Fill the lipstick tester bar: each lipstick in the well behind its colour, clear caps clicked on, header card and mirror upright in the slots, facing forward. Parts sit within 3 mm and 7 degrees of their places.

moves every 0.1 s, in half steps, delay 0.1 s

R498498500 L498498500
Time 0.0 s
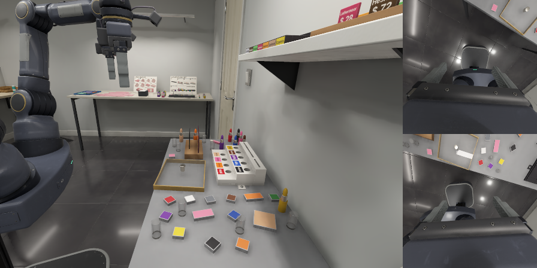C520 R452514377500600499536499407110e394462326 L414515451500600500537500407110e338461467

B504499497
B514498488
B527496477
B540494466
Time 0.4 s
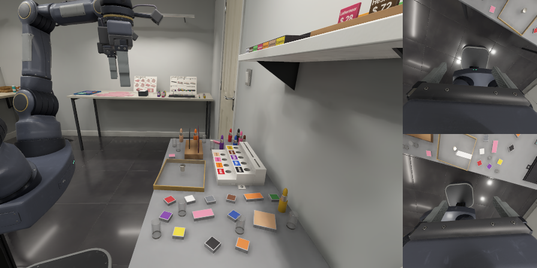C520 R453514376500600499535499406110e395462326 L416514450500600500536500407110e342461468

R504502500 L504502500 B551491456
B559489449
B562488447
B563488446
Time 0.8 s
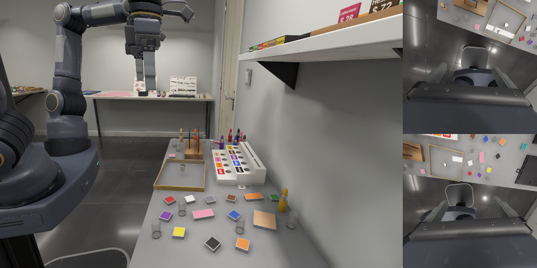C520 R471514367500600499524499403110e407462324 L444515445500600500525500403110e371461471

B560489448
B554491454
B546492461
B534494471
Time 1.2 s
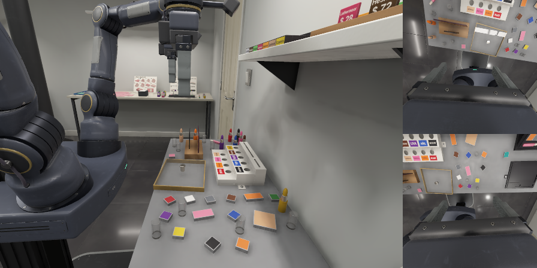C520 R493514350499600499508499400110e421462319 L479515431500600500509500400110e407461470

B520497483
hold
hold
hold
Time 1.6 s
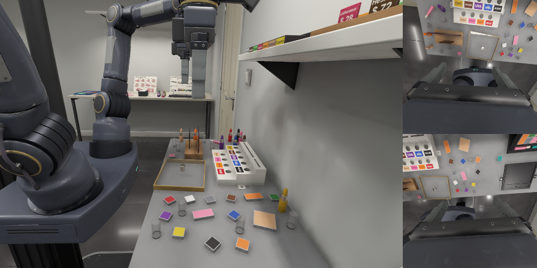C520 R499514345499600499503499400110e426462317 L488515427500600500504500400110e421461468

hold
hold
hold
hold
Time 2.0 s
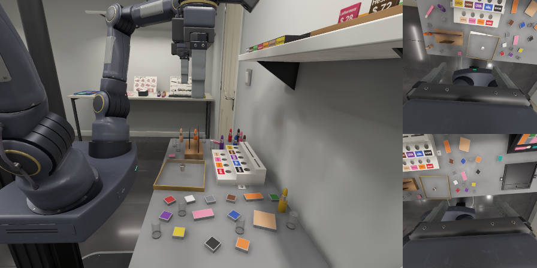C520 R499514345499600499503499400110e427462317 L488515427500600500504500400110e421461468

L513516513500494498460
L534538524502488496460
L551556536504482494460
L557560542503480492460
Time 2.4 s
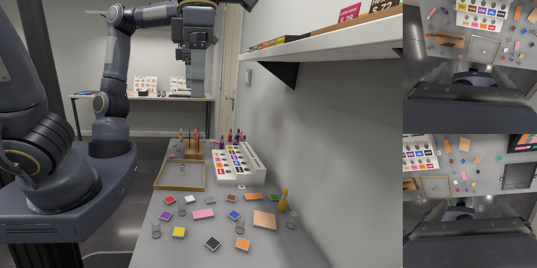C520 R499514346499600499503499400110e427462317 L492520430502600501510501400101e423461468

L564564548503476492460
L566568549503474490460
L566570549505472490467
L566568547505472490500
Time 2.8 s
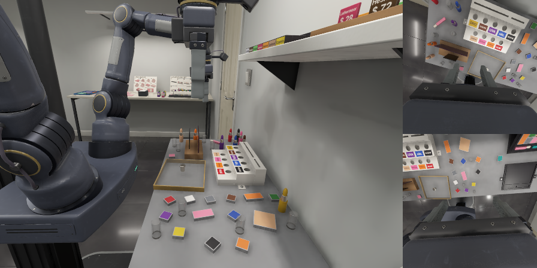C520 R499514345500600499503499400110e426462317 L506534440507600504527502404043e430461466

L568568549505472488500
L568564549505472488500
L568566549505470488500
L566566547503472490500
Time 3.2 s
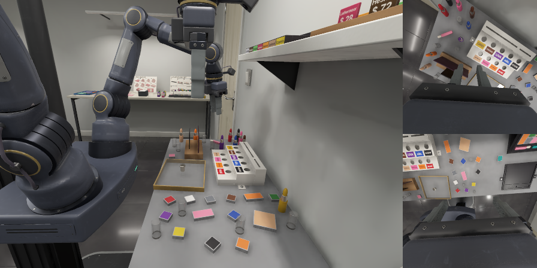C520 R499514345500600499503499400110e426462317 L519547449512599509544503410032e440464463

L564566548503472490500
L566566549505472490500
L566566547505474490500
L561564546503478490500
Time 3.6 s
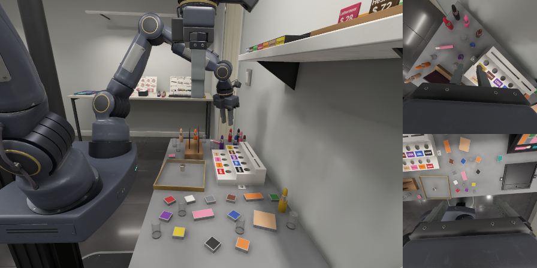C520 R499514346500600499503499400110e426462317 L534563460516597516564502423032e454470460

L551554538503484492500
L538538529502488494500
L521520515502492496500
hold
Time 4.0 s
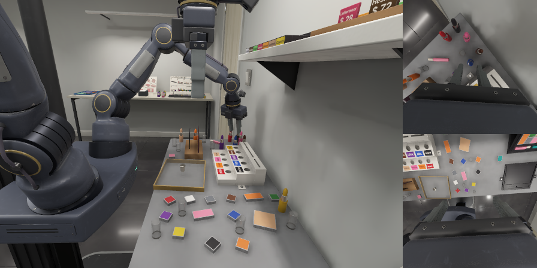C520 R499514346500600499503499400110e426462317 L544574468518596520572500431032e466477458

hold
L498498500
hold
hold
L500518500
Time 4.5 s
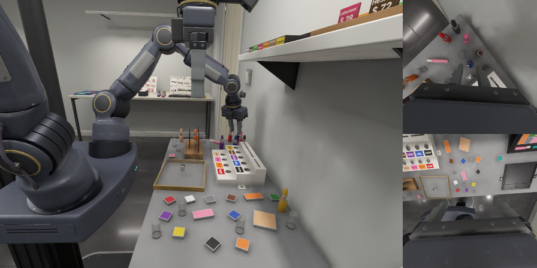C520 R499514346499600499503499400110e426462317 L545574468519596520573500431032e467478458

L502538500
L504558500
L502562500
L500556500
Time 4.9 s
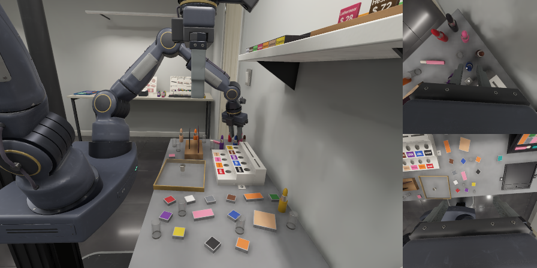C520 R499514346499600499503499400110e426462317 L546581468519596520573500431032e470481457

L498538500
L498520500
hold
hold
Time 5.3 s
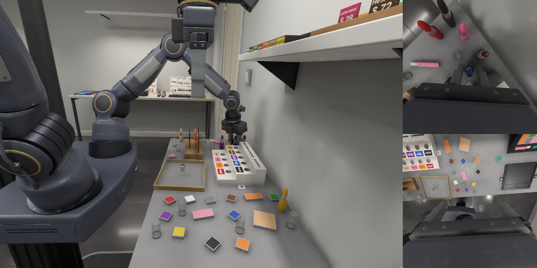C520 R499514346500600499503499400110e426462317 L546591468519596520573500431032e474485456

L498498500500500500468
hold
hold
hold
hold
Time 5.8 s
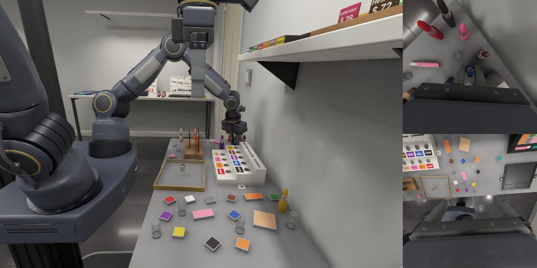C520 R499514345499600499503499400110e426462317 L546591468519596520573500431020e474485456

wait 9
L498466498
L498434496500502498500
L497414480500510498500
L495418460500520500500
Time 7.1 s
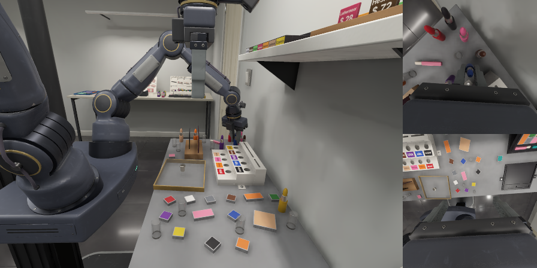C520 R499514346499600499503499400110e426462317 L546584467519596520572500431020e471482457

L497432432500530500500
L498454412500536500500
L497470402500540500500
L495480402500540500500
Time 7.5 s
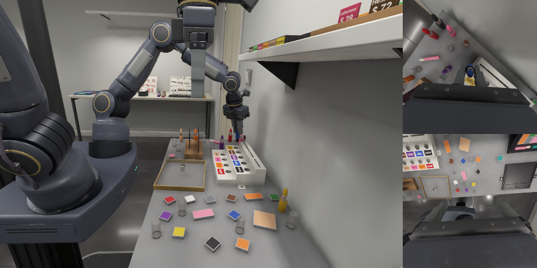C520 R499514346499600499503499400110e426462317 L545570454523596516557500418020e464476455

L493486402500542500500
L493488402500540500500
L495492400498540500500
L496500394498540500500
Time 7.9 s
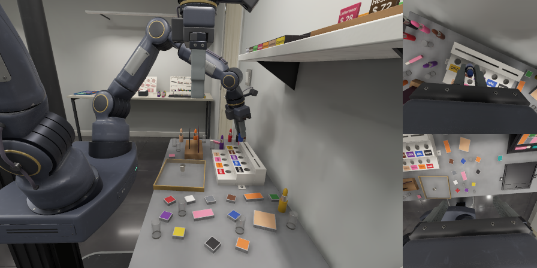C520 R499514345499600499503499400110e426462317 L545567434527596509531500405020e463474451

L497516398500536500500
L498532412500528500500
L496546442498518500500
L494548474
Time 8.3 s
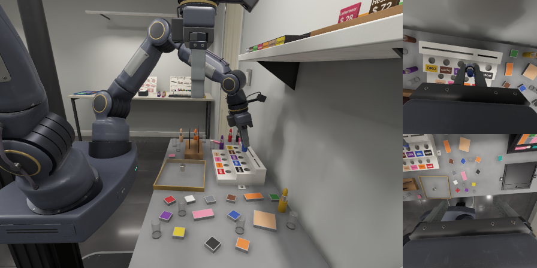C520 R499514345500600499503499400110e426462317 L544570413528596502506500400020e467477444

L496532494
L496510500500500498500
hold
hold
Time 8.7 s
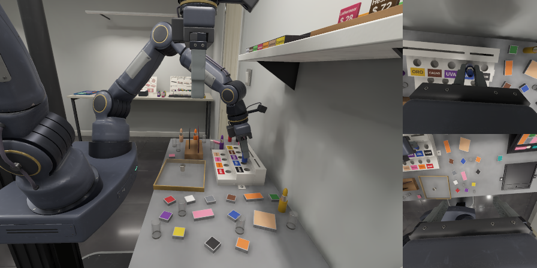C520 R499514345499600499503499400110e426462317 L544577410528596500503499400020e470480442

hold
L498502504
L499506508
L497508508
L496508504
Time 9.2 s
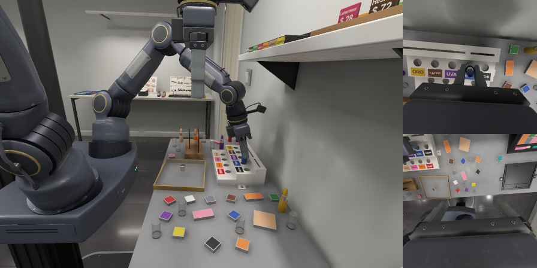C520 R499514345499600499503499400110e426462317 L544578410528596500503499400020e470480442

L498508502
L498510502
L498508502
L498508502
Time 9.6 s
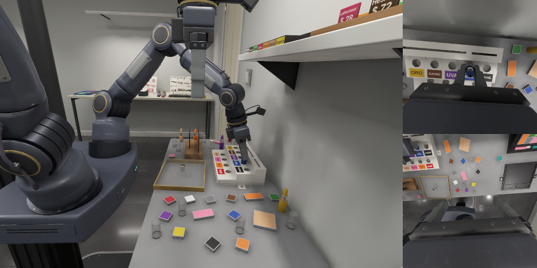C520 R499514345499600499503499400110e426462317 L544580411528596500503499400020e470480442

L498508502
L498508502
L496508502
L496508502500500500514
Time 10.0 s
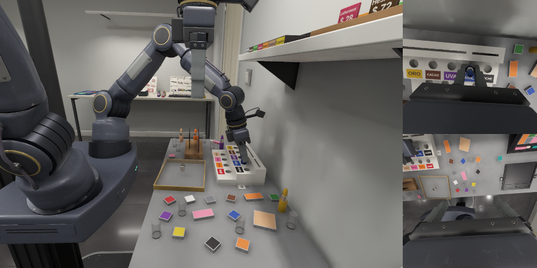C520 R499514345499600499503499400110e426462317 L544582411528596500503499400020e471481442

L496506502500500500510
hold
hold
hold
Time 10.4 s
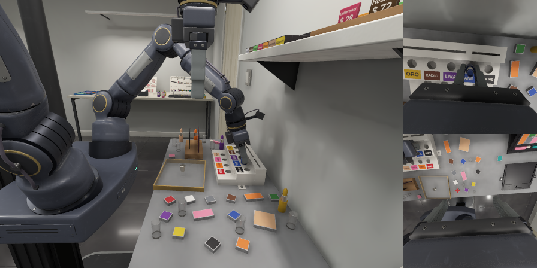C520 R499514345499600499503499400110e426462317 L543583411528596500503499400028e471481442

hold
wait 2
L496472502
L494444502500500500505
L482426501e469472520
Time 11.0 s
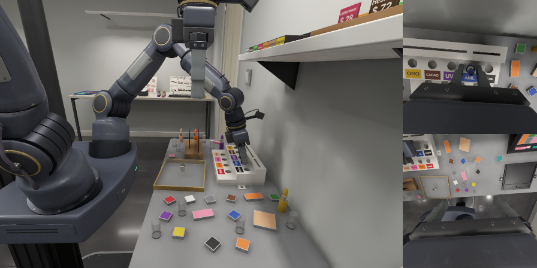C520 R499514345499600499503499400110e426462317 L543582411528596500503499400030e471481442

L470428500e463468521
L456448501e461468517
L448476508500500500497
L452498533
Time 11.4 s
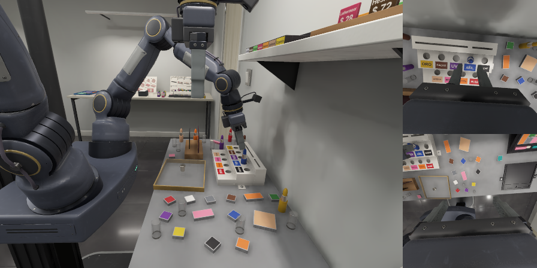C520 R499514345499600499503499400110e426462317 L539569411528596500503499400035e463474446

L461508565
L472512588
L481510598
L487510603
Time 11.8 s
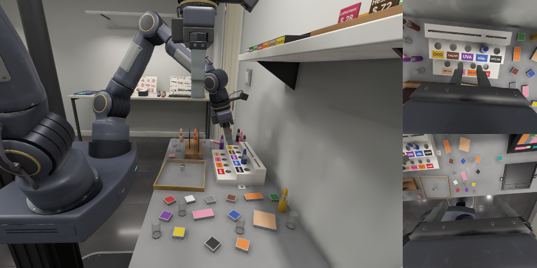C520 R499514345499600499503499400110e426462317 L530569423528596500503499400032e456470454

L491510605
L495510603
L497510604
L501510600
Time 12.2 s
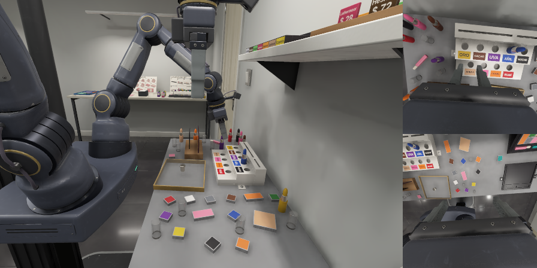C520 R499514345499600499503499400110e426462317 L528571442528596500502499400032e452469464

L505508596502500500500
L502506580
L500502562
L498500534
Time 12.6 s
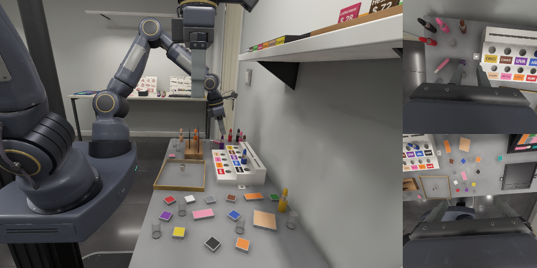C520 R499514346499600499503499400110e426462317 L529573462528596500502500400032e450471472

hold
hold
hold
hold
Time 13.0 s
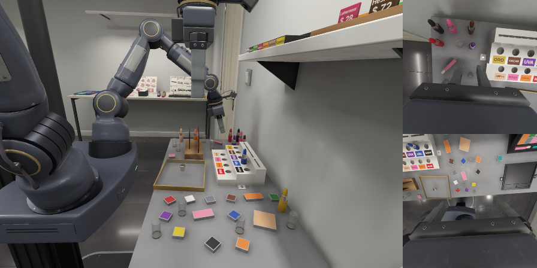C520 R499514346499600499503499400110e426462317 L529574469528596500502500400032e450471474

L506498500500490502500
L514498499498480504500
L520498499498474504500
L520500499498468504500
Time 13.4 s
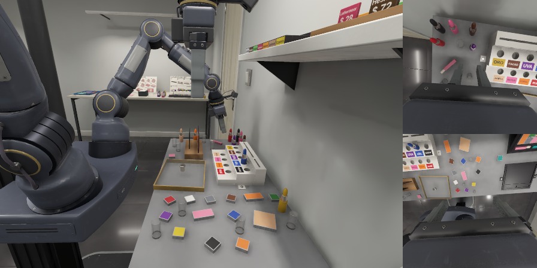C520 R499514346500600499503499400110e426462317 L531574469527596502509499400032e452472473

L520500499496466506500
L520500499496466506500
L520500501498464506500
L518500499498464504500
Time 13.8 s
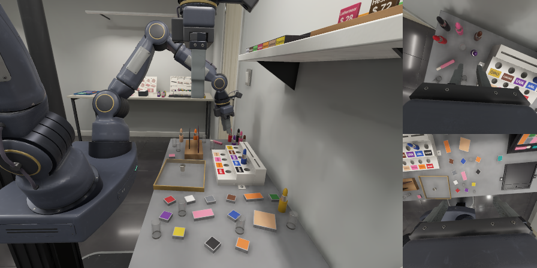C520 R499514346500600499503499400110e426462317 L535574468522597505530498405032e457474469

L518500499496466504500
L518500501496466506500
L520498501498466506500
L520500499498466506500
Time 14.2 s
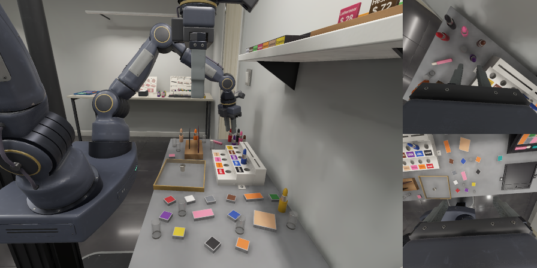C520 R499514346500600499503499400110e426462317 L539574468517598508553498415032e463477465

L518498499498472504500
L512498499498480502500
L506498500500490500500
L500500500500496500500
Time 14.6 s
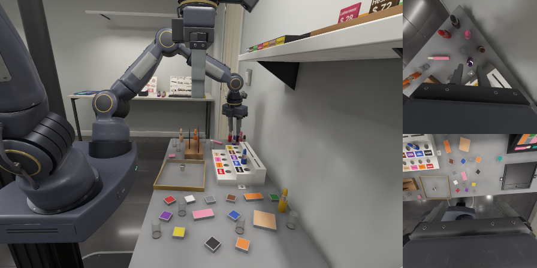C520 R499514345499600499503499400110e426462317 L543574468510599510571500429032e468480461

hold
hold
L498518500
L498538500
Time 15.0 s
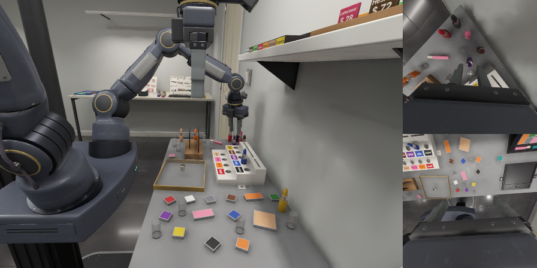C520 R499514346499600499503499400110e426462317 L544574468510599510573500431032e469481461

L498556500
L498562500
L498554500
L498542500
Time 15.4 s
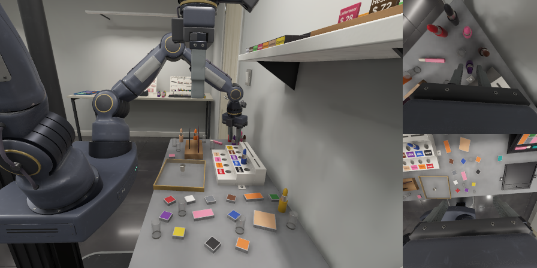C520 R499514346499600499503499400110e426462317 L544586468510599510573500431032e473484461

L498522500
hold
hold
L498496500500500500468
hold
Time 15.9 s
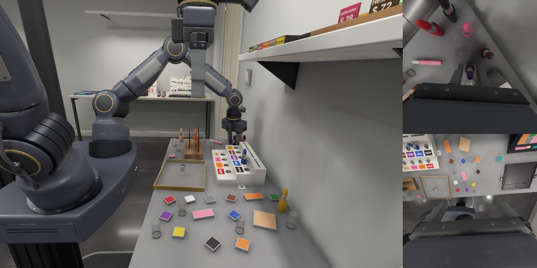C520 R499514346500600499503499400110e426462317 L544591468510599510573500431032e475487461

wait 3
L498500500
hold
hold
L498472502
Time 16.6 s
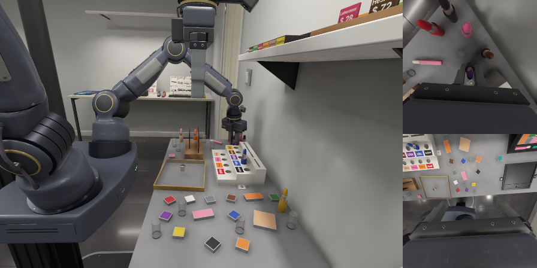C520 R499514346499600499503499400110e426462317 L544591468510599510573500431020e475487461

L498442500500502500500
L497422486500510498500
L496422468500520500500
L498438446500530500500
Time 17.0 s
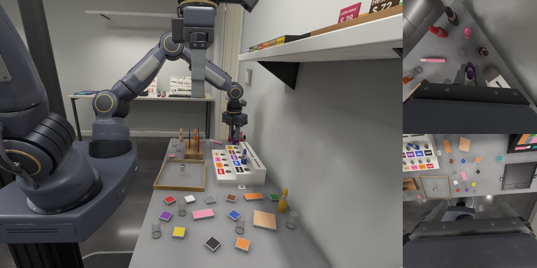C520 R499514346499600499503499400110e426462317 L544583468510599510572500431020e471483461

L501460432500536500500
L501476424500540500500
L499484424500540500500
L497490426500538500500
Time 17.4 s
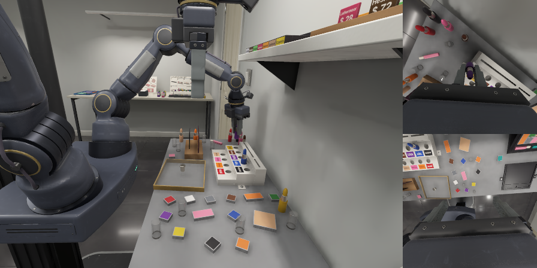C520 R499514345499600499503499400110e426462317 L544571454513599507551500414020e467479458

L497494426500538500500e505504492
L497498426500538500500
L497500424498538500500
L496506422498536500500
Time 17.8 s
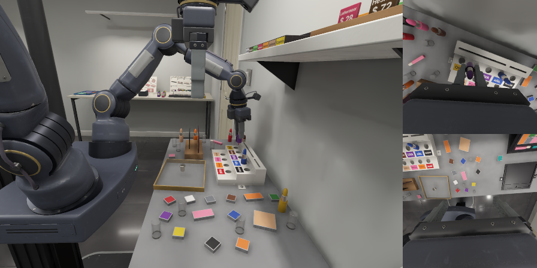C520 R499514345499600499503499400110e426462317 L544570439514599504525500403020e468479456

L497516424500532500500
L496530448500520500500
L498536476
L498526494
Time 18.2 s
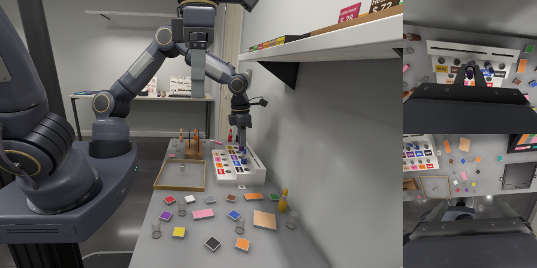C520 R499514345500600499503499400110e426462317 L544574424514599500504500400020e471481451

L498510500
hold
hold
hold
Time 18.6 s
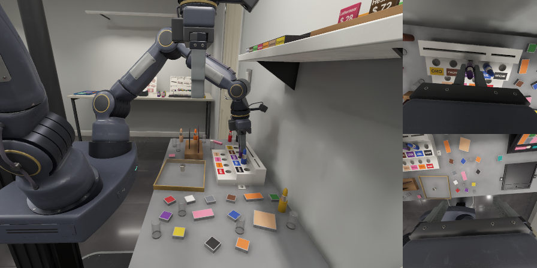C520 R499514345500600499503499400110e426462317 L544577423514599500503499400020e472482450

L496500500
L496504500
L498508500
L498512500
L498512500
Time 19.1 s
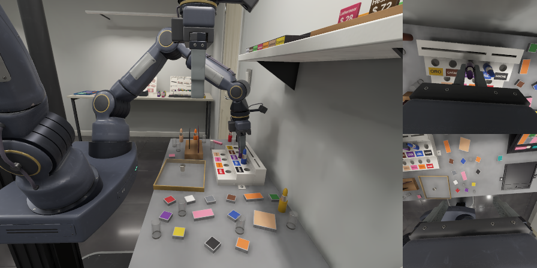C520 R499514345500600499503499400110e426462317 L543578423514599500503499400020e472482450

L496510500
L496510500
L498510500
L498510500
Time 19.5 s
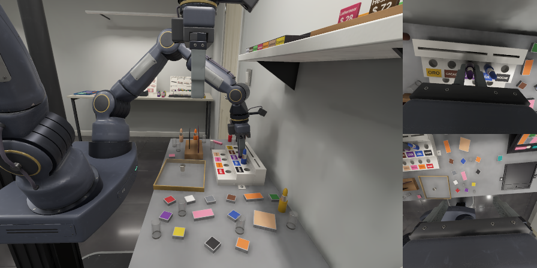C520 R499514345499600499503499400110e426462317 L543582423514599500503499400020e473483450

L498508500500500500514
L498506500500500500510
hold
L498500500
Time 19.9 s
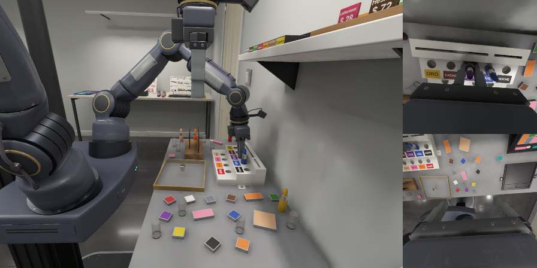C520 R499514345500600499503499400110e426462317 L543583423514599500503500400021e474484450

hold
hold
hold
hold
L498468500
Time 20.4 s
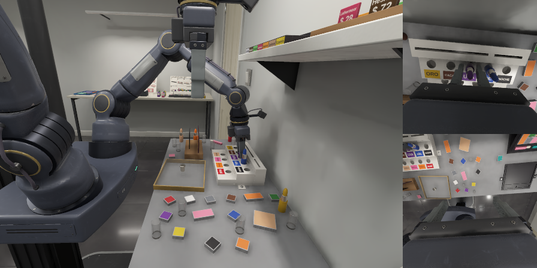C520 R499514345499600499503499400110e426462317 L543583423514599500503499400030e474484450

L496436502500502500500
L495414508500506498505
L495418520500510498500
L497448540500512496500
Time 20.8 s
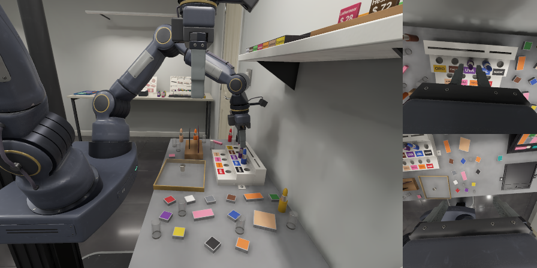C520 R499514345499600499503499400110e426462317 L543570424515599499500499400030e470480451

L498486560500512496500
L498514584500516496497
L499524602500520496500
L506524612498522494500
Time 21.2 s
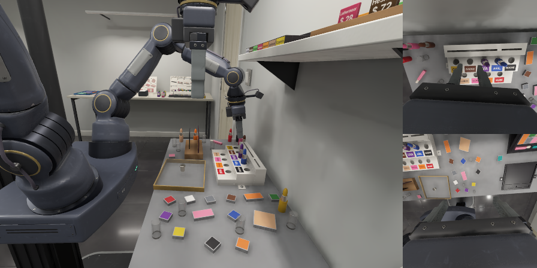C520 R499514345499600499503499400110e426462317 L543567435517599498491499400035e465477459

L512520613498522494500
L518514609500522494500
L522510607500522494500
L524506607500522494500
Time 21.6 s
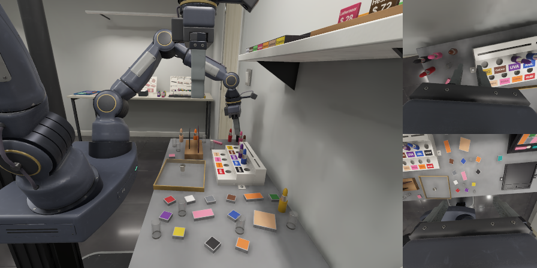C520 R499514346500600499503499400110e426462317 L546572461521598493473499404032e464480473

L524504611498522494500
L524502611497522492500
L522502605500520494500
L520500587500516496500
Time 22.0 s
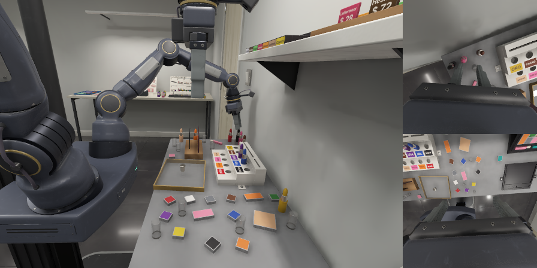C520 R499514346500600499503499400110e426462317 L552573484523596488458499409032e465488484

L516500561500510496500
L508498533
L501498512
hold
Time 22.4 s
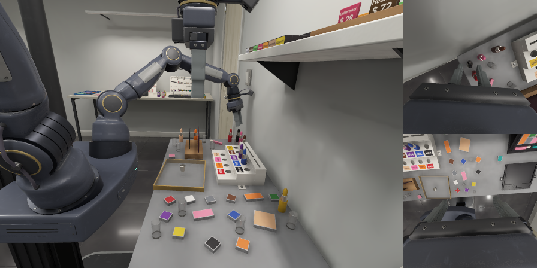C520 R499514346500600499503499400110e426462317 L555574496524596486452499412032e466494490

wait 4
L500498498
hold
L498498498
hold
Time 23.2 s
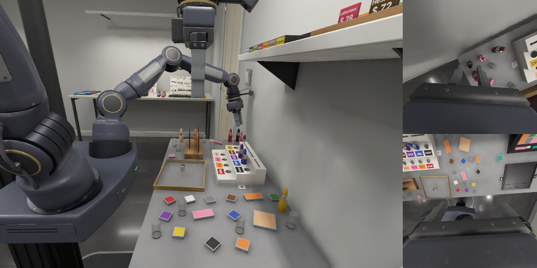C520 R499514346499600499503499400110e426462317 L555574496524596487453500412032e467495490

hold
L498518498
L498540496
L498558498
L498560498
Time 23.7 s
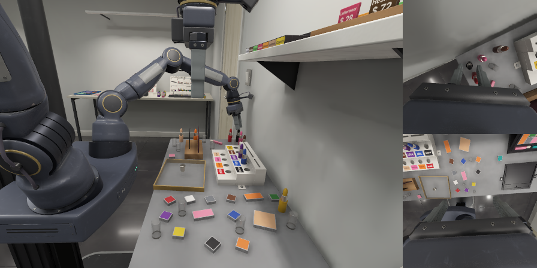C520 R499514346499600499503499400110e426462317 L555579495524596486453499412032e467496490

L496556500
L498540500
L498522500
hold
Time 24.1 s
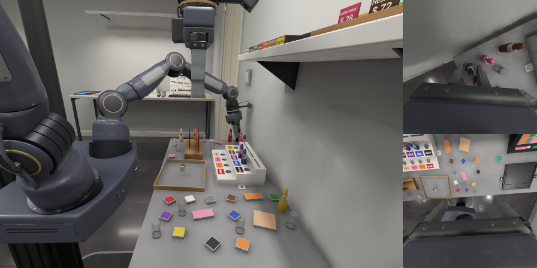C520 R499514346499600499503499400110e426462317 L555590495524596486453499412032e470500491

hold
L498496498500500500468
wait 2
L500498500
hold
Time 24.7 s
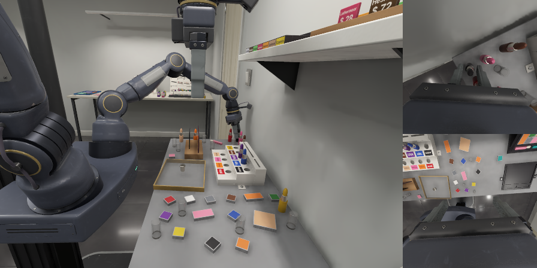C520 R499514346499600499503499400110e426462317 L555590495524596486453499412032e470501492

hold
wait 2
L498500496
hold
hold
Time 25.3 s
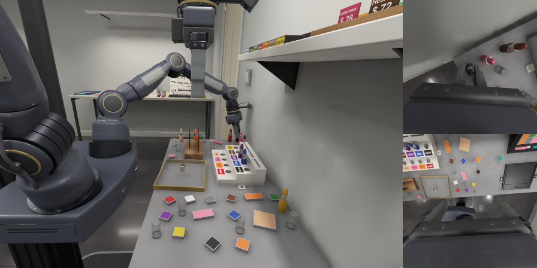C520 R499514346499600499503499400110e426462317 L555590495524596487453500412020e470501491

hold
L489474491
L481446481500498500500
L467424464500492500500
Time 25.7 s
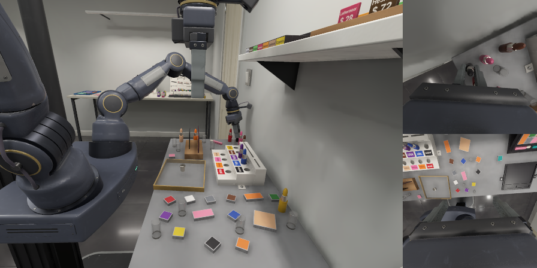C520 R499514346499600499503499400110e426462317 L555590495524596486453499412020e469500491

L458424449500488500500
L461442429500488500500
L472468414500488500500
L479484397500486500500
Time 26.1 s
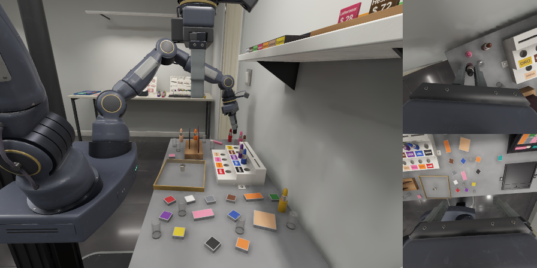C520 R498514346499600499503499400110e426462317 L547575485526596488459500409020e461486486

L480490389500484500500
L480492389500484502500e499474454
L480492391500484502500
L478494391498484500500
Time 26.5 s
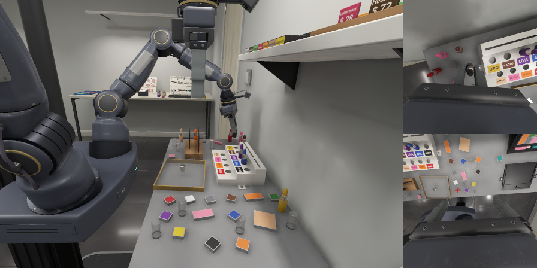C520 R499514346499600499503499400110e426462317 L543573465527596491468500405020e459478476

L476494391498482500500
L476494387500482500500
L474494390500484500500
L476494387500484500500
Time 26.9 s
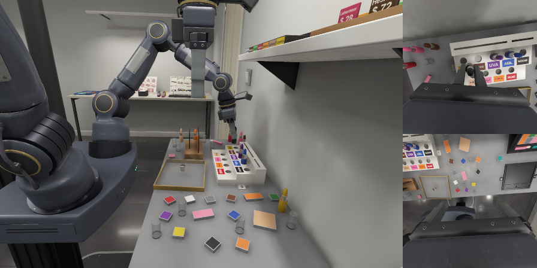C520 R499514346499600499503499400110e426462317 L539572442527596494481499402020e460474464

L478494387500484500500
L488494387500484500500
L500498394500484500500
L526510408500486500500
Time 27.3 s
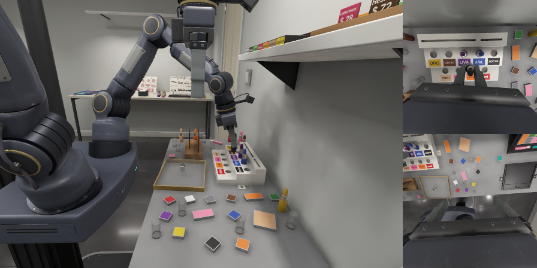C520 R499514345499600499503499400110e426462317 L535571418527596498492500400020e461472449

L545522423500488500500
L543528453498492498500
L529528478
L512516495
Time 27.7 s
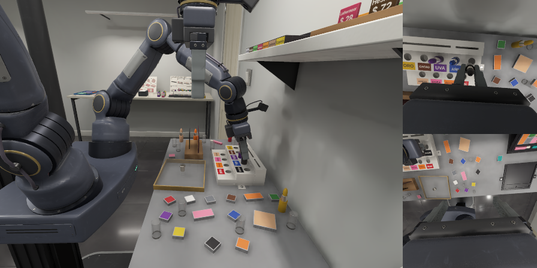C520 R499514345499600499503499400110e426462317 L542575399527596501502500400020e468479436

L502506500
L498498502500500500500
hold
hold
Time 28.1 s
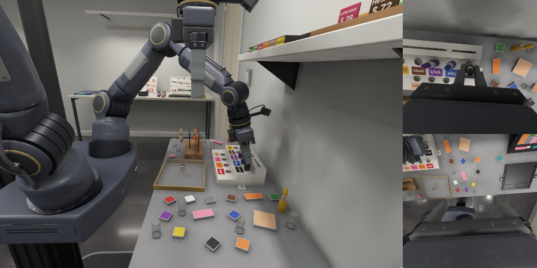C520 R499514345500600499503499400110e426462317 L543577398528596500503499400020e470481434

hold
hold
hold
L498498504
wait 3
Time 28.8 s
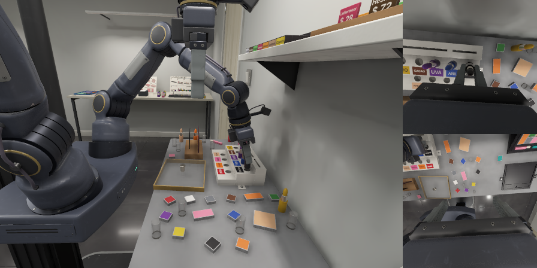C520 R499514345499600499503499400110e426462317 L543577399528596500503499400020e470481435

L498500500
L498502500
L500506500
L500508500
L500508502
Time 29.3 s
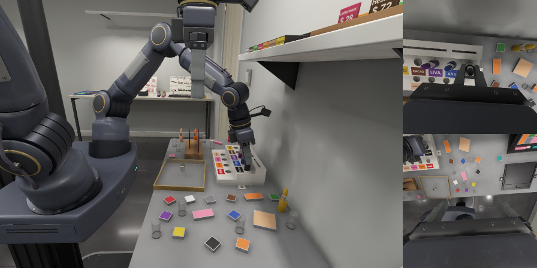C520 R499514345499600499503499400110e426462317 L544578399528596500503499400020e471481434

L498508502
L498510502
L498510502
L498508502
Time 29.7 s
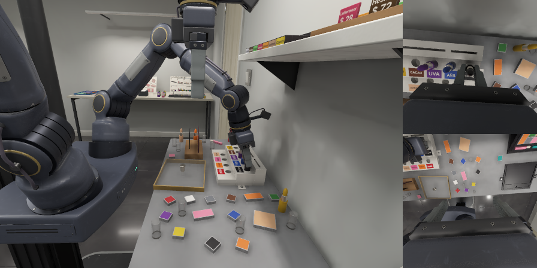C520 R499514345499600499503499400110e426462317 L544580399528596500503499400020e471482434

L498508502
L498508502
L498510502
L498508500500500500515
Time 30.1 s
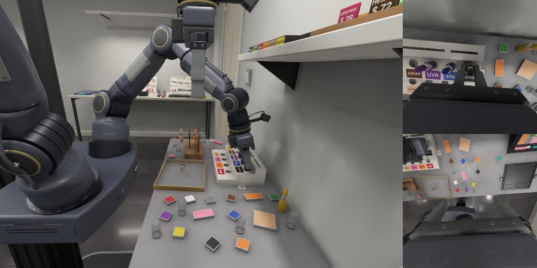C520 R499514345499600499503499400110e426462317 L544582399528596500503499400020e472483434

L498506500500500500510
L498498502
hold
hold
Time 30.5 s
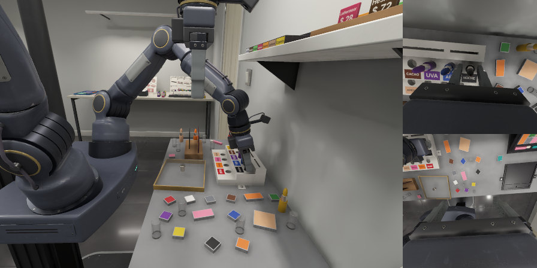C520 R499514345499600499503499400110e426462317 L544583399528596500503500400035e473484433

L498498500
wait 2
L496468500
L490438501500500500505
L470426502
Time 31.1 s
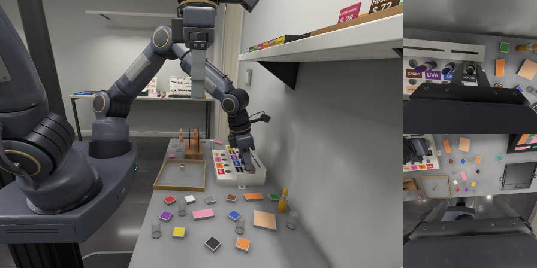C520 R499514345499600499503499400110e426462317 L544581399528596500503499400030e472482434

L450434504
L441460514
L444484532500500500497
L460498563
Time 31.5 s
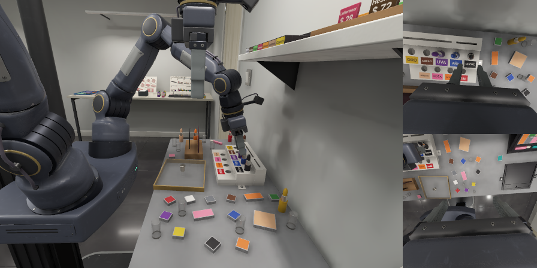C520 R498514345499600499503499400110e426462317 L535568400528596500503499400035e462474438

L478498592
L496498609
L506498614
L512498613
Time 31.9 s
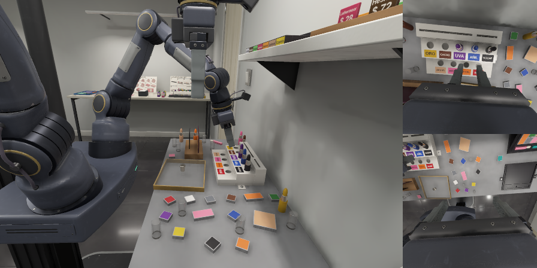C520 R499514345499600499503499400110e426462317 L530568417528596500502499400032e456469449

L514496611
L518496613
L524498609
L530498610
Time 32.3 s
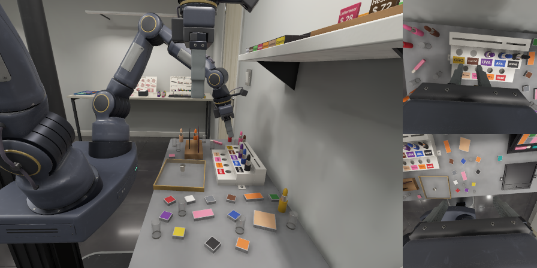C520 R499514345499600499503499400110e426462317 L533567437528596500502499400032e454470460

L538496606
L551496599
L564498588
L570506557
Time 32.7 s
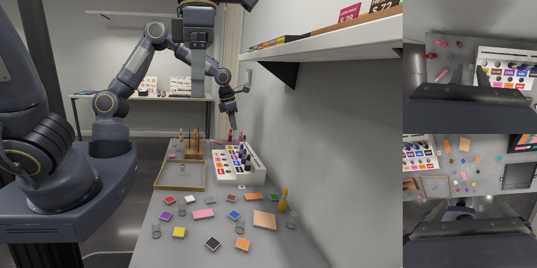C520 R498514346500600499503499400110e426462317 L543567462528596500502499400032e457474469

L568514527
L547530509
L522542502
L504530500
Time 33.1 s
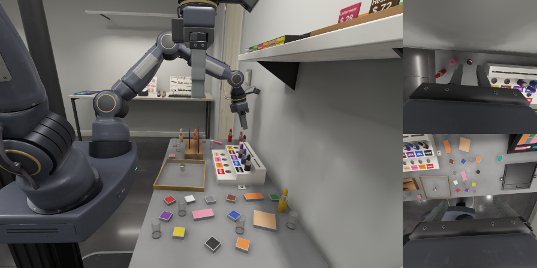C520 R499514346500600499503499400110e426462317 L556571470527596500502499400032e468483471

hold
hold
hold
hold
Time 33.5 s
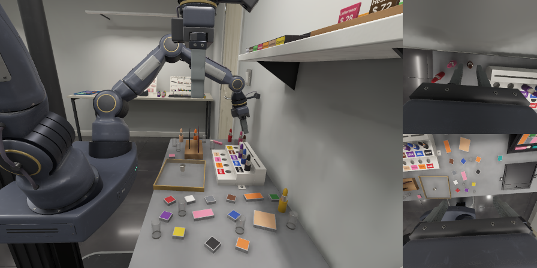C520 R499514346500600499503499400110e426462317 L557575471528596500503499400032e470485471

hold
L498498498
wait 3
L498516498
L498536496
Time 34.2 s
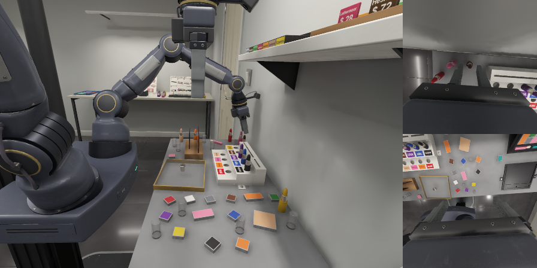C520 R499514346499600499503499400110e426462317 L557575470528596500503499400032e470485471

L498554498
L500558500
L498552500
L498540500
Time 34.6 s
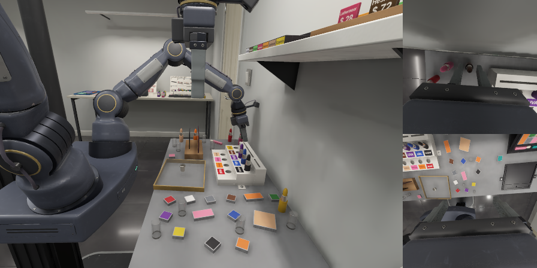C520 R499514346499600499503499400110e426462317 L557586470528596500502499400032e473489471

L498520500
hold
hold
L498496498500500500468
hold
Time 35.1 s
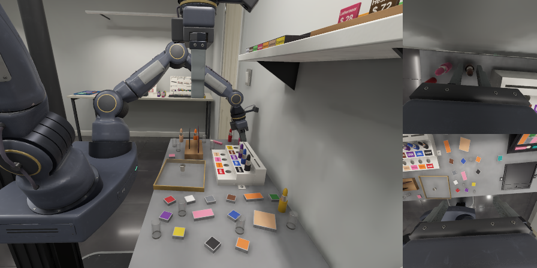C520 R499514346500600499503499400110e426462317 L557590470528596500503499400032e475491471

L498498500
hold
hold
hold
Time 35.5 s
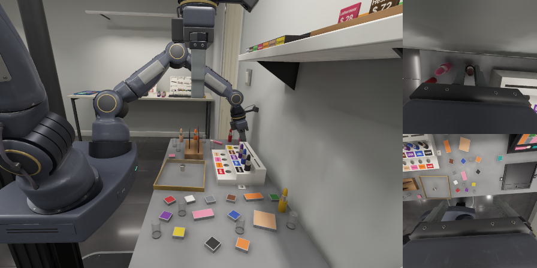C520 R499514346499600499503499400110e426462317 L557590470528596500503499400020e475491471

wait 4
L496470500
L496440498
L491420487
L484422469
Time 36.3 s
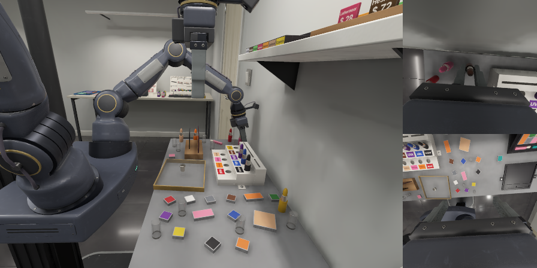C520 R499514346499600499503499400110e426462317 L557584470528596500503499400020e473488471

L472434440
L462452416
L457474403
L459490401
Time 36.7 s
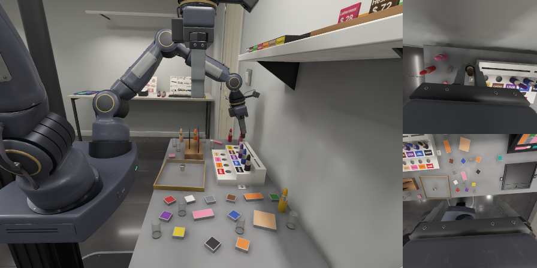C520 R499514346499600499503499400110e426462317 L552571459528596500503499400020e466479466

L463504400
L470516414
L480532441
L490538473
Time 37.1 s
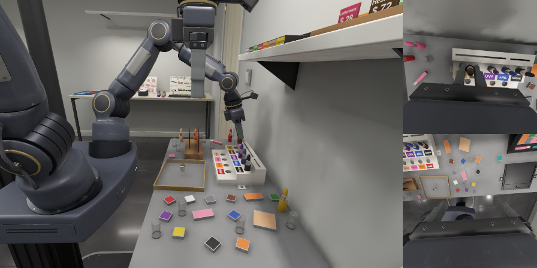C520 R499514345499600499503499400110e426462317 L544571439528596500503500400020e463475456

L495526492
hold
hold
hold
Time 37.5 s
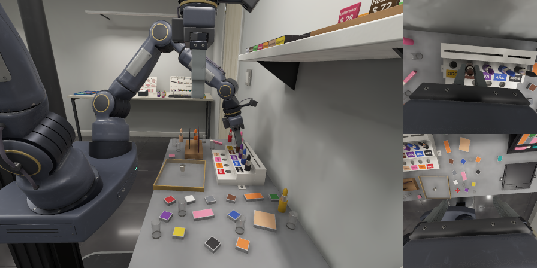C520 R499514345499600499503499400110e426462317 L543577435528596500503499400020e465476454

hold
L500502500
L500504500
L498508500
L496508502
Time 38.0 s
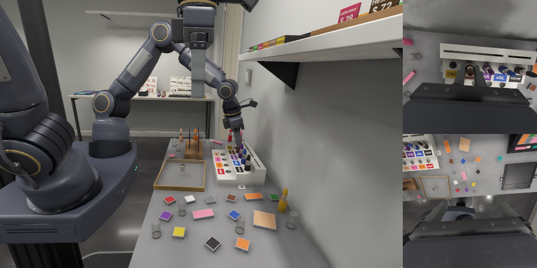C520 R499514345499600499503499400110e426462317 L543577435528596500503499400020e466477454

L496510502
L498510502
L498512500
L498512500
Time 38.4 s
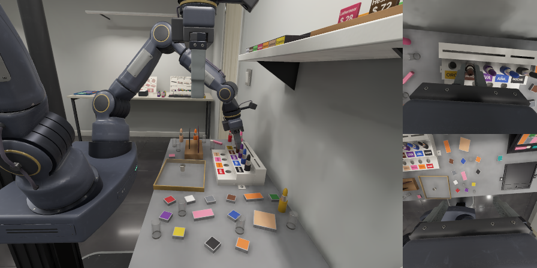C520 R499514345499600499503499400110e426462317 L543580435528596500502499400020e466477454

L498510500
L498508500500500500515
L498504500500500500510
hold
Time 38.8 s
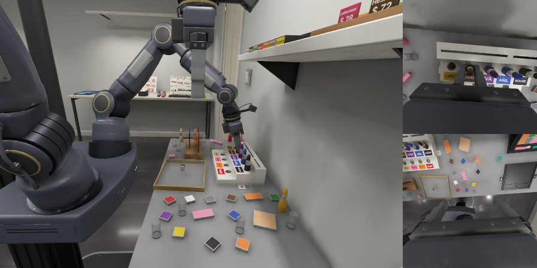C520 R499514345499600499503499400110e426462317 L543582435527596500503499400020e468478453

hold
hold
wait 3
L498472500e489492511
L496442500500500498505
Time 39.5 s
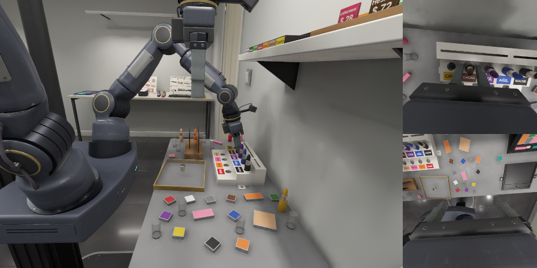C520 R499514345499600499503499400110e426462317 L543582435527596500502499400030e468478453

L494414498500502498500
L489404491500504498500
L480414473500506496500
L467440456500506496500
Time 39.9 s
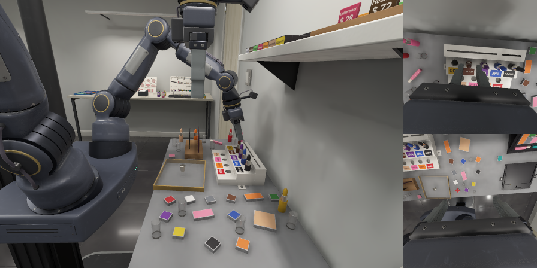C520 R499514345499600499503499400110e426462317 L542569434528596500502499400030e460473456

L453470433500506498500
L446498420500508496500
L449514405500508496500
L461516401500508496500
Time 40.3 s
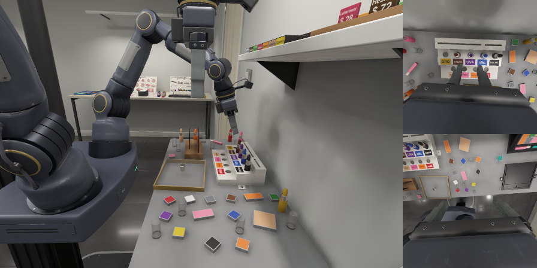C520 R499514345499600499503499400110e426462317 L534559421531595498496499400035e453468453

L482518395500510496503
L502518394500510496500
L525520396500508494500
L539520403498508494500
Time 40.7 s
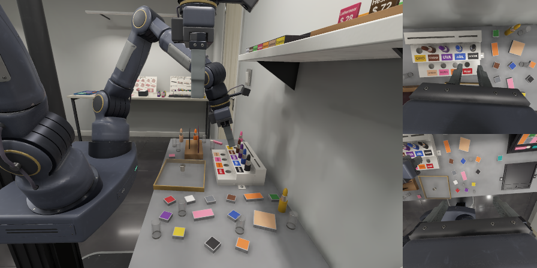C520 R499514345499600499503499400110e426462317 L530563400534594496490499401035e455469442

L552516408498510494497
L560510414498510496500
L569508423500508494500
L573508431500508494500
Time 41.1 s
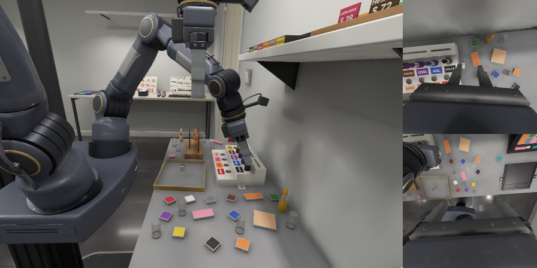C520 R499514345500600499503499400110e426462317 L540567379537593493483499401032e465478428

L578508434500508494500
L574512443498506496500
L557522458498506496500
L534528477
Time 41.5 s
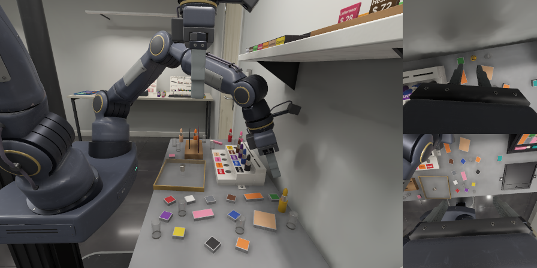C520 R499514345500600499503499400110e426462317 L556569365539592491478500402032e475492417

L516518493
hold
hold
hold
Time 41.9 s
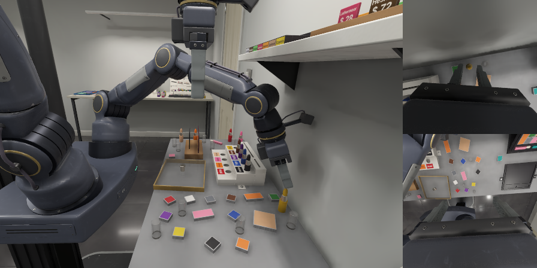C520 R499514345500600499503499400110e426462317 L561574362540591490477499403032e478499414

hold
hold
L498498504
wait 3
L498518502
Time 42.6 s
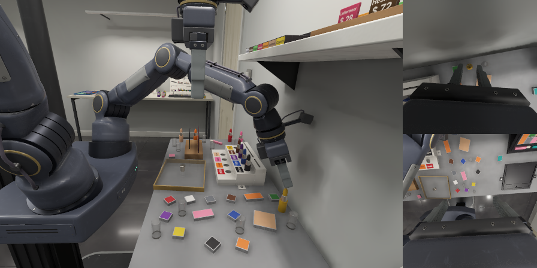C520 R499514345499600499503499400110e426462317 L561573362540591490477499403032e478499414

L498538500
L498556500
L498562500
L498554502
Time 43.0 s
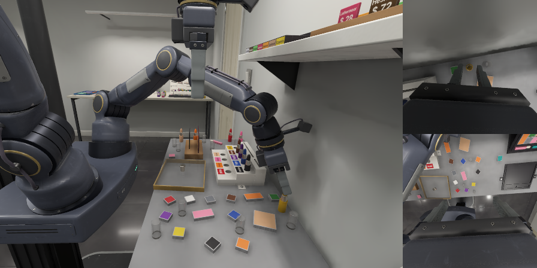C520 R499514345499600499503499400110e426462317 L561581362540591490477499403032e479501413

L498540502
L498520502
hold
hold
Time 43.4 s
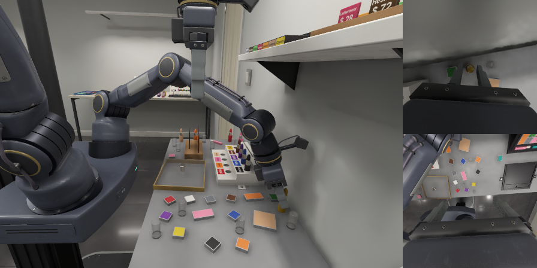C520 R499514345499600499503499400110e426462317 L561590362540591490477499403032e481505412

L498498502500500500468
hold
hold
hold
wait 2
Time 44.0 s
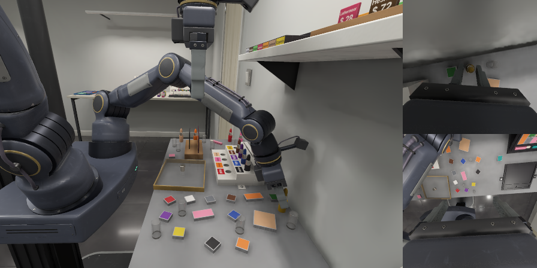C520 R499514345499600499503499400110e426462317 L561590362540591490477500403022e481506412

hold
hold
L496498500
hold
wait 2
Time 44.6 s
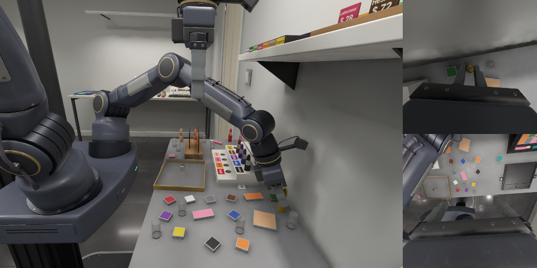C520 R499514345499600499503499400110e426462317 L561590362540591490477500403020e481505412

L497478518
L493456537500498500500
L488436561500494500500
L482432580500492500500
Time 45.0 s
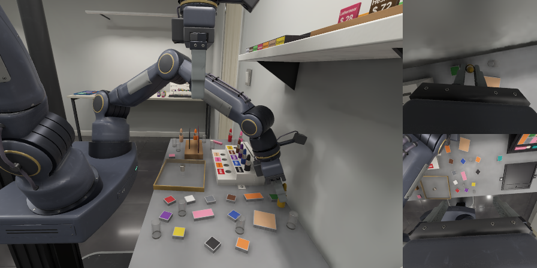C520 R499514345499600499503499400110e426462317 L561587364540591490477500403020e480501415

L481432596500492500500
L479442602500492500500e473438574
L482460608500490502500
L484472613500490502500
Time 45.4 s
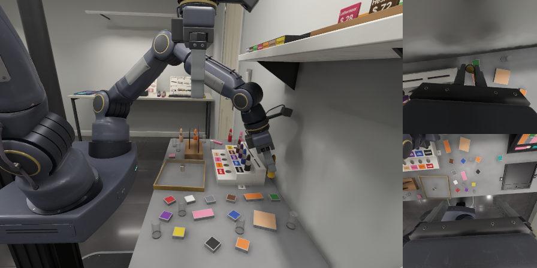C520 R498514345499600499503499400110e426462317 L557574381541591492482499402020e474487428

L484486617500490500500
L484494615500490500500
L484498613502488500500
L484498613502488500500
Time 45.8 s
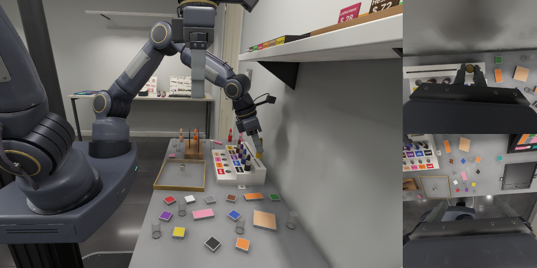C520 R499514345499600499503499400110e426462317 L554569407541591495490499401020e469479442

L484496613500490500500
L484494611500492500500
L483492595500492500500
L479494576500494500500
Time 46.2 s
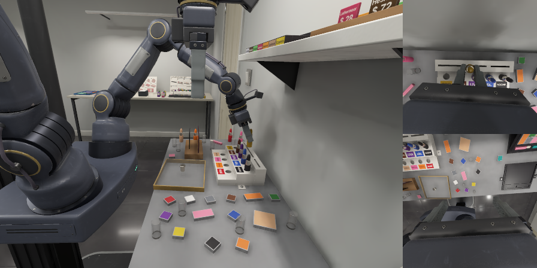C520 R499514345499600499503499400110e426462317 L551569431541591498497499400020e464475454

L470510556500494502500
L462528551
L467540536500496500500
L475542522
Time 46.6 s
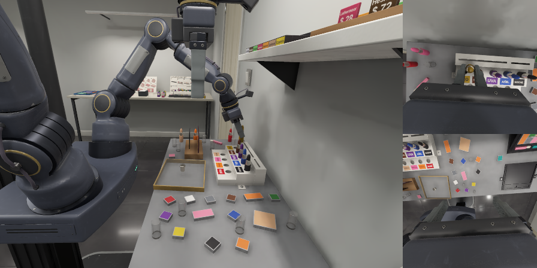C520 R499514345499600499503499400110e426462317 L546571444541591500502499400020e459473460

L489528509
hold
hold
L498498498
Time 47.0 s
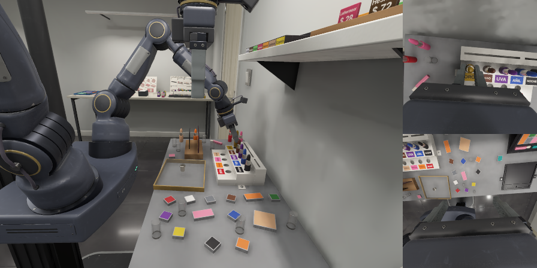C520 R499514345499600499503499400110e426462317 L543577447541591500503499400020e460474461

hold
hold
L496500498
L496504498
L498506498
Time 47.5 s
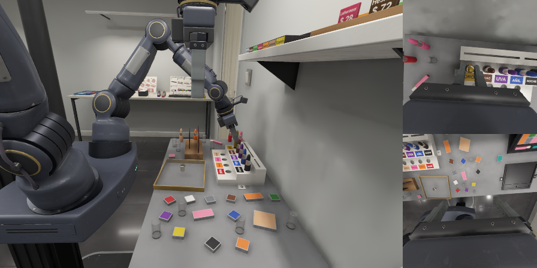C520 R499514346499600499503499400110e426462317 L543577447541591500503499400020e460474461

L498508500
L498508502
L496510502
L498510500
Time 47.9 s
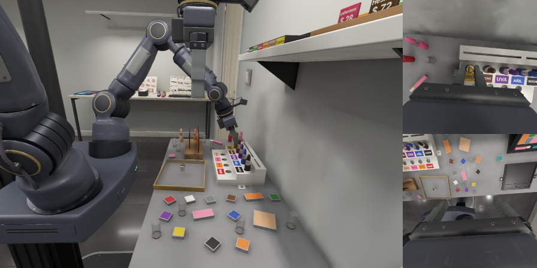C520 R499514345499600499503499400110e426462317 L543579447541591500503499400020e461474460

L498508500
L498508500
L498508500
L498508500500500500514
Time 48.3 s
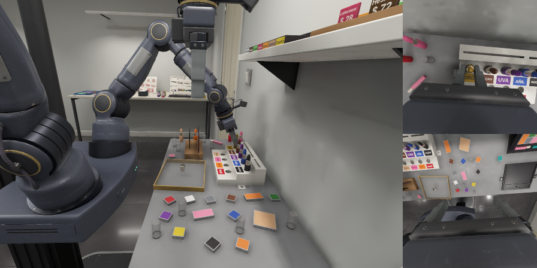C520 R499514345499600499503499400110e426462317 L542581447541591500503499400020e462475460

L498502500500500500510
hold
hold
hold
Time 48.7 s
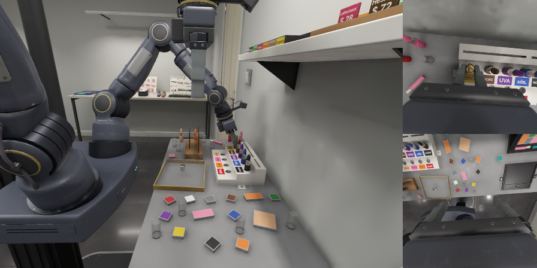C520 R499514345499600499503499400110e426462317 L542582447541591500503499400020e463475460

hold
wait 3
L498500498
hold
hold
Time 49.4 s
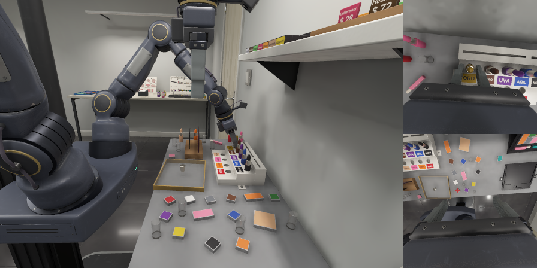C520 R499514346499600499503499400110e426462317 L542582447541591500503499400030e463475459

hold
L496472498
L496444500500500500505
L496420506500500504500
L497420518501500510500
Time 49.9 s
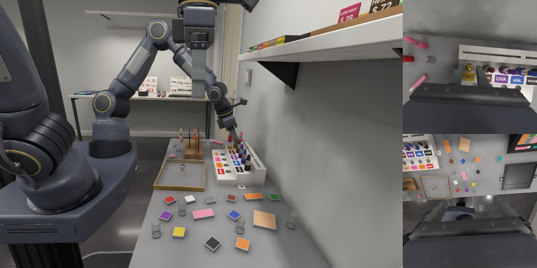C520 R499514345499600499503499400110e426462317 L542577446541591500503499400030e460473460

L499438544499500516500
L501466572499500520497
L503494594500500522500
L501512602500500524500
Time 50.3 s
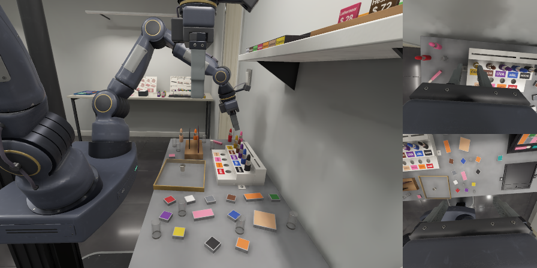C520 R499514345500600499503499400110e426462317 L542564455531595500503500400035e456472466

L500524606500500524507
L499530602500500524500
L501532600500500524500
L501532596500500522500
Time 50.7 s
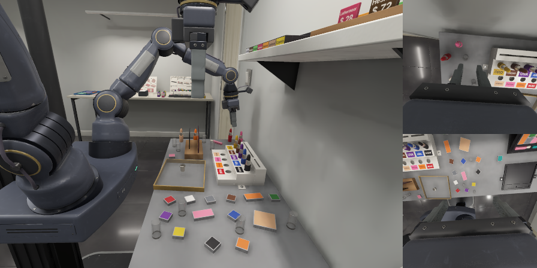C520 R499514346500600499503499400110e426462317 L543568477514599500502499400032e463480474

L500526578501500516500
L498518558501500510500
L498508530500500506500
L497502512
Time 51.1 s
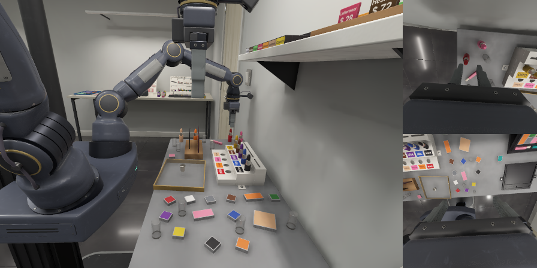C520 R499514346500600499503499400110e426462317 L544574493501600499502499400032e470490479

hold
hold
L500518498
L500540498
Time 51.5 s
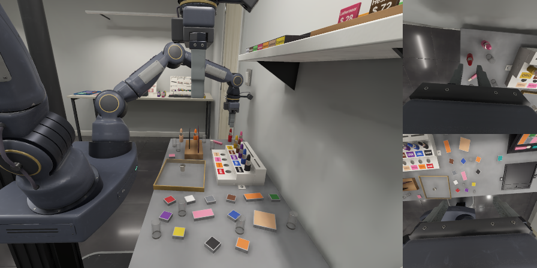C520 R499514346500600499503499400110e426462317 L543575495500600499502499400032e471491479

L500558500
L498558500
L498554500
L498540500
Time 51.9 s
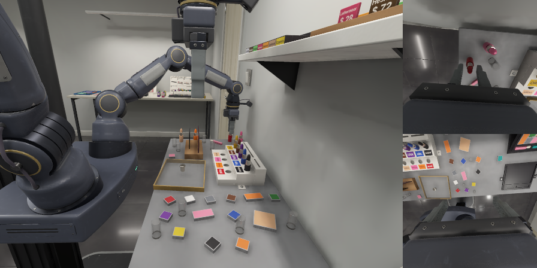C520 R499514346499600499503499400110e426462317 L544585495500600499503499400032e473495480

L498522500
hold
hold
L498498498500500498468
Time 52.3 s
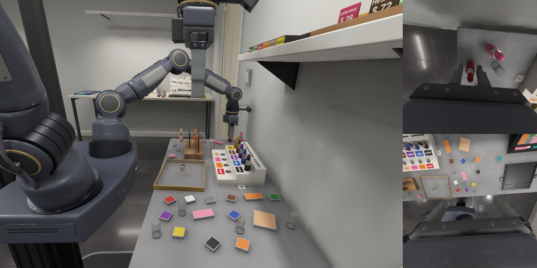C520 R499514346499600499503499400110e426462317 L544591495500600500502500400032e475497481

hold
hold
hold
hold
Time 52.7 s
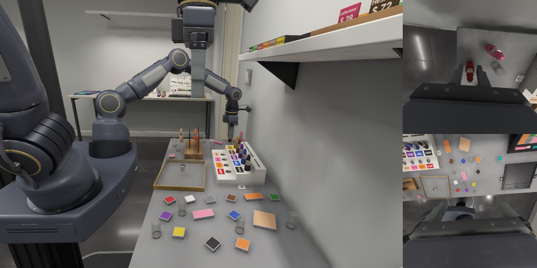C520 R499514346499600499503499400110e426462317 L544591495501600499502499400031e475497481

hold
hold
L500498500
hold
hold
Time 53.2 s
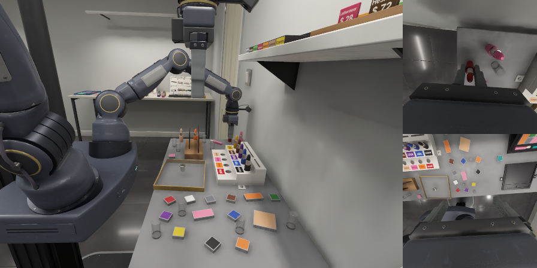C520 R499514346499600499503499400110e426462317 L544591495501600499502499400020e475497481

hold
L498468496
L495436488
L484424469
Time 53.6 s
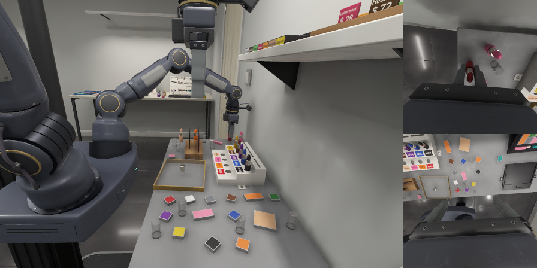C520 R499514346499600499503499400110e426462317 L544587495501600499503499400020e474496481

L468436446
L456462423
L451486403e468454476
L450502393
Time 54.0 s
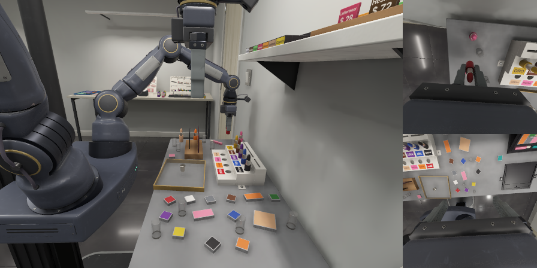C520 R498514346499600499503499400110e426462317 L537577482501600500503500400020e467485476

L454504395
L456504391
L460502389
L470502390
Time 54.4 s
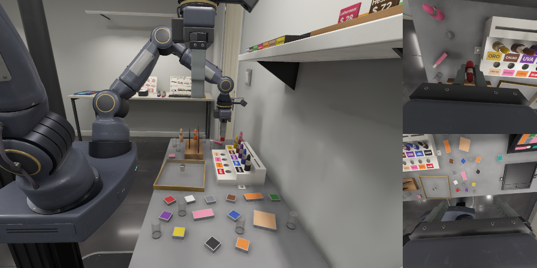C520 R499514346499600499503499400110e426462317 L529578462501600500502500400020e462478470

L482500387
L488500387
L492502384
L500502382
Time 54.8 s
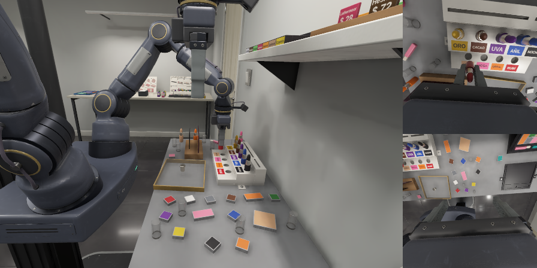C520 R499514345499600499503499400110e426462317 L524578436501600500503500400020e463475460

L508502383
L512504391
L517508401
L513520431500500500500
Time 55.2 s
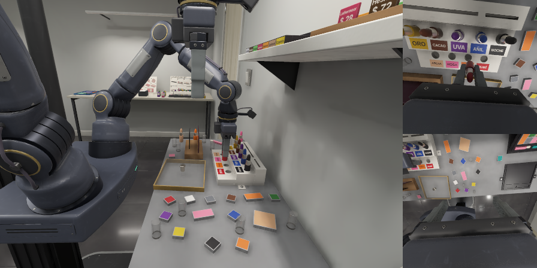C520 R499514345500600499503499400110e426462317 L526579412500600500503500400020e468478447

L508528465
L503520488
hold
hold
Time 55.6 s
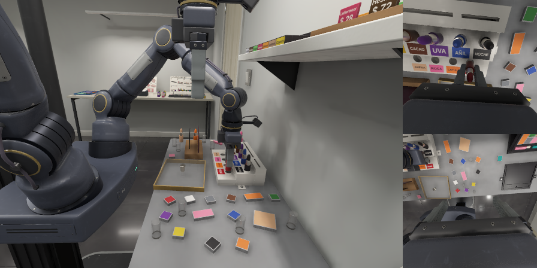C520 R499514345499600499503499400110e426462317 L528584404500600500503500400020e473483440

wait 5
L498500502
L500502502
L498506502
L498508502
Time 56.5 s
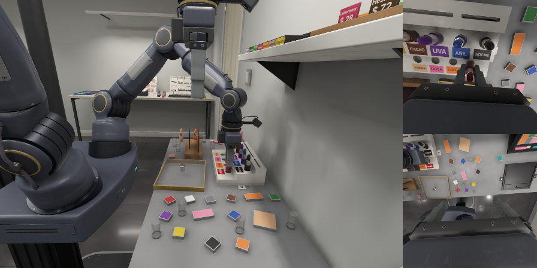C520 R499514345499600499503499400110e426462317 L528584405500600500503500400020e473483440

L498508502
L498508502
L498498500
hold
hold
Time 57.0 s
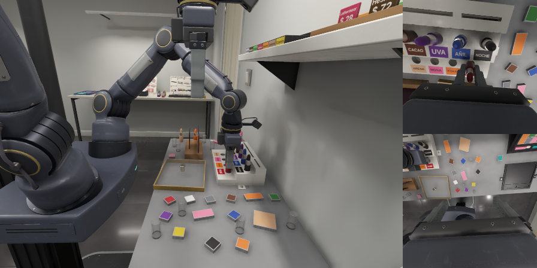C520 R498514345500600499503499400110e426462317 L528585405500600500503500400020e473483440

L498498502
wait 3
L498498500
hold
L498500498
L498504498
L498508500
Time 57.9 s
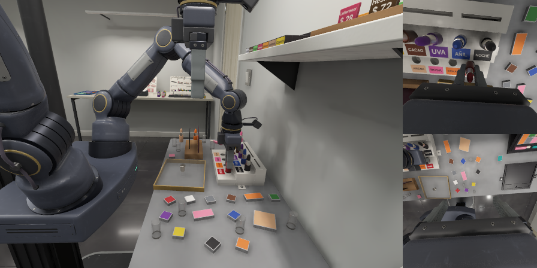C520 R499514345499600499503499400110e426462317 L528585405500600500503500400020e473483440

L498510500
L498510500
L498508502
L498508502
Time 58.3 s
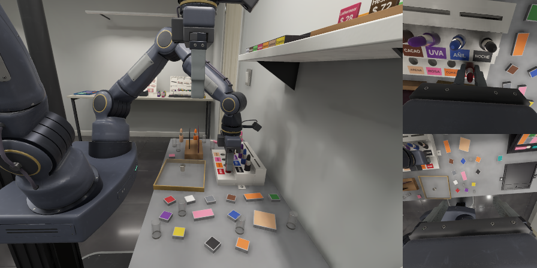C520 R499514345499600499503499400110e426462317 L528587404500600500503500400020e474484439

L498508500500500500514
L498506500500500500510
hold
hold
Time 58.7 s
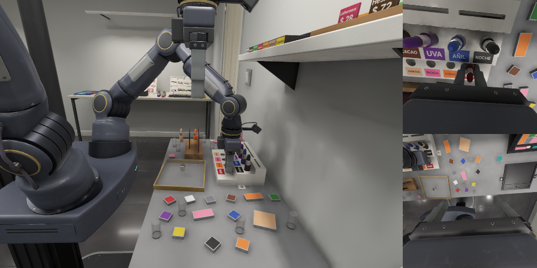C520 R499514345499600499503499400110e426462317 L528589404500600500503500400020e475485439

hold
hold
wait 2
L498470500
L496438500500500500505
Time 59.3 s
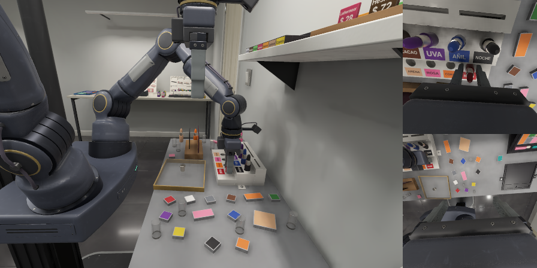C520 R499514345499600499503499400110e426462317 L528589404500600500503500400030e475485439

L496414504498504496500
L495410516497508492500
L485420543497512490500
L473442570499514490497
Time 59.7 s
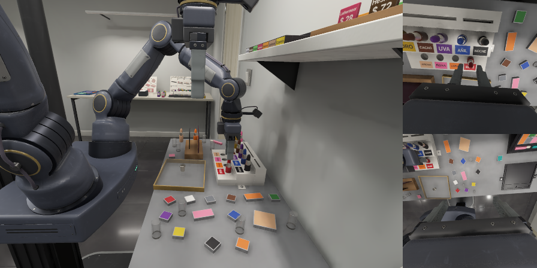C520 R499514345499600499503499400110e426462317 L528576405502600499501499400032e468478443

L467466595497514488500
L461486603497514488500
L460494609497516488500
L460498607497518486500
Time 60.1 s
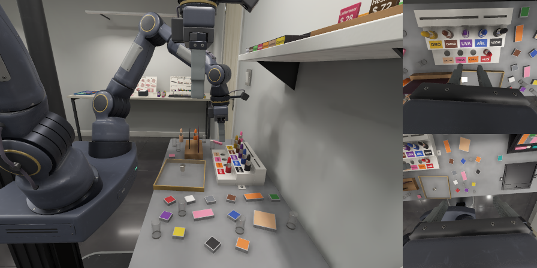C520 R499514345499600499503499400110e426462317 L522566423511599496489497401032e455469457

L461500603497518486500
L459500603497518486500
L459500599497518486500
L457500603497518486500
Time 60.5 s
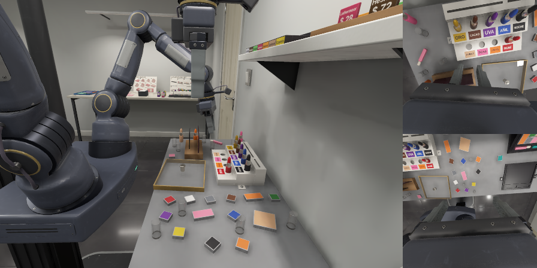C520 R499514346499600499503499400110e426462317 L515566442519598492478497403032e440465470

L459500603497516486500
L459500605497516486500
L459498601499516488500
L461498599499516488500
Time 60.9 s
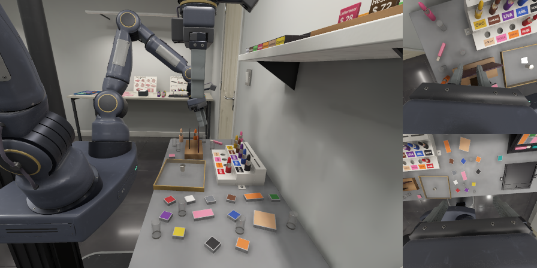C520 R499514346499600499503499400110e426462317 L506566467529595486464497407032e426464477

L463506593497516488500
L466516583499514490500
L476532556500508494500
L488540525500504496500
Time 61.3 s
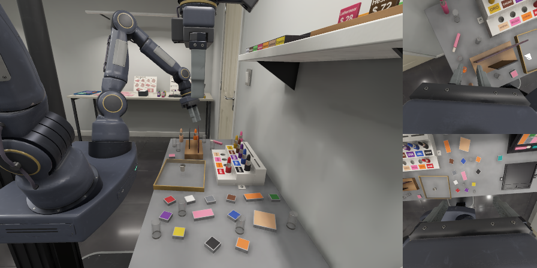C520 R499514346499600499503499400110e427462317 L498568487535592481454499411032e420464479

L496530506
hold
hold
hold
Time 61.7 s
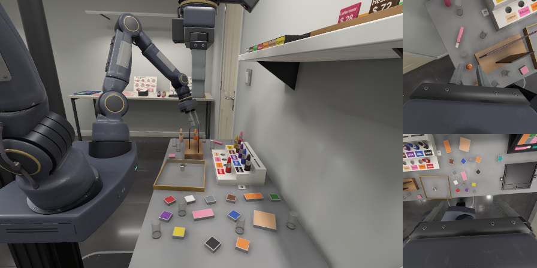C520 R499514346499600499503499400110e427462317 L497573490536591480453499412032e423466481

hold
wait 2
L498498496
hold
hold
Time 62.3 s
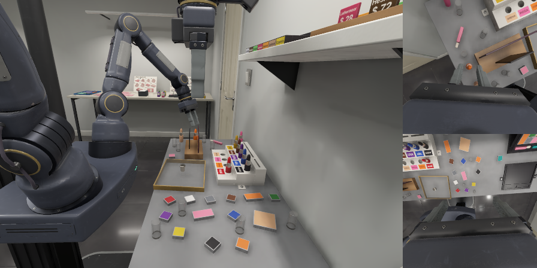C520 R499514346499600499503499400110e426462317 L497573490536591480453499412032e423465481

hold
L502520500
L506542502
L506560500
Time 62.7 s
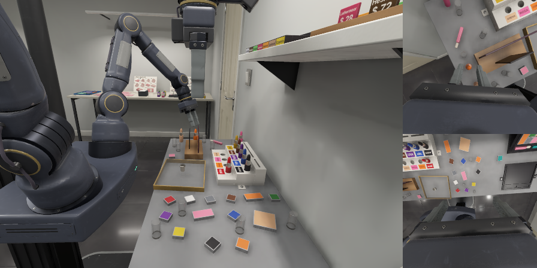C520 R499514346499600499503499400110e427462317 L497574490536591480453500412032e424466482

L502564498
L498554498
L498540500
L498522500
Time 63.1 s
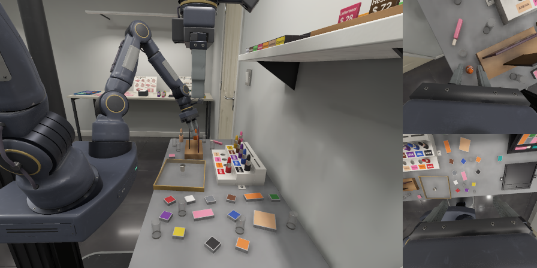C520 R499514346499600499503499400110e426462317 L498587490536591480453499412032e432471488

hold
hold
L498498498500502500468
hold
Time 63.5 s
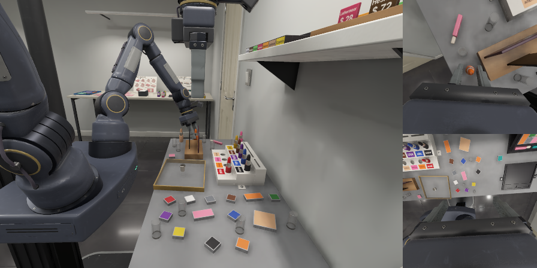C520 R499514346500600499503499400110e426462317 L498590490536591480453499412032e434473489

L500498500500500500500
hold
hold
hold
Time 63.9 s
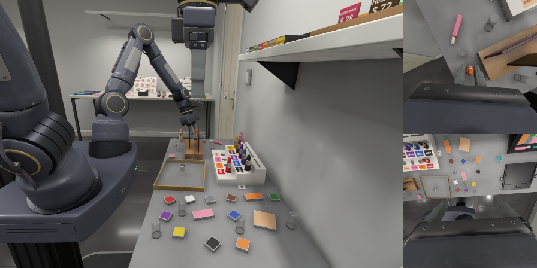C520 R499514346499600499503499400110e426462317 L498590490536591480452499412020e434473489

hold
L498500500
L498502500
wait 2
L498472498
L500442498
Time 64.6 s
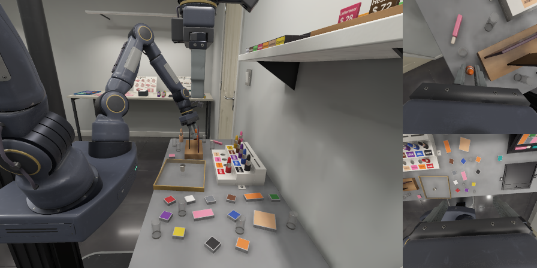C520 R499514346500600499503499400110e426462317 L498590490536591480452499412020e434473490

L510416493502496500500
L521408486500492500500
L542412473500488500500
L561428460500486500500
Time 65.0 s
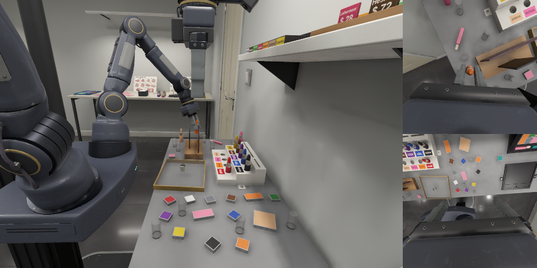C520 R498514346499600499503499400110e426462317 L501575488536591481455500411020e426467482

L572450445500484500500
L574464437500484500500
L571476425500482498500
L560486418498482498500
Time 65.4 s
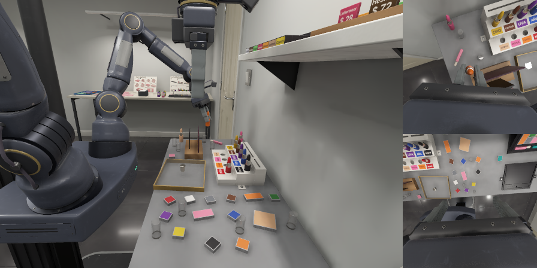C520 R499514346499600499503499400110e427462317 L515564478538592486465500406020e429465478

L552494408498480498500
L541500401500480500500
L529508400500482500500
L521516398500482500500
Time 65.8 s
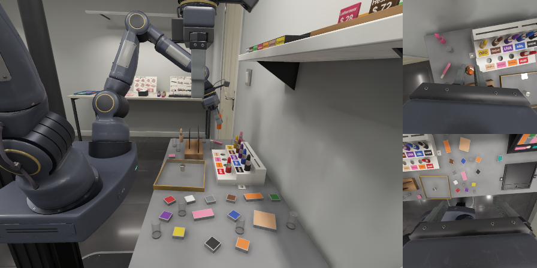C520 R499514346500600499503499400110e426462317 L526562459540591491478500402020e438465471

L513522399500482498500
L507526397500482498500
L501532400500482500500
L499538406498482500500
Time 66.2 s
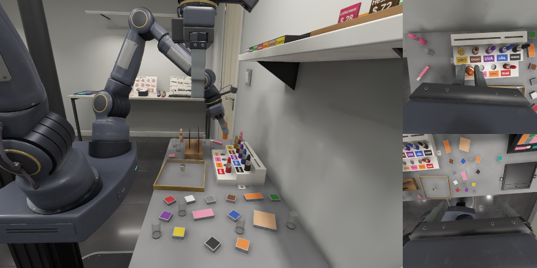C520 R499514346499600499503499400110e426462317 L530567438541591496490500400020e447465457

L498544410498484500500
L495548424500488500500
L494550450
L497546480
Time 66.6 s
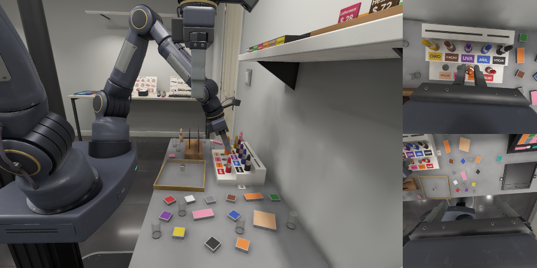C520 R499514345499600499503499400110e426462317 L530576419541591500502500400020e454468438

L498530496
hold
hold
L498498502
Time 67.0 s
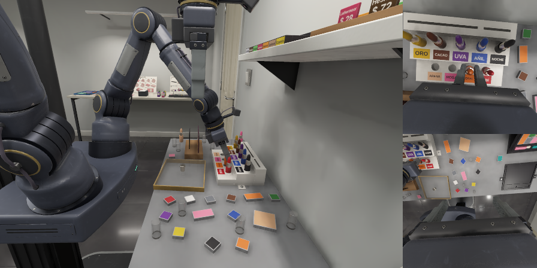C520 R499514345499600499503499400110e426462317 L529583416541591501502500400020e457471433

hold
hold
L498498502
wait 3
L498500502
L496502502
L496504502
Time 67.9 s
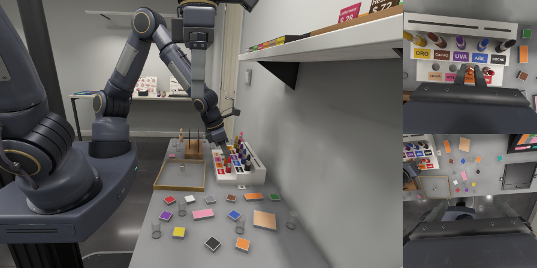C520 R499514345499600499503499400110e426462317 L529583416541591501502500400020e457471433

L496506500
L496508500
L496508502
L498508502
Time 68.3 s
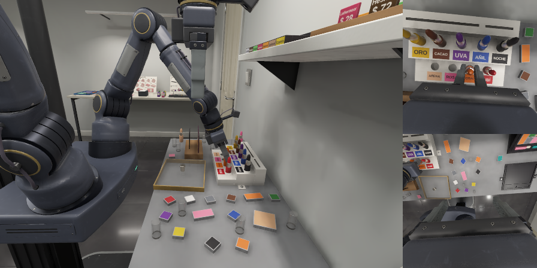C520 R499514345499600499503499400110e426462317 L529585416541591501502500400020e457471432

L498508500
L498510500500498500500
L498508500
L498508500
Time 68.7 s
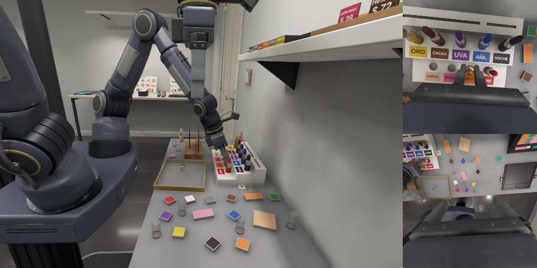C520 R499514345499600499503499400110e426462317 L529587416541591501503500400020e459472431

L498508500
L498508502500500500515
L498502502500500500510
hold
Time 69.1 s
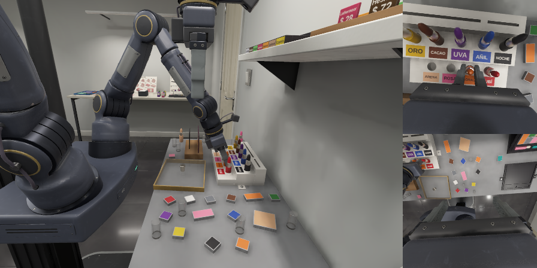C520 R499514345500600499503499400110e426462317 L529588416541591501503500400022e460473430

hold
hold
hold
hold
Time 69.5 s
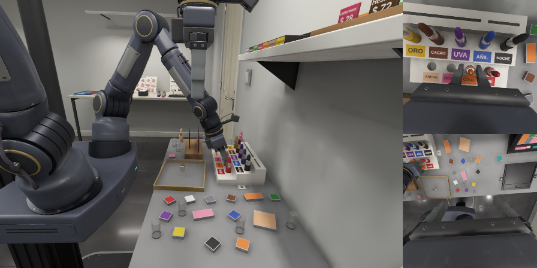C520 R499514345499600499503499400110e426462317 L529589417541591501503500400030e460473430

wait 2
L496470500
L496436502500500500505
L496408504500500502500
L499404514498500506500
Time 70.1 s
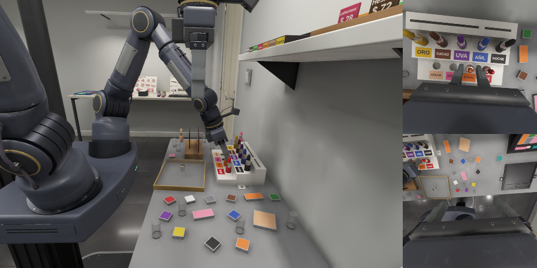C520 R499514345499600499503499400110e426462317 L529580417541591501503500400030e456470433

L511414537499500508500
L523438565501500508500
L532464586501500510500
L537484598499500512500
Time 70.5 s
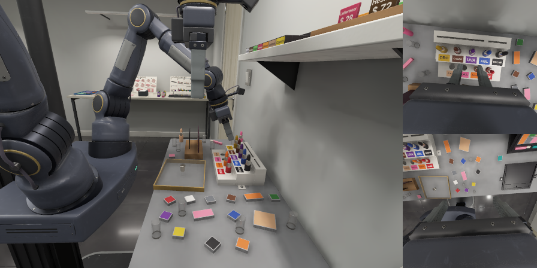C520 R499514345499600499503499400110e426462317 L532564426536593501503500400035e450466446

L540502605499500512500
L537512604501500510503
L537518604501500510500
L537522604499500512500
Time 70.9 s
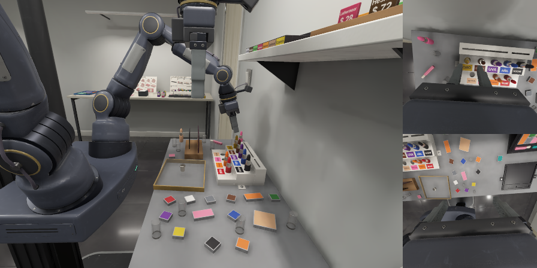C520 R499514345500600499503499400110e426462317 L541565447527596500503500400035e456470456

L537522604499500510500
L537522604501500510494
L539524603501500510500
L539526599501500510500
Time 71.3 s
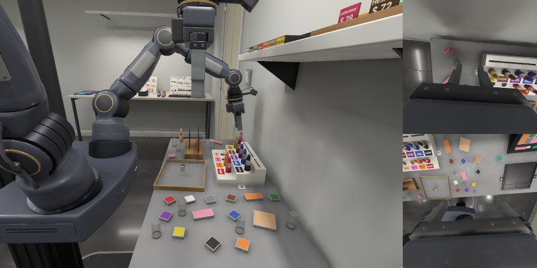C520 R499514346500600499503499400110e426462317 L549570469519598500503499400038e465478465

L534522584500500506504
L524514560500500504500
L512504529
L503500510
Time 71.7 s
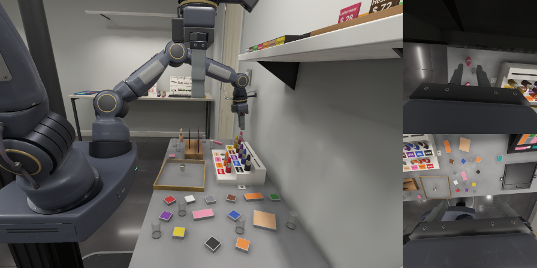C520 R499514346500600499503499400110e426462317 L555574484514599500503499400032e474490471

hold
hold
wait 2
L498498498
hold
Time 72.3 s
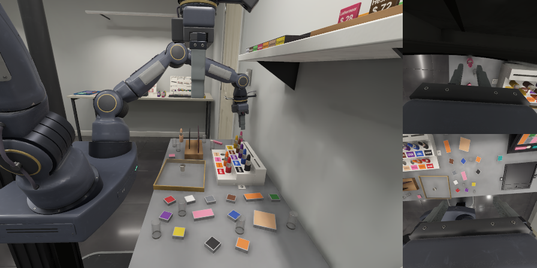C520 R499514346499600499503499400110e426462317 L556574485514599500503499400032e475491471

L498496498
hold
hold
hold
L498520498
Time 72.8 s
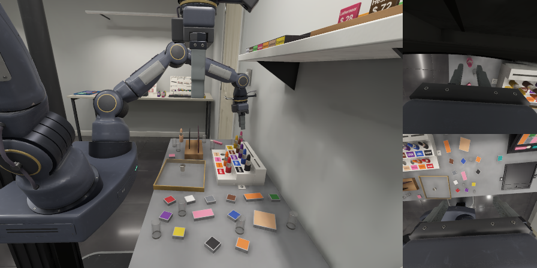C520 R499514346499600499503499400110e426462317 L556574485514599500503500400032e475491471

L496542498
L496558500
L498562500
L498554500
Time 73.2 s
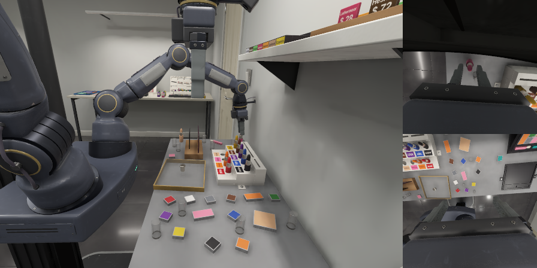C520 R499514346499600499503499400110e426462317 L556581485514599500503500400032e476493471

L496542498
L496520500
L496508500
hold
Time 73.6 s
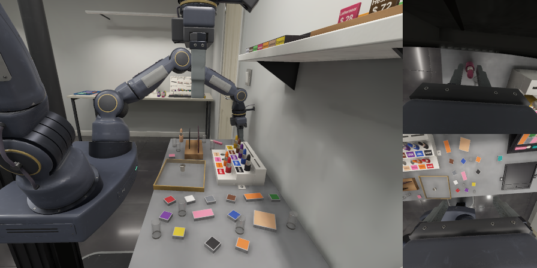C520 R499514346499600499503499400110e426462317 L556591485514599500503500400032e479496472

L498498498500500500468
hold
hold
hold
hold
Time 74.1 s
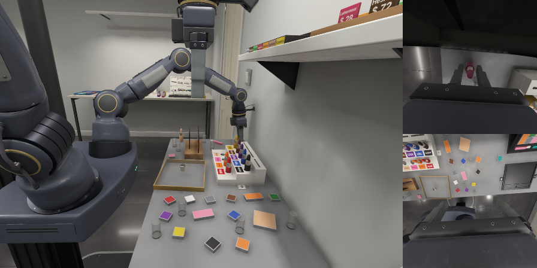C520 R499514346499600499503499400110e426462317 L555591485514599500503499400024e479497472

hold
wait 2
L500500500
hold
hold
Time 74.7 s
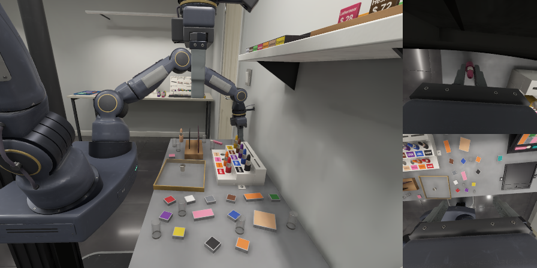C520 R499514346499600499503499400110e426462317 L556591485514599500503500400020e479497472

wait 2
L498472498
L496444496
L487430489
L474432478
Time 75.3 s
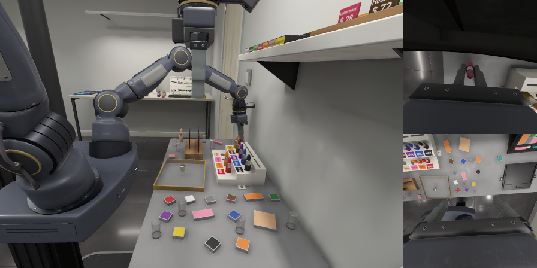C520 R499514346499600499503499400110e426462317 L556586484514599500503499400020e477494472

L455454459
L440478442
L431492429
L428496421
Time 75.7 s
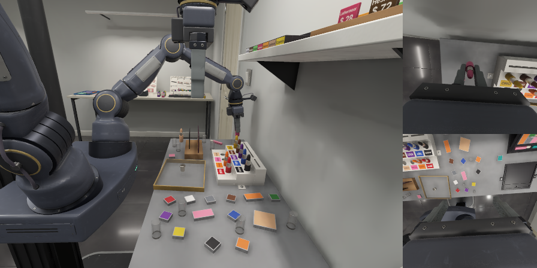C520 R499514346499600499503499400110e426462317 L547576477515599500503500400020e469483469

L434498414
L437500406
L447498404
L457496401
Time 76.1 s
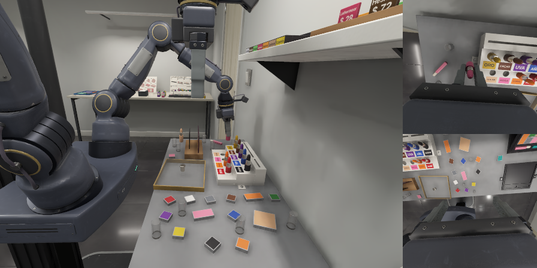C520 R499514346499600499503499400110e426462317 L535576461515599500503500400020e460474462

L471496398
L485498399
L498506416
L504518438
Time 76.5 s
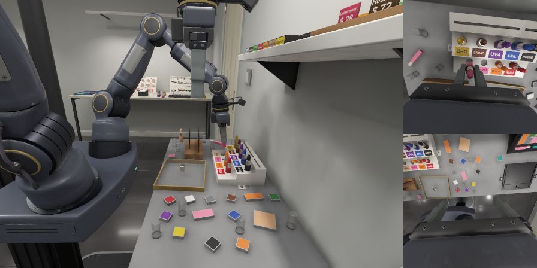C520 R499514345499600499503499400110e426462317 L527576438514599500503500400020e458471453

L503532464
L501540486
L498528498
hold
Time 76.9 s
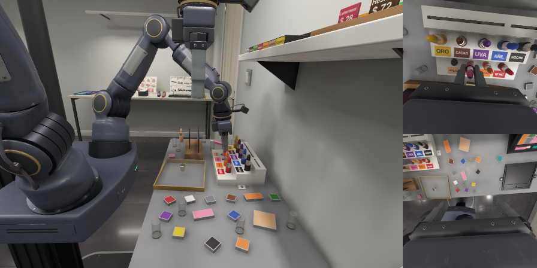C520 R499514345499600499503499400110e426462317 L528580429514599500503500400020e463474448

L498500502
hold
hold
L496500500
L496502498
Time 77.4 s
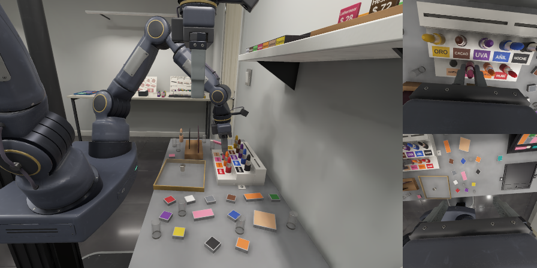C520 R499514345500600499503499400110e426462317 L528583429514599500503500400020e463474447

L496504498
L496508498
L496508500
L498508500
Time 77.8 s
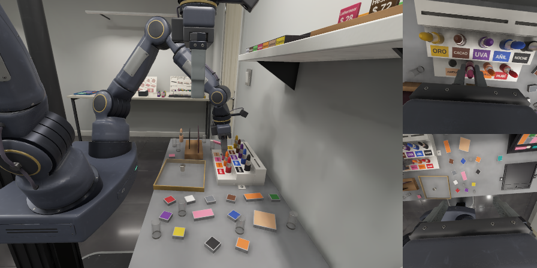C520 R499514345499600499503499400110e426462317 L527584428514599500503500400020e464474447

L498508500
L498508500
L498508500
L498508500
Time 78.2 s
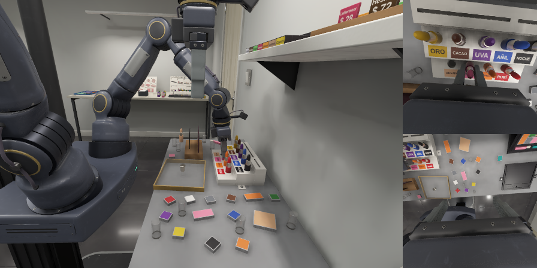C520 R499514345499600499503499400110e426462317 L527586428514599500503500400020e465475446

L498508500
L500508502500500500514
L500504502500500500510
hold
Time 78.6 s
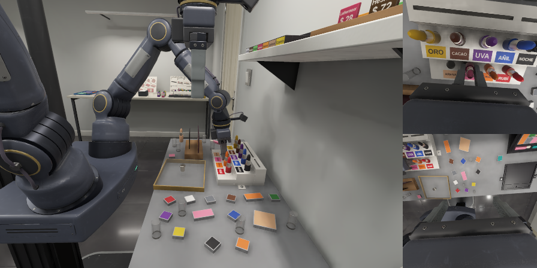C520 R499514345499600499503499400110e426462317 L528589428514599500503500400020e466476446

hold
hold
hold
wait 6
L496474502
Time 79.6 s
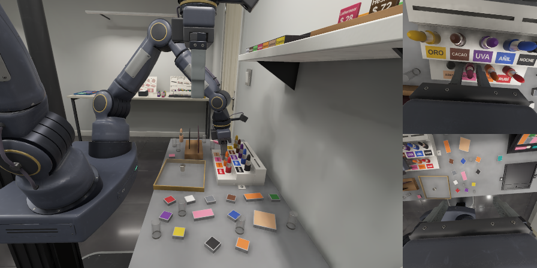C520 R499514345499600499503499400110e426462317 L528589428514599500503500400030e466476446

L496444502500500500505
L494420504
L487412513500500502500
L468424532500500504500
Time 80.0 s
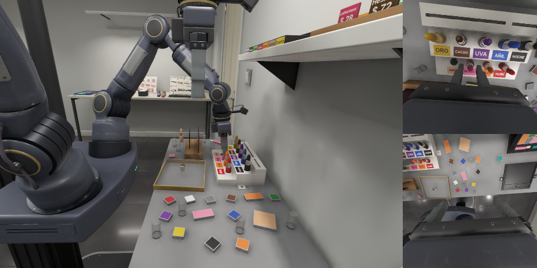C520 R499514345499600499503499400110e426462317 L527581429514599500503500400030e461472448

L450442556500500504505
L439466573500500504497
L434480581500500506500
L432492581500500506500
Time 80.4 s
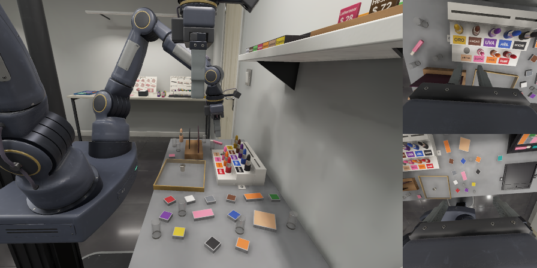C520 R499514345499600499503499400110e426462317 L518566439512599500503500400035e448466457

L432498581500500506500
L432500585500500506500
L434502585500500506500
L434504585500500506500
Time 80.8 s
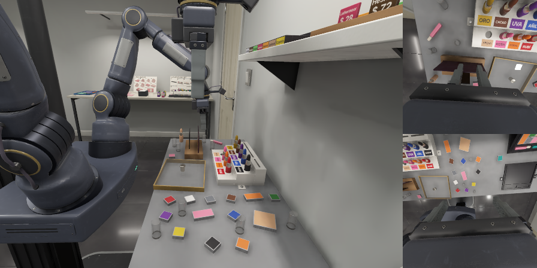C520 R499514346499600499503499400110e426462317 L505566456508600500502500400032e436463466

L434504583500500506500
L436504581500498506500
L438504581500498506500
L436514581500500506500
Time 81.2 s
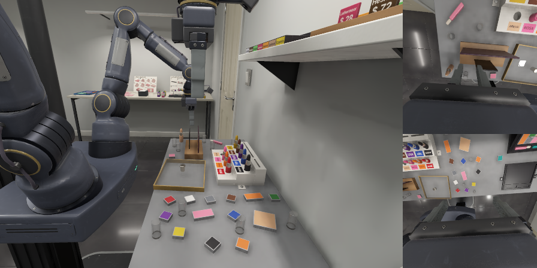C520 R499514346499600499503499400110e426462317 L493567472504600500502500400032e426462472

L437522575
L456532551500500502500
L476536530500500502500
L489526513
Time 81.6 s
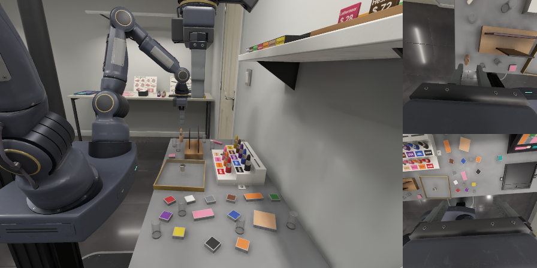C520 R498514346499600499503499400110e427462317 L480571489501600499503499400032e421462474

hold
L498498500
hold
hold
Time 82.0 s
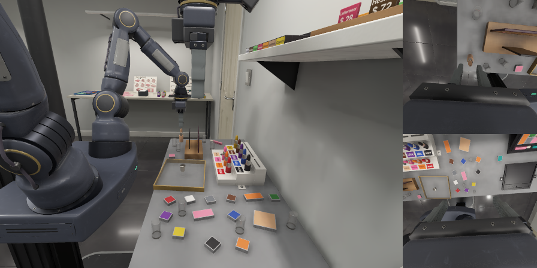C520 R499514346499600499503499400110e426462317 L478575491500600499503499400032e423463474

hold
hold
L500498498
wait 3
L496520498
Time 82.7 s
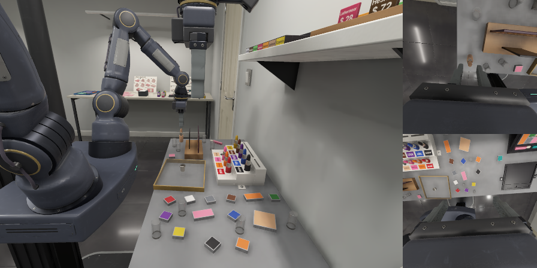C520 R499514346499600499503499400110e426462317 L479575491500600500503500400032e423463474

L496542498
L496558498
L496562498
L496556498
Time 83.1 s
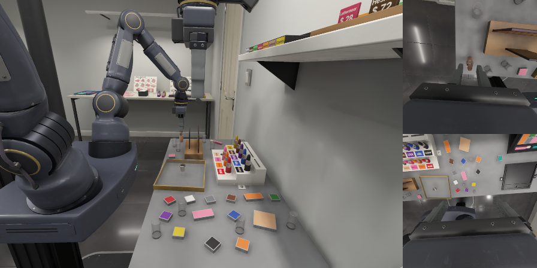C520 R499514346499600499503499400110e427462317 L478582490500600500503500400032e430464475

L496542498
L496522498
L498506500
hold
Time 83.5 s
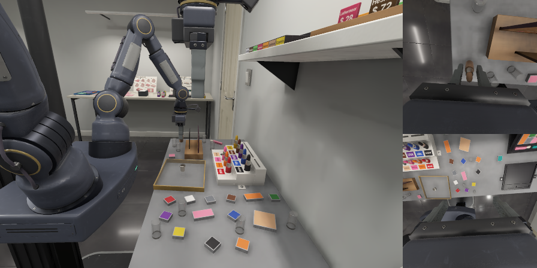C520 R499514346500600499503499400110e426462317 L478591490500600500503500400032e438467476

L498498500500500500468
hold
hold
hold
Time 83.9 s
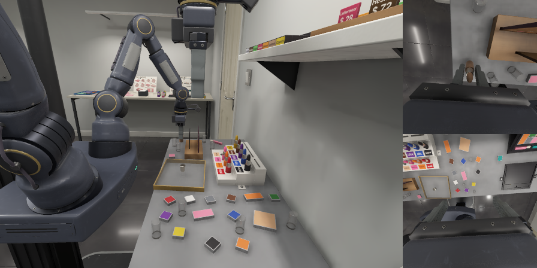C520 R499514346499600499503499400110e426462317 L478591490500600500503500400021e438467476

hold
hold
hold
L500500498
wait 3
L498472498
L502440496
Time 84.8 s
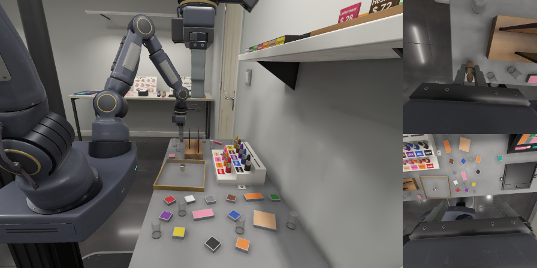C520 R499514346499600499503499400110e426462317 L478591490500600500503500400020e438467476

L509414487
L519406479
L535408463
L551420450
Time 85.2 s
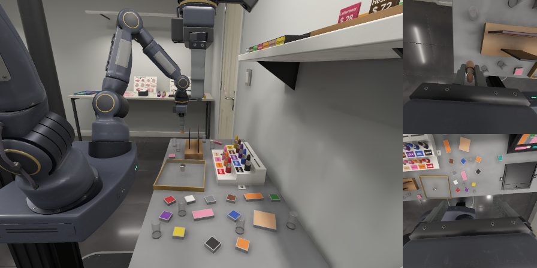C520 R498514346499600499503499400110e426462317 L479578488501600500503500400020e425463474

L562438435
L569454425
L569472421
L569482421
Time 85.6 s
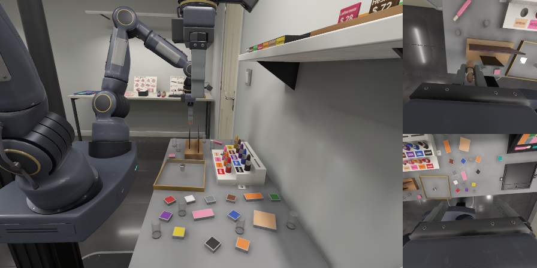C520 R499514346499600499503499400110e427462317 L493562475500600500503500400020e426462472

L571490423
L575498426e569510459
L577506426
L575514426
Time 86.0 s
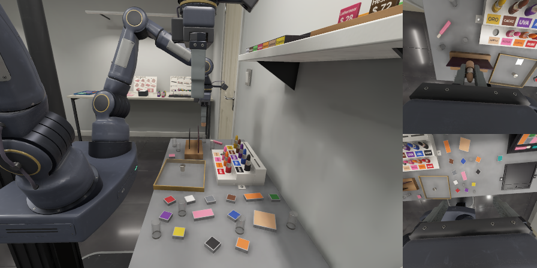C520 R499514346500600499503499400110e426462317 L508560459500600500503500400020e440464465

L569532429
L558550436
L543572453
L528586470
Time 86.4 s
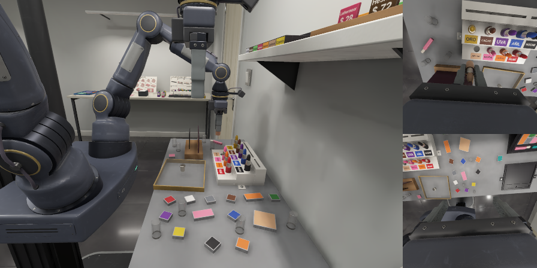C520 R499514345500600499503499400110e426462317 L523567444500600500503500400020e455469456

L513578487
L504560498
L498530502
hold
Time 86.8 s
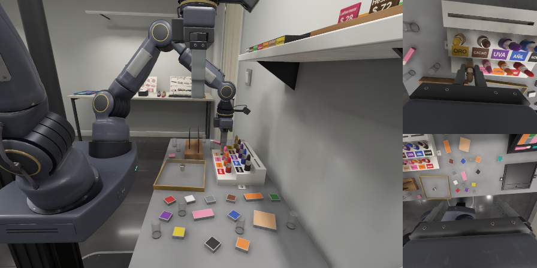C520 R499514345499600499503499400110e426462317 L527582440500600500503500400020e466476452

hold
hold
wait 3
L498500502
hold
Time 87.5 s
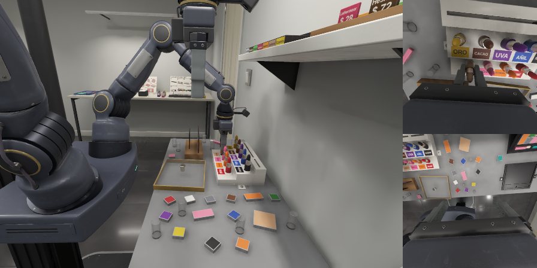C520 R499514345499600499503499400110e426462317 L527584440500600500503500400020e466477452

hold
L498498500
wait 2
L500500502
L500504502
L500508500
L498508500
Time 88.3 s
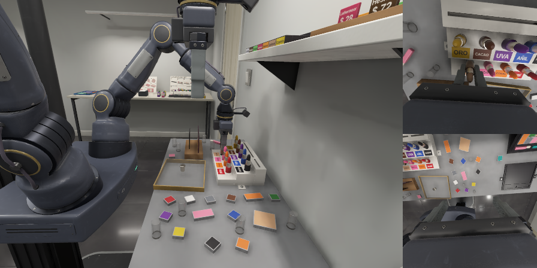C520 R499514345499600499503499400110e426462317 L527584440500600500503500400020e467477452

L498508500
L498508502
L498508502
L498508502
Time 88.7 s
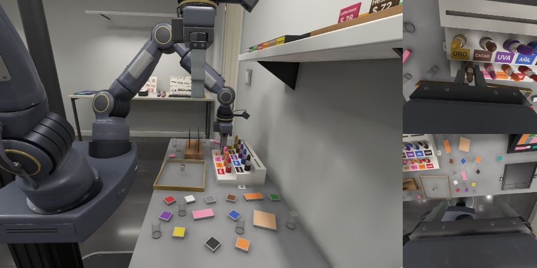C520 R499514345499600499503499400110e426462317 L527586440500600500503500400020e468478452

L498510502
L498510502
L498510502
L498506502500500500515
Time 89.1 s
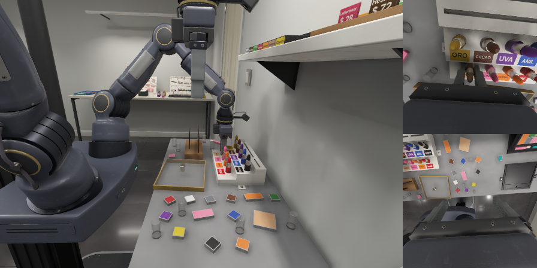C520 R499514345499600499503499400110e426462317 L527589440500600499503499400020e469479452

L498502502500500500510
hold
hold
hold
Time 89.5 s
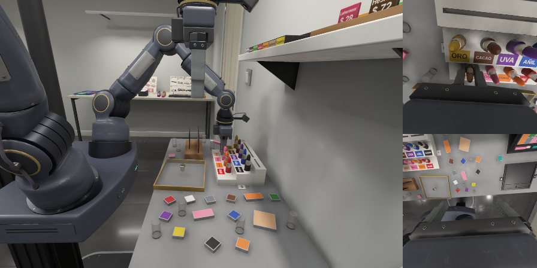C520 R499514345500600499503499400110e426462317 L527589441500600499503499400020e469479452

hold
hold
hold
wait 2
L498474500
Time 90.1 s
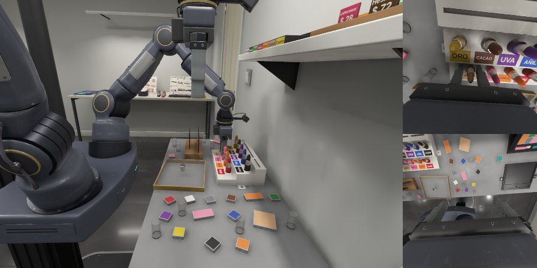C520 R499514345499600499503499400110e426462317 L527590441500600499503499400030e469479452

L500446500500500498505
L502418504501500492500
L503408510501500488500
L510422525501500486500
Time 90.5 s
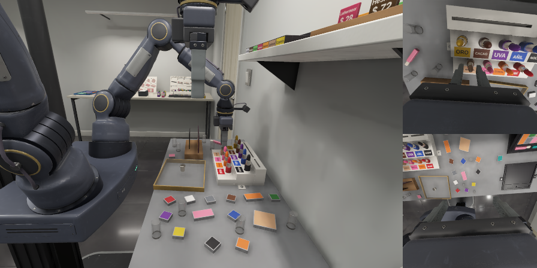C520 R499514345499600499503499400110e426462317 L528580441503600500503500400030e464475452

L521446543501500484500
L533478566501500480500
L538504582500500476500
L538522589500500476500
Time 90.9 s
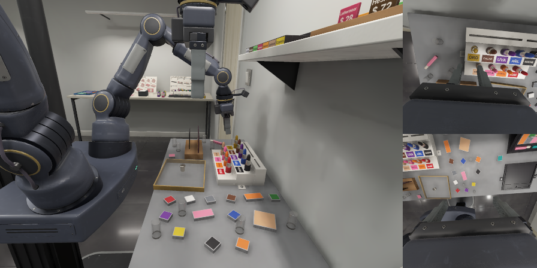C520 R499514345499600499503499400110e426462317 L533568452517599500503500400035e457470457

L538532589500500474503
L538540586500500476500
L534546582502500478500
L529538566501498482500
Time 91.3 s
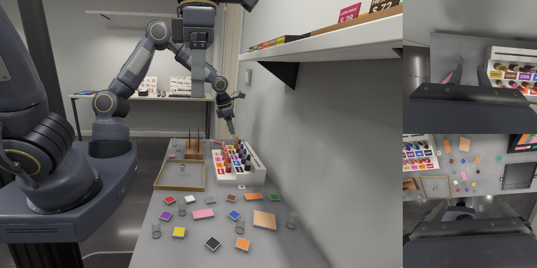C520 R499514346500600499503499400110e426462317 L542576470533594500502499400035e458474466

L522528549501498486496
L510514525
L503504510
L498498500
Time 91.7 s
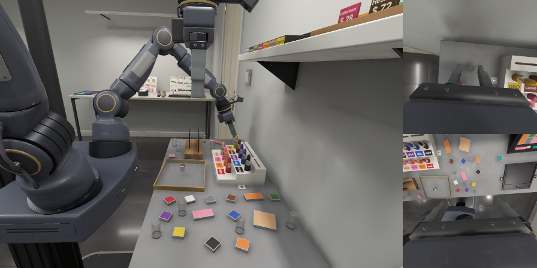C520 R499514346500600499503499400110e426462317 L546581479541591501503500400033e462478472

hold
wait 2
L498520498
L498542496
L498552496
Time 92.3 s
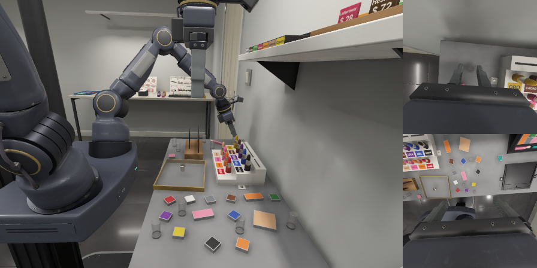C520 R499514346499600499503499400110e426462317 L546581479541591501503500400033e462478472

L498542498
L498526498
hold
hold
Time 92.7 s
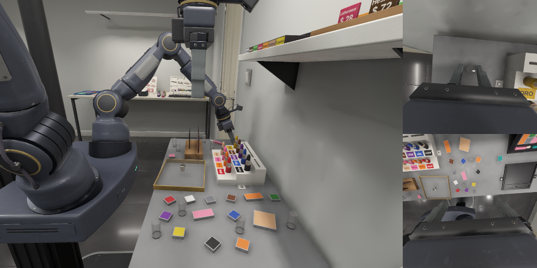C520 R499514346499600499503499400110e426462317 L546592478541591501503500400033e467483472

L498496500500500498468
L498498500
hold
hold
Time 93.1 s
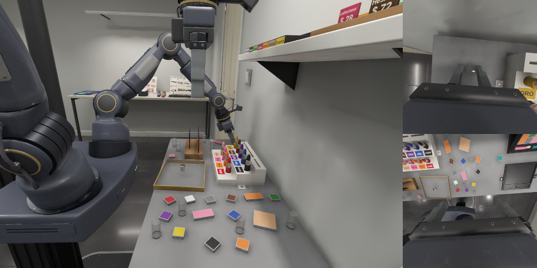C520 R499514346499600499503499400110e426462317 L546592478541591501503500400033e467482472

hold
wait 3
L500500498
hold
hold
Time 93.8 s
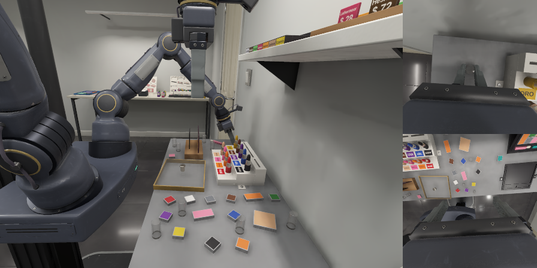C520 R499514346500600499503499400110e426462317 L546592478541591501503500400020e467483472

L498500500
hold
L498496500
L498470498
L500440494
L498418476
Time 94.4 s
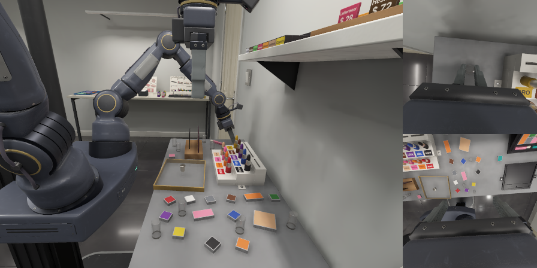C520 R499514346499600499503499400110e426462317 L546590478541591501503500400020e466481472

L497410456
L495412432
L494426418
L495440406
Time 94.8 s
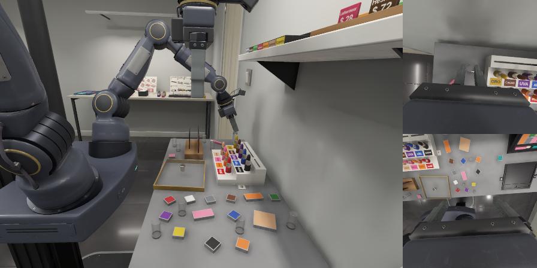C520 R498514346499600499503499400110e426462317 L545570467542591501503500400020e457473466

L497448400
L495458396
L490466394
L490478394
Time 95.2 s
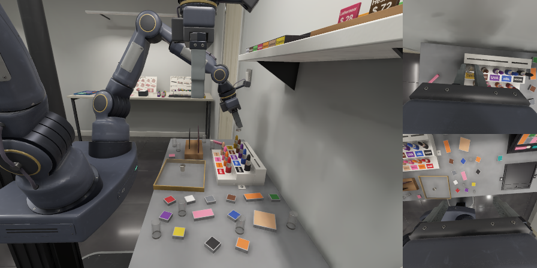C520 R499514345499600499503499400110e426462317 L544560446541591501503500400020e453468456

L493488398
L496508414
L495526432
L497542462498502500500
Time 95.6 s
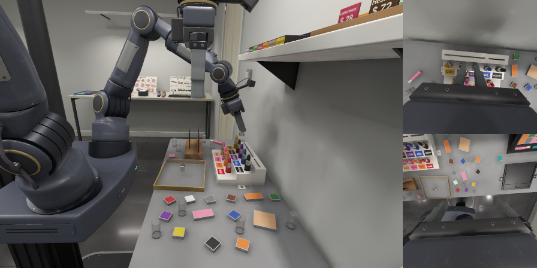C520 R499514345499600499503499400110e426462317 L543560426541591501503500400020e453467445

L499544486
L498530500
L498510500500500500500
hold
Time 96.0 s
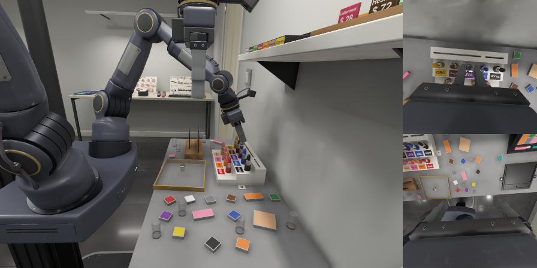C520 R499514345499600499503499400110e426462317 L543567423541591500503499400020e457470441

L498498502
hold
hold
L498500500
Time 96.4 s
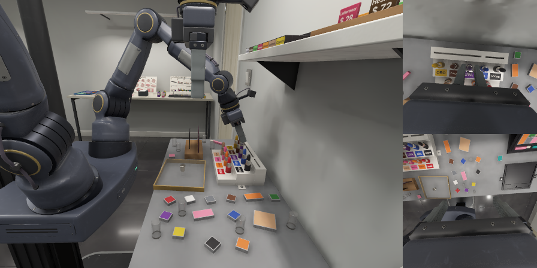C520 R499514345500600499503499400110e426462317 L543567423541591501503499400020e457470441

L498504500
L498508500
L500510502
L500512502
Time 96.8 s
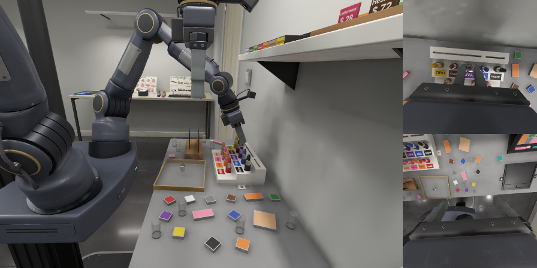C520 R499514345499600499503499400110e426462317 L543568423541591501503499400020e457470440

L498510500
L496510500
L498508500
L500510502
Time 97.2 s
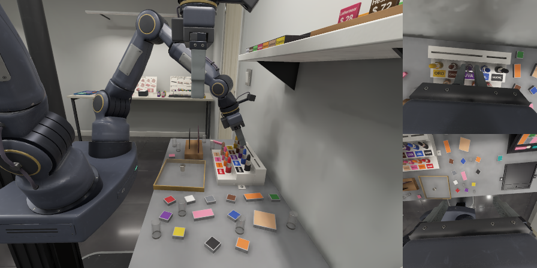C520 R499514345499600499503499400110e426462317 L543571423541591501503500400020e459471440

L500508502
L498508500
L498510500
L498512500
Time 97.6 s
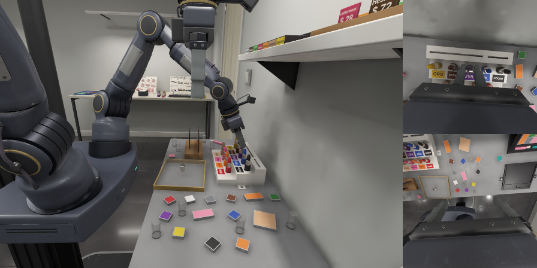C520 R499514345499600499503499400110e426462317 L544573423541591501503499400020e460472439

L498510500
L498508500
L498508502
L498510502
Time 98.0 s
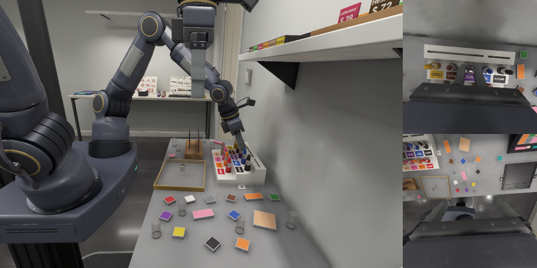C520 R499514345500600499503499400110e426462317 L544575423541591501503499400020e461473438

hold
L500500502
hold
L498500500
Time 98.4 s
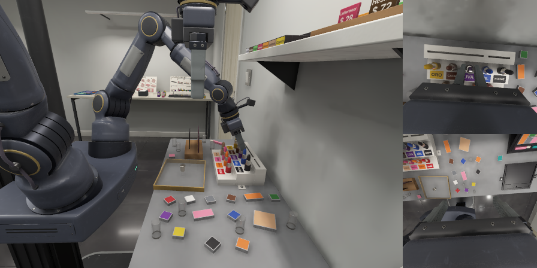C520 R499514345499600499503499400110e426462317 L544575423541591501503500400020e461473438

hold
hold
hold
L498500502500500500515
L498500502500500500510
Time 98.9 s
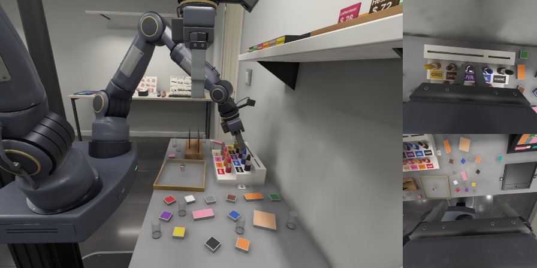C520 R499514345499600499503499400110e426462317 L544575423541591501503500400020e461473438

hold
hold
hold
hold
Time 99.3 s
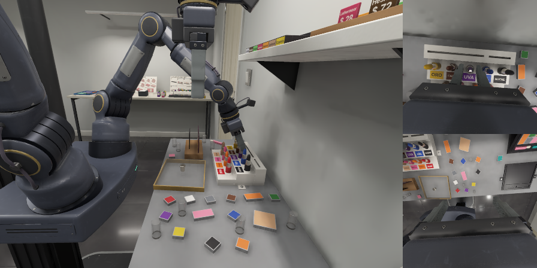C520 R499514345499600499503499400110e426462317 L544576423541591501503500400030e461473438

hold
L498498500
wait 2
L498472500
L496448504500500500505
L489438517498500504500
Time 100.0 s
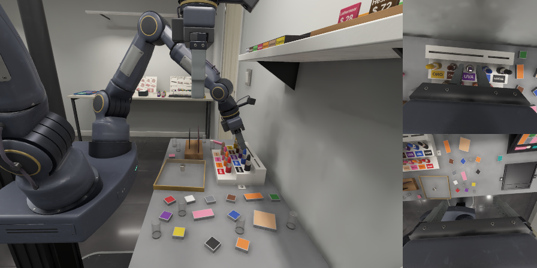C520 R499514345499600499503499400110e426462317 L544574423541591501503500400030e460472439

L478456534499500510500
L466480557499500516500
L457508575499500520500
L450528588500500524497
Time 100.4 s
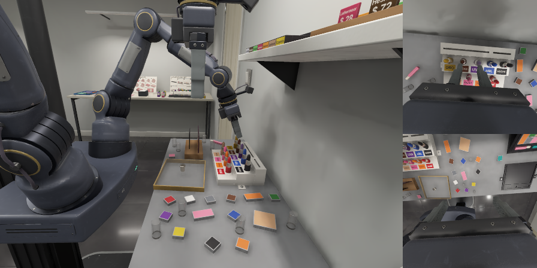C520 R499514345499600499503499400110e426462317 L539565431533594500503499400035e455468446

L448536590500500526500
L446538586500500526500
L444538588500500526500
L444538584500500524500
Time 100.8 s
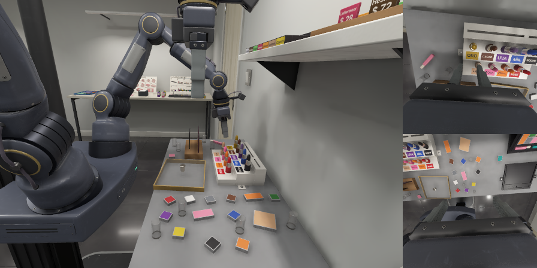C520 R499514345499600499503499400110e426462317 L528573450515599500503500400032e455469456

L448538580500500522500
L460538559499500516500
L473538542501498510500
L485524521
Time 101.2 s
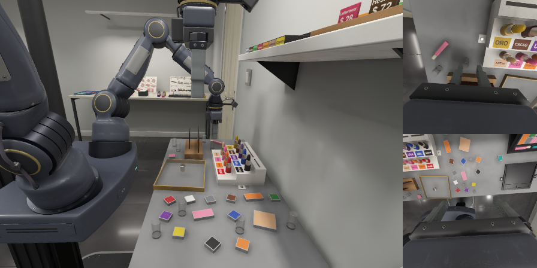C520 R499514346500600499503499400110e426462317 L519581465502600499503499400032e457472463

L492508507500500502500
hold
hold
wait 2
L498518500
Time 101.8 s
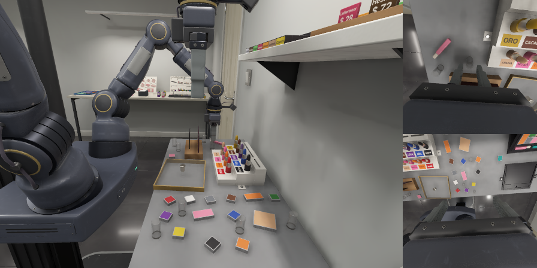C520 R499514346499600499503499400110e426462317 L518583466500600500503500400032e459473464

L498538500
L498546500
L500538500
L500522500
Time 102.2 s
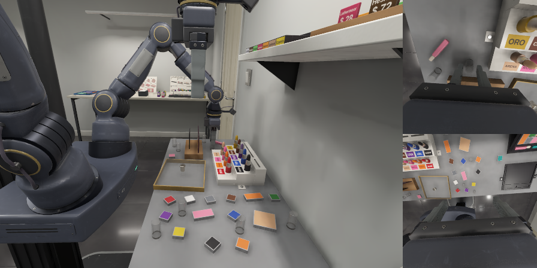C520 R499514346500600499503499400110e426462317 L518588466500600500503500400032e462476464

L498506500
hold
L498498500500500498468
hold
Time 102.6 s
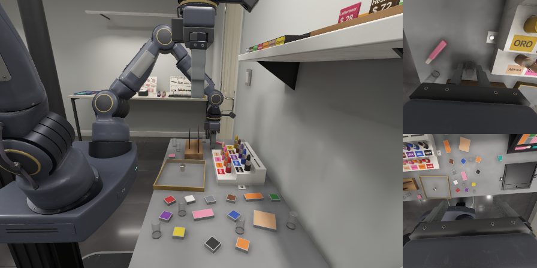C520 R499514346499600499503499400110e426462317 L518592467500600500503500400032e464477464

L498498500500500500500
hold
hold
hold
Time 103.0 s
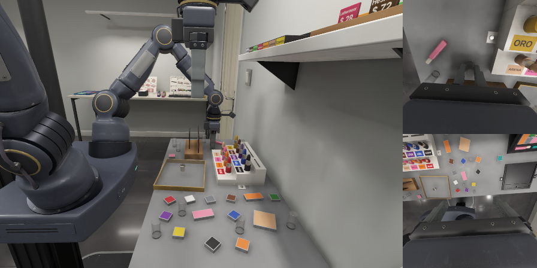C520 R499514346499600499503499400110e426462317 L518592467500600499503499400020e464477464

hold
hold
L498500502
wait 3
L502476498
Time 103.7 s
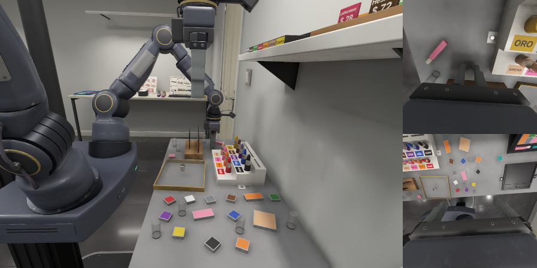C520 R499514346499600499503499400110e426462317 L518592467500600499503499400020e464477465

L506450494
L517428479
L525422462
L538426447
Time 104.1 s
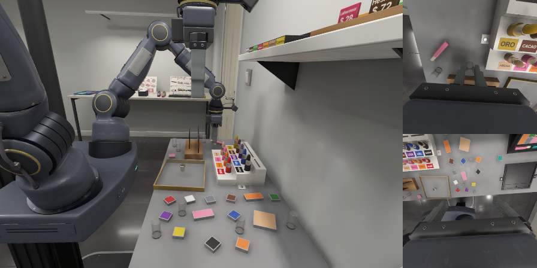C520 R498514346499600499503499400110e426462317 L521582464501600499503499400020e460474464

L544438439
L551446430
L553452428
L553460428
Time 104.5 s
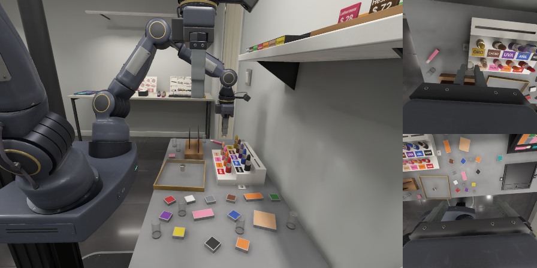C520 R499514345499600499503499400110e426462317 L531569451500600500503500400020e461473458

L551466428
L544480437
L533496454
L518516475
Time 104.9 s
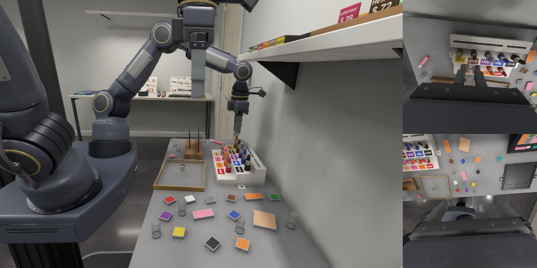C520 R499514345500600499503499400110e426462317 L541563437500600500503500400020e467477450

L506530494
L500524502
hold
hold
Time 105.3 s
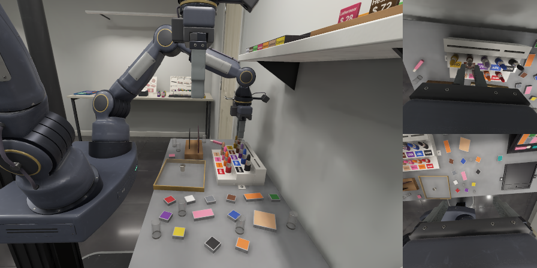C520 R499514345499600499503499400110e426462317 L543568435500600500503500400020e471480447

hold
L498502500
L498504502
L498508502
L500508502
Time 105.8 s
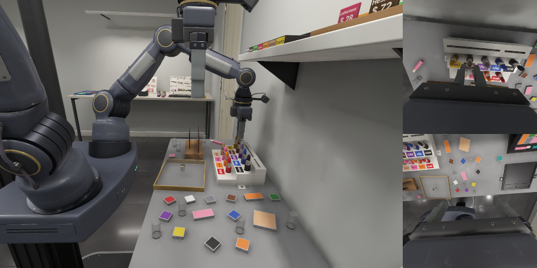C520 R499514345499600499503499400110e426462317 L543569435500600500503500400020e471481447

L500510500
L500510500
L498510500
L498510500
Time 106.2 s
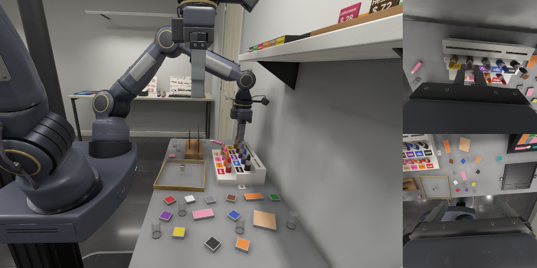C520 R499514345499600499503499400110e426462317 L543571435500600500503500400020e472481447

L498508500
L498508500
L498508500
L498510502
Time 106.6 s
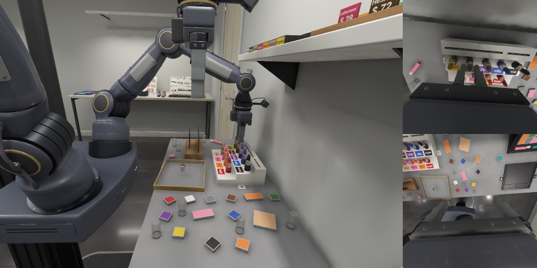C520 R499514345499600499503499400110e426462317 L543573435500600500503500400020e472482447

L498510502
L498510502
L498510500
L496510500
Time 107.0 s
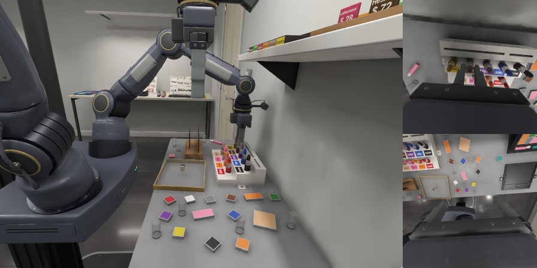C520 R499514345499600499503499400110e426462317 L543576435500600500503500400020e473483447

L496508500500500500514
L498508500500500500510
hold
hold
hold
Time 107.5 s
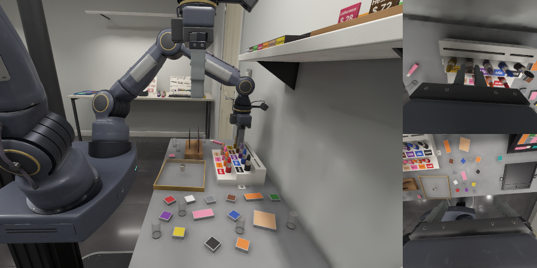C520 R498514345500600499503499400110e426462317 L543576435501600500503500400020e473483447

hold
L496506504
hold
hold
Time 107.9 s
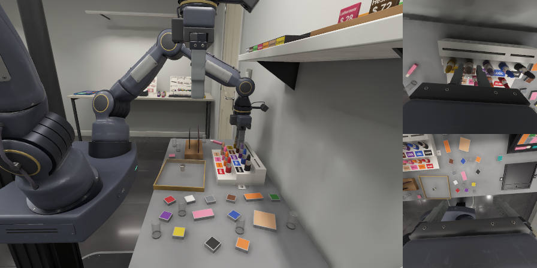C520 R499514345499600499503499400110e426462317 L543577435500600499503499400030e474484447

hold
hold
hold
hold
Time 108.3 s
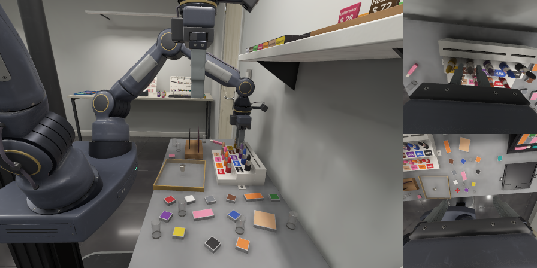C520 R499514345500600499503499400110e426462317 L543577435500600500503500400030e474483447

L498470500
L498440500500500500505
L493428511
L482436527
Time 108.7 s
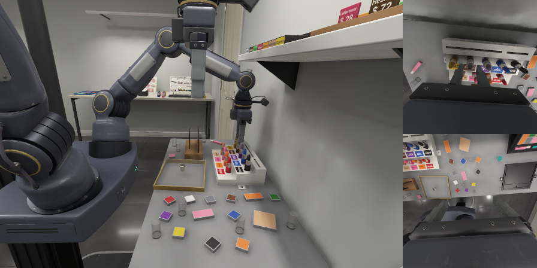C520 R499514345499600499503499400110e426462317 L543571435500600500503500400030e472481447

L464462555
L450490580500500500497
L440514592
L438526593
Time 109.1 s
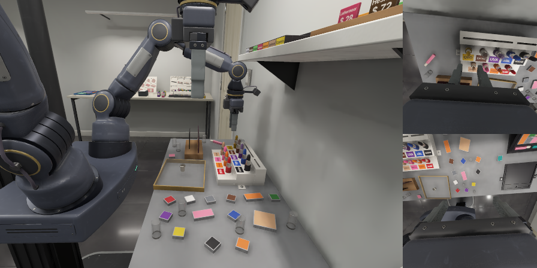C520 R499514345499600499503499400110e426462317 L535564448501600500503500400035e464475454

L438536591
L440538586
L442540588
L444542588
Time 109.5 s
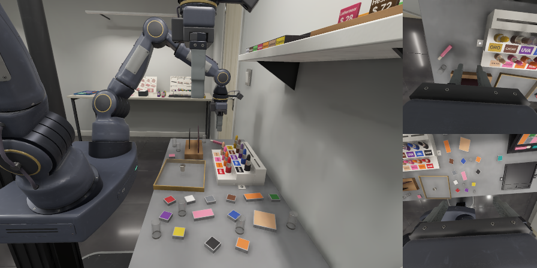C520 R499514346499600499503499400110e426462317 L523571466500600499503499400033e456472464

L442542588
L442540584
L451532570
L466524551
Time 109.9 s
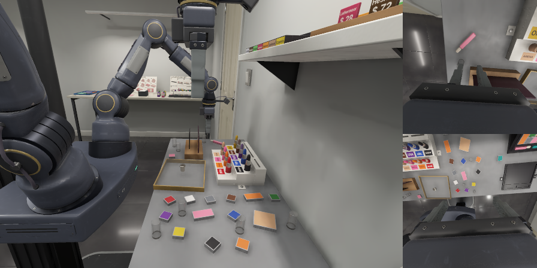C520 R499514346499600499503499400110e426462317 L511580485500600499503499400033e452472472

L482512527
hold
L498498500
hold
L498502500
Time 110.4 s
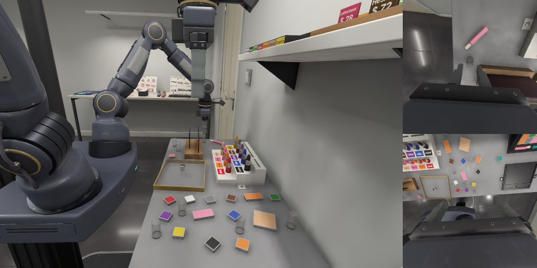C520 R499514346499600499503499400110e426462317 L508583490500600499503499400033e451472474

L498520500
L498538502
L500546502
L502540500
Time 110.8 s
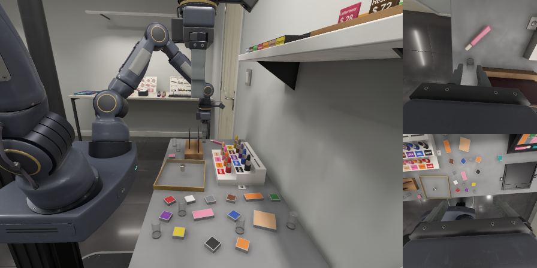C520 R499514346500600499503499400110e426462317 L508588490500600499503499400033e454474475

L500524498
hold
hold
L498498500500500500468
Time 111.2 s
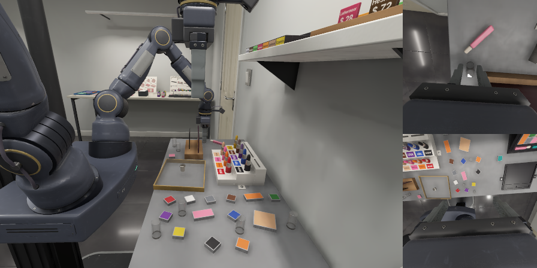C520 R499514346500600499503499400110e426462317 L509593490500600499503499400033e457476476

hold
hold
hold
hold
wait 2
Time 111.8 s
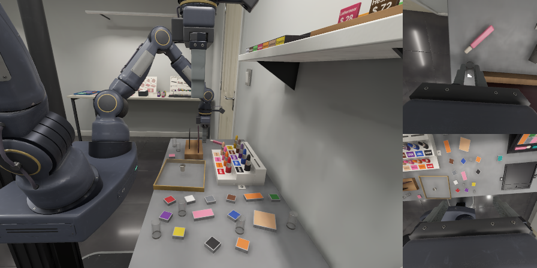C520 R499514346499600499503499400110e426462317 L509593490500600499503499400021e457477476

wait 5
L498500498
hold
hold
hold
L501470492
L509442481
L529428458
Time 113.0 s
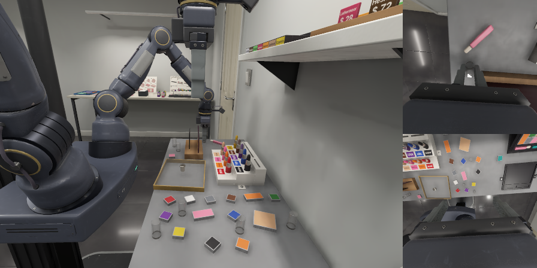C520 R499514346499600499503499400110e426462317 L509591489500600499503499400020e456476475

L550436436
L565442421
L568450415
L566452415e531506452
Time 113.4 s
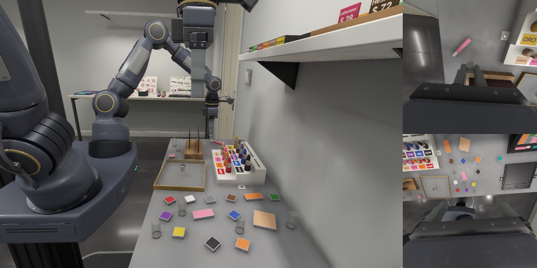C520 R499514346499600499503499400110e426462317 L518577478500600500503500400020e455473469

L566454413e534510449
L564456415e535514455
L564458417
L557470428
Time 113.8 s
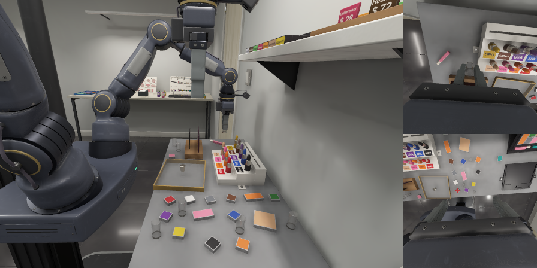C520 R499514346500600499503499400110e426462317 L531569462500600500503500400020e462475459

L550486436
L529512462
L509532485
L498526500
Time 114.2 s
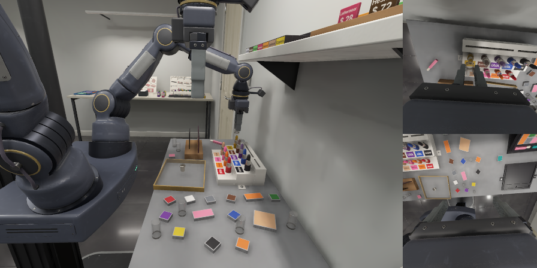C520 R499514345500600499503499400110e426462317 L542565447500600500503500400020e469479452

hold
L498500500
hold
hold
hold
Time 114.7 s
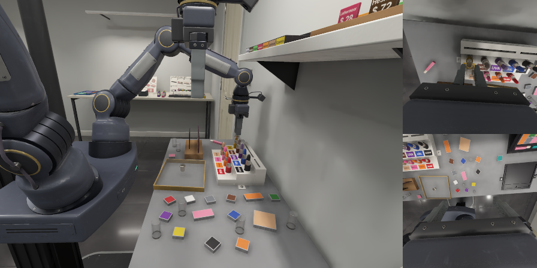C520 R499514345499600499503499400110e426462317 L543569447500600499503499400020e470480452

L496500500
L496504500
L496506500
L498508500
L498508500
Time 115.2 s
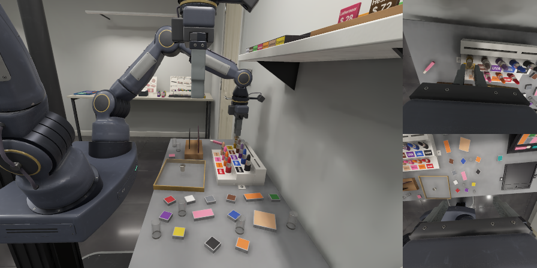C520 R499514345499600499503499400110e426462317 L542570447500600499503499400020e470480452

L498508500
L498508502
L498510502
L498510500
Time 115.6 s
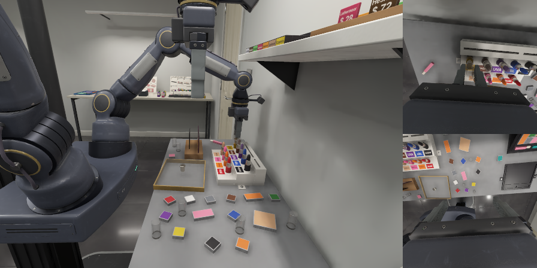C520 R499514345499600499503499400110e426462317 L542572447500600499503499400020e471481452

L498508500
L498508500
L498508500
L498508500
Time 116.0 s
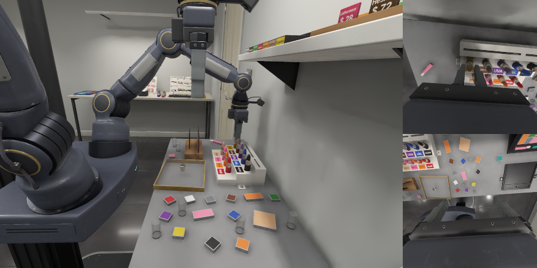C520 R499514345499600499503499400110e426462317 L542574447500600499503499400020e472482452

L498508500
L498508500
L498508500
L498506500500500500514
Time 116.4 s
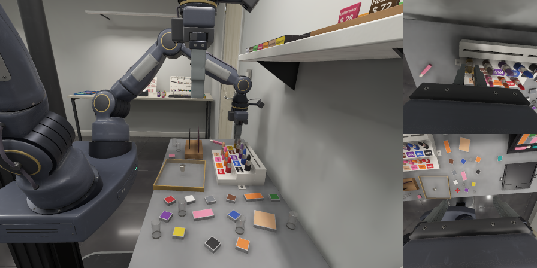C520 R499514345499600499503499400110e426462317 L542576447500600499503499400020e472482452

L498506500500500500510
hold
hold
hold
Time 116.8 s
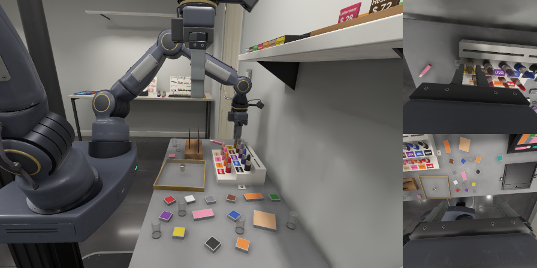C520 R498514345500600499503499400110e426462317 L542576447500600500503500400027e473483452

hold
L498496500
hold
hold
hold
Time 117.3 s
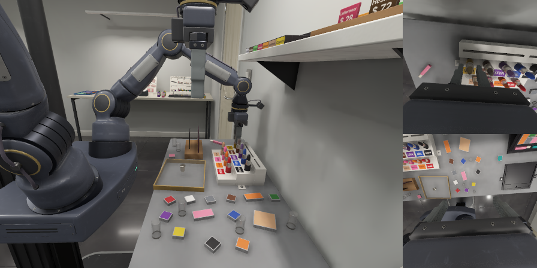C520 R499514345499600499503499400110e426462317 L542577447500600499503499400030e473483452

L498470500
L492442503500500500505
L474432506
L453440509
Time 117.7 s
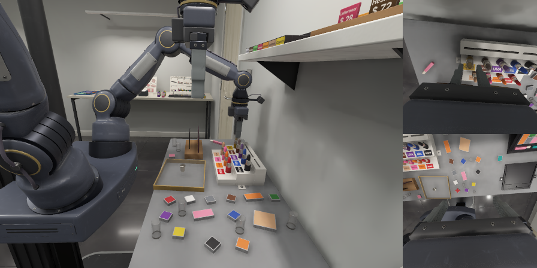C520 R499514345499600499503499400110e426462317 L542569447500600500503500400030e471481452

L425460515
L401478523
L387492524500500500497
L385500522
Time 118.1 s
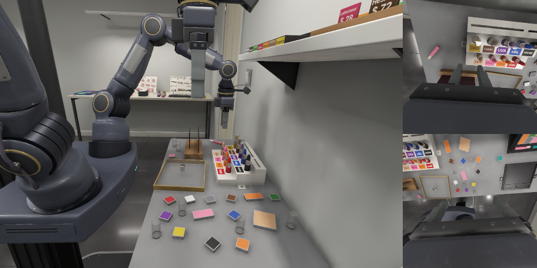C520 R499514345499600499503499400110e426462317 L525562451500600499503499400035e457471457

L387502522
L389502522
L389504522
L389506522
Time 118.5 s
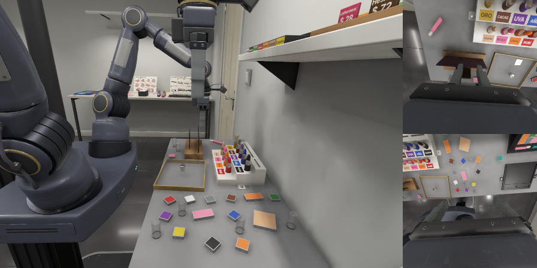C520 R499514345499600499503499400110e426462317 L504563455501600499503499400032e438463464

L391516522
L399530521
L429550517
L457568511
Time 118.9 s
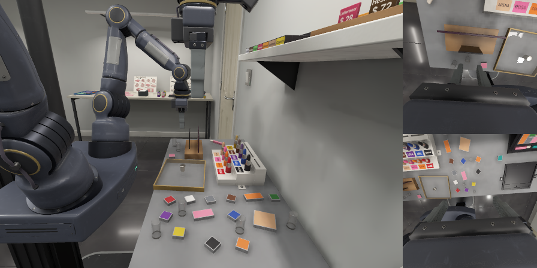C520 R498514346499600499503499400110e426462317 L480568460501600499503499400032e420461471

L482570505
L496558502
L500534500
hold
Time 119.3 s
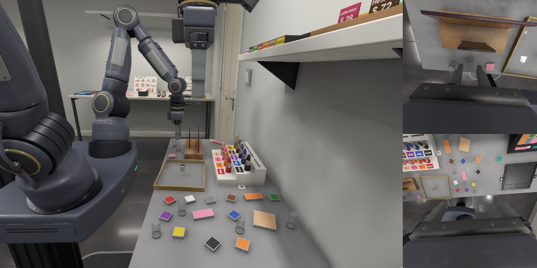C520 R499514346499600499503499400110e427462317 L477580461500600499503499400032e428462469

hold
hold
L498522500
L498546502
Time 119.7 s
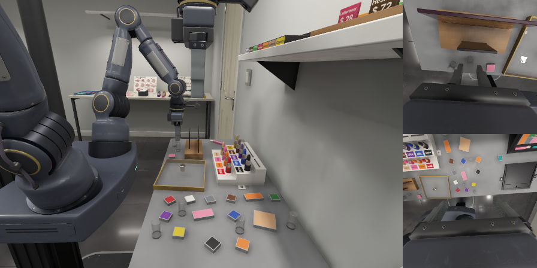C520 R498514346500600499503499400110e426462317 L477582461500600499503499400032e429462469

L496554502
L496544500
L496526500
hold
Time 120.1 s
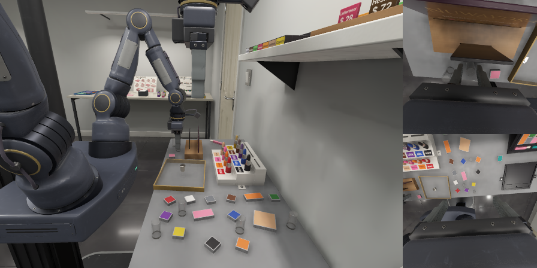C520 R499514346500600499503499400110e427462317 L477592461500600499503499400032e440464467

hold
L498498500500500500468
hold
hold
hold
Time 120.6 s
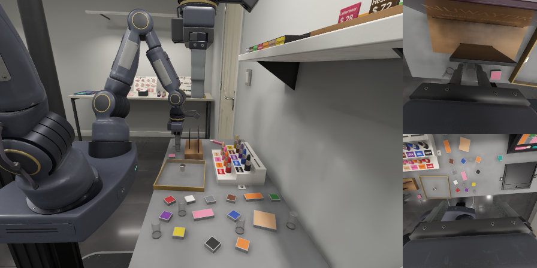C520 R499514346499600499503499400110e426462317 L477593461500600499503499400032e441465467

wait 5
L498500500
L500502500
hold
hold
L498474500
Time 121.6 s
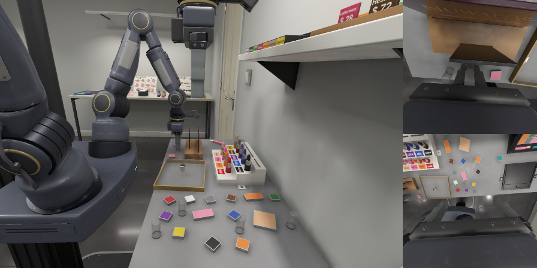C520 R498514346500600499503499400110e426462317 L477593461500600499503499400020e441465467

L500442500
L500412498
L504400496
L517396487
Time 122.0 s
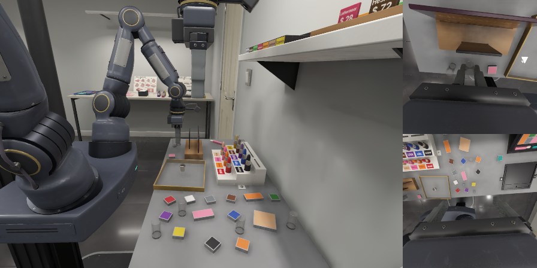C520 R499514346499600499503499400110e426462317 L477583461500600499503499400020e430462469

L534408475
L559432458
L578458444
L590480439
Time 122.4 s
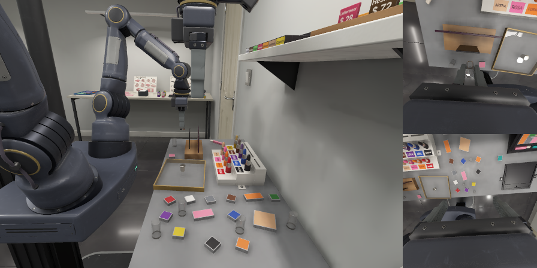C520 R498514346500600499503499400110e427462317 L484564456500600499503499400020e421461470

L592494443
L592506443500500498500
L594512441e590520443
L592518441
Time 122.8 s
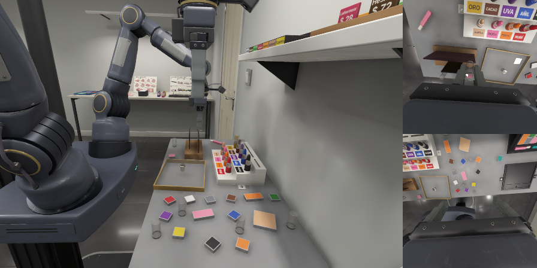C520 R499514346500600499503499400110e426462317 L504562444499600500503500400020e439463461

L590520441
L583528448
L569534455
L542542473
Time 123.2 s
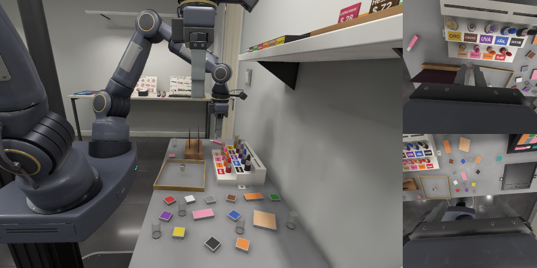C520 R499514345500600499503499400110e426462317 L522566432500600500503500400020e457470450

L515542491
L500526500
hold
L498500500
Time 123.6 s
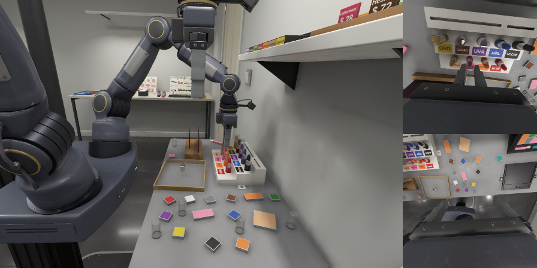C520 R499514345500600499503499400110e426462317 L528574428500600500503500400020e464474447

hold
hold
hold
hold
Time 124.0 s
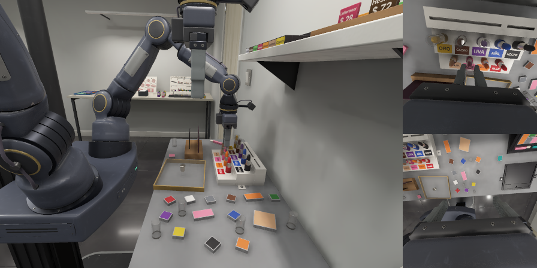C520 R499514345499600499503499400110e426462317 L528574428500600500503500400020e464474446

L498500502
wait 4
L498502500
L498506500
L496508502
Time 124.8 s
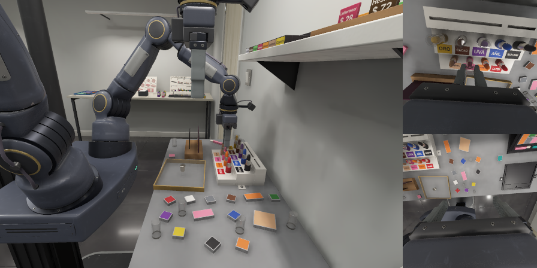C520 R499514345499600499503499400110e426462317 L528575428500600500503500400020e464475446

L496508502
L498508502
L500510500
L498510500
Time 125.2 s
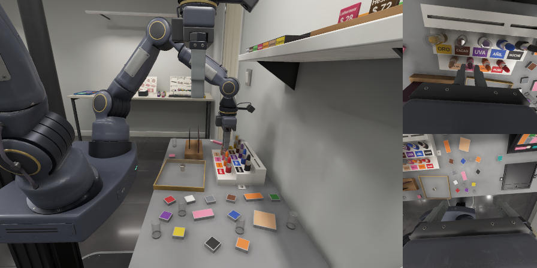C520 R499514345499600499503499400110e426462317 L528577429500600500503500400020e465475446

L498510502
L498512502
L498500500
hold
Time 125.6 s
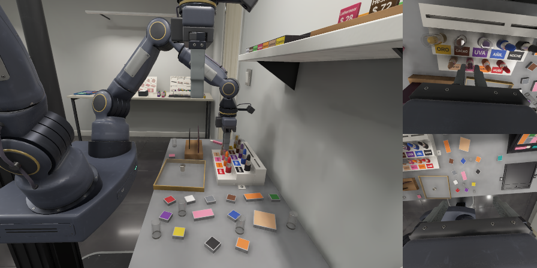C520 R498514345500600499503499400110e426462317 L528578428500600499503499400020e466476446

L500500502
hold
hold
hold
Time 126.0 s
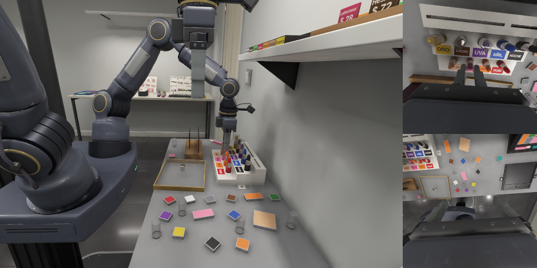C520 R499514345499600499503499400110e426462317 L528578428500600500503500400020e465476446

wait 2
L498498502
L498500502
L496506500
L496510500
L498512500
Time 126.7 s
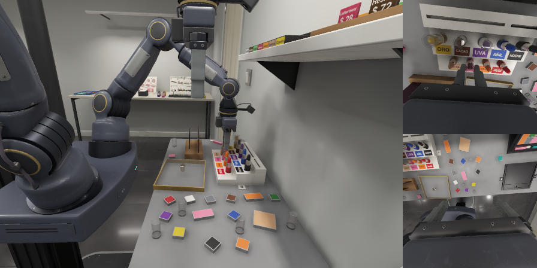C520 R499514345499600499503499400110e426462317 L528578428500600500503500400020e465475446

L498500500
L498500502
L498500502
hold
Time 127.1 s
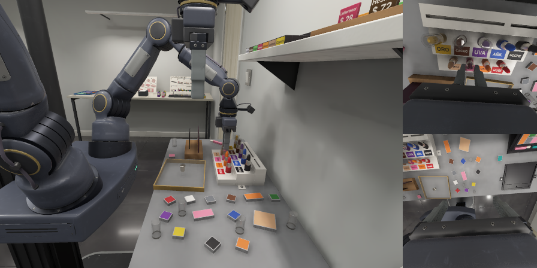C520 R499514345499600499503499400110e426462317 L528578428500600500503500400020e465475446

hold
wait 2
L498500502
L498498504
L498500504
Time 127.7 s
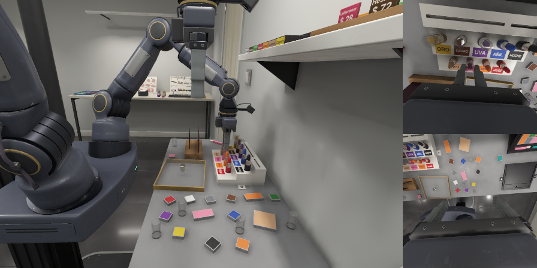C520 R499514345499600499503499400110e426462317 L528578428500600500503500400020e465475446

L498504502
L498510500
L498512500
L498500500
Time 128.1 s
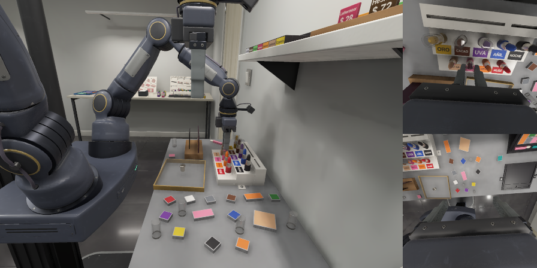C520 R498514345500600499503499400110e426462317 L528578429500600499503499400020e465475446

L498498502
L498500502
hold
hold
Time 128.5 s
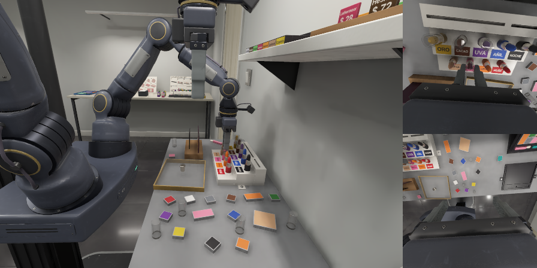C520 R499514345499600499503499400110e426462317 L528578429500600500503500400020e465475446

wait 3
L498500500
hold
L498504500
L498510500
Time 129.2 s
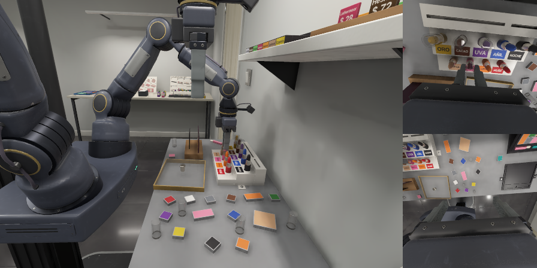C520 R499514345499600499503499400110e426462317 L528578429500600500503500400020e465475446

L498514500
L498516502
L498498502
hold
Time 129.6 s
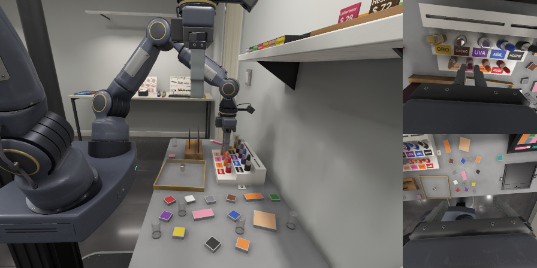C520 R498514345500600499503499400110e426462317 L528578428500600499503499400020e466476446

L498500500
hold
hold
hold
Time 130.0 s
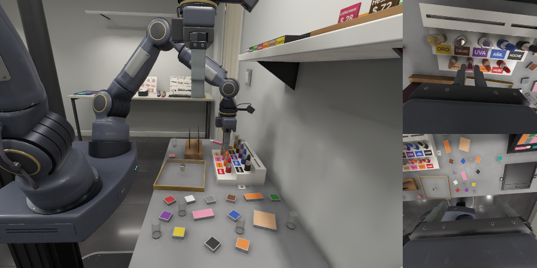C520 R499514345499600499503499400110e426462317 L528578428500600500503500400020e465475446

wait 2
L500500500
L500504500
L498508500
L498512502
L500516502
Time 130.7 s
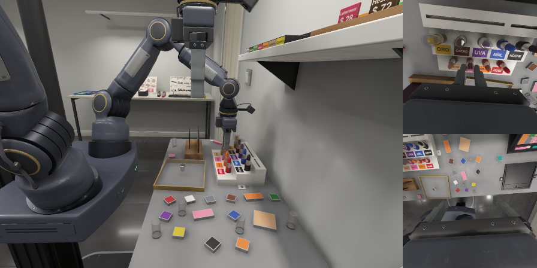C520 R498514345500600499503499400110e426462317 L528578428500600500503500400020e465476446

L498500500
L498498500
hold
L498500502
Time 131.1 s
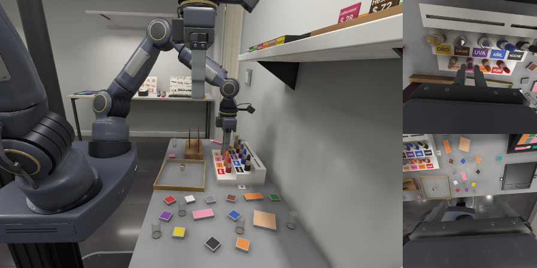C520 R499514345499600499503499400110e427462317 L528578428500600500503500400020e465476446

hold
hold
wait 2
L496500502
L496502502
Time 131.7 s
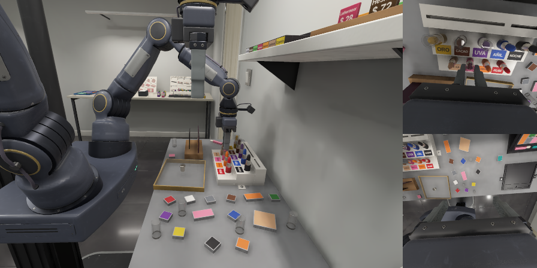C520 R499514345500600499503499400110e426462317 L528578428500600500503500400020e465476446

L496506500
L498510500
L498514500
L498518502
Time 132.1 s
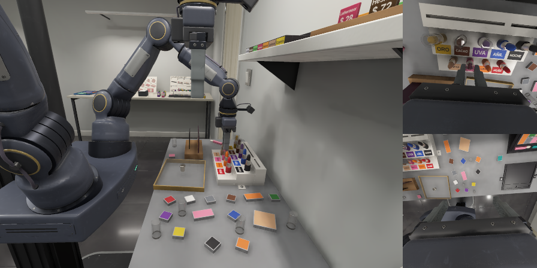C520 R498514345500600499503499400110e426462317 L528578428501600500503500400020e465475446

L498500502
hold
hold
hold
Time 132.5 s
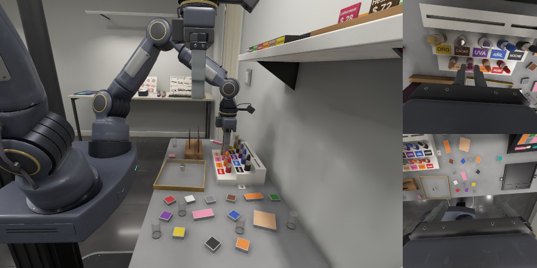C520 R499514345499600499503499400110e427462317 L528578429500600500503500400020e465476446

hold
hold
L498500502
L498498502
L498500504
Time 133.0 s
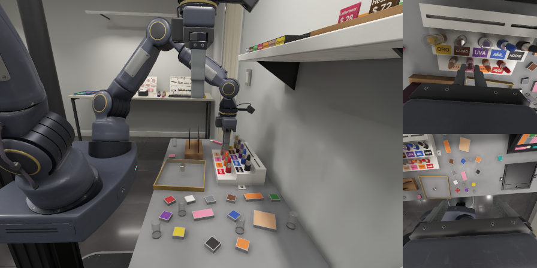C520 R499514345499600499503499400110e426462317 L528578429500600500503500400020e465475446

L498504502
L498508502
L498512502
L498514502
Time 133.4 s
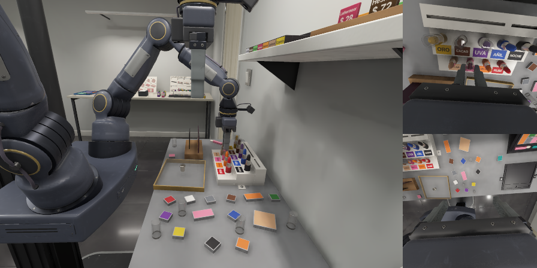C520 R498514345500600499503499400110e426462317 L528578429500600499503499400020e465476447

L498500502
hold
hold
hold
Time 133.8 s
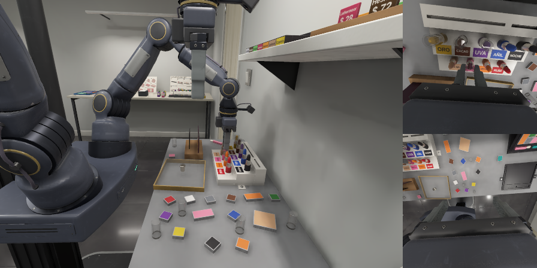C520 R499514345499600499503499400110e427462317 L528578429500600500503500400020e465476447

hold
hold
L498500500
L494498500
L492498499
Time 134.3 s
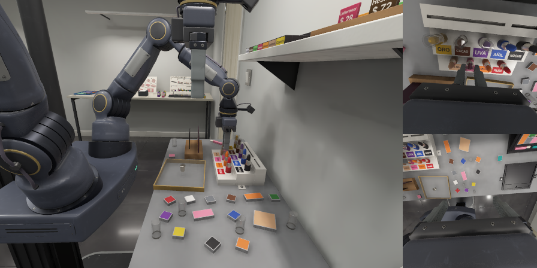C520 R499514345499600499503499400110e426462317 L528578429500600500503500400020e465475447

L494502498
L498506500
L498510500
L498514502
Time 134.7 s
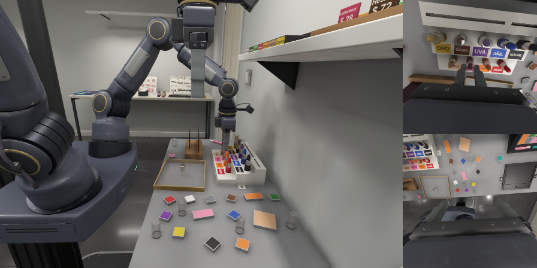C520 R498514345500600499503499400110e426462317 L527578428500600500503500400020e465475446

L498500502
hold
L498500500
hold
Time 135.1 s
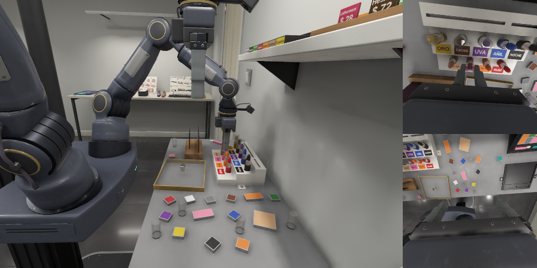C520 R499514345499600499503499400110e426462317 L528578429500600500503500400020e465475446

hold
hold
hold
L496500500
L494498500
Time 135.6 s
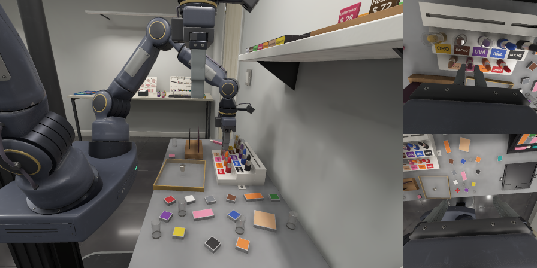C520 R499514345499600499503499400110e426462317 L527578428500600500503500400020e465475446

L496502500
L498506500
L498510502
L498510502
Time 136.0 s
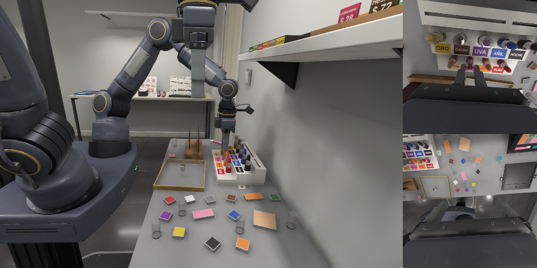C520 R499514345499600499503499400110e426462317 L527579428500600500503500400020e465475446

L498508500
L498508500
L498508500
L498508500
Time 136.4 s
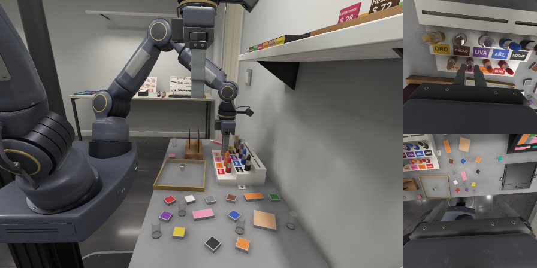C520 R499514345499600499503499400110e426462317 L527580428500600500503500400020e466476446

L498508500
L498508502500500500515
L498506502500500500510
hold
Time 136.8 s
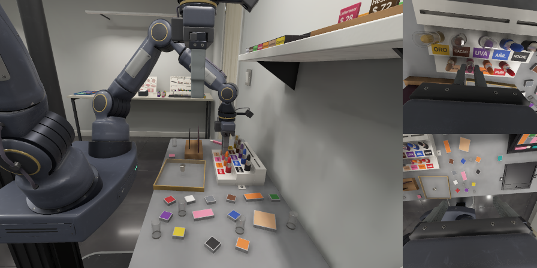C520 R498514345500600499503499400110e426462317 L527582428501600500503500400020e467476446

hold
L498504500
hold
hold
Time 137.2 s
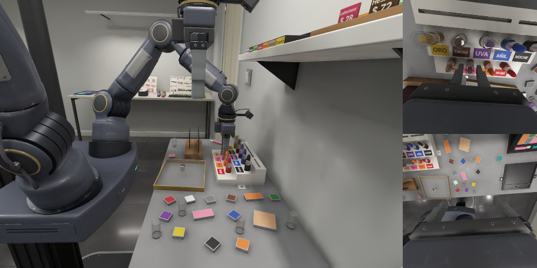C520 R499514345499600499503499400110e426462317 L527583429500600500503500400030e467477446

hold
hold
hold
L498472502
L498444502500500500505
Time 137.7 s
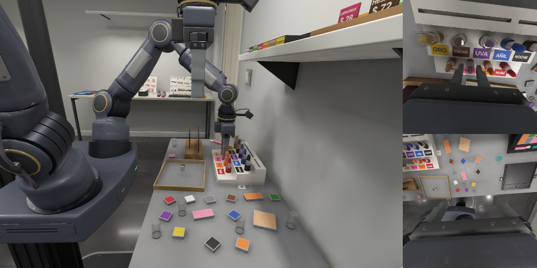C520 R499514345499600499503499400110e426462317 L527583428500600500503500400030e467477446

L494418506
L487414511
L466424527
L443442542500500500497
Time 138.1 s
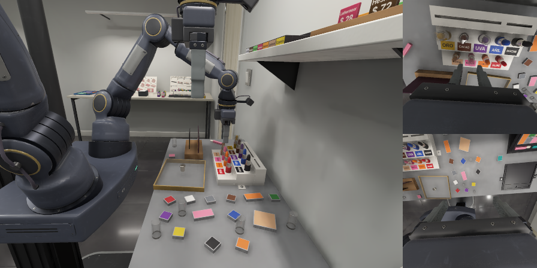C520 R499514345499600499503499400110e426462317 L526568430500600500503500400035e460472448

L426468557
L418486564
L415498568
L415500568
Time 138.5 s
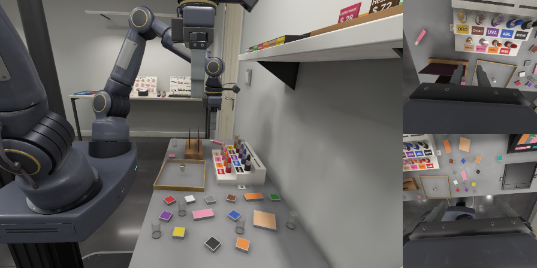C520 R498514345499600499503499400110e426462317 L515560438501600500503500400032e446464457

L417504568
L418510566
L416516566
L414522566
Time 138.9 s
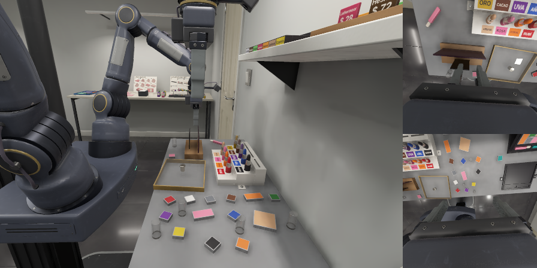C520 R499514346499600499503499400110e426462317 L495561455501600499503499400032e430461467

L420530564
L424540564
L436556555
L449566542
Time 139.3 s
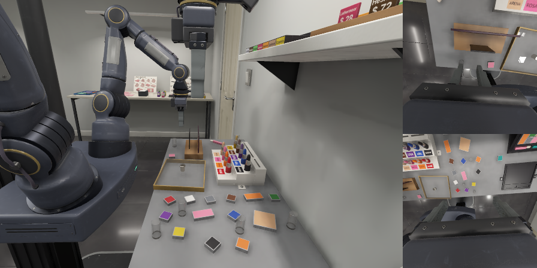C520 R498514346499600499503499400110e426462317 L481567467501600499503499400032e417461473

L468564526
L483552513
L492530507
hold
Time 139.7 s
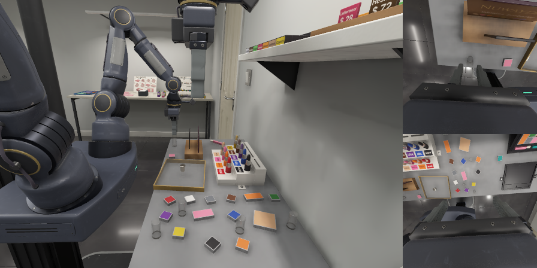C520 R499514346499600499503499400110e427462317 L472581475500600499503499400032e422462473

hold
L498498498
L500502498
L498522496
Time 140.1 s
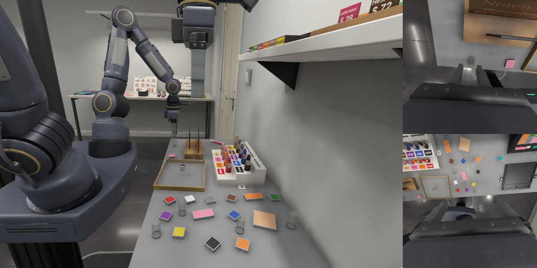C520 R498514346500600499503499400110e426462317 L471582475500600500503500400032e423462472

L497540492
L497548492
L498542496
L498524498
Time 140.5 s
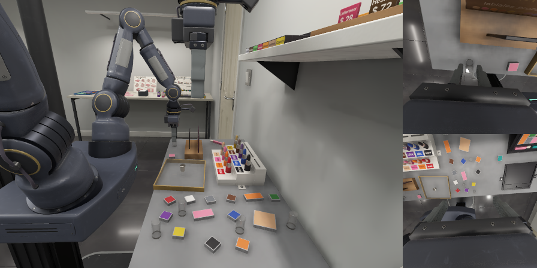C520 R499514346499600499503499400110e427462317 L471589474500600500503500400032e432463471

hold
L498498500
L498498500500500500468
hold
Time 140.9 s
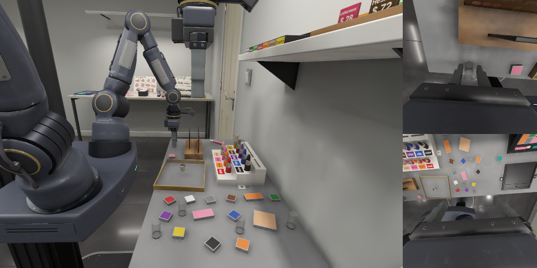C520 R499514346500600499503499400110e426462317 L471593474500600500503500400032e436464471

hold
hold
hold
hold
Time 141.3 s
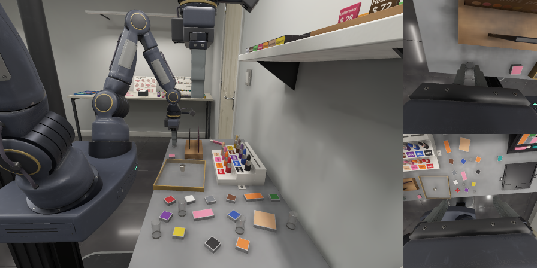C520 R499514346499600499503499400110e426462317 L471593474500600500503500400021e436464471

hold
L498500500
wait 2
L496470498
L496436498
L500406496
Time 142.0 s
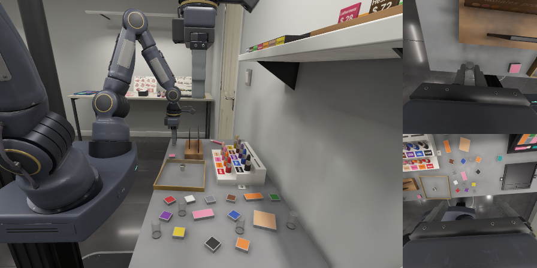C520 R499514346499600499503499400110e426462317 L471589474500600500503500400020e433464471

L506392496
L523392484
L544408473
L571438457
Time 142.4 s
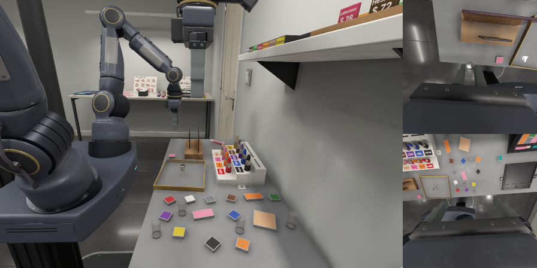C520 R498514346499600499503499400110e427462317 L473570472501600500503500400020e413462474

L592462445
L600484439
L598496439
L598508439
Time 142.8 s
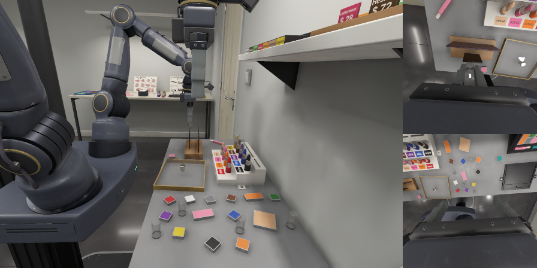C520 R499514346499600499503499400110e427462317 L493561460499600500503500400020e425461470

L600516439e598516447
L598518441
L596520441
L588526446
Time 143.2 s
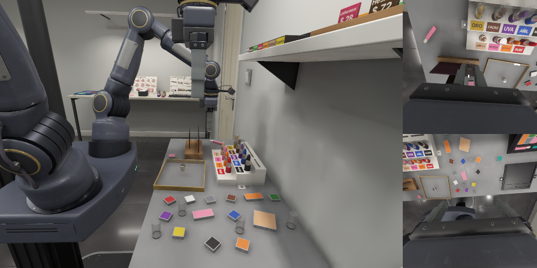C520 R499514345500600499503499400110e426462317 L514564447499600500503500400020e445465459

L577534454
L548544473
L519546489
L502528500
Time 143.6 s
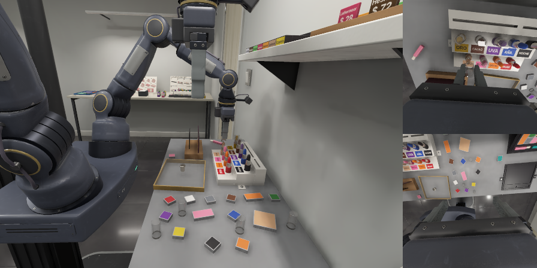C520 R499514345500600499503499400110e426462317 L528572439499600500503500400020e461472451

L498510502
hold
hold
hold
L496502504
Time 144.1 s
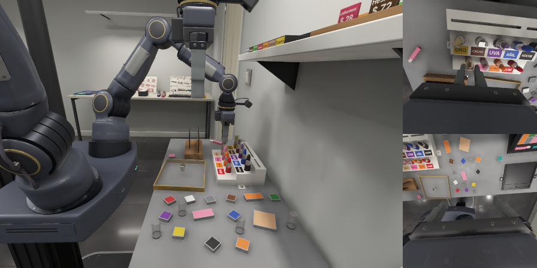C520 R499514345499600499503499400110e426462317 L528574439500600500503500400020e463474451

L496504506
L496506506
L496508502
L498510502
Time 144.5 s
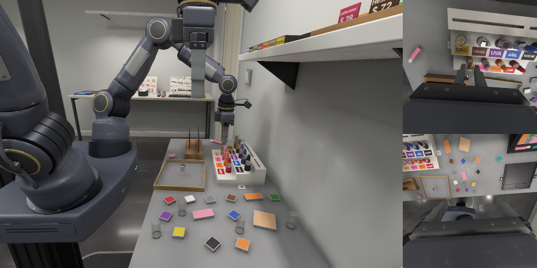C520 R499514345499600499503499400110e426462317 L528575440500600500503500400020e463474451

L498510502
L498510502
L498510500
L498512502
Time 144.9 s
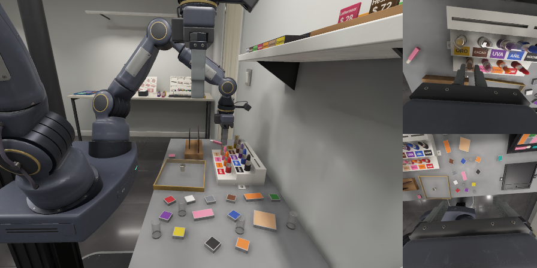C520 R499514345499600499503499400110e426462317 L528578440500600500503500400020e464475451

L498512502
L498510502
L498510500
L498510500
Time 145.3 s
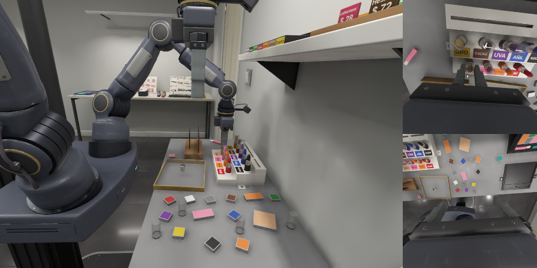C520 R499514345499600499503499400110e426462317 L528580441500600500503500400020e465476451

L498510500500500500514
L498508502500500500510
L498506502
hold
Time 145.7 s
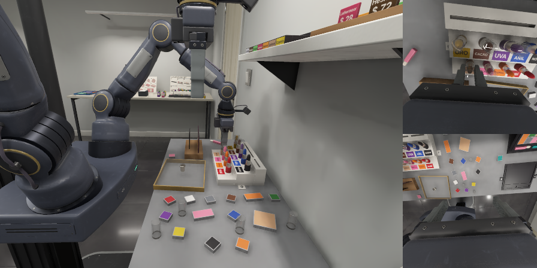C520 R498514345500600499503499400110e426462317 L528582441500600500503500400021e466476451

hold
hold
hold
hold
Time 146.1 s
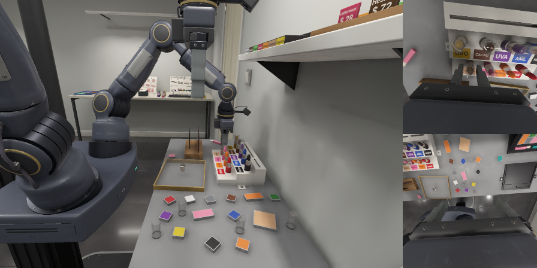C520 R499514345499600499503499400110e426462317 L528583441500600500503500400030e466476451

hold
R508524501500500496460 L498470500
R520552501500500494460 L496442502
R534576502501500490460 L491424519
R546586503501500488500 L485422541
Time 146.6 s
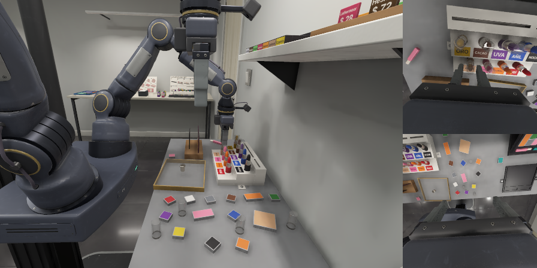C520 R501519345501600499503499400110e427462317 L527577441500600500503500400030e463474452

R554588502501500486460 L479430566500500500500
R562588502501502484460 L476440582
R564580501501502484460 L477454578
R568580501501500484472 L481464568
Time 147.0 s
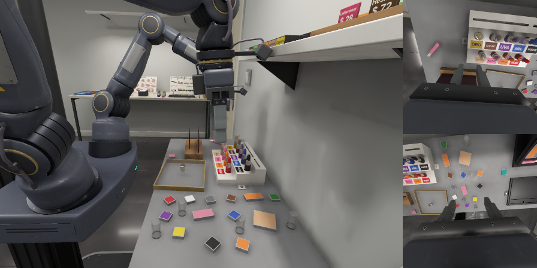C520 R510536346509600500503499400067e435464317 L525564451501600500503500400030e454469459

R574578503501500482500 L489480539
R577576505501500482500
R581574506501502482500
R581570504501502482500
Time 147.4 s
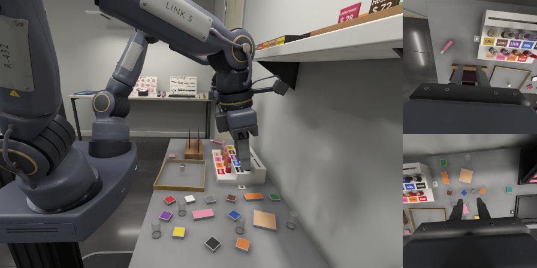C520 R525553346520598500502499400032e448468318 L522558462500600499503499400030e450467462

R583566504501500482500
R584564502501500484500
R584564502501500484500
R580560500499500486500
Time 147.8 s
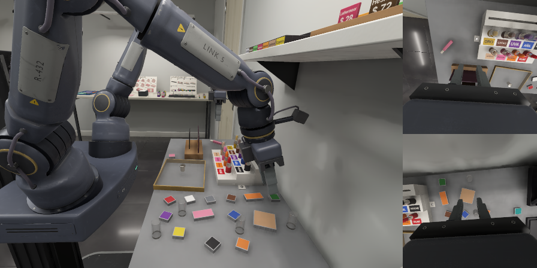C520 R545570347532595500502500400032e463475321 L522558462500600500503500400030e450467462

R568548499499500488500
R554536502501500490500
R530518500 L496498500
hold
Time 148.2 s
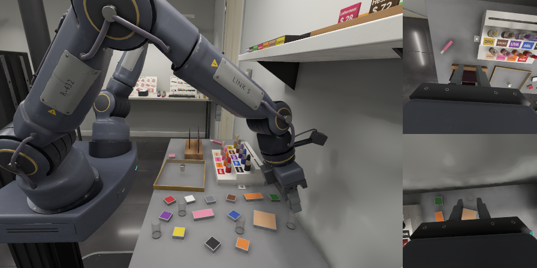C520 R560581347539592500502500400032e474484324 L522558462500600500503500400030e450467462

hold
hold
hold
hold
hold
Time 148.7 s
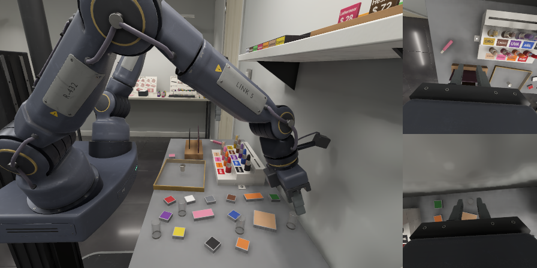C520 R561582347540592501502500400032e475485324 L522558462500600500503500400030e450467462

R498496502
hold
hold
hold
R498522498
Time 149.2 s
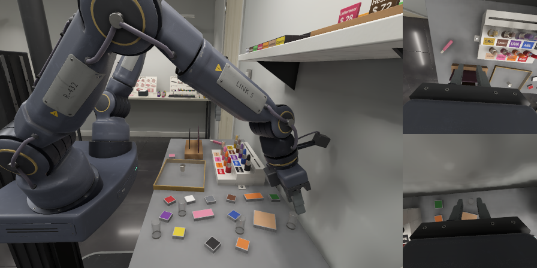C520 R561581347540592501502500400032e475485324 L522558462500600500503500400030e450467462

R498546498e522524502
R498556498e526528504
R498546500e520522505
R496526500e512514503
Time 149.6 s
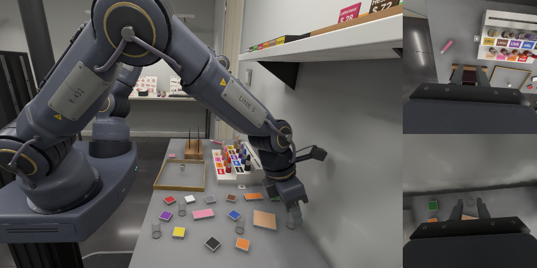C520 R561590347540592501502500400032e478488324 L522558462500600500503500400030e450467462

Re506506502
hold
R498498498500502500468
hold
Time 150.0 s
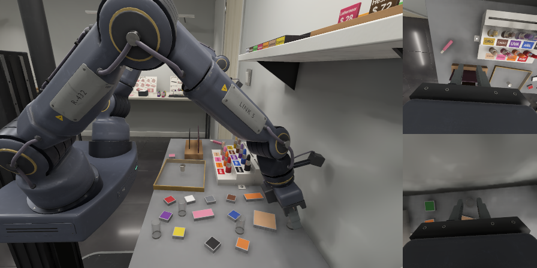C520 R561593347540592501502500400032e480489325 L522558462500600500503500400030e450467462

hold
hold
hold
hold
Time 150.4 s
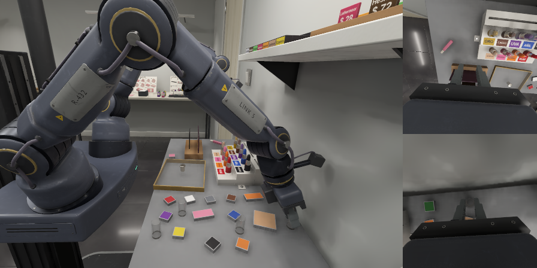C520 R561593347540592500501500400020e480489325 L522558462500600500503500400030e450467462

hold
hold
R500498502
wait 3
R494472496
R488446495
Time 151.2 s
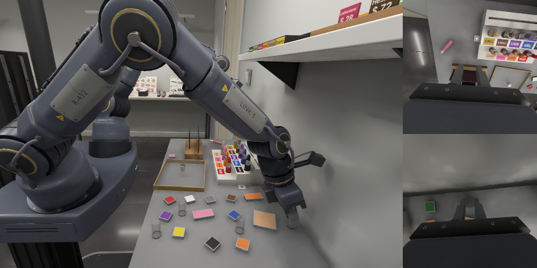C520 R561593347540592500501500400020e480489325 L522558462500600500503500400030e450467462

R468444498
R448460506
R431474523
R425480543
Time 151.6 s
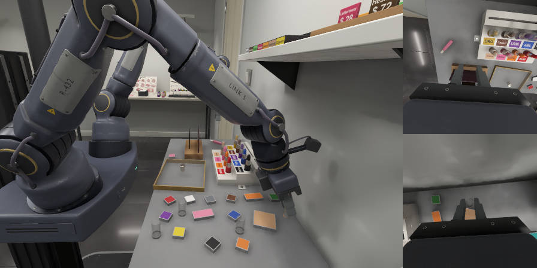C520 R555583347540591500501500400020e473482324 L522558462500600500503500400030e450467462

R431476567
R442470582e473470538
R452468592498498500500e481478539
R457466599
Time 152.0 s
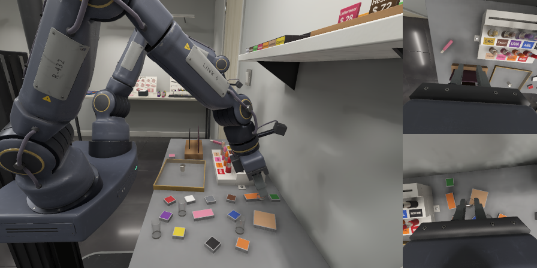C520 R541578360540591500501500400020e465474330 L522558462500600500503500400030e450467462

R463466601
R467466599
R473466600
R479466598
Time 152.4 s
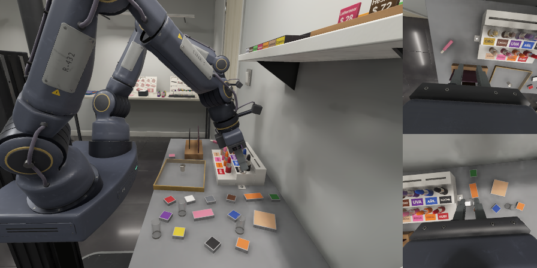C520 R535572378541591500502499400020e462470340 L522558462500600500503500400030e450467462

R487462601
R497462600
R516468583
R537478564
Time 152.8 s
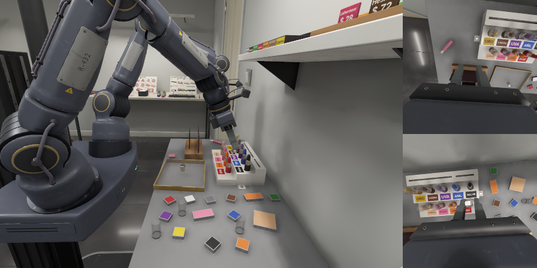C520 R531564399540591500502499400020e462470351 L522558462500600500503500400030e450467462

R551496534
R553514514
R534530502
R512538499
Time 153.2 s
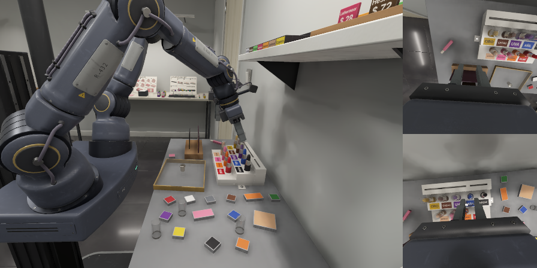C520 R539562411540592499502499400020e469476358 L522558462500600500503500400030e450467462

R500526498
hold
hold
hold
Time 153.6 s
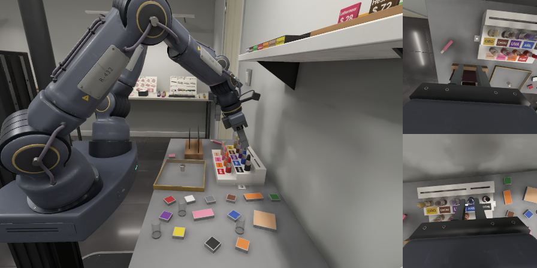C520 R543568411540591500502499400020e471478359 L522558462500600500503500400030e450467462

hold
hold
R498498496
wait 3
R498500498
R498502498
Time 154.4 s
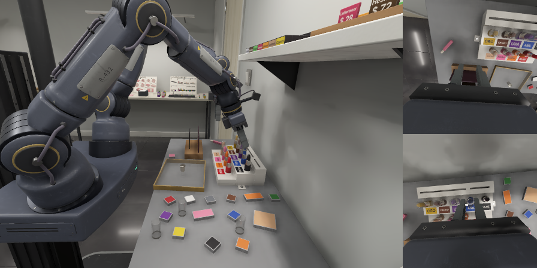C520 R543568411540591500502499400020e471478359 L522558462500600500503500400030e450467462

R500506498
R500508498
R500508498
R498508498
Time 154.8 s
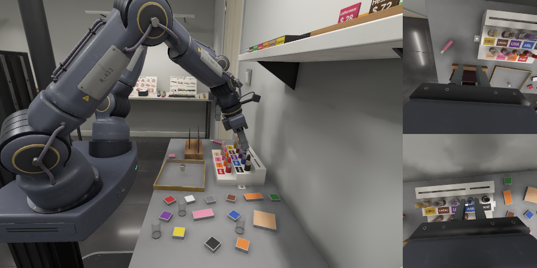C520 R543570410540592500502499400020e471479360 L522558462500600500503500400030e450467462

R498510498
R498510498
R498510498
R498510500
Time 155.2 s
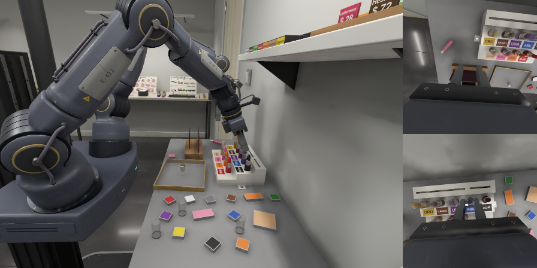C520 R543572410540591500502499400020e472479360 L522558462500600500503500400030e450467462

R498510500
R498510500
R498510500
R498510498
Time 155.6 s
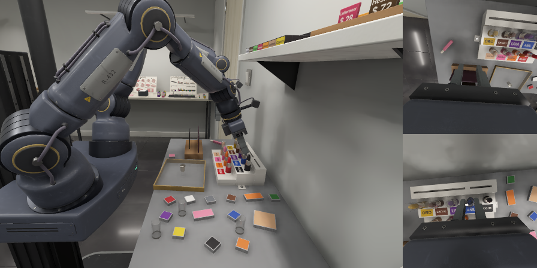C520 R543574411540591500502499400020e472480361 L522558462500600500503500400030e450467462

R498510498
R498510498e510508497
R498510498500500500514
R498508498500500500510
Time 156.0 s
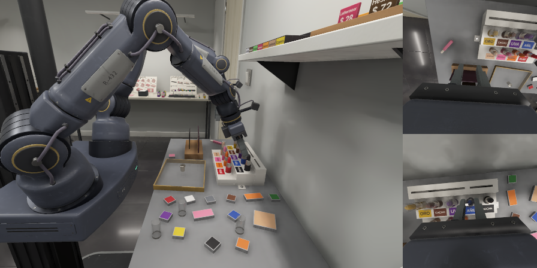C520 R543576411541591500502499400020e473481361 L522558462500600500503500400030e450467462

hold
hold
hold
hold
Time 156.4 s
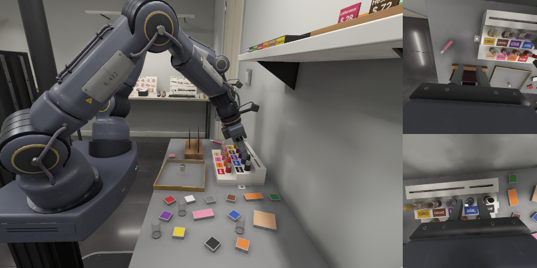C520 R543577411540591500502499400031e474482361 L522558462500600500503500400030e450467462

hold
hold
hold
R498472500
R498446498500500500505
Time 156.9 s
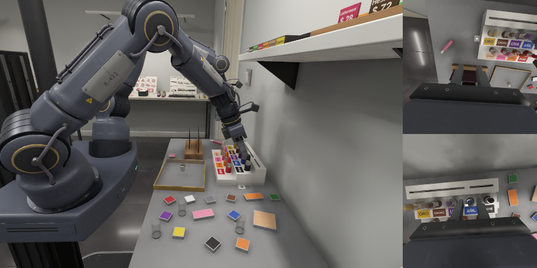C520 R543577411540591500502499400030e474482361 L522558462500600500503500400030e450467462

R495432490500502500500
R492436476500504500500
R488454449500506500497
R480480421500508500500
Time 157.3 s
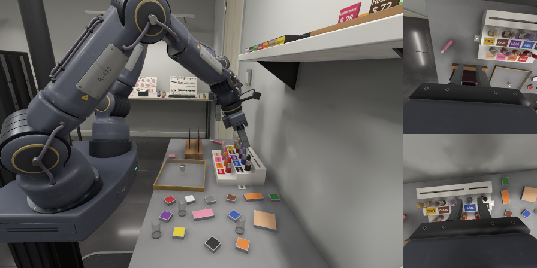C520 R542565409541591499500499400035e470477357 L522558462500600500503500400030e450467462

R479504403500510500500
R479518399500510500500
R477528399500512500500
R475532400500512500500
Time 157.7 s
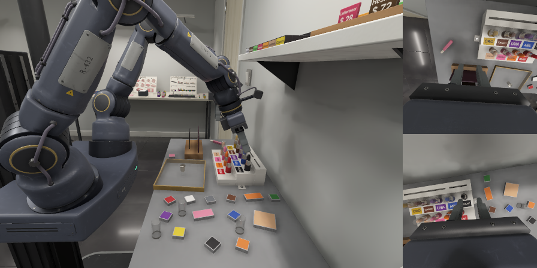C520 R539565391541591497494499400032e464471347 L522558462500600500503500400030e450467462

R475534400500512500500
R475532402500512500500
R477532401500512500500
R479534401500510500500e491500459
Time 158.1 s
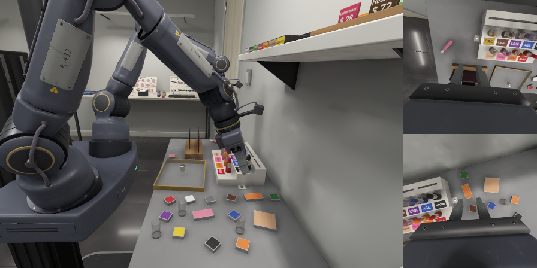C520 R534571373540591494487499401032e460469339 L522558462500600500503500400030e450467462

R479534403500510502500e493502460
R477530407500510500500
R480524421500508500500
R484518441500506500500
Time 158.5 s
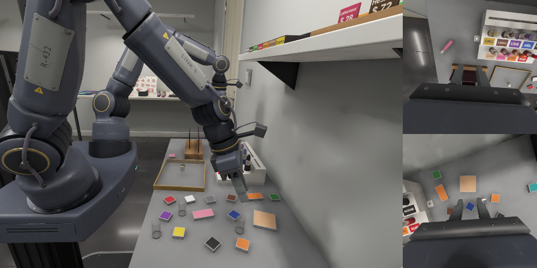C520 R530578352539592491479500402032e457468331 L522558462500600500503500400030e450467462

R492510469
R495502488
hold
R498498500
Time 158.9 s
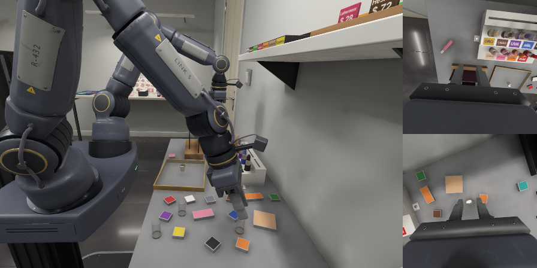C520 R528582342539591490476500403032e456469329 L522558462500600500503500400030e450467462

hold
hold
R498500502
hold
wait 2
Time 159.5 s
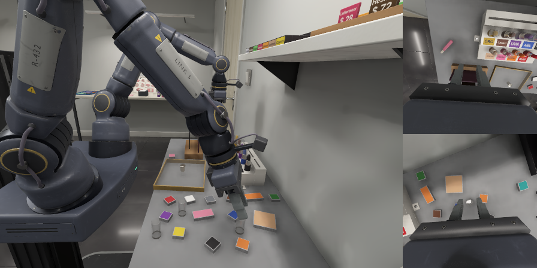C520 R528582342539591490476499403032e457469329 L522558462500600500503500400030e450467462

R498520502
R498542502
R500550502
R500542502
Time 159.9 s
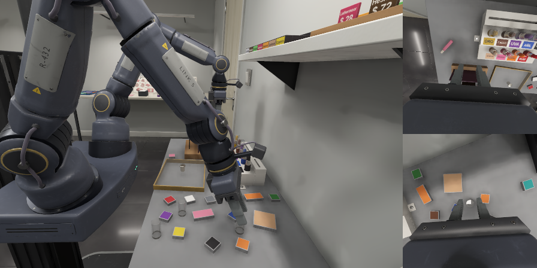C520 R528588343539592490476499403032e460470332 L522558462500600500503500400030e450467462

R498522502
hold
hold
R498498500500500500468
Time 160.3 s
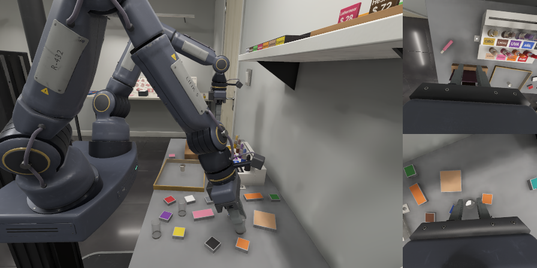C520 R528592343539592490476499403032e464472336 L522558462500600500503500400030e450467462

hold
hold
hold
hold
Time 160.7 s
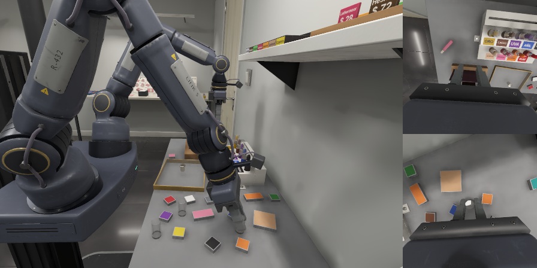C520 R528592343539592490476499403020e464472336 L522558462500600500503500400030e450467462

hold
R498500498
hold
R498502500
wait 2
R492482507
R481462517500498500500
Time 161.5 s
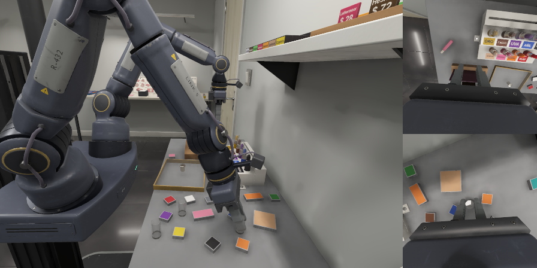C520 R528592343539591490476499403020e464472336 L522558462500600500503500400030e450467462

R461452537500494500500
R442456558500492500500
R441460574500492500500
R450458588500490500500
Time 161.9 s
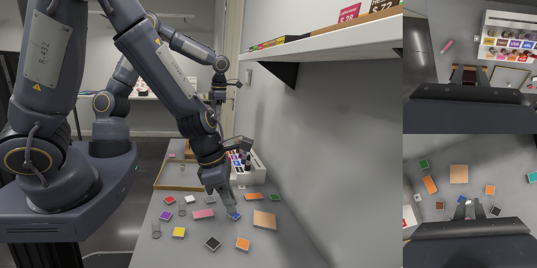C520 R521584350539591491479500402020e455467335 L522558462500600500503500400030e450467462

R472456592500488500500
R497452592500488500500
R525450592500488500500
R546454589500488500500
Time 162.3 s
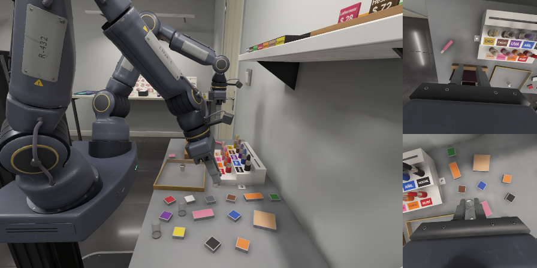C520 R515576367540591494486499401020e449464338 L522558462500600500503500400030e450467462

R560460582500488500500e544520521
R570464577502488500500e550526523
R577468567502488500500
R581472562500490500500
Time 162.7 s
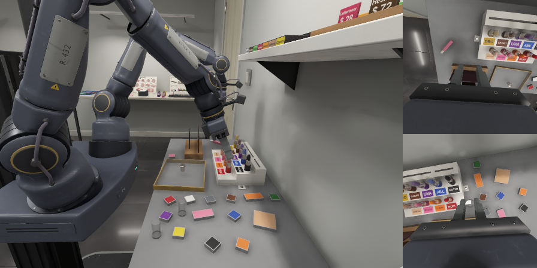C520 R525567385540592497494499400020e457467343 L522558462500600500503500400030e450467462

R572486549500492498500
R559504534
R535522520
R511534509
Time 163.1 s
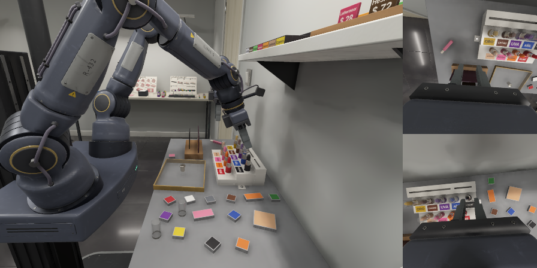C520 R542563397540592499501499400020e467474350 L522558462500600500503500400030e450467462

R498524502500498498500
R496510498500498500500
hold
hold
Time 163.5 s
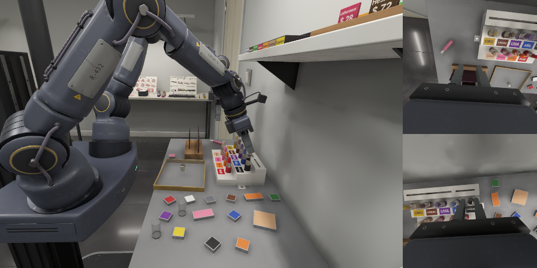C520 R544568399540591500502499400020e469476352 L522558462500600500503500400030e450467462

hold
hold
hold
R498498498
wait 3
R500502498
R502506500
R502510500
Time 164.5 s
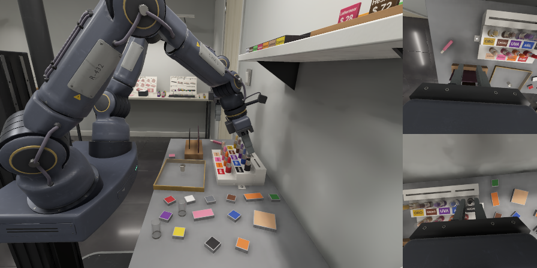C520 R544568399540592500502499400020e469476352 L522558462500600500503500400030e450467462

R500510500
R498512498
R498510498
R498510500
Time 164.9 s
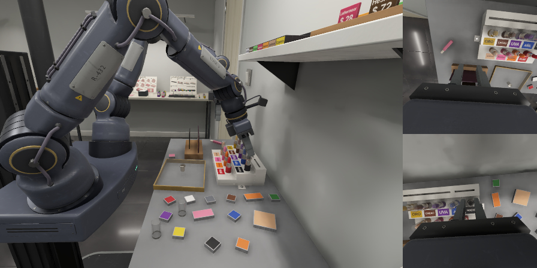C520 R545570399540592500502499400020e471477353 L522558462500600500503500400030e450467462

R498510500
R498510500
R498508500
R498510500
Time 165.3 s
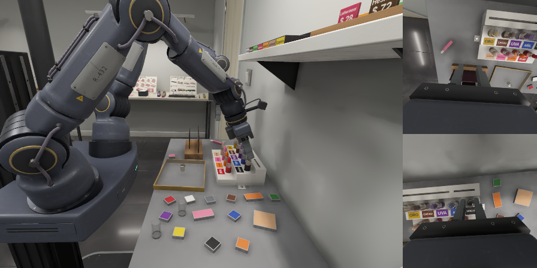C520 R545573399540592500502499400020e471478353 L522558462500600500503500400030e450467462

R498510498
R498510498
R498506498500500500515
R498506498500500500510
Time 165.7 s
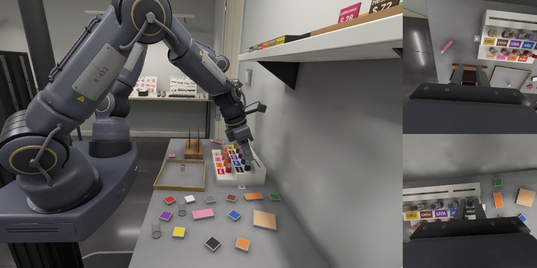C520 R545575399540592500502499400020e472479354 L522558462500600500503500400030e450467462

R500504500
hold
hold
hold
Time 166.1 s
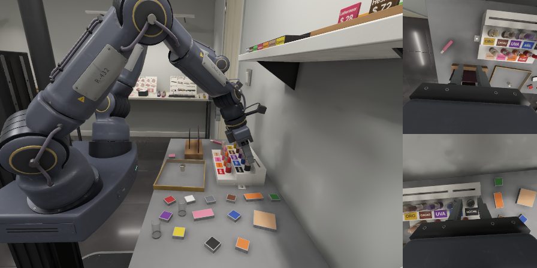C520 R545576399540592500502499400035e472479355 L522558462500600500503500400030e450467462

hold
hold
R498498498
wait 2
R498470498
R494444496500500500505
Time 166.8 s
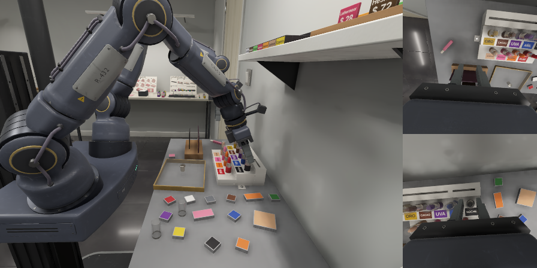C520 R545576399540592500502499400030e472479354 L522558462500600500503500400030e450467462

R481438485500500502500
R464452469500500506500
R444476450501500510500
R429498437501500512497
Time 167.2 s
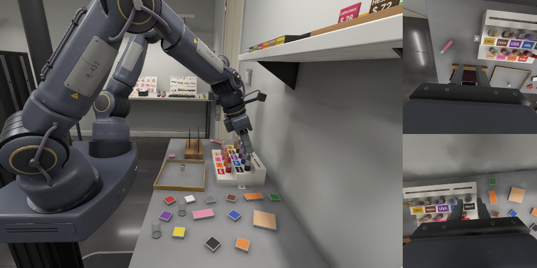C520 R542566397539592500502499400032e467474349 L522558462500600500503500400030e450467462

R419516430499500514500
R419522430499500514500
R419526428499500516500
R419526428499500516500
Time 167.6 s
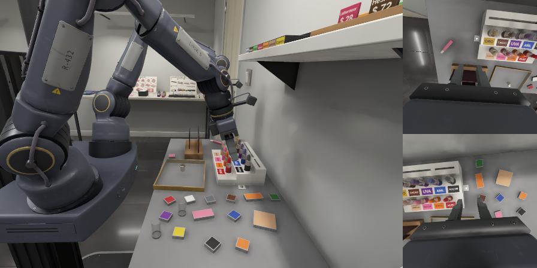C520 R525567382530595500502499400033e458468338 L522558462500600500503500400030e450467462

R417526426499500516500
R418524424499502516500
R416524424499502516500
R417524426499500516500
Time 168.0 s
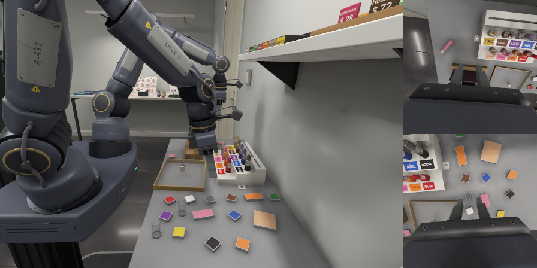C520 R511572369521598500502500400032e450465328 L522558462500600500503500400030e450467462

R417524428499500516500
R419524430499500516500
R421526429499500516500
R425524429499500514500
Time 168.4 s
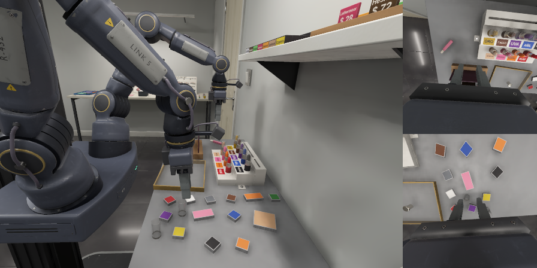C520 R494577353510600500502500400032e440464321 L522558462500600500503500400030e450467462

R438518442499500510500
R449512456499500508500
R470506476
hold
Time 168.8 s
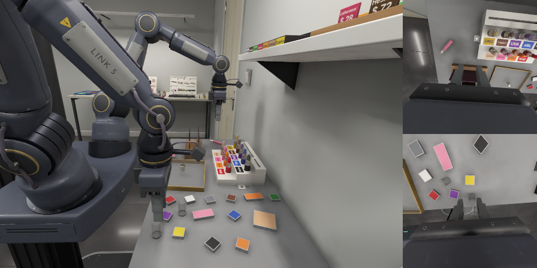C520 R478582339500600500502500400032e433463317 L522558462500600500503500400030e450468462

hold
hold
hold
R498522502
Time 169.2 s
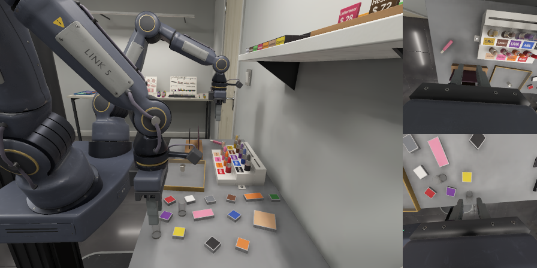C520 R477582338500600499502499400032e432463317 L522558462500600500503500400030e450468462

R498544504
R498552502
R498542500
R496526500
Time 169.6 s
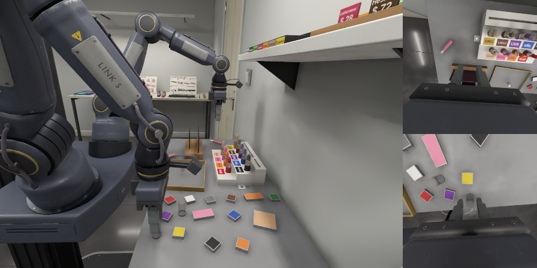C520 R477588339499600499502499400032e441465318 L522558462500600500503500400030e450468462

hold
R498500500
R498498500500500500468
hold
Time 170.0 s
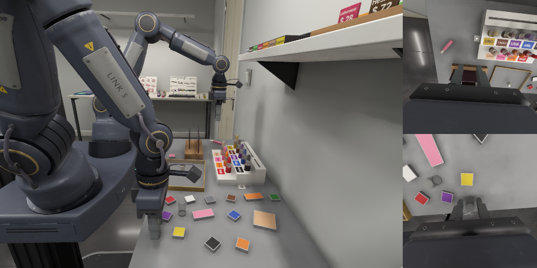C520 R477593339499600499502499400032e444466319 L522558462500600500503500400030e450467462

hold
hold
hold
hold
hold
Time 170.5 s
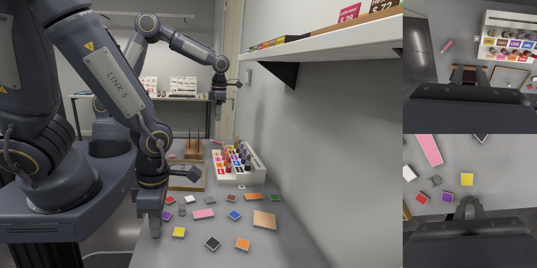C520 R477593339499600499502499400020e444466319 L522558462500600500503500400030e450467462

R498502500
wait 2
R507480510
R520456521
R537444541
R552446560
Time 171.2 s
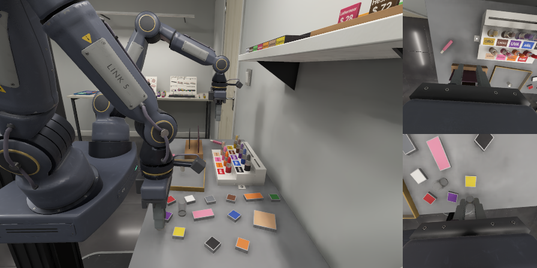C520 R480587342499600499502499400020e441465319 L522558462500600500503500400030e450468462

R560452578
R558460586e544508525
R557468592
R557474594
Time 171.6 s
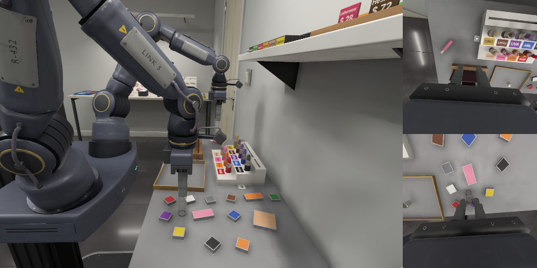C520 R492578358499600499502499400020e446465323 L522558462500600500503500400030e450467462

R557480594
R557480596
R555482594
R555482594
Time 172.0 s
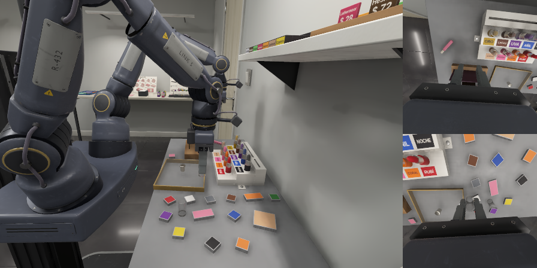C520 R503574376499600499502499400020e458469333 L522558462500600500503500400030e450467462

R555482594
R557484596
R555488592
R555490592
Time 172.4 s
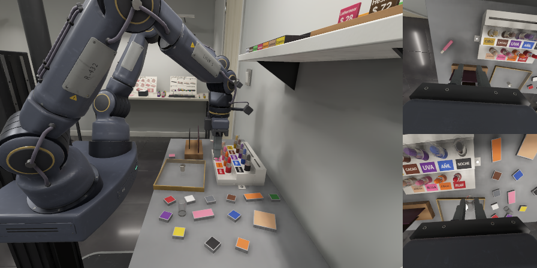C520 R517570398499600499502499400020e468475346 L522558462500600500503500400030e450467462

R548494583
R541502573
R525520544
R511532517
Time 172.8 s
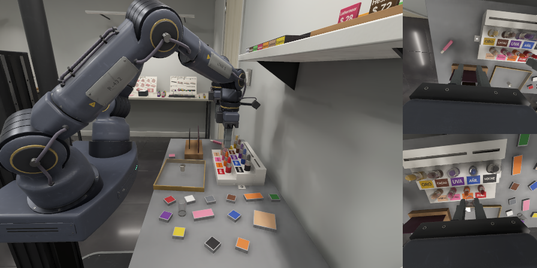C520 R526570414499600499502499400020e476484360 L522558462500600500503500400030e450467462

R502524502
hold
hold
hold
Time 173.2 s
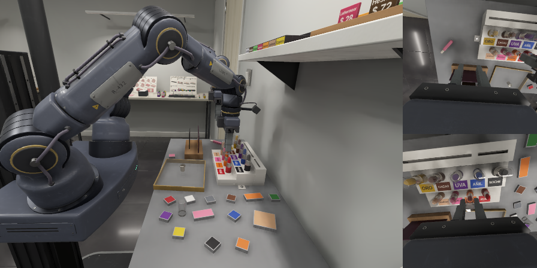C520 R528575416499600499502499400020e478487363 L522558462500600500503500400030e450467462

hold
R498502498
R498506498
R498510498
R498510498
R496508498
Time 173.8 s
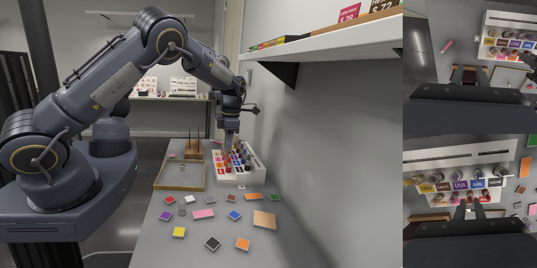C520 R528576416499600499502499400020e479487363 L522558462500600500503500400030e450467462

R496508498
R496508498
R498508498
R498510498
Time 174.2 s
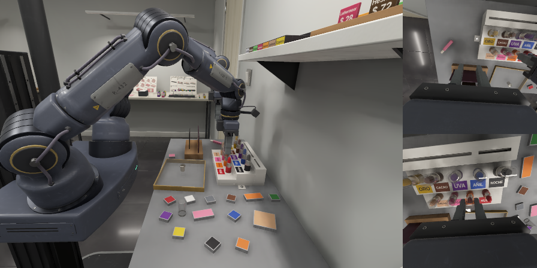C520 R527578416499600499502499400020e479488363 L522558462500600500503500400030e450467462

R498510498
R496508498
R496506498
R498508498
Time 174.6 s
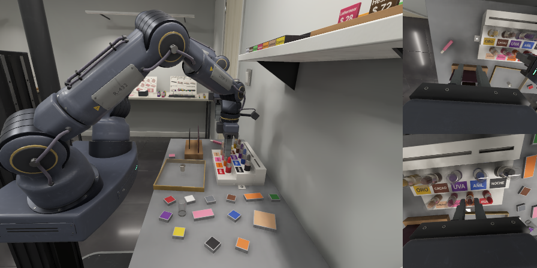C520 R527580416499600499502499400020e479488363 L522558462500600500503500400030e450467462

R500510500
R500510498
R498508498500500498515
R498508498500500500510
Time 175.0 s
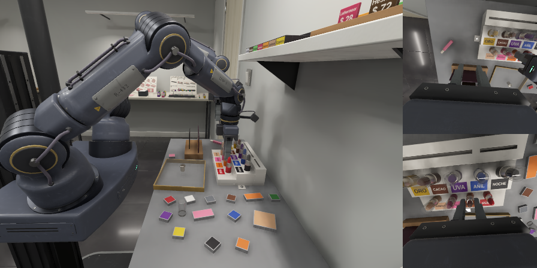C520 R527582416499600499502499400020e480489364 L522558462500600500503500400030e450467462

hold
hold
hold
hold
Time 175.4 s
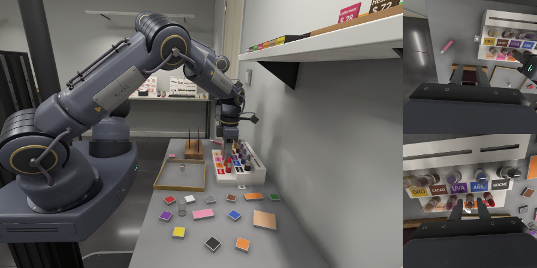C520 R528583416499600499502499400030e480490364 L522558462500600500503500400030e450467462

hold
hold
R498470498e497494490
R498444498500500498505
R489430491
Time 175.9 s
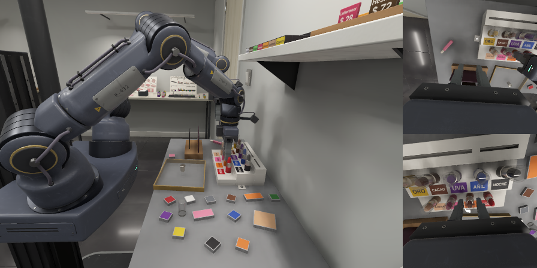C520 R527581416499600499502499400030e480489363 L522558462500600500503500400030e450467462

R475438482500500498500
R457462463500500496500
R440492448500500496497
R429510433502500496500
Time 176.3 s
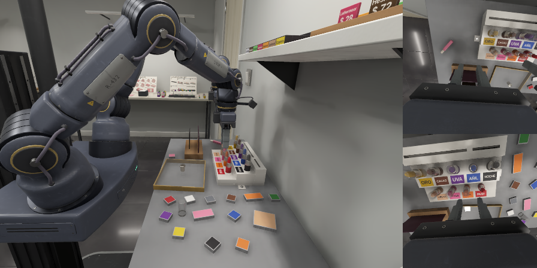C520 R523570412502600499502499400035e474481358 L522558462500600500503500400030e450467462

R424514425502500496500
R426516421500500494507
R434514420500500494500
R440518412500500496500
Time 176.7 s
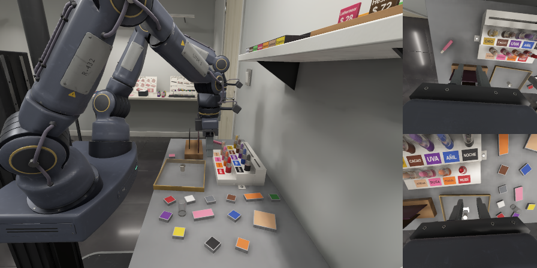C520 R510572400505600500502500400032e463471346 L522558462500600500503500400030e450467462

R448520412500500496500
R453522407500500494500
R459522403500500494500
R465522402500500496500
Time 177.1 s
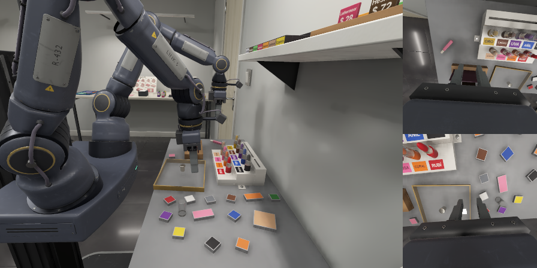C520 R497577379510600500502500400032e453466335 L522558462500600500503500400030e450467462

R473520408500500496500
R482518423
R490514443500500498500
R494508468
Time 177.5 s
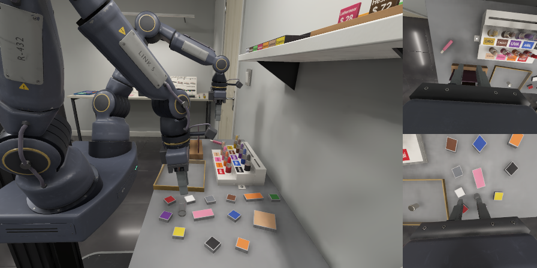C520 R491581361513599500502500400032e445464326 L522558462500600500503500400030e450467462

hold
hold
R500498500
R500502500
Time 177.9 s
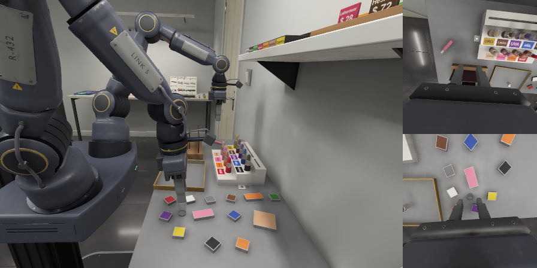C520 R491582357513599500502500400032e444464325 L522558462500600500503500400030e450467462

R498522500
R498542502
R500548502
R500542502e543516519
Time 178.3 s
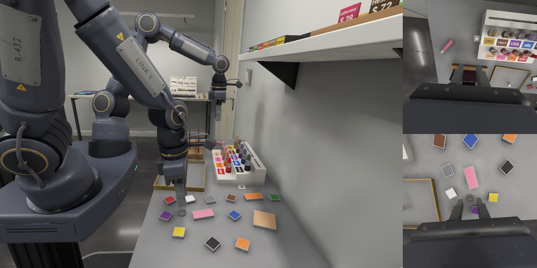C520 R491587357513599500502500400032e448465327 L522558462500600500503500400030e450467462

R498524500e525510510
Re510504505
hold
R498498500500500498468
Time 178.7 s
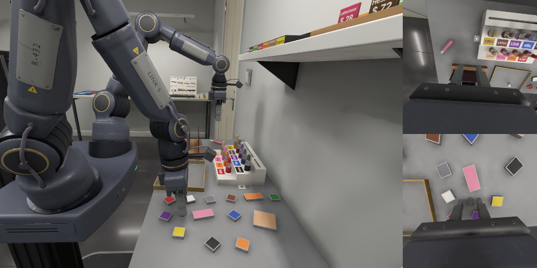C520 R491593357513599500502500400032e454467329 L522558462500600500503500400030e450467462

hold
hold
hold
hold
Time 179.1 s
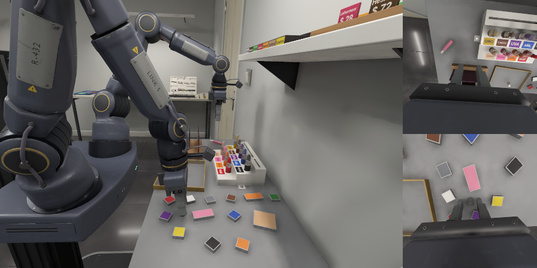C520 R491593357514599500502500400032e454467330 L522558462500600500503500400030e450467462

hold
hold
R498500500
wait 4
R498502500
hold
hold
R505482508
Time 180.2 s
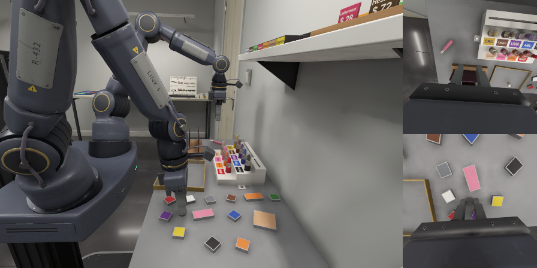C520 R491593357514599500502500400020e454467330 L522558462500600500503500400030e450467462

R514464521
R529456542
R546458561
R555460572
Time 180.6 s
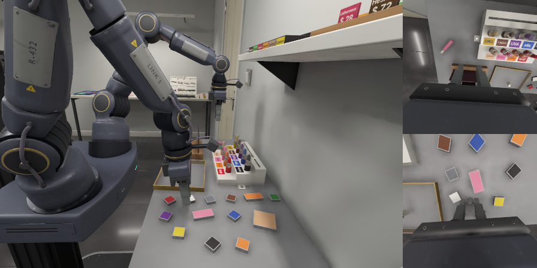C520 R493588360514599500502500400020e452466329 L522558462500600500503500400030e450467462

R560462576
R560462578500500500500
R560462580
R558462580
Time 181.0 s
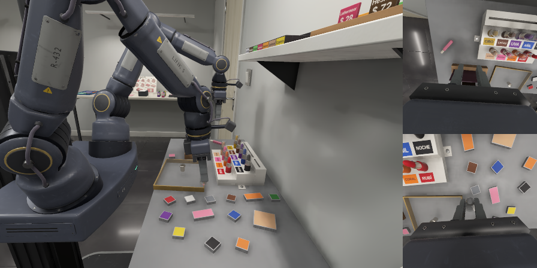C520 R507579377513599500502499400020e458468336 L522558462500600500503500400030e450467462

R558464578
R560466576e541528543
R555470574e541532545
R551482565
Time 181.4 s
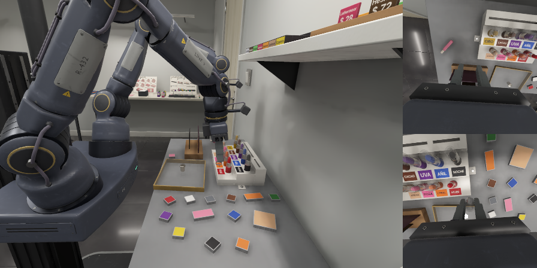C520 R520572393513599500502499400020e465472345 L522558462500600500503500400030e450467462

R538496551
R522516527
R509530507
R502524498
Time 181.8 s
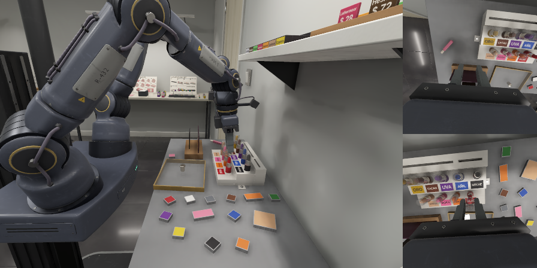C520 R528571404513599500502499400020e472478353 L522558462500600500503500400030e450467462

hold
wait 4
R498498498
hold
hold
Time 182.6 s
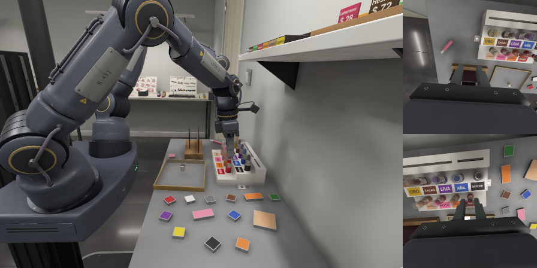C520 R529574404514599500502499400020e473479353 L522558462500600500503500400030e450467462

R498500498
R498504496
R498506496
R498508498
R498508500
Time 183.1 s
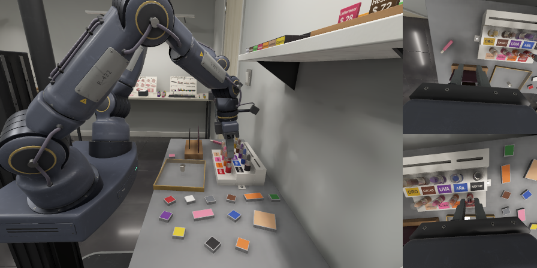C520 R529575404514599500502499400020e473479353 L522558462500600500503500400030e450467462

R498510498
R498510498
R498510498
R498510500
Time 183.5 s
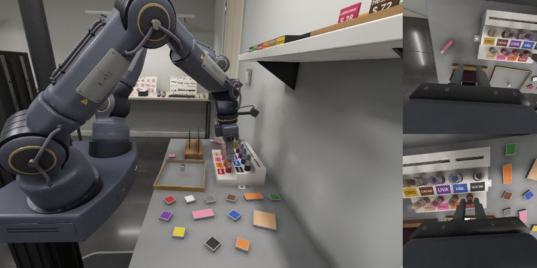C520 R529577404514599500502499400020e474480354 L522558462500600500503500400030e450467462

R498510500
R498508498
R498508498
R498508498
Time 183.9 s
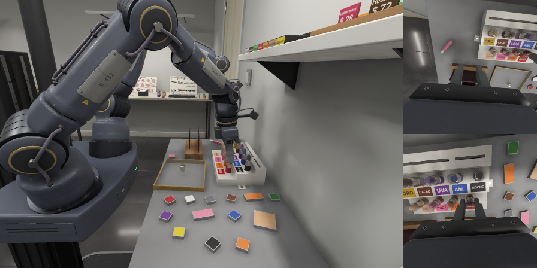C520 R529580404514599500502499400020e474481354 L522558462500600500503500400030e450467462

R498510498
R498510498
R498510500
R498508500500500500515
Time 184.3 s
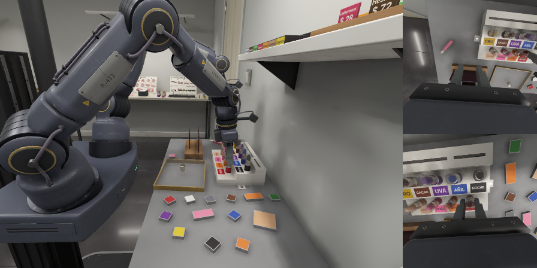C520 R529582404514599500502500400020e475482355 L522558462500600500503500400030e450467462

R498506500500500500510
hold
hold
hold
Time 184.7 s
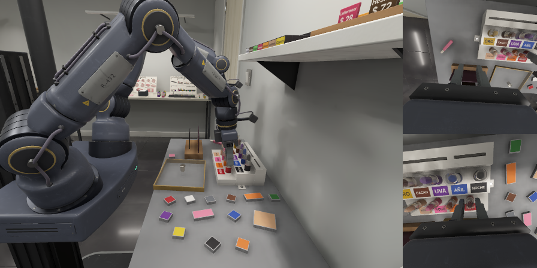C520 R529583404514599500502499400032e475482355 L522558462500600500503500400030e450467462

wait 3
R498498498
hold
hold
R498470500 L492502501500510500500
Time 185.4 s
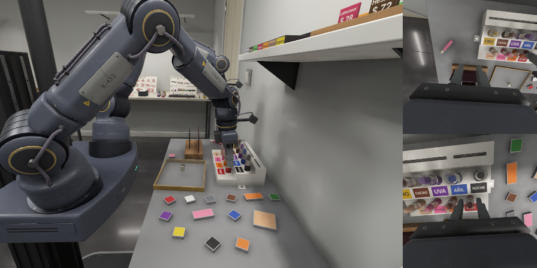C520 R529583404514599500502499400030e475482355 L522558462500600500503500400030e450467462

R494442498 L486504501500522500500
R483420483 L480504501500530500500
R467418462 L480504499500536498500
R456428443 L480506499500538498500
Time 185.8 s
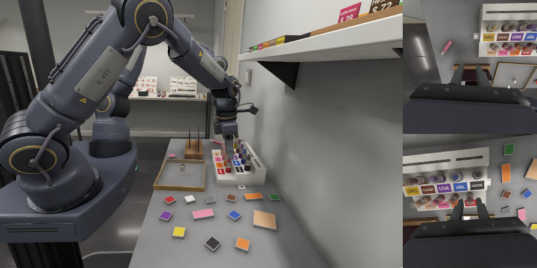C520 R527573403514599500502499400030e471478352 L520559463500600500490500401030e448467464

R447442432 L480508499502538500500
R449458435 L482506501502538500500
R456468445 L482506503500538500500
R474482468 L482504503500538500500
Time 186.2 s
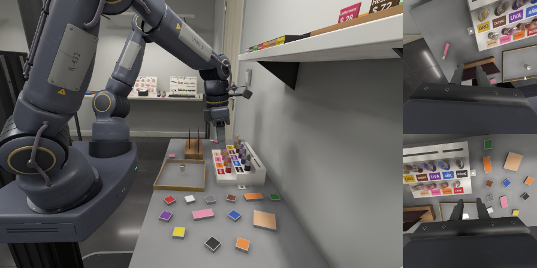C520 R518560390514599500502500400030e459468340 L516560463500600500463500407030e446466466

R489494487 L482506501500538500500
L482506501500538500500
L482506501500538500500
L482504501500538500500
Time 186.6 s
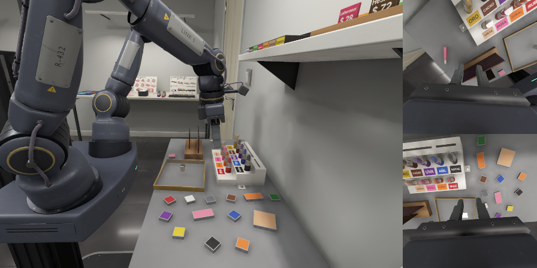C520 R514558386514599500502500400030e455467337 L513562464500600500438500421030e443466468

L482504501500538500492
L480506501500538500500
L482506501500538500500
L482506501500538500500
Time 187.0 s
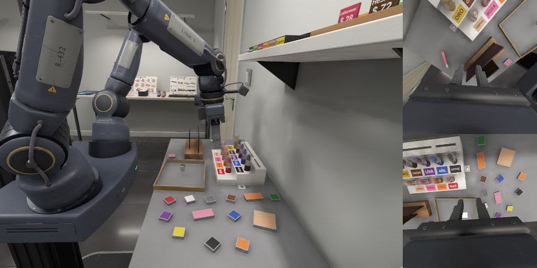C520 R514558386514599500502499400030e455467337 L509563464500600500419500441022e441466470

L480504501500538500500
L478506502500538500500
L480506501500538500500
L480508501500538500500
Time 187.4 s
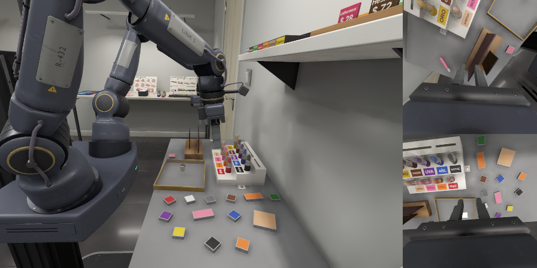C520 R514558386514599500502499400030e455467337 L506565464500600500406500466022e438465472

L480508501500536500500
L480506499500530500500
L484504501502524500500
L490502501
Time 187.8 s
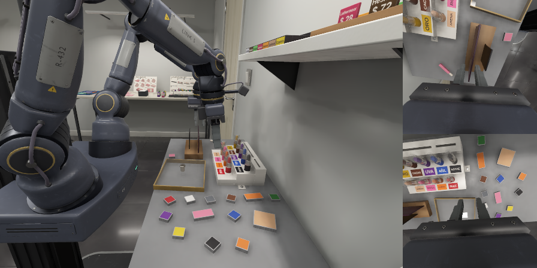C520 R514558386514599500502499400030e455467337 L502566465500600499400500491022e436465473

L496500498500504500500
L498498498
hold
hold
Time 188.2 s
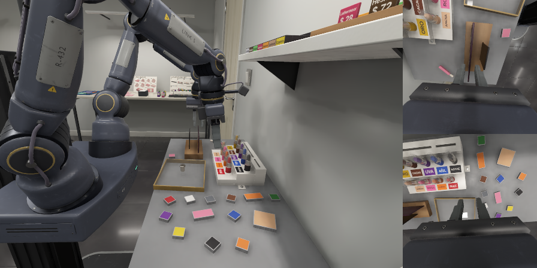C520 R514558386514599500502499400030e455467337 L501567465500600500400500498022e436465473

hold
L498498498
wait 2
L500524498
L500548498
L498556498
L496548500
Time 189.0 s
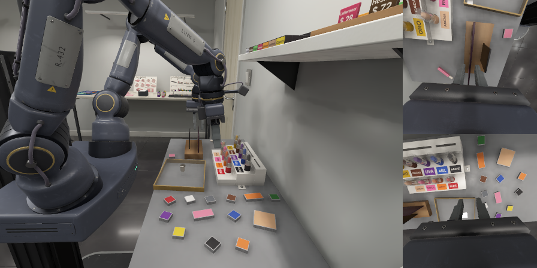C520 R514558386514599500502499400030e455467337 L501572465500600500400500497022e439466473

L496528500
L498508500
hold
L498498500500500500478
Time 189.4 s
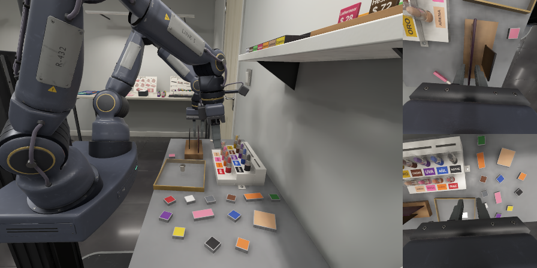C520 R514558386514599500502499400030e455467337 L501579465500600500400500497022e443468473

hold
hold
hold
hold
hold
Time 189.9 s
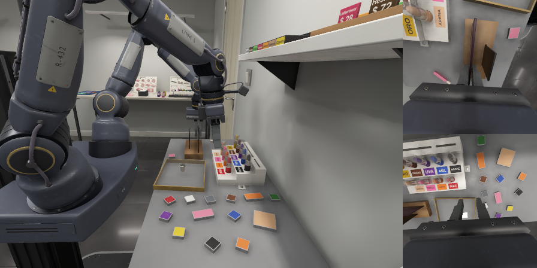C520 R514558386514599500502499400030e455467337 L501579465500600500400500497009e443468474

hold
L498500498
L498502498
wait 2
L500474498
L502446498
L517426491
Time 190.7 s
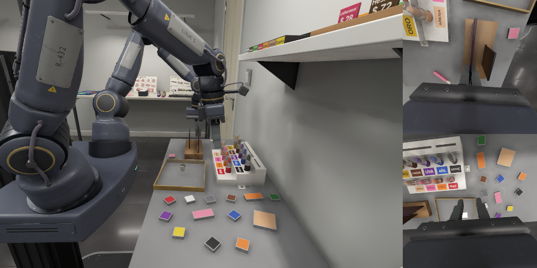C520 R515558386514599500502499400030e455467337 L501577465499600500400499497003e442467473

L537424479
L560432466
L575446459
L585454452
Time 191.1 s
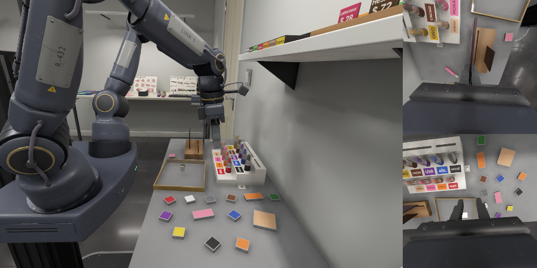C520 R514558386514599500502499400030e455467337 L508562461500600500400500497003e440466472

L583458452
L585460452
L585462452500500498500
L585466452
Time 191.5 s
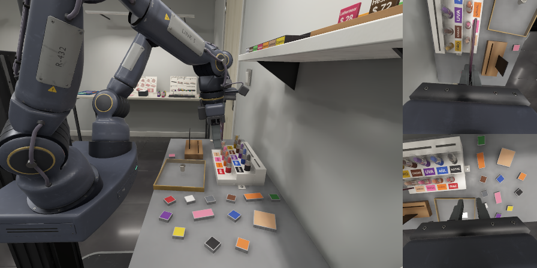C520 R514558386514599500502499400030e455467337 L527553451499600500400499497003e453470466

L585468454
L583482458
L578500462
L554530474
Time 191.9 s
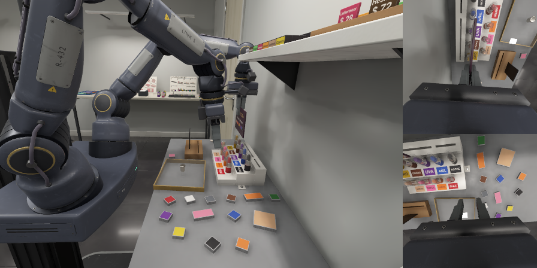C520 R514558386514599500502499400030e455467337 L545547442499600500400499497003e468479458

L527554486
L508560497
L500552502
L498534502496500498500
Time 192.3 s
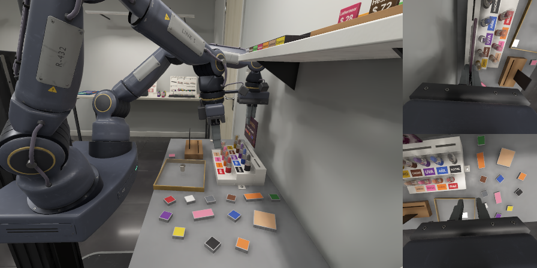C520 R514558386514599500502500400030e455467337 L553557438500600500400500497003e476487454

L496518500494500498500
L496506500494500498500
L496504500496500500500
hold
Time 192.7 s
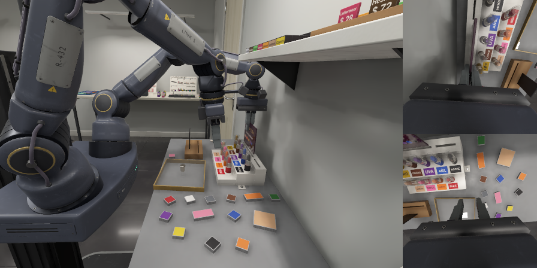C520 R514558386514599500502500400030e455467337 L552562438500600497400500497003e476487456

L498500498
hold
hold
hold
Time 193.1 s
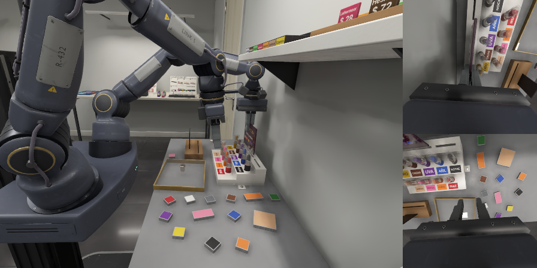C520 R514558386514599500502500400030e455467337 L552562438500600496400500497003e477488457

L496502500
L494506498
L494506498
L496504498
L500502500
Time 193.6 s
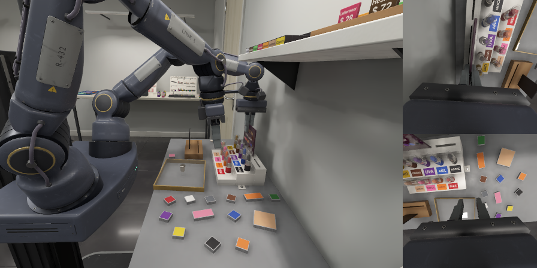C520 R514558386514599500502499400030e455467337 L552563438500600496400500497003e476488457

hold
L502502500
L502504502
L500504502
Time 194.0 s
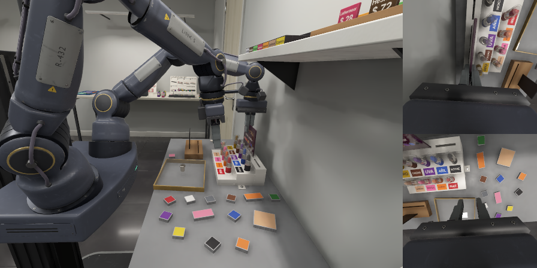C520 R514558386514599500502500400030e455467337 L552564438500600497400500497003e477488456

L494504504e498498498
L494502502
L496506498502500500500
L496510498504500502500
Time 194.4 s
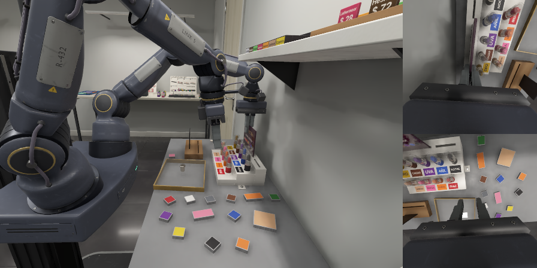C520 R515558386514599500502499400030e455467337 L552565438500600496400500497003e477488456

L498512496504500502500
L498510496504500500500
L498510494504500500515
L496504496502500500505
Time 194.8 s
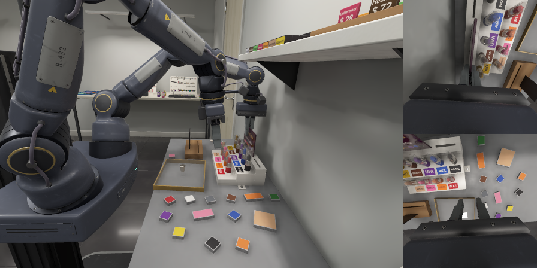C520 R514558386514599500502500400030e455467337 L552567438500600499400500497003e477488455

hold
L498498500500500500500
hold
hold
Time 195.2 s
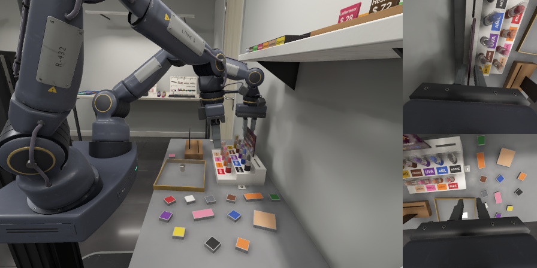C520 R514558386514599500502500400030e455467337 L552568437500600500400500497018e478488454

hold
hold
hold
L498498500500500500507
hold
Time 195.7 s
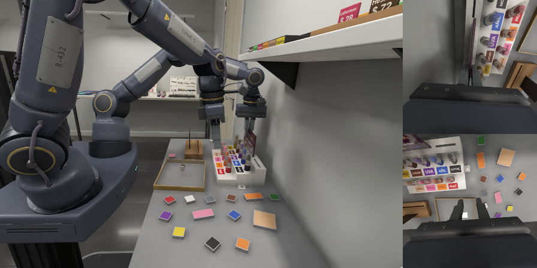C520 R514558386514599500502500400030e455467337 L552568437500600500400500497007e478489454

hold
hold
L498488498500500500507
L498460498
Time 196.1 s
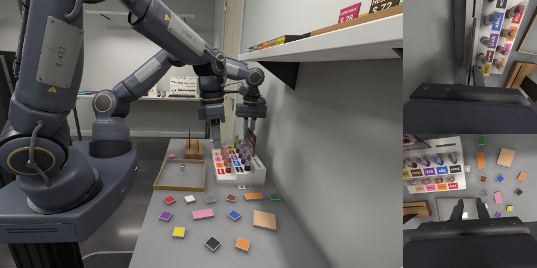C520 R514558386514599500502500400030e455467337 L552568438500600500400500497014e478489454

L494436500
L488434503
L474450508498500500500
L447478514492500499500
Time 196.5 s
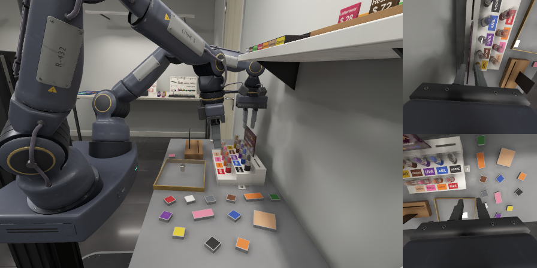C520 R514558386514599500502500400030e455467337 L551558438500600500400500497021e475485454

L419500524484500499505
L402514529476500500500
L394520532472500500500
L390522532470500500500
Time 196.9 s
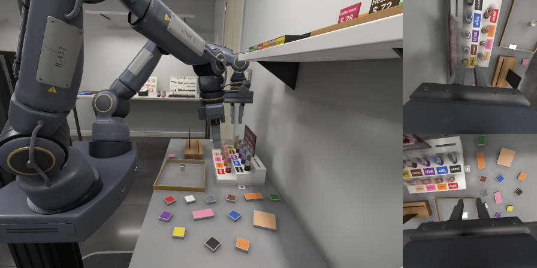C520 R514558386514599500502500400030e455467337 L537556442501599489400500497021e462476464

L392520532472500500497
L390520532470500500500
L394520530470500500500
L392522530472500500507
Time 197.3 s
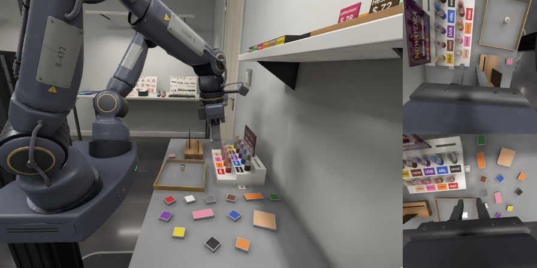C520 R514558386514599500502500400030e455467337 L514561449501595469400500497026e444469477

L402520525476500500500
L417516522482500501500
L443508514488502501500
L472502506494502500500
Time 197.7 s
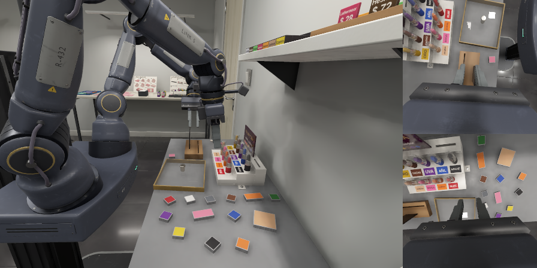C520 R514558387514599500502499400030e455467337 L494566455502588452400500496023e430467481

hold
hold
hold
hold
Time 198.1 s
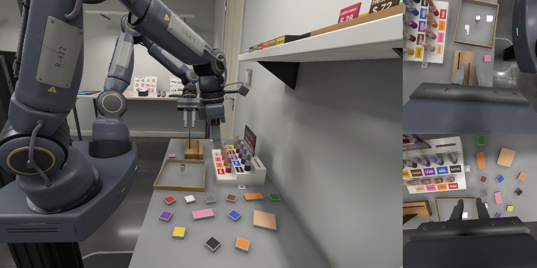C520 R514558386514599500502499400030e455467337 L491566456501586450400500497023e428466481

L498526502
L498550504
L500560502
L500548500
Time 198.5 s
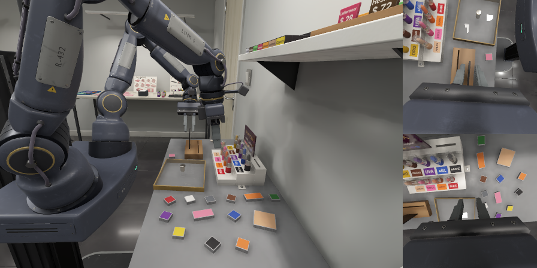C520 R514558386514599500502499400030e455467337 L491573457501586450400500497023e432468483

L498528498
L498508498
hold
L498498498500500500478
hold
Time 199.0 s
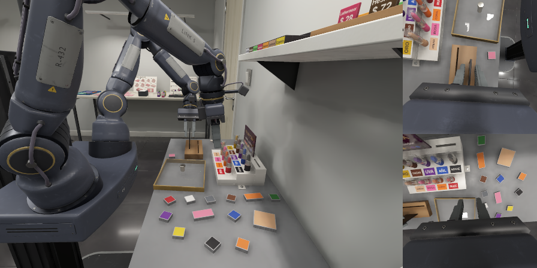C520 R514558386514599500502499400030e455467337 L491578456501586450400500497023e436470485

hold
hold
hold
hold
hold
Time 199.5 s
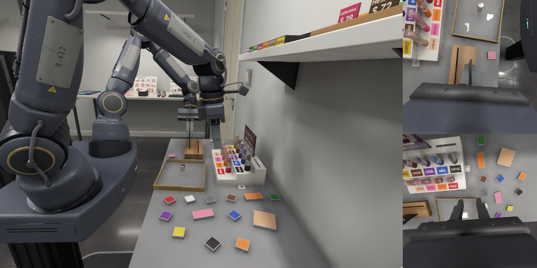C520 R514558387514599500502499400030e455467337 L491578456501586450400500497004e436470485

hold
L500500500
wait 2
L498500498
hold
L498496498
L498474498
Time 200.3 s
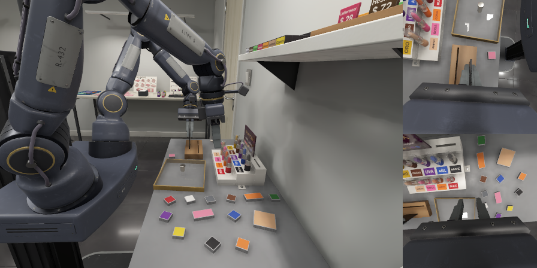C520 R514558386514599500502499400030e455467337 L491578457501586450400500497003e436470485

L504450494
L524448476
L549460454
L570464437
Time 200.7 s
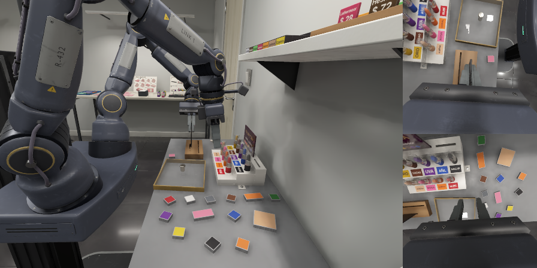C520 R514558387514599500502499400030e455467337 L493571455501587450400500497003e433468483

L577462430
L581460428
L581460430
L581458430
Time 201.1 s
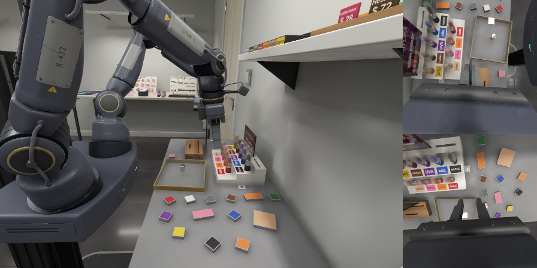C520 R514558386514599500502499400030e455467337 L511562439501587450400499498003e443470480

L581456430e562516464
L581458428
L581460428
L581462426
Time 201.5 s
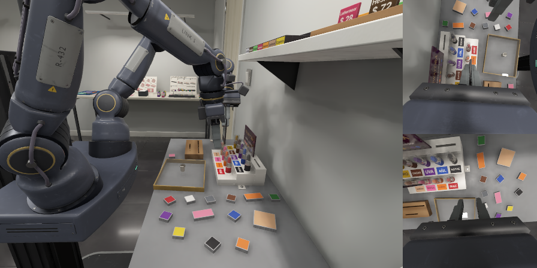C520 R514558386514599500502499400030e455467337 L529554425501587450400499498003e455474473

L579464426
L569476431
L558494440
L546526445
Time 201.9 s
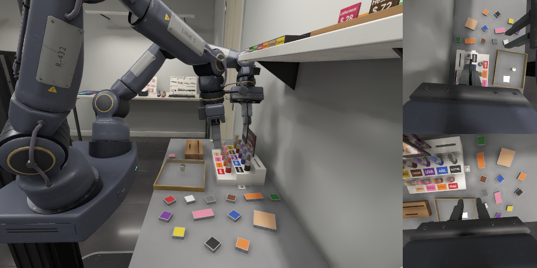C520 R514558386514599500502499400030e455467337 L543548411501587450400499498003e469481463

L536554449
L527558460
L522548472
L511528491494500498500
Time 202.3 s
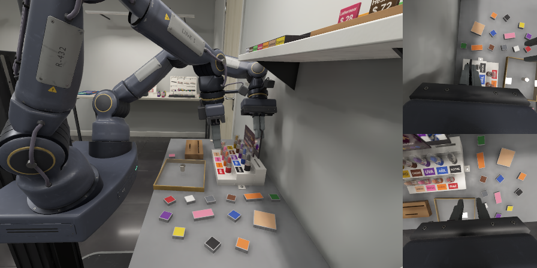C520 R515558386514599500502500400030e455467337 L552558400501587450400499498003e478489455

L502514502488500499500
L496506506486498499500
L496504504490498499500
hold
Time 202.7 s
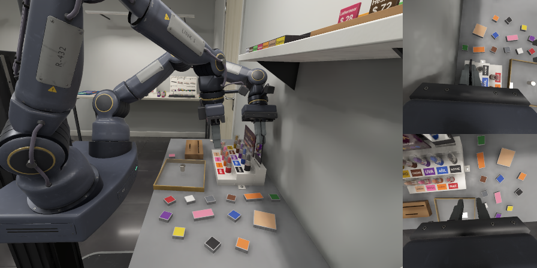C520 R514558386514599500502500400030e455467337 L553561400502582443400500497003e480493457

hold
hold
L496502500500502500500
L494506502
L494508502
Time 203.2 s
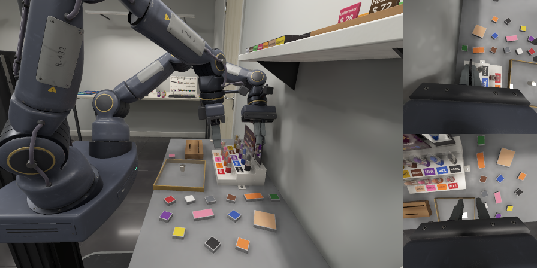C520 R514558386514599500502500400030e455467337 L553562400501582442400500498003e480493458

L496506500
hold
L498504498
L500504498
L502504500
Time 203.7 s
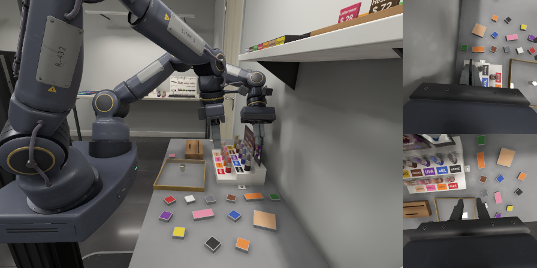C520 R514558386514599500502500400030e455467337 L553563400501582443400500498003e480493459

L502506502
L498506504
L496506504
L496504500502500500500
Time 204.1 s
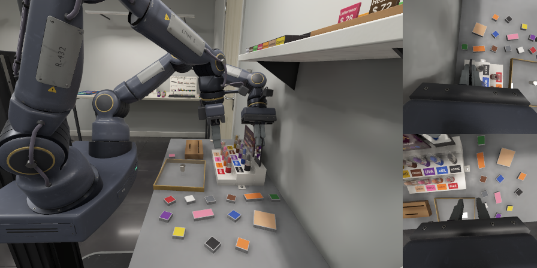C520 R515558386514599500502500400030e455467337 L553564401501582443400500498003e481494459

L496508496506500500500
L498510494508500499500
L498508494508500501500
L498508494508500501500
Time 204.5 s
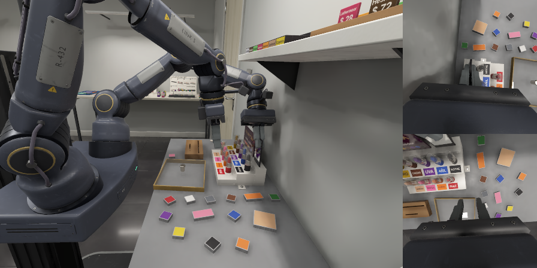C520 R514558386514599500502500400030e455467337 L553566400501584445400500498003e481494458

L498508494508500499500
L498506496506500500514
L498502498502500500506
hold
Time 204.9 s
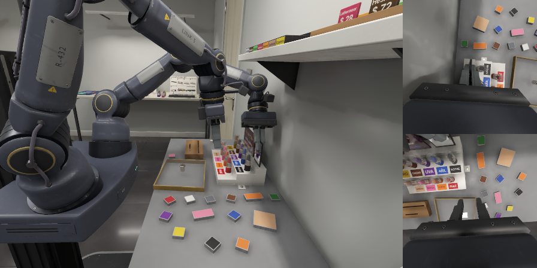C520 R514558386514599500502500400030e455467337 L553568399501586450400500498003e481494455

hold
hold
hold
hold
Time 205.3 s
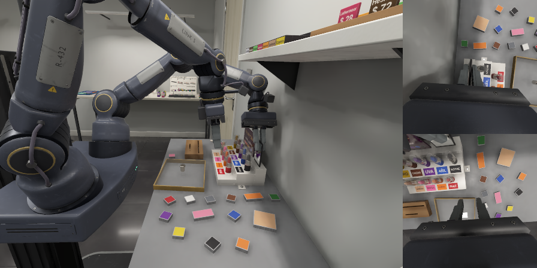C520 R514558386514599500502500400030e455467337 L553568399501586450400500498009e482494455

hold
hold
L498498500500500500505
hold
hold
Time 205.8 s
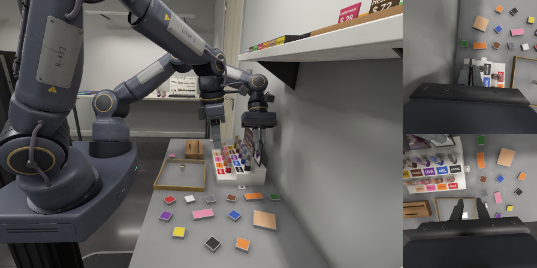C520 R514558386514599500502500400030e455467337 L553568399501586450400500498009e482494455

hold
hold
hold
L496486506500500500507
L495460520
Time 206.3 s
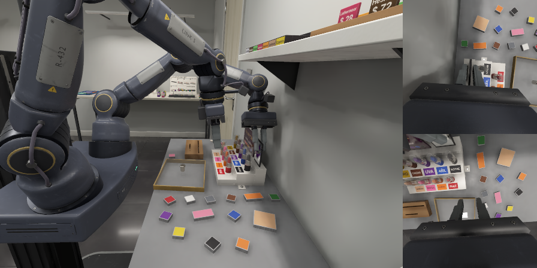C520 R514558386514599500502500400030e455467337 L553568399501586450400500498020e482494455

L495434538
L492414553
L482412561
L465416569
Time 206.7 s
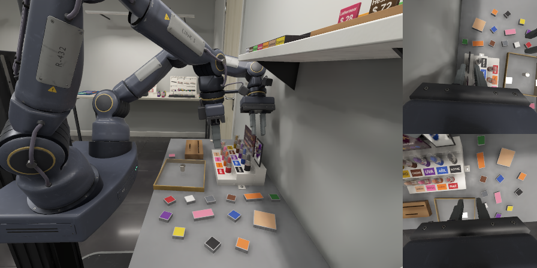C520 R514558386514599500502500400030e455467337 L552553408501586450400500497021e478489458

L455426569500500500530
L454438561
L465456543
L483480519
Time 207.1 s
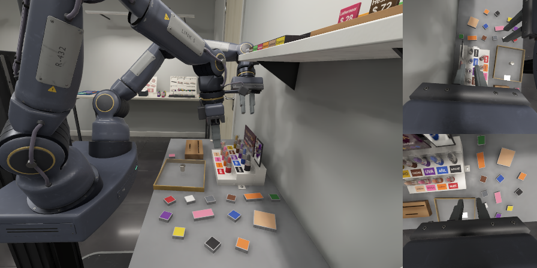C520 R514558386514599500502500400030e455467337 L544539422502586449400500497022e467480466

hold
hold
hold
hold
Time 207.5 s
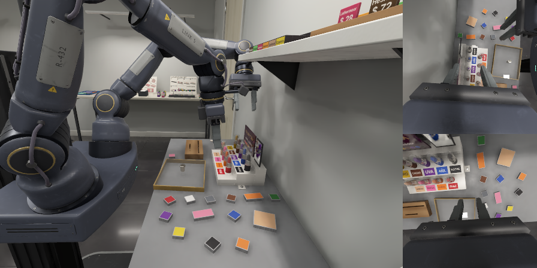C520 R515558386514599500502499400030e455467337 L543538423501586450400500497051e465479467

hold
hold
hold
hold
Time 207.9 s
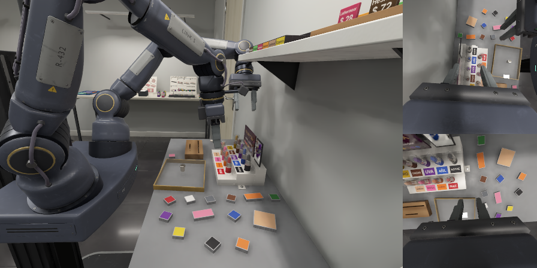C520 R514558386514599500502499400030e455467337 L543538423501586450400500497051e465479467

hold
hold
hold
hold
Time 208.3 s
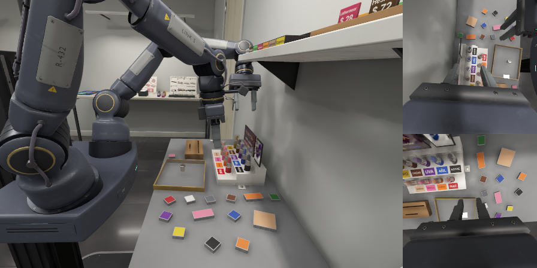C520 R514558386514599500502499400030e455467337 L543538423501586450400500497051e465479467

done
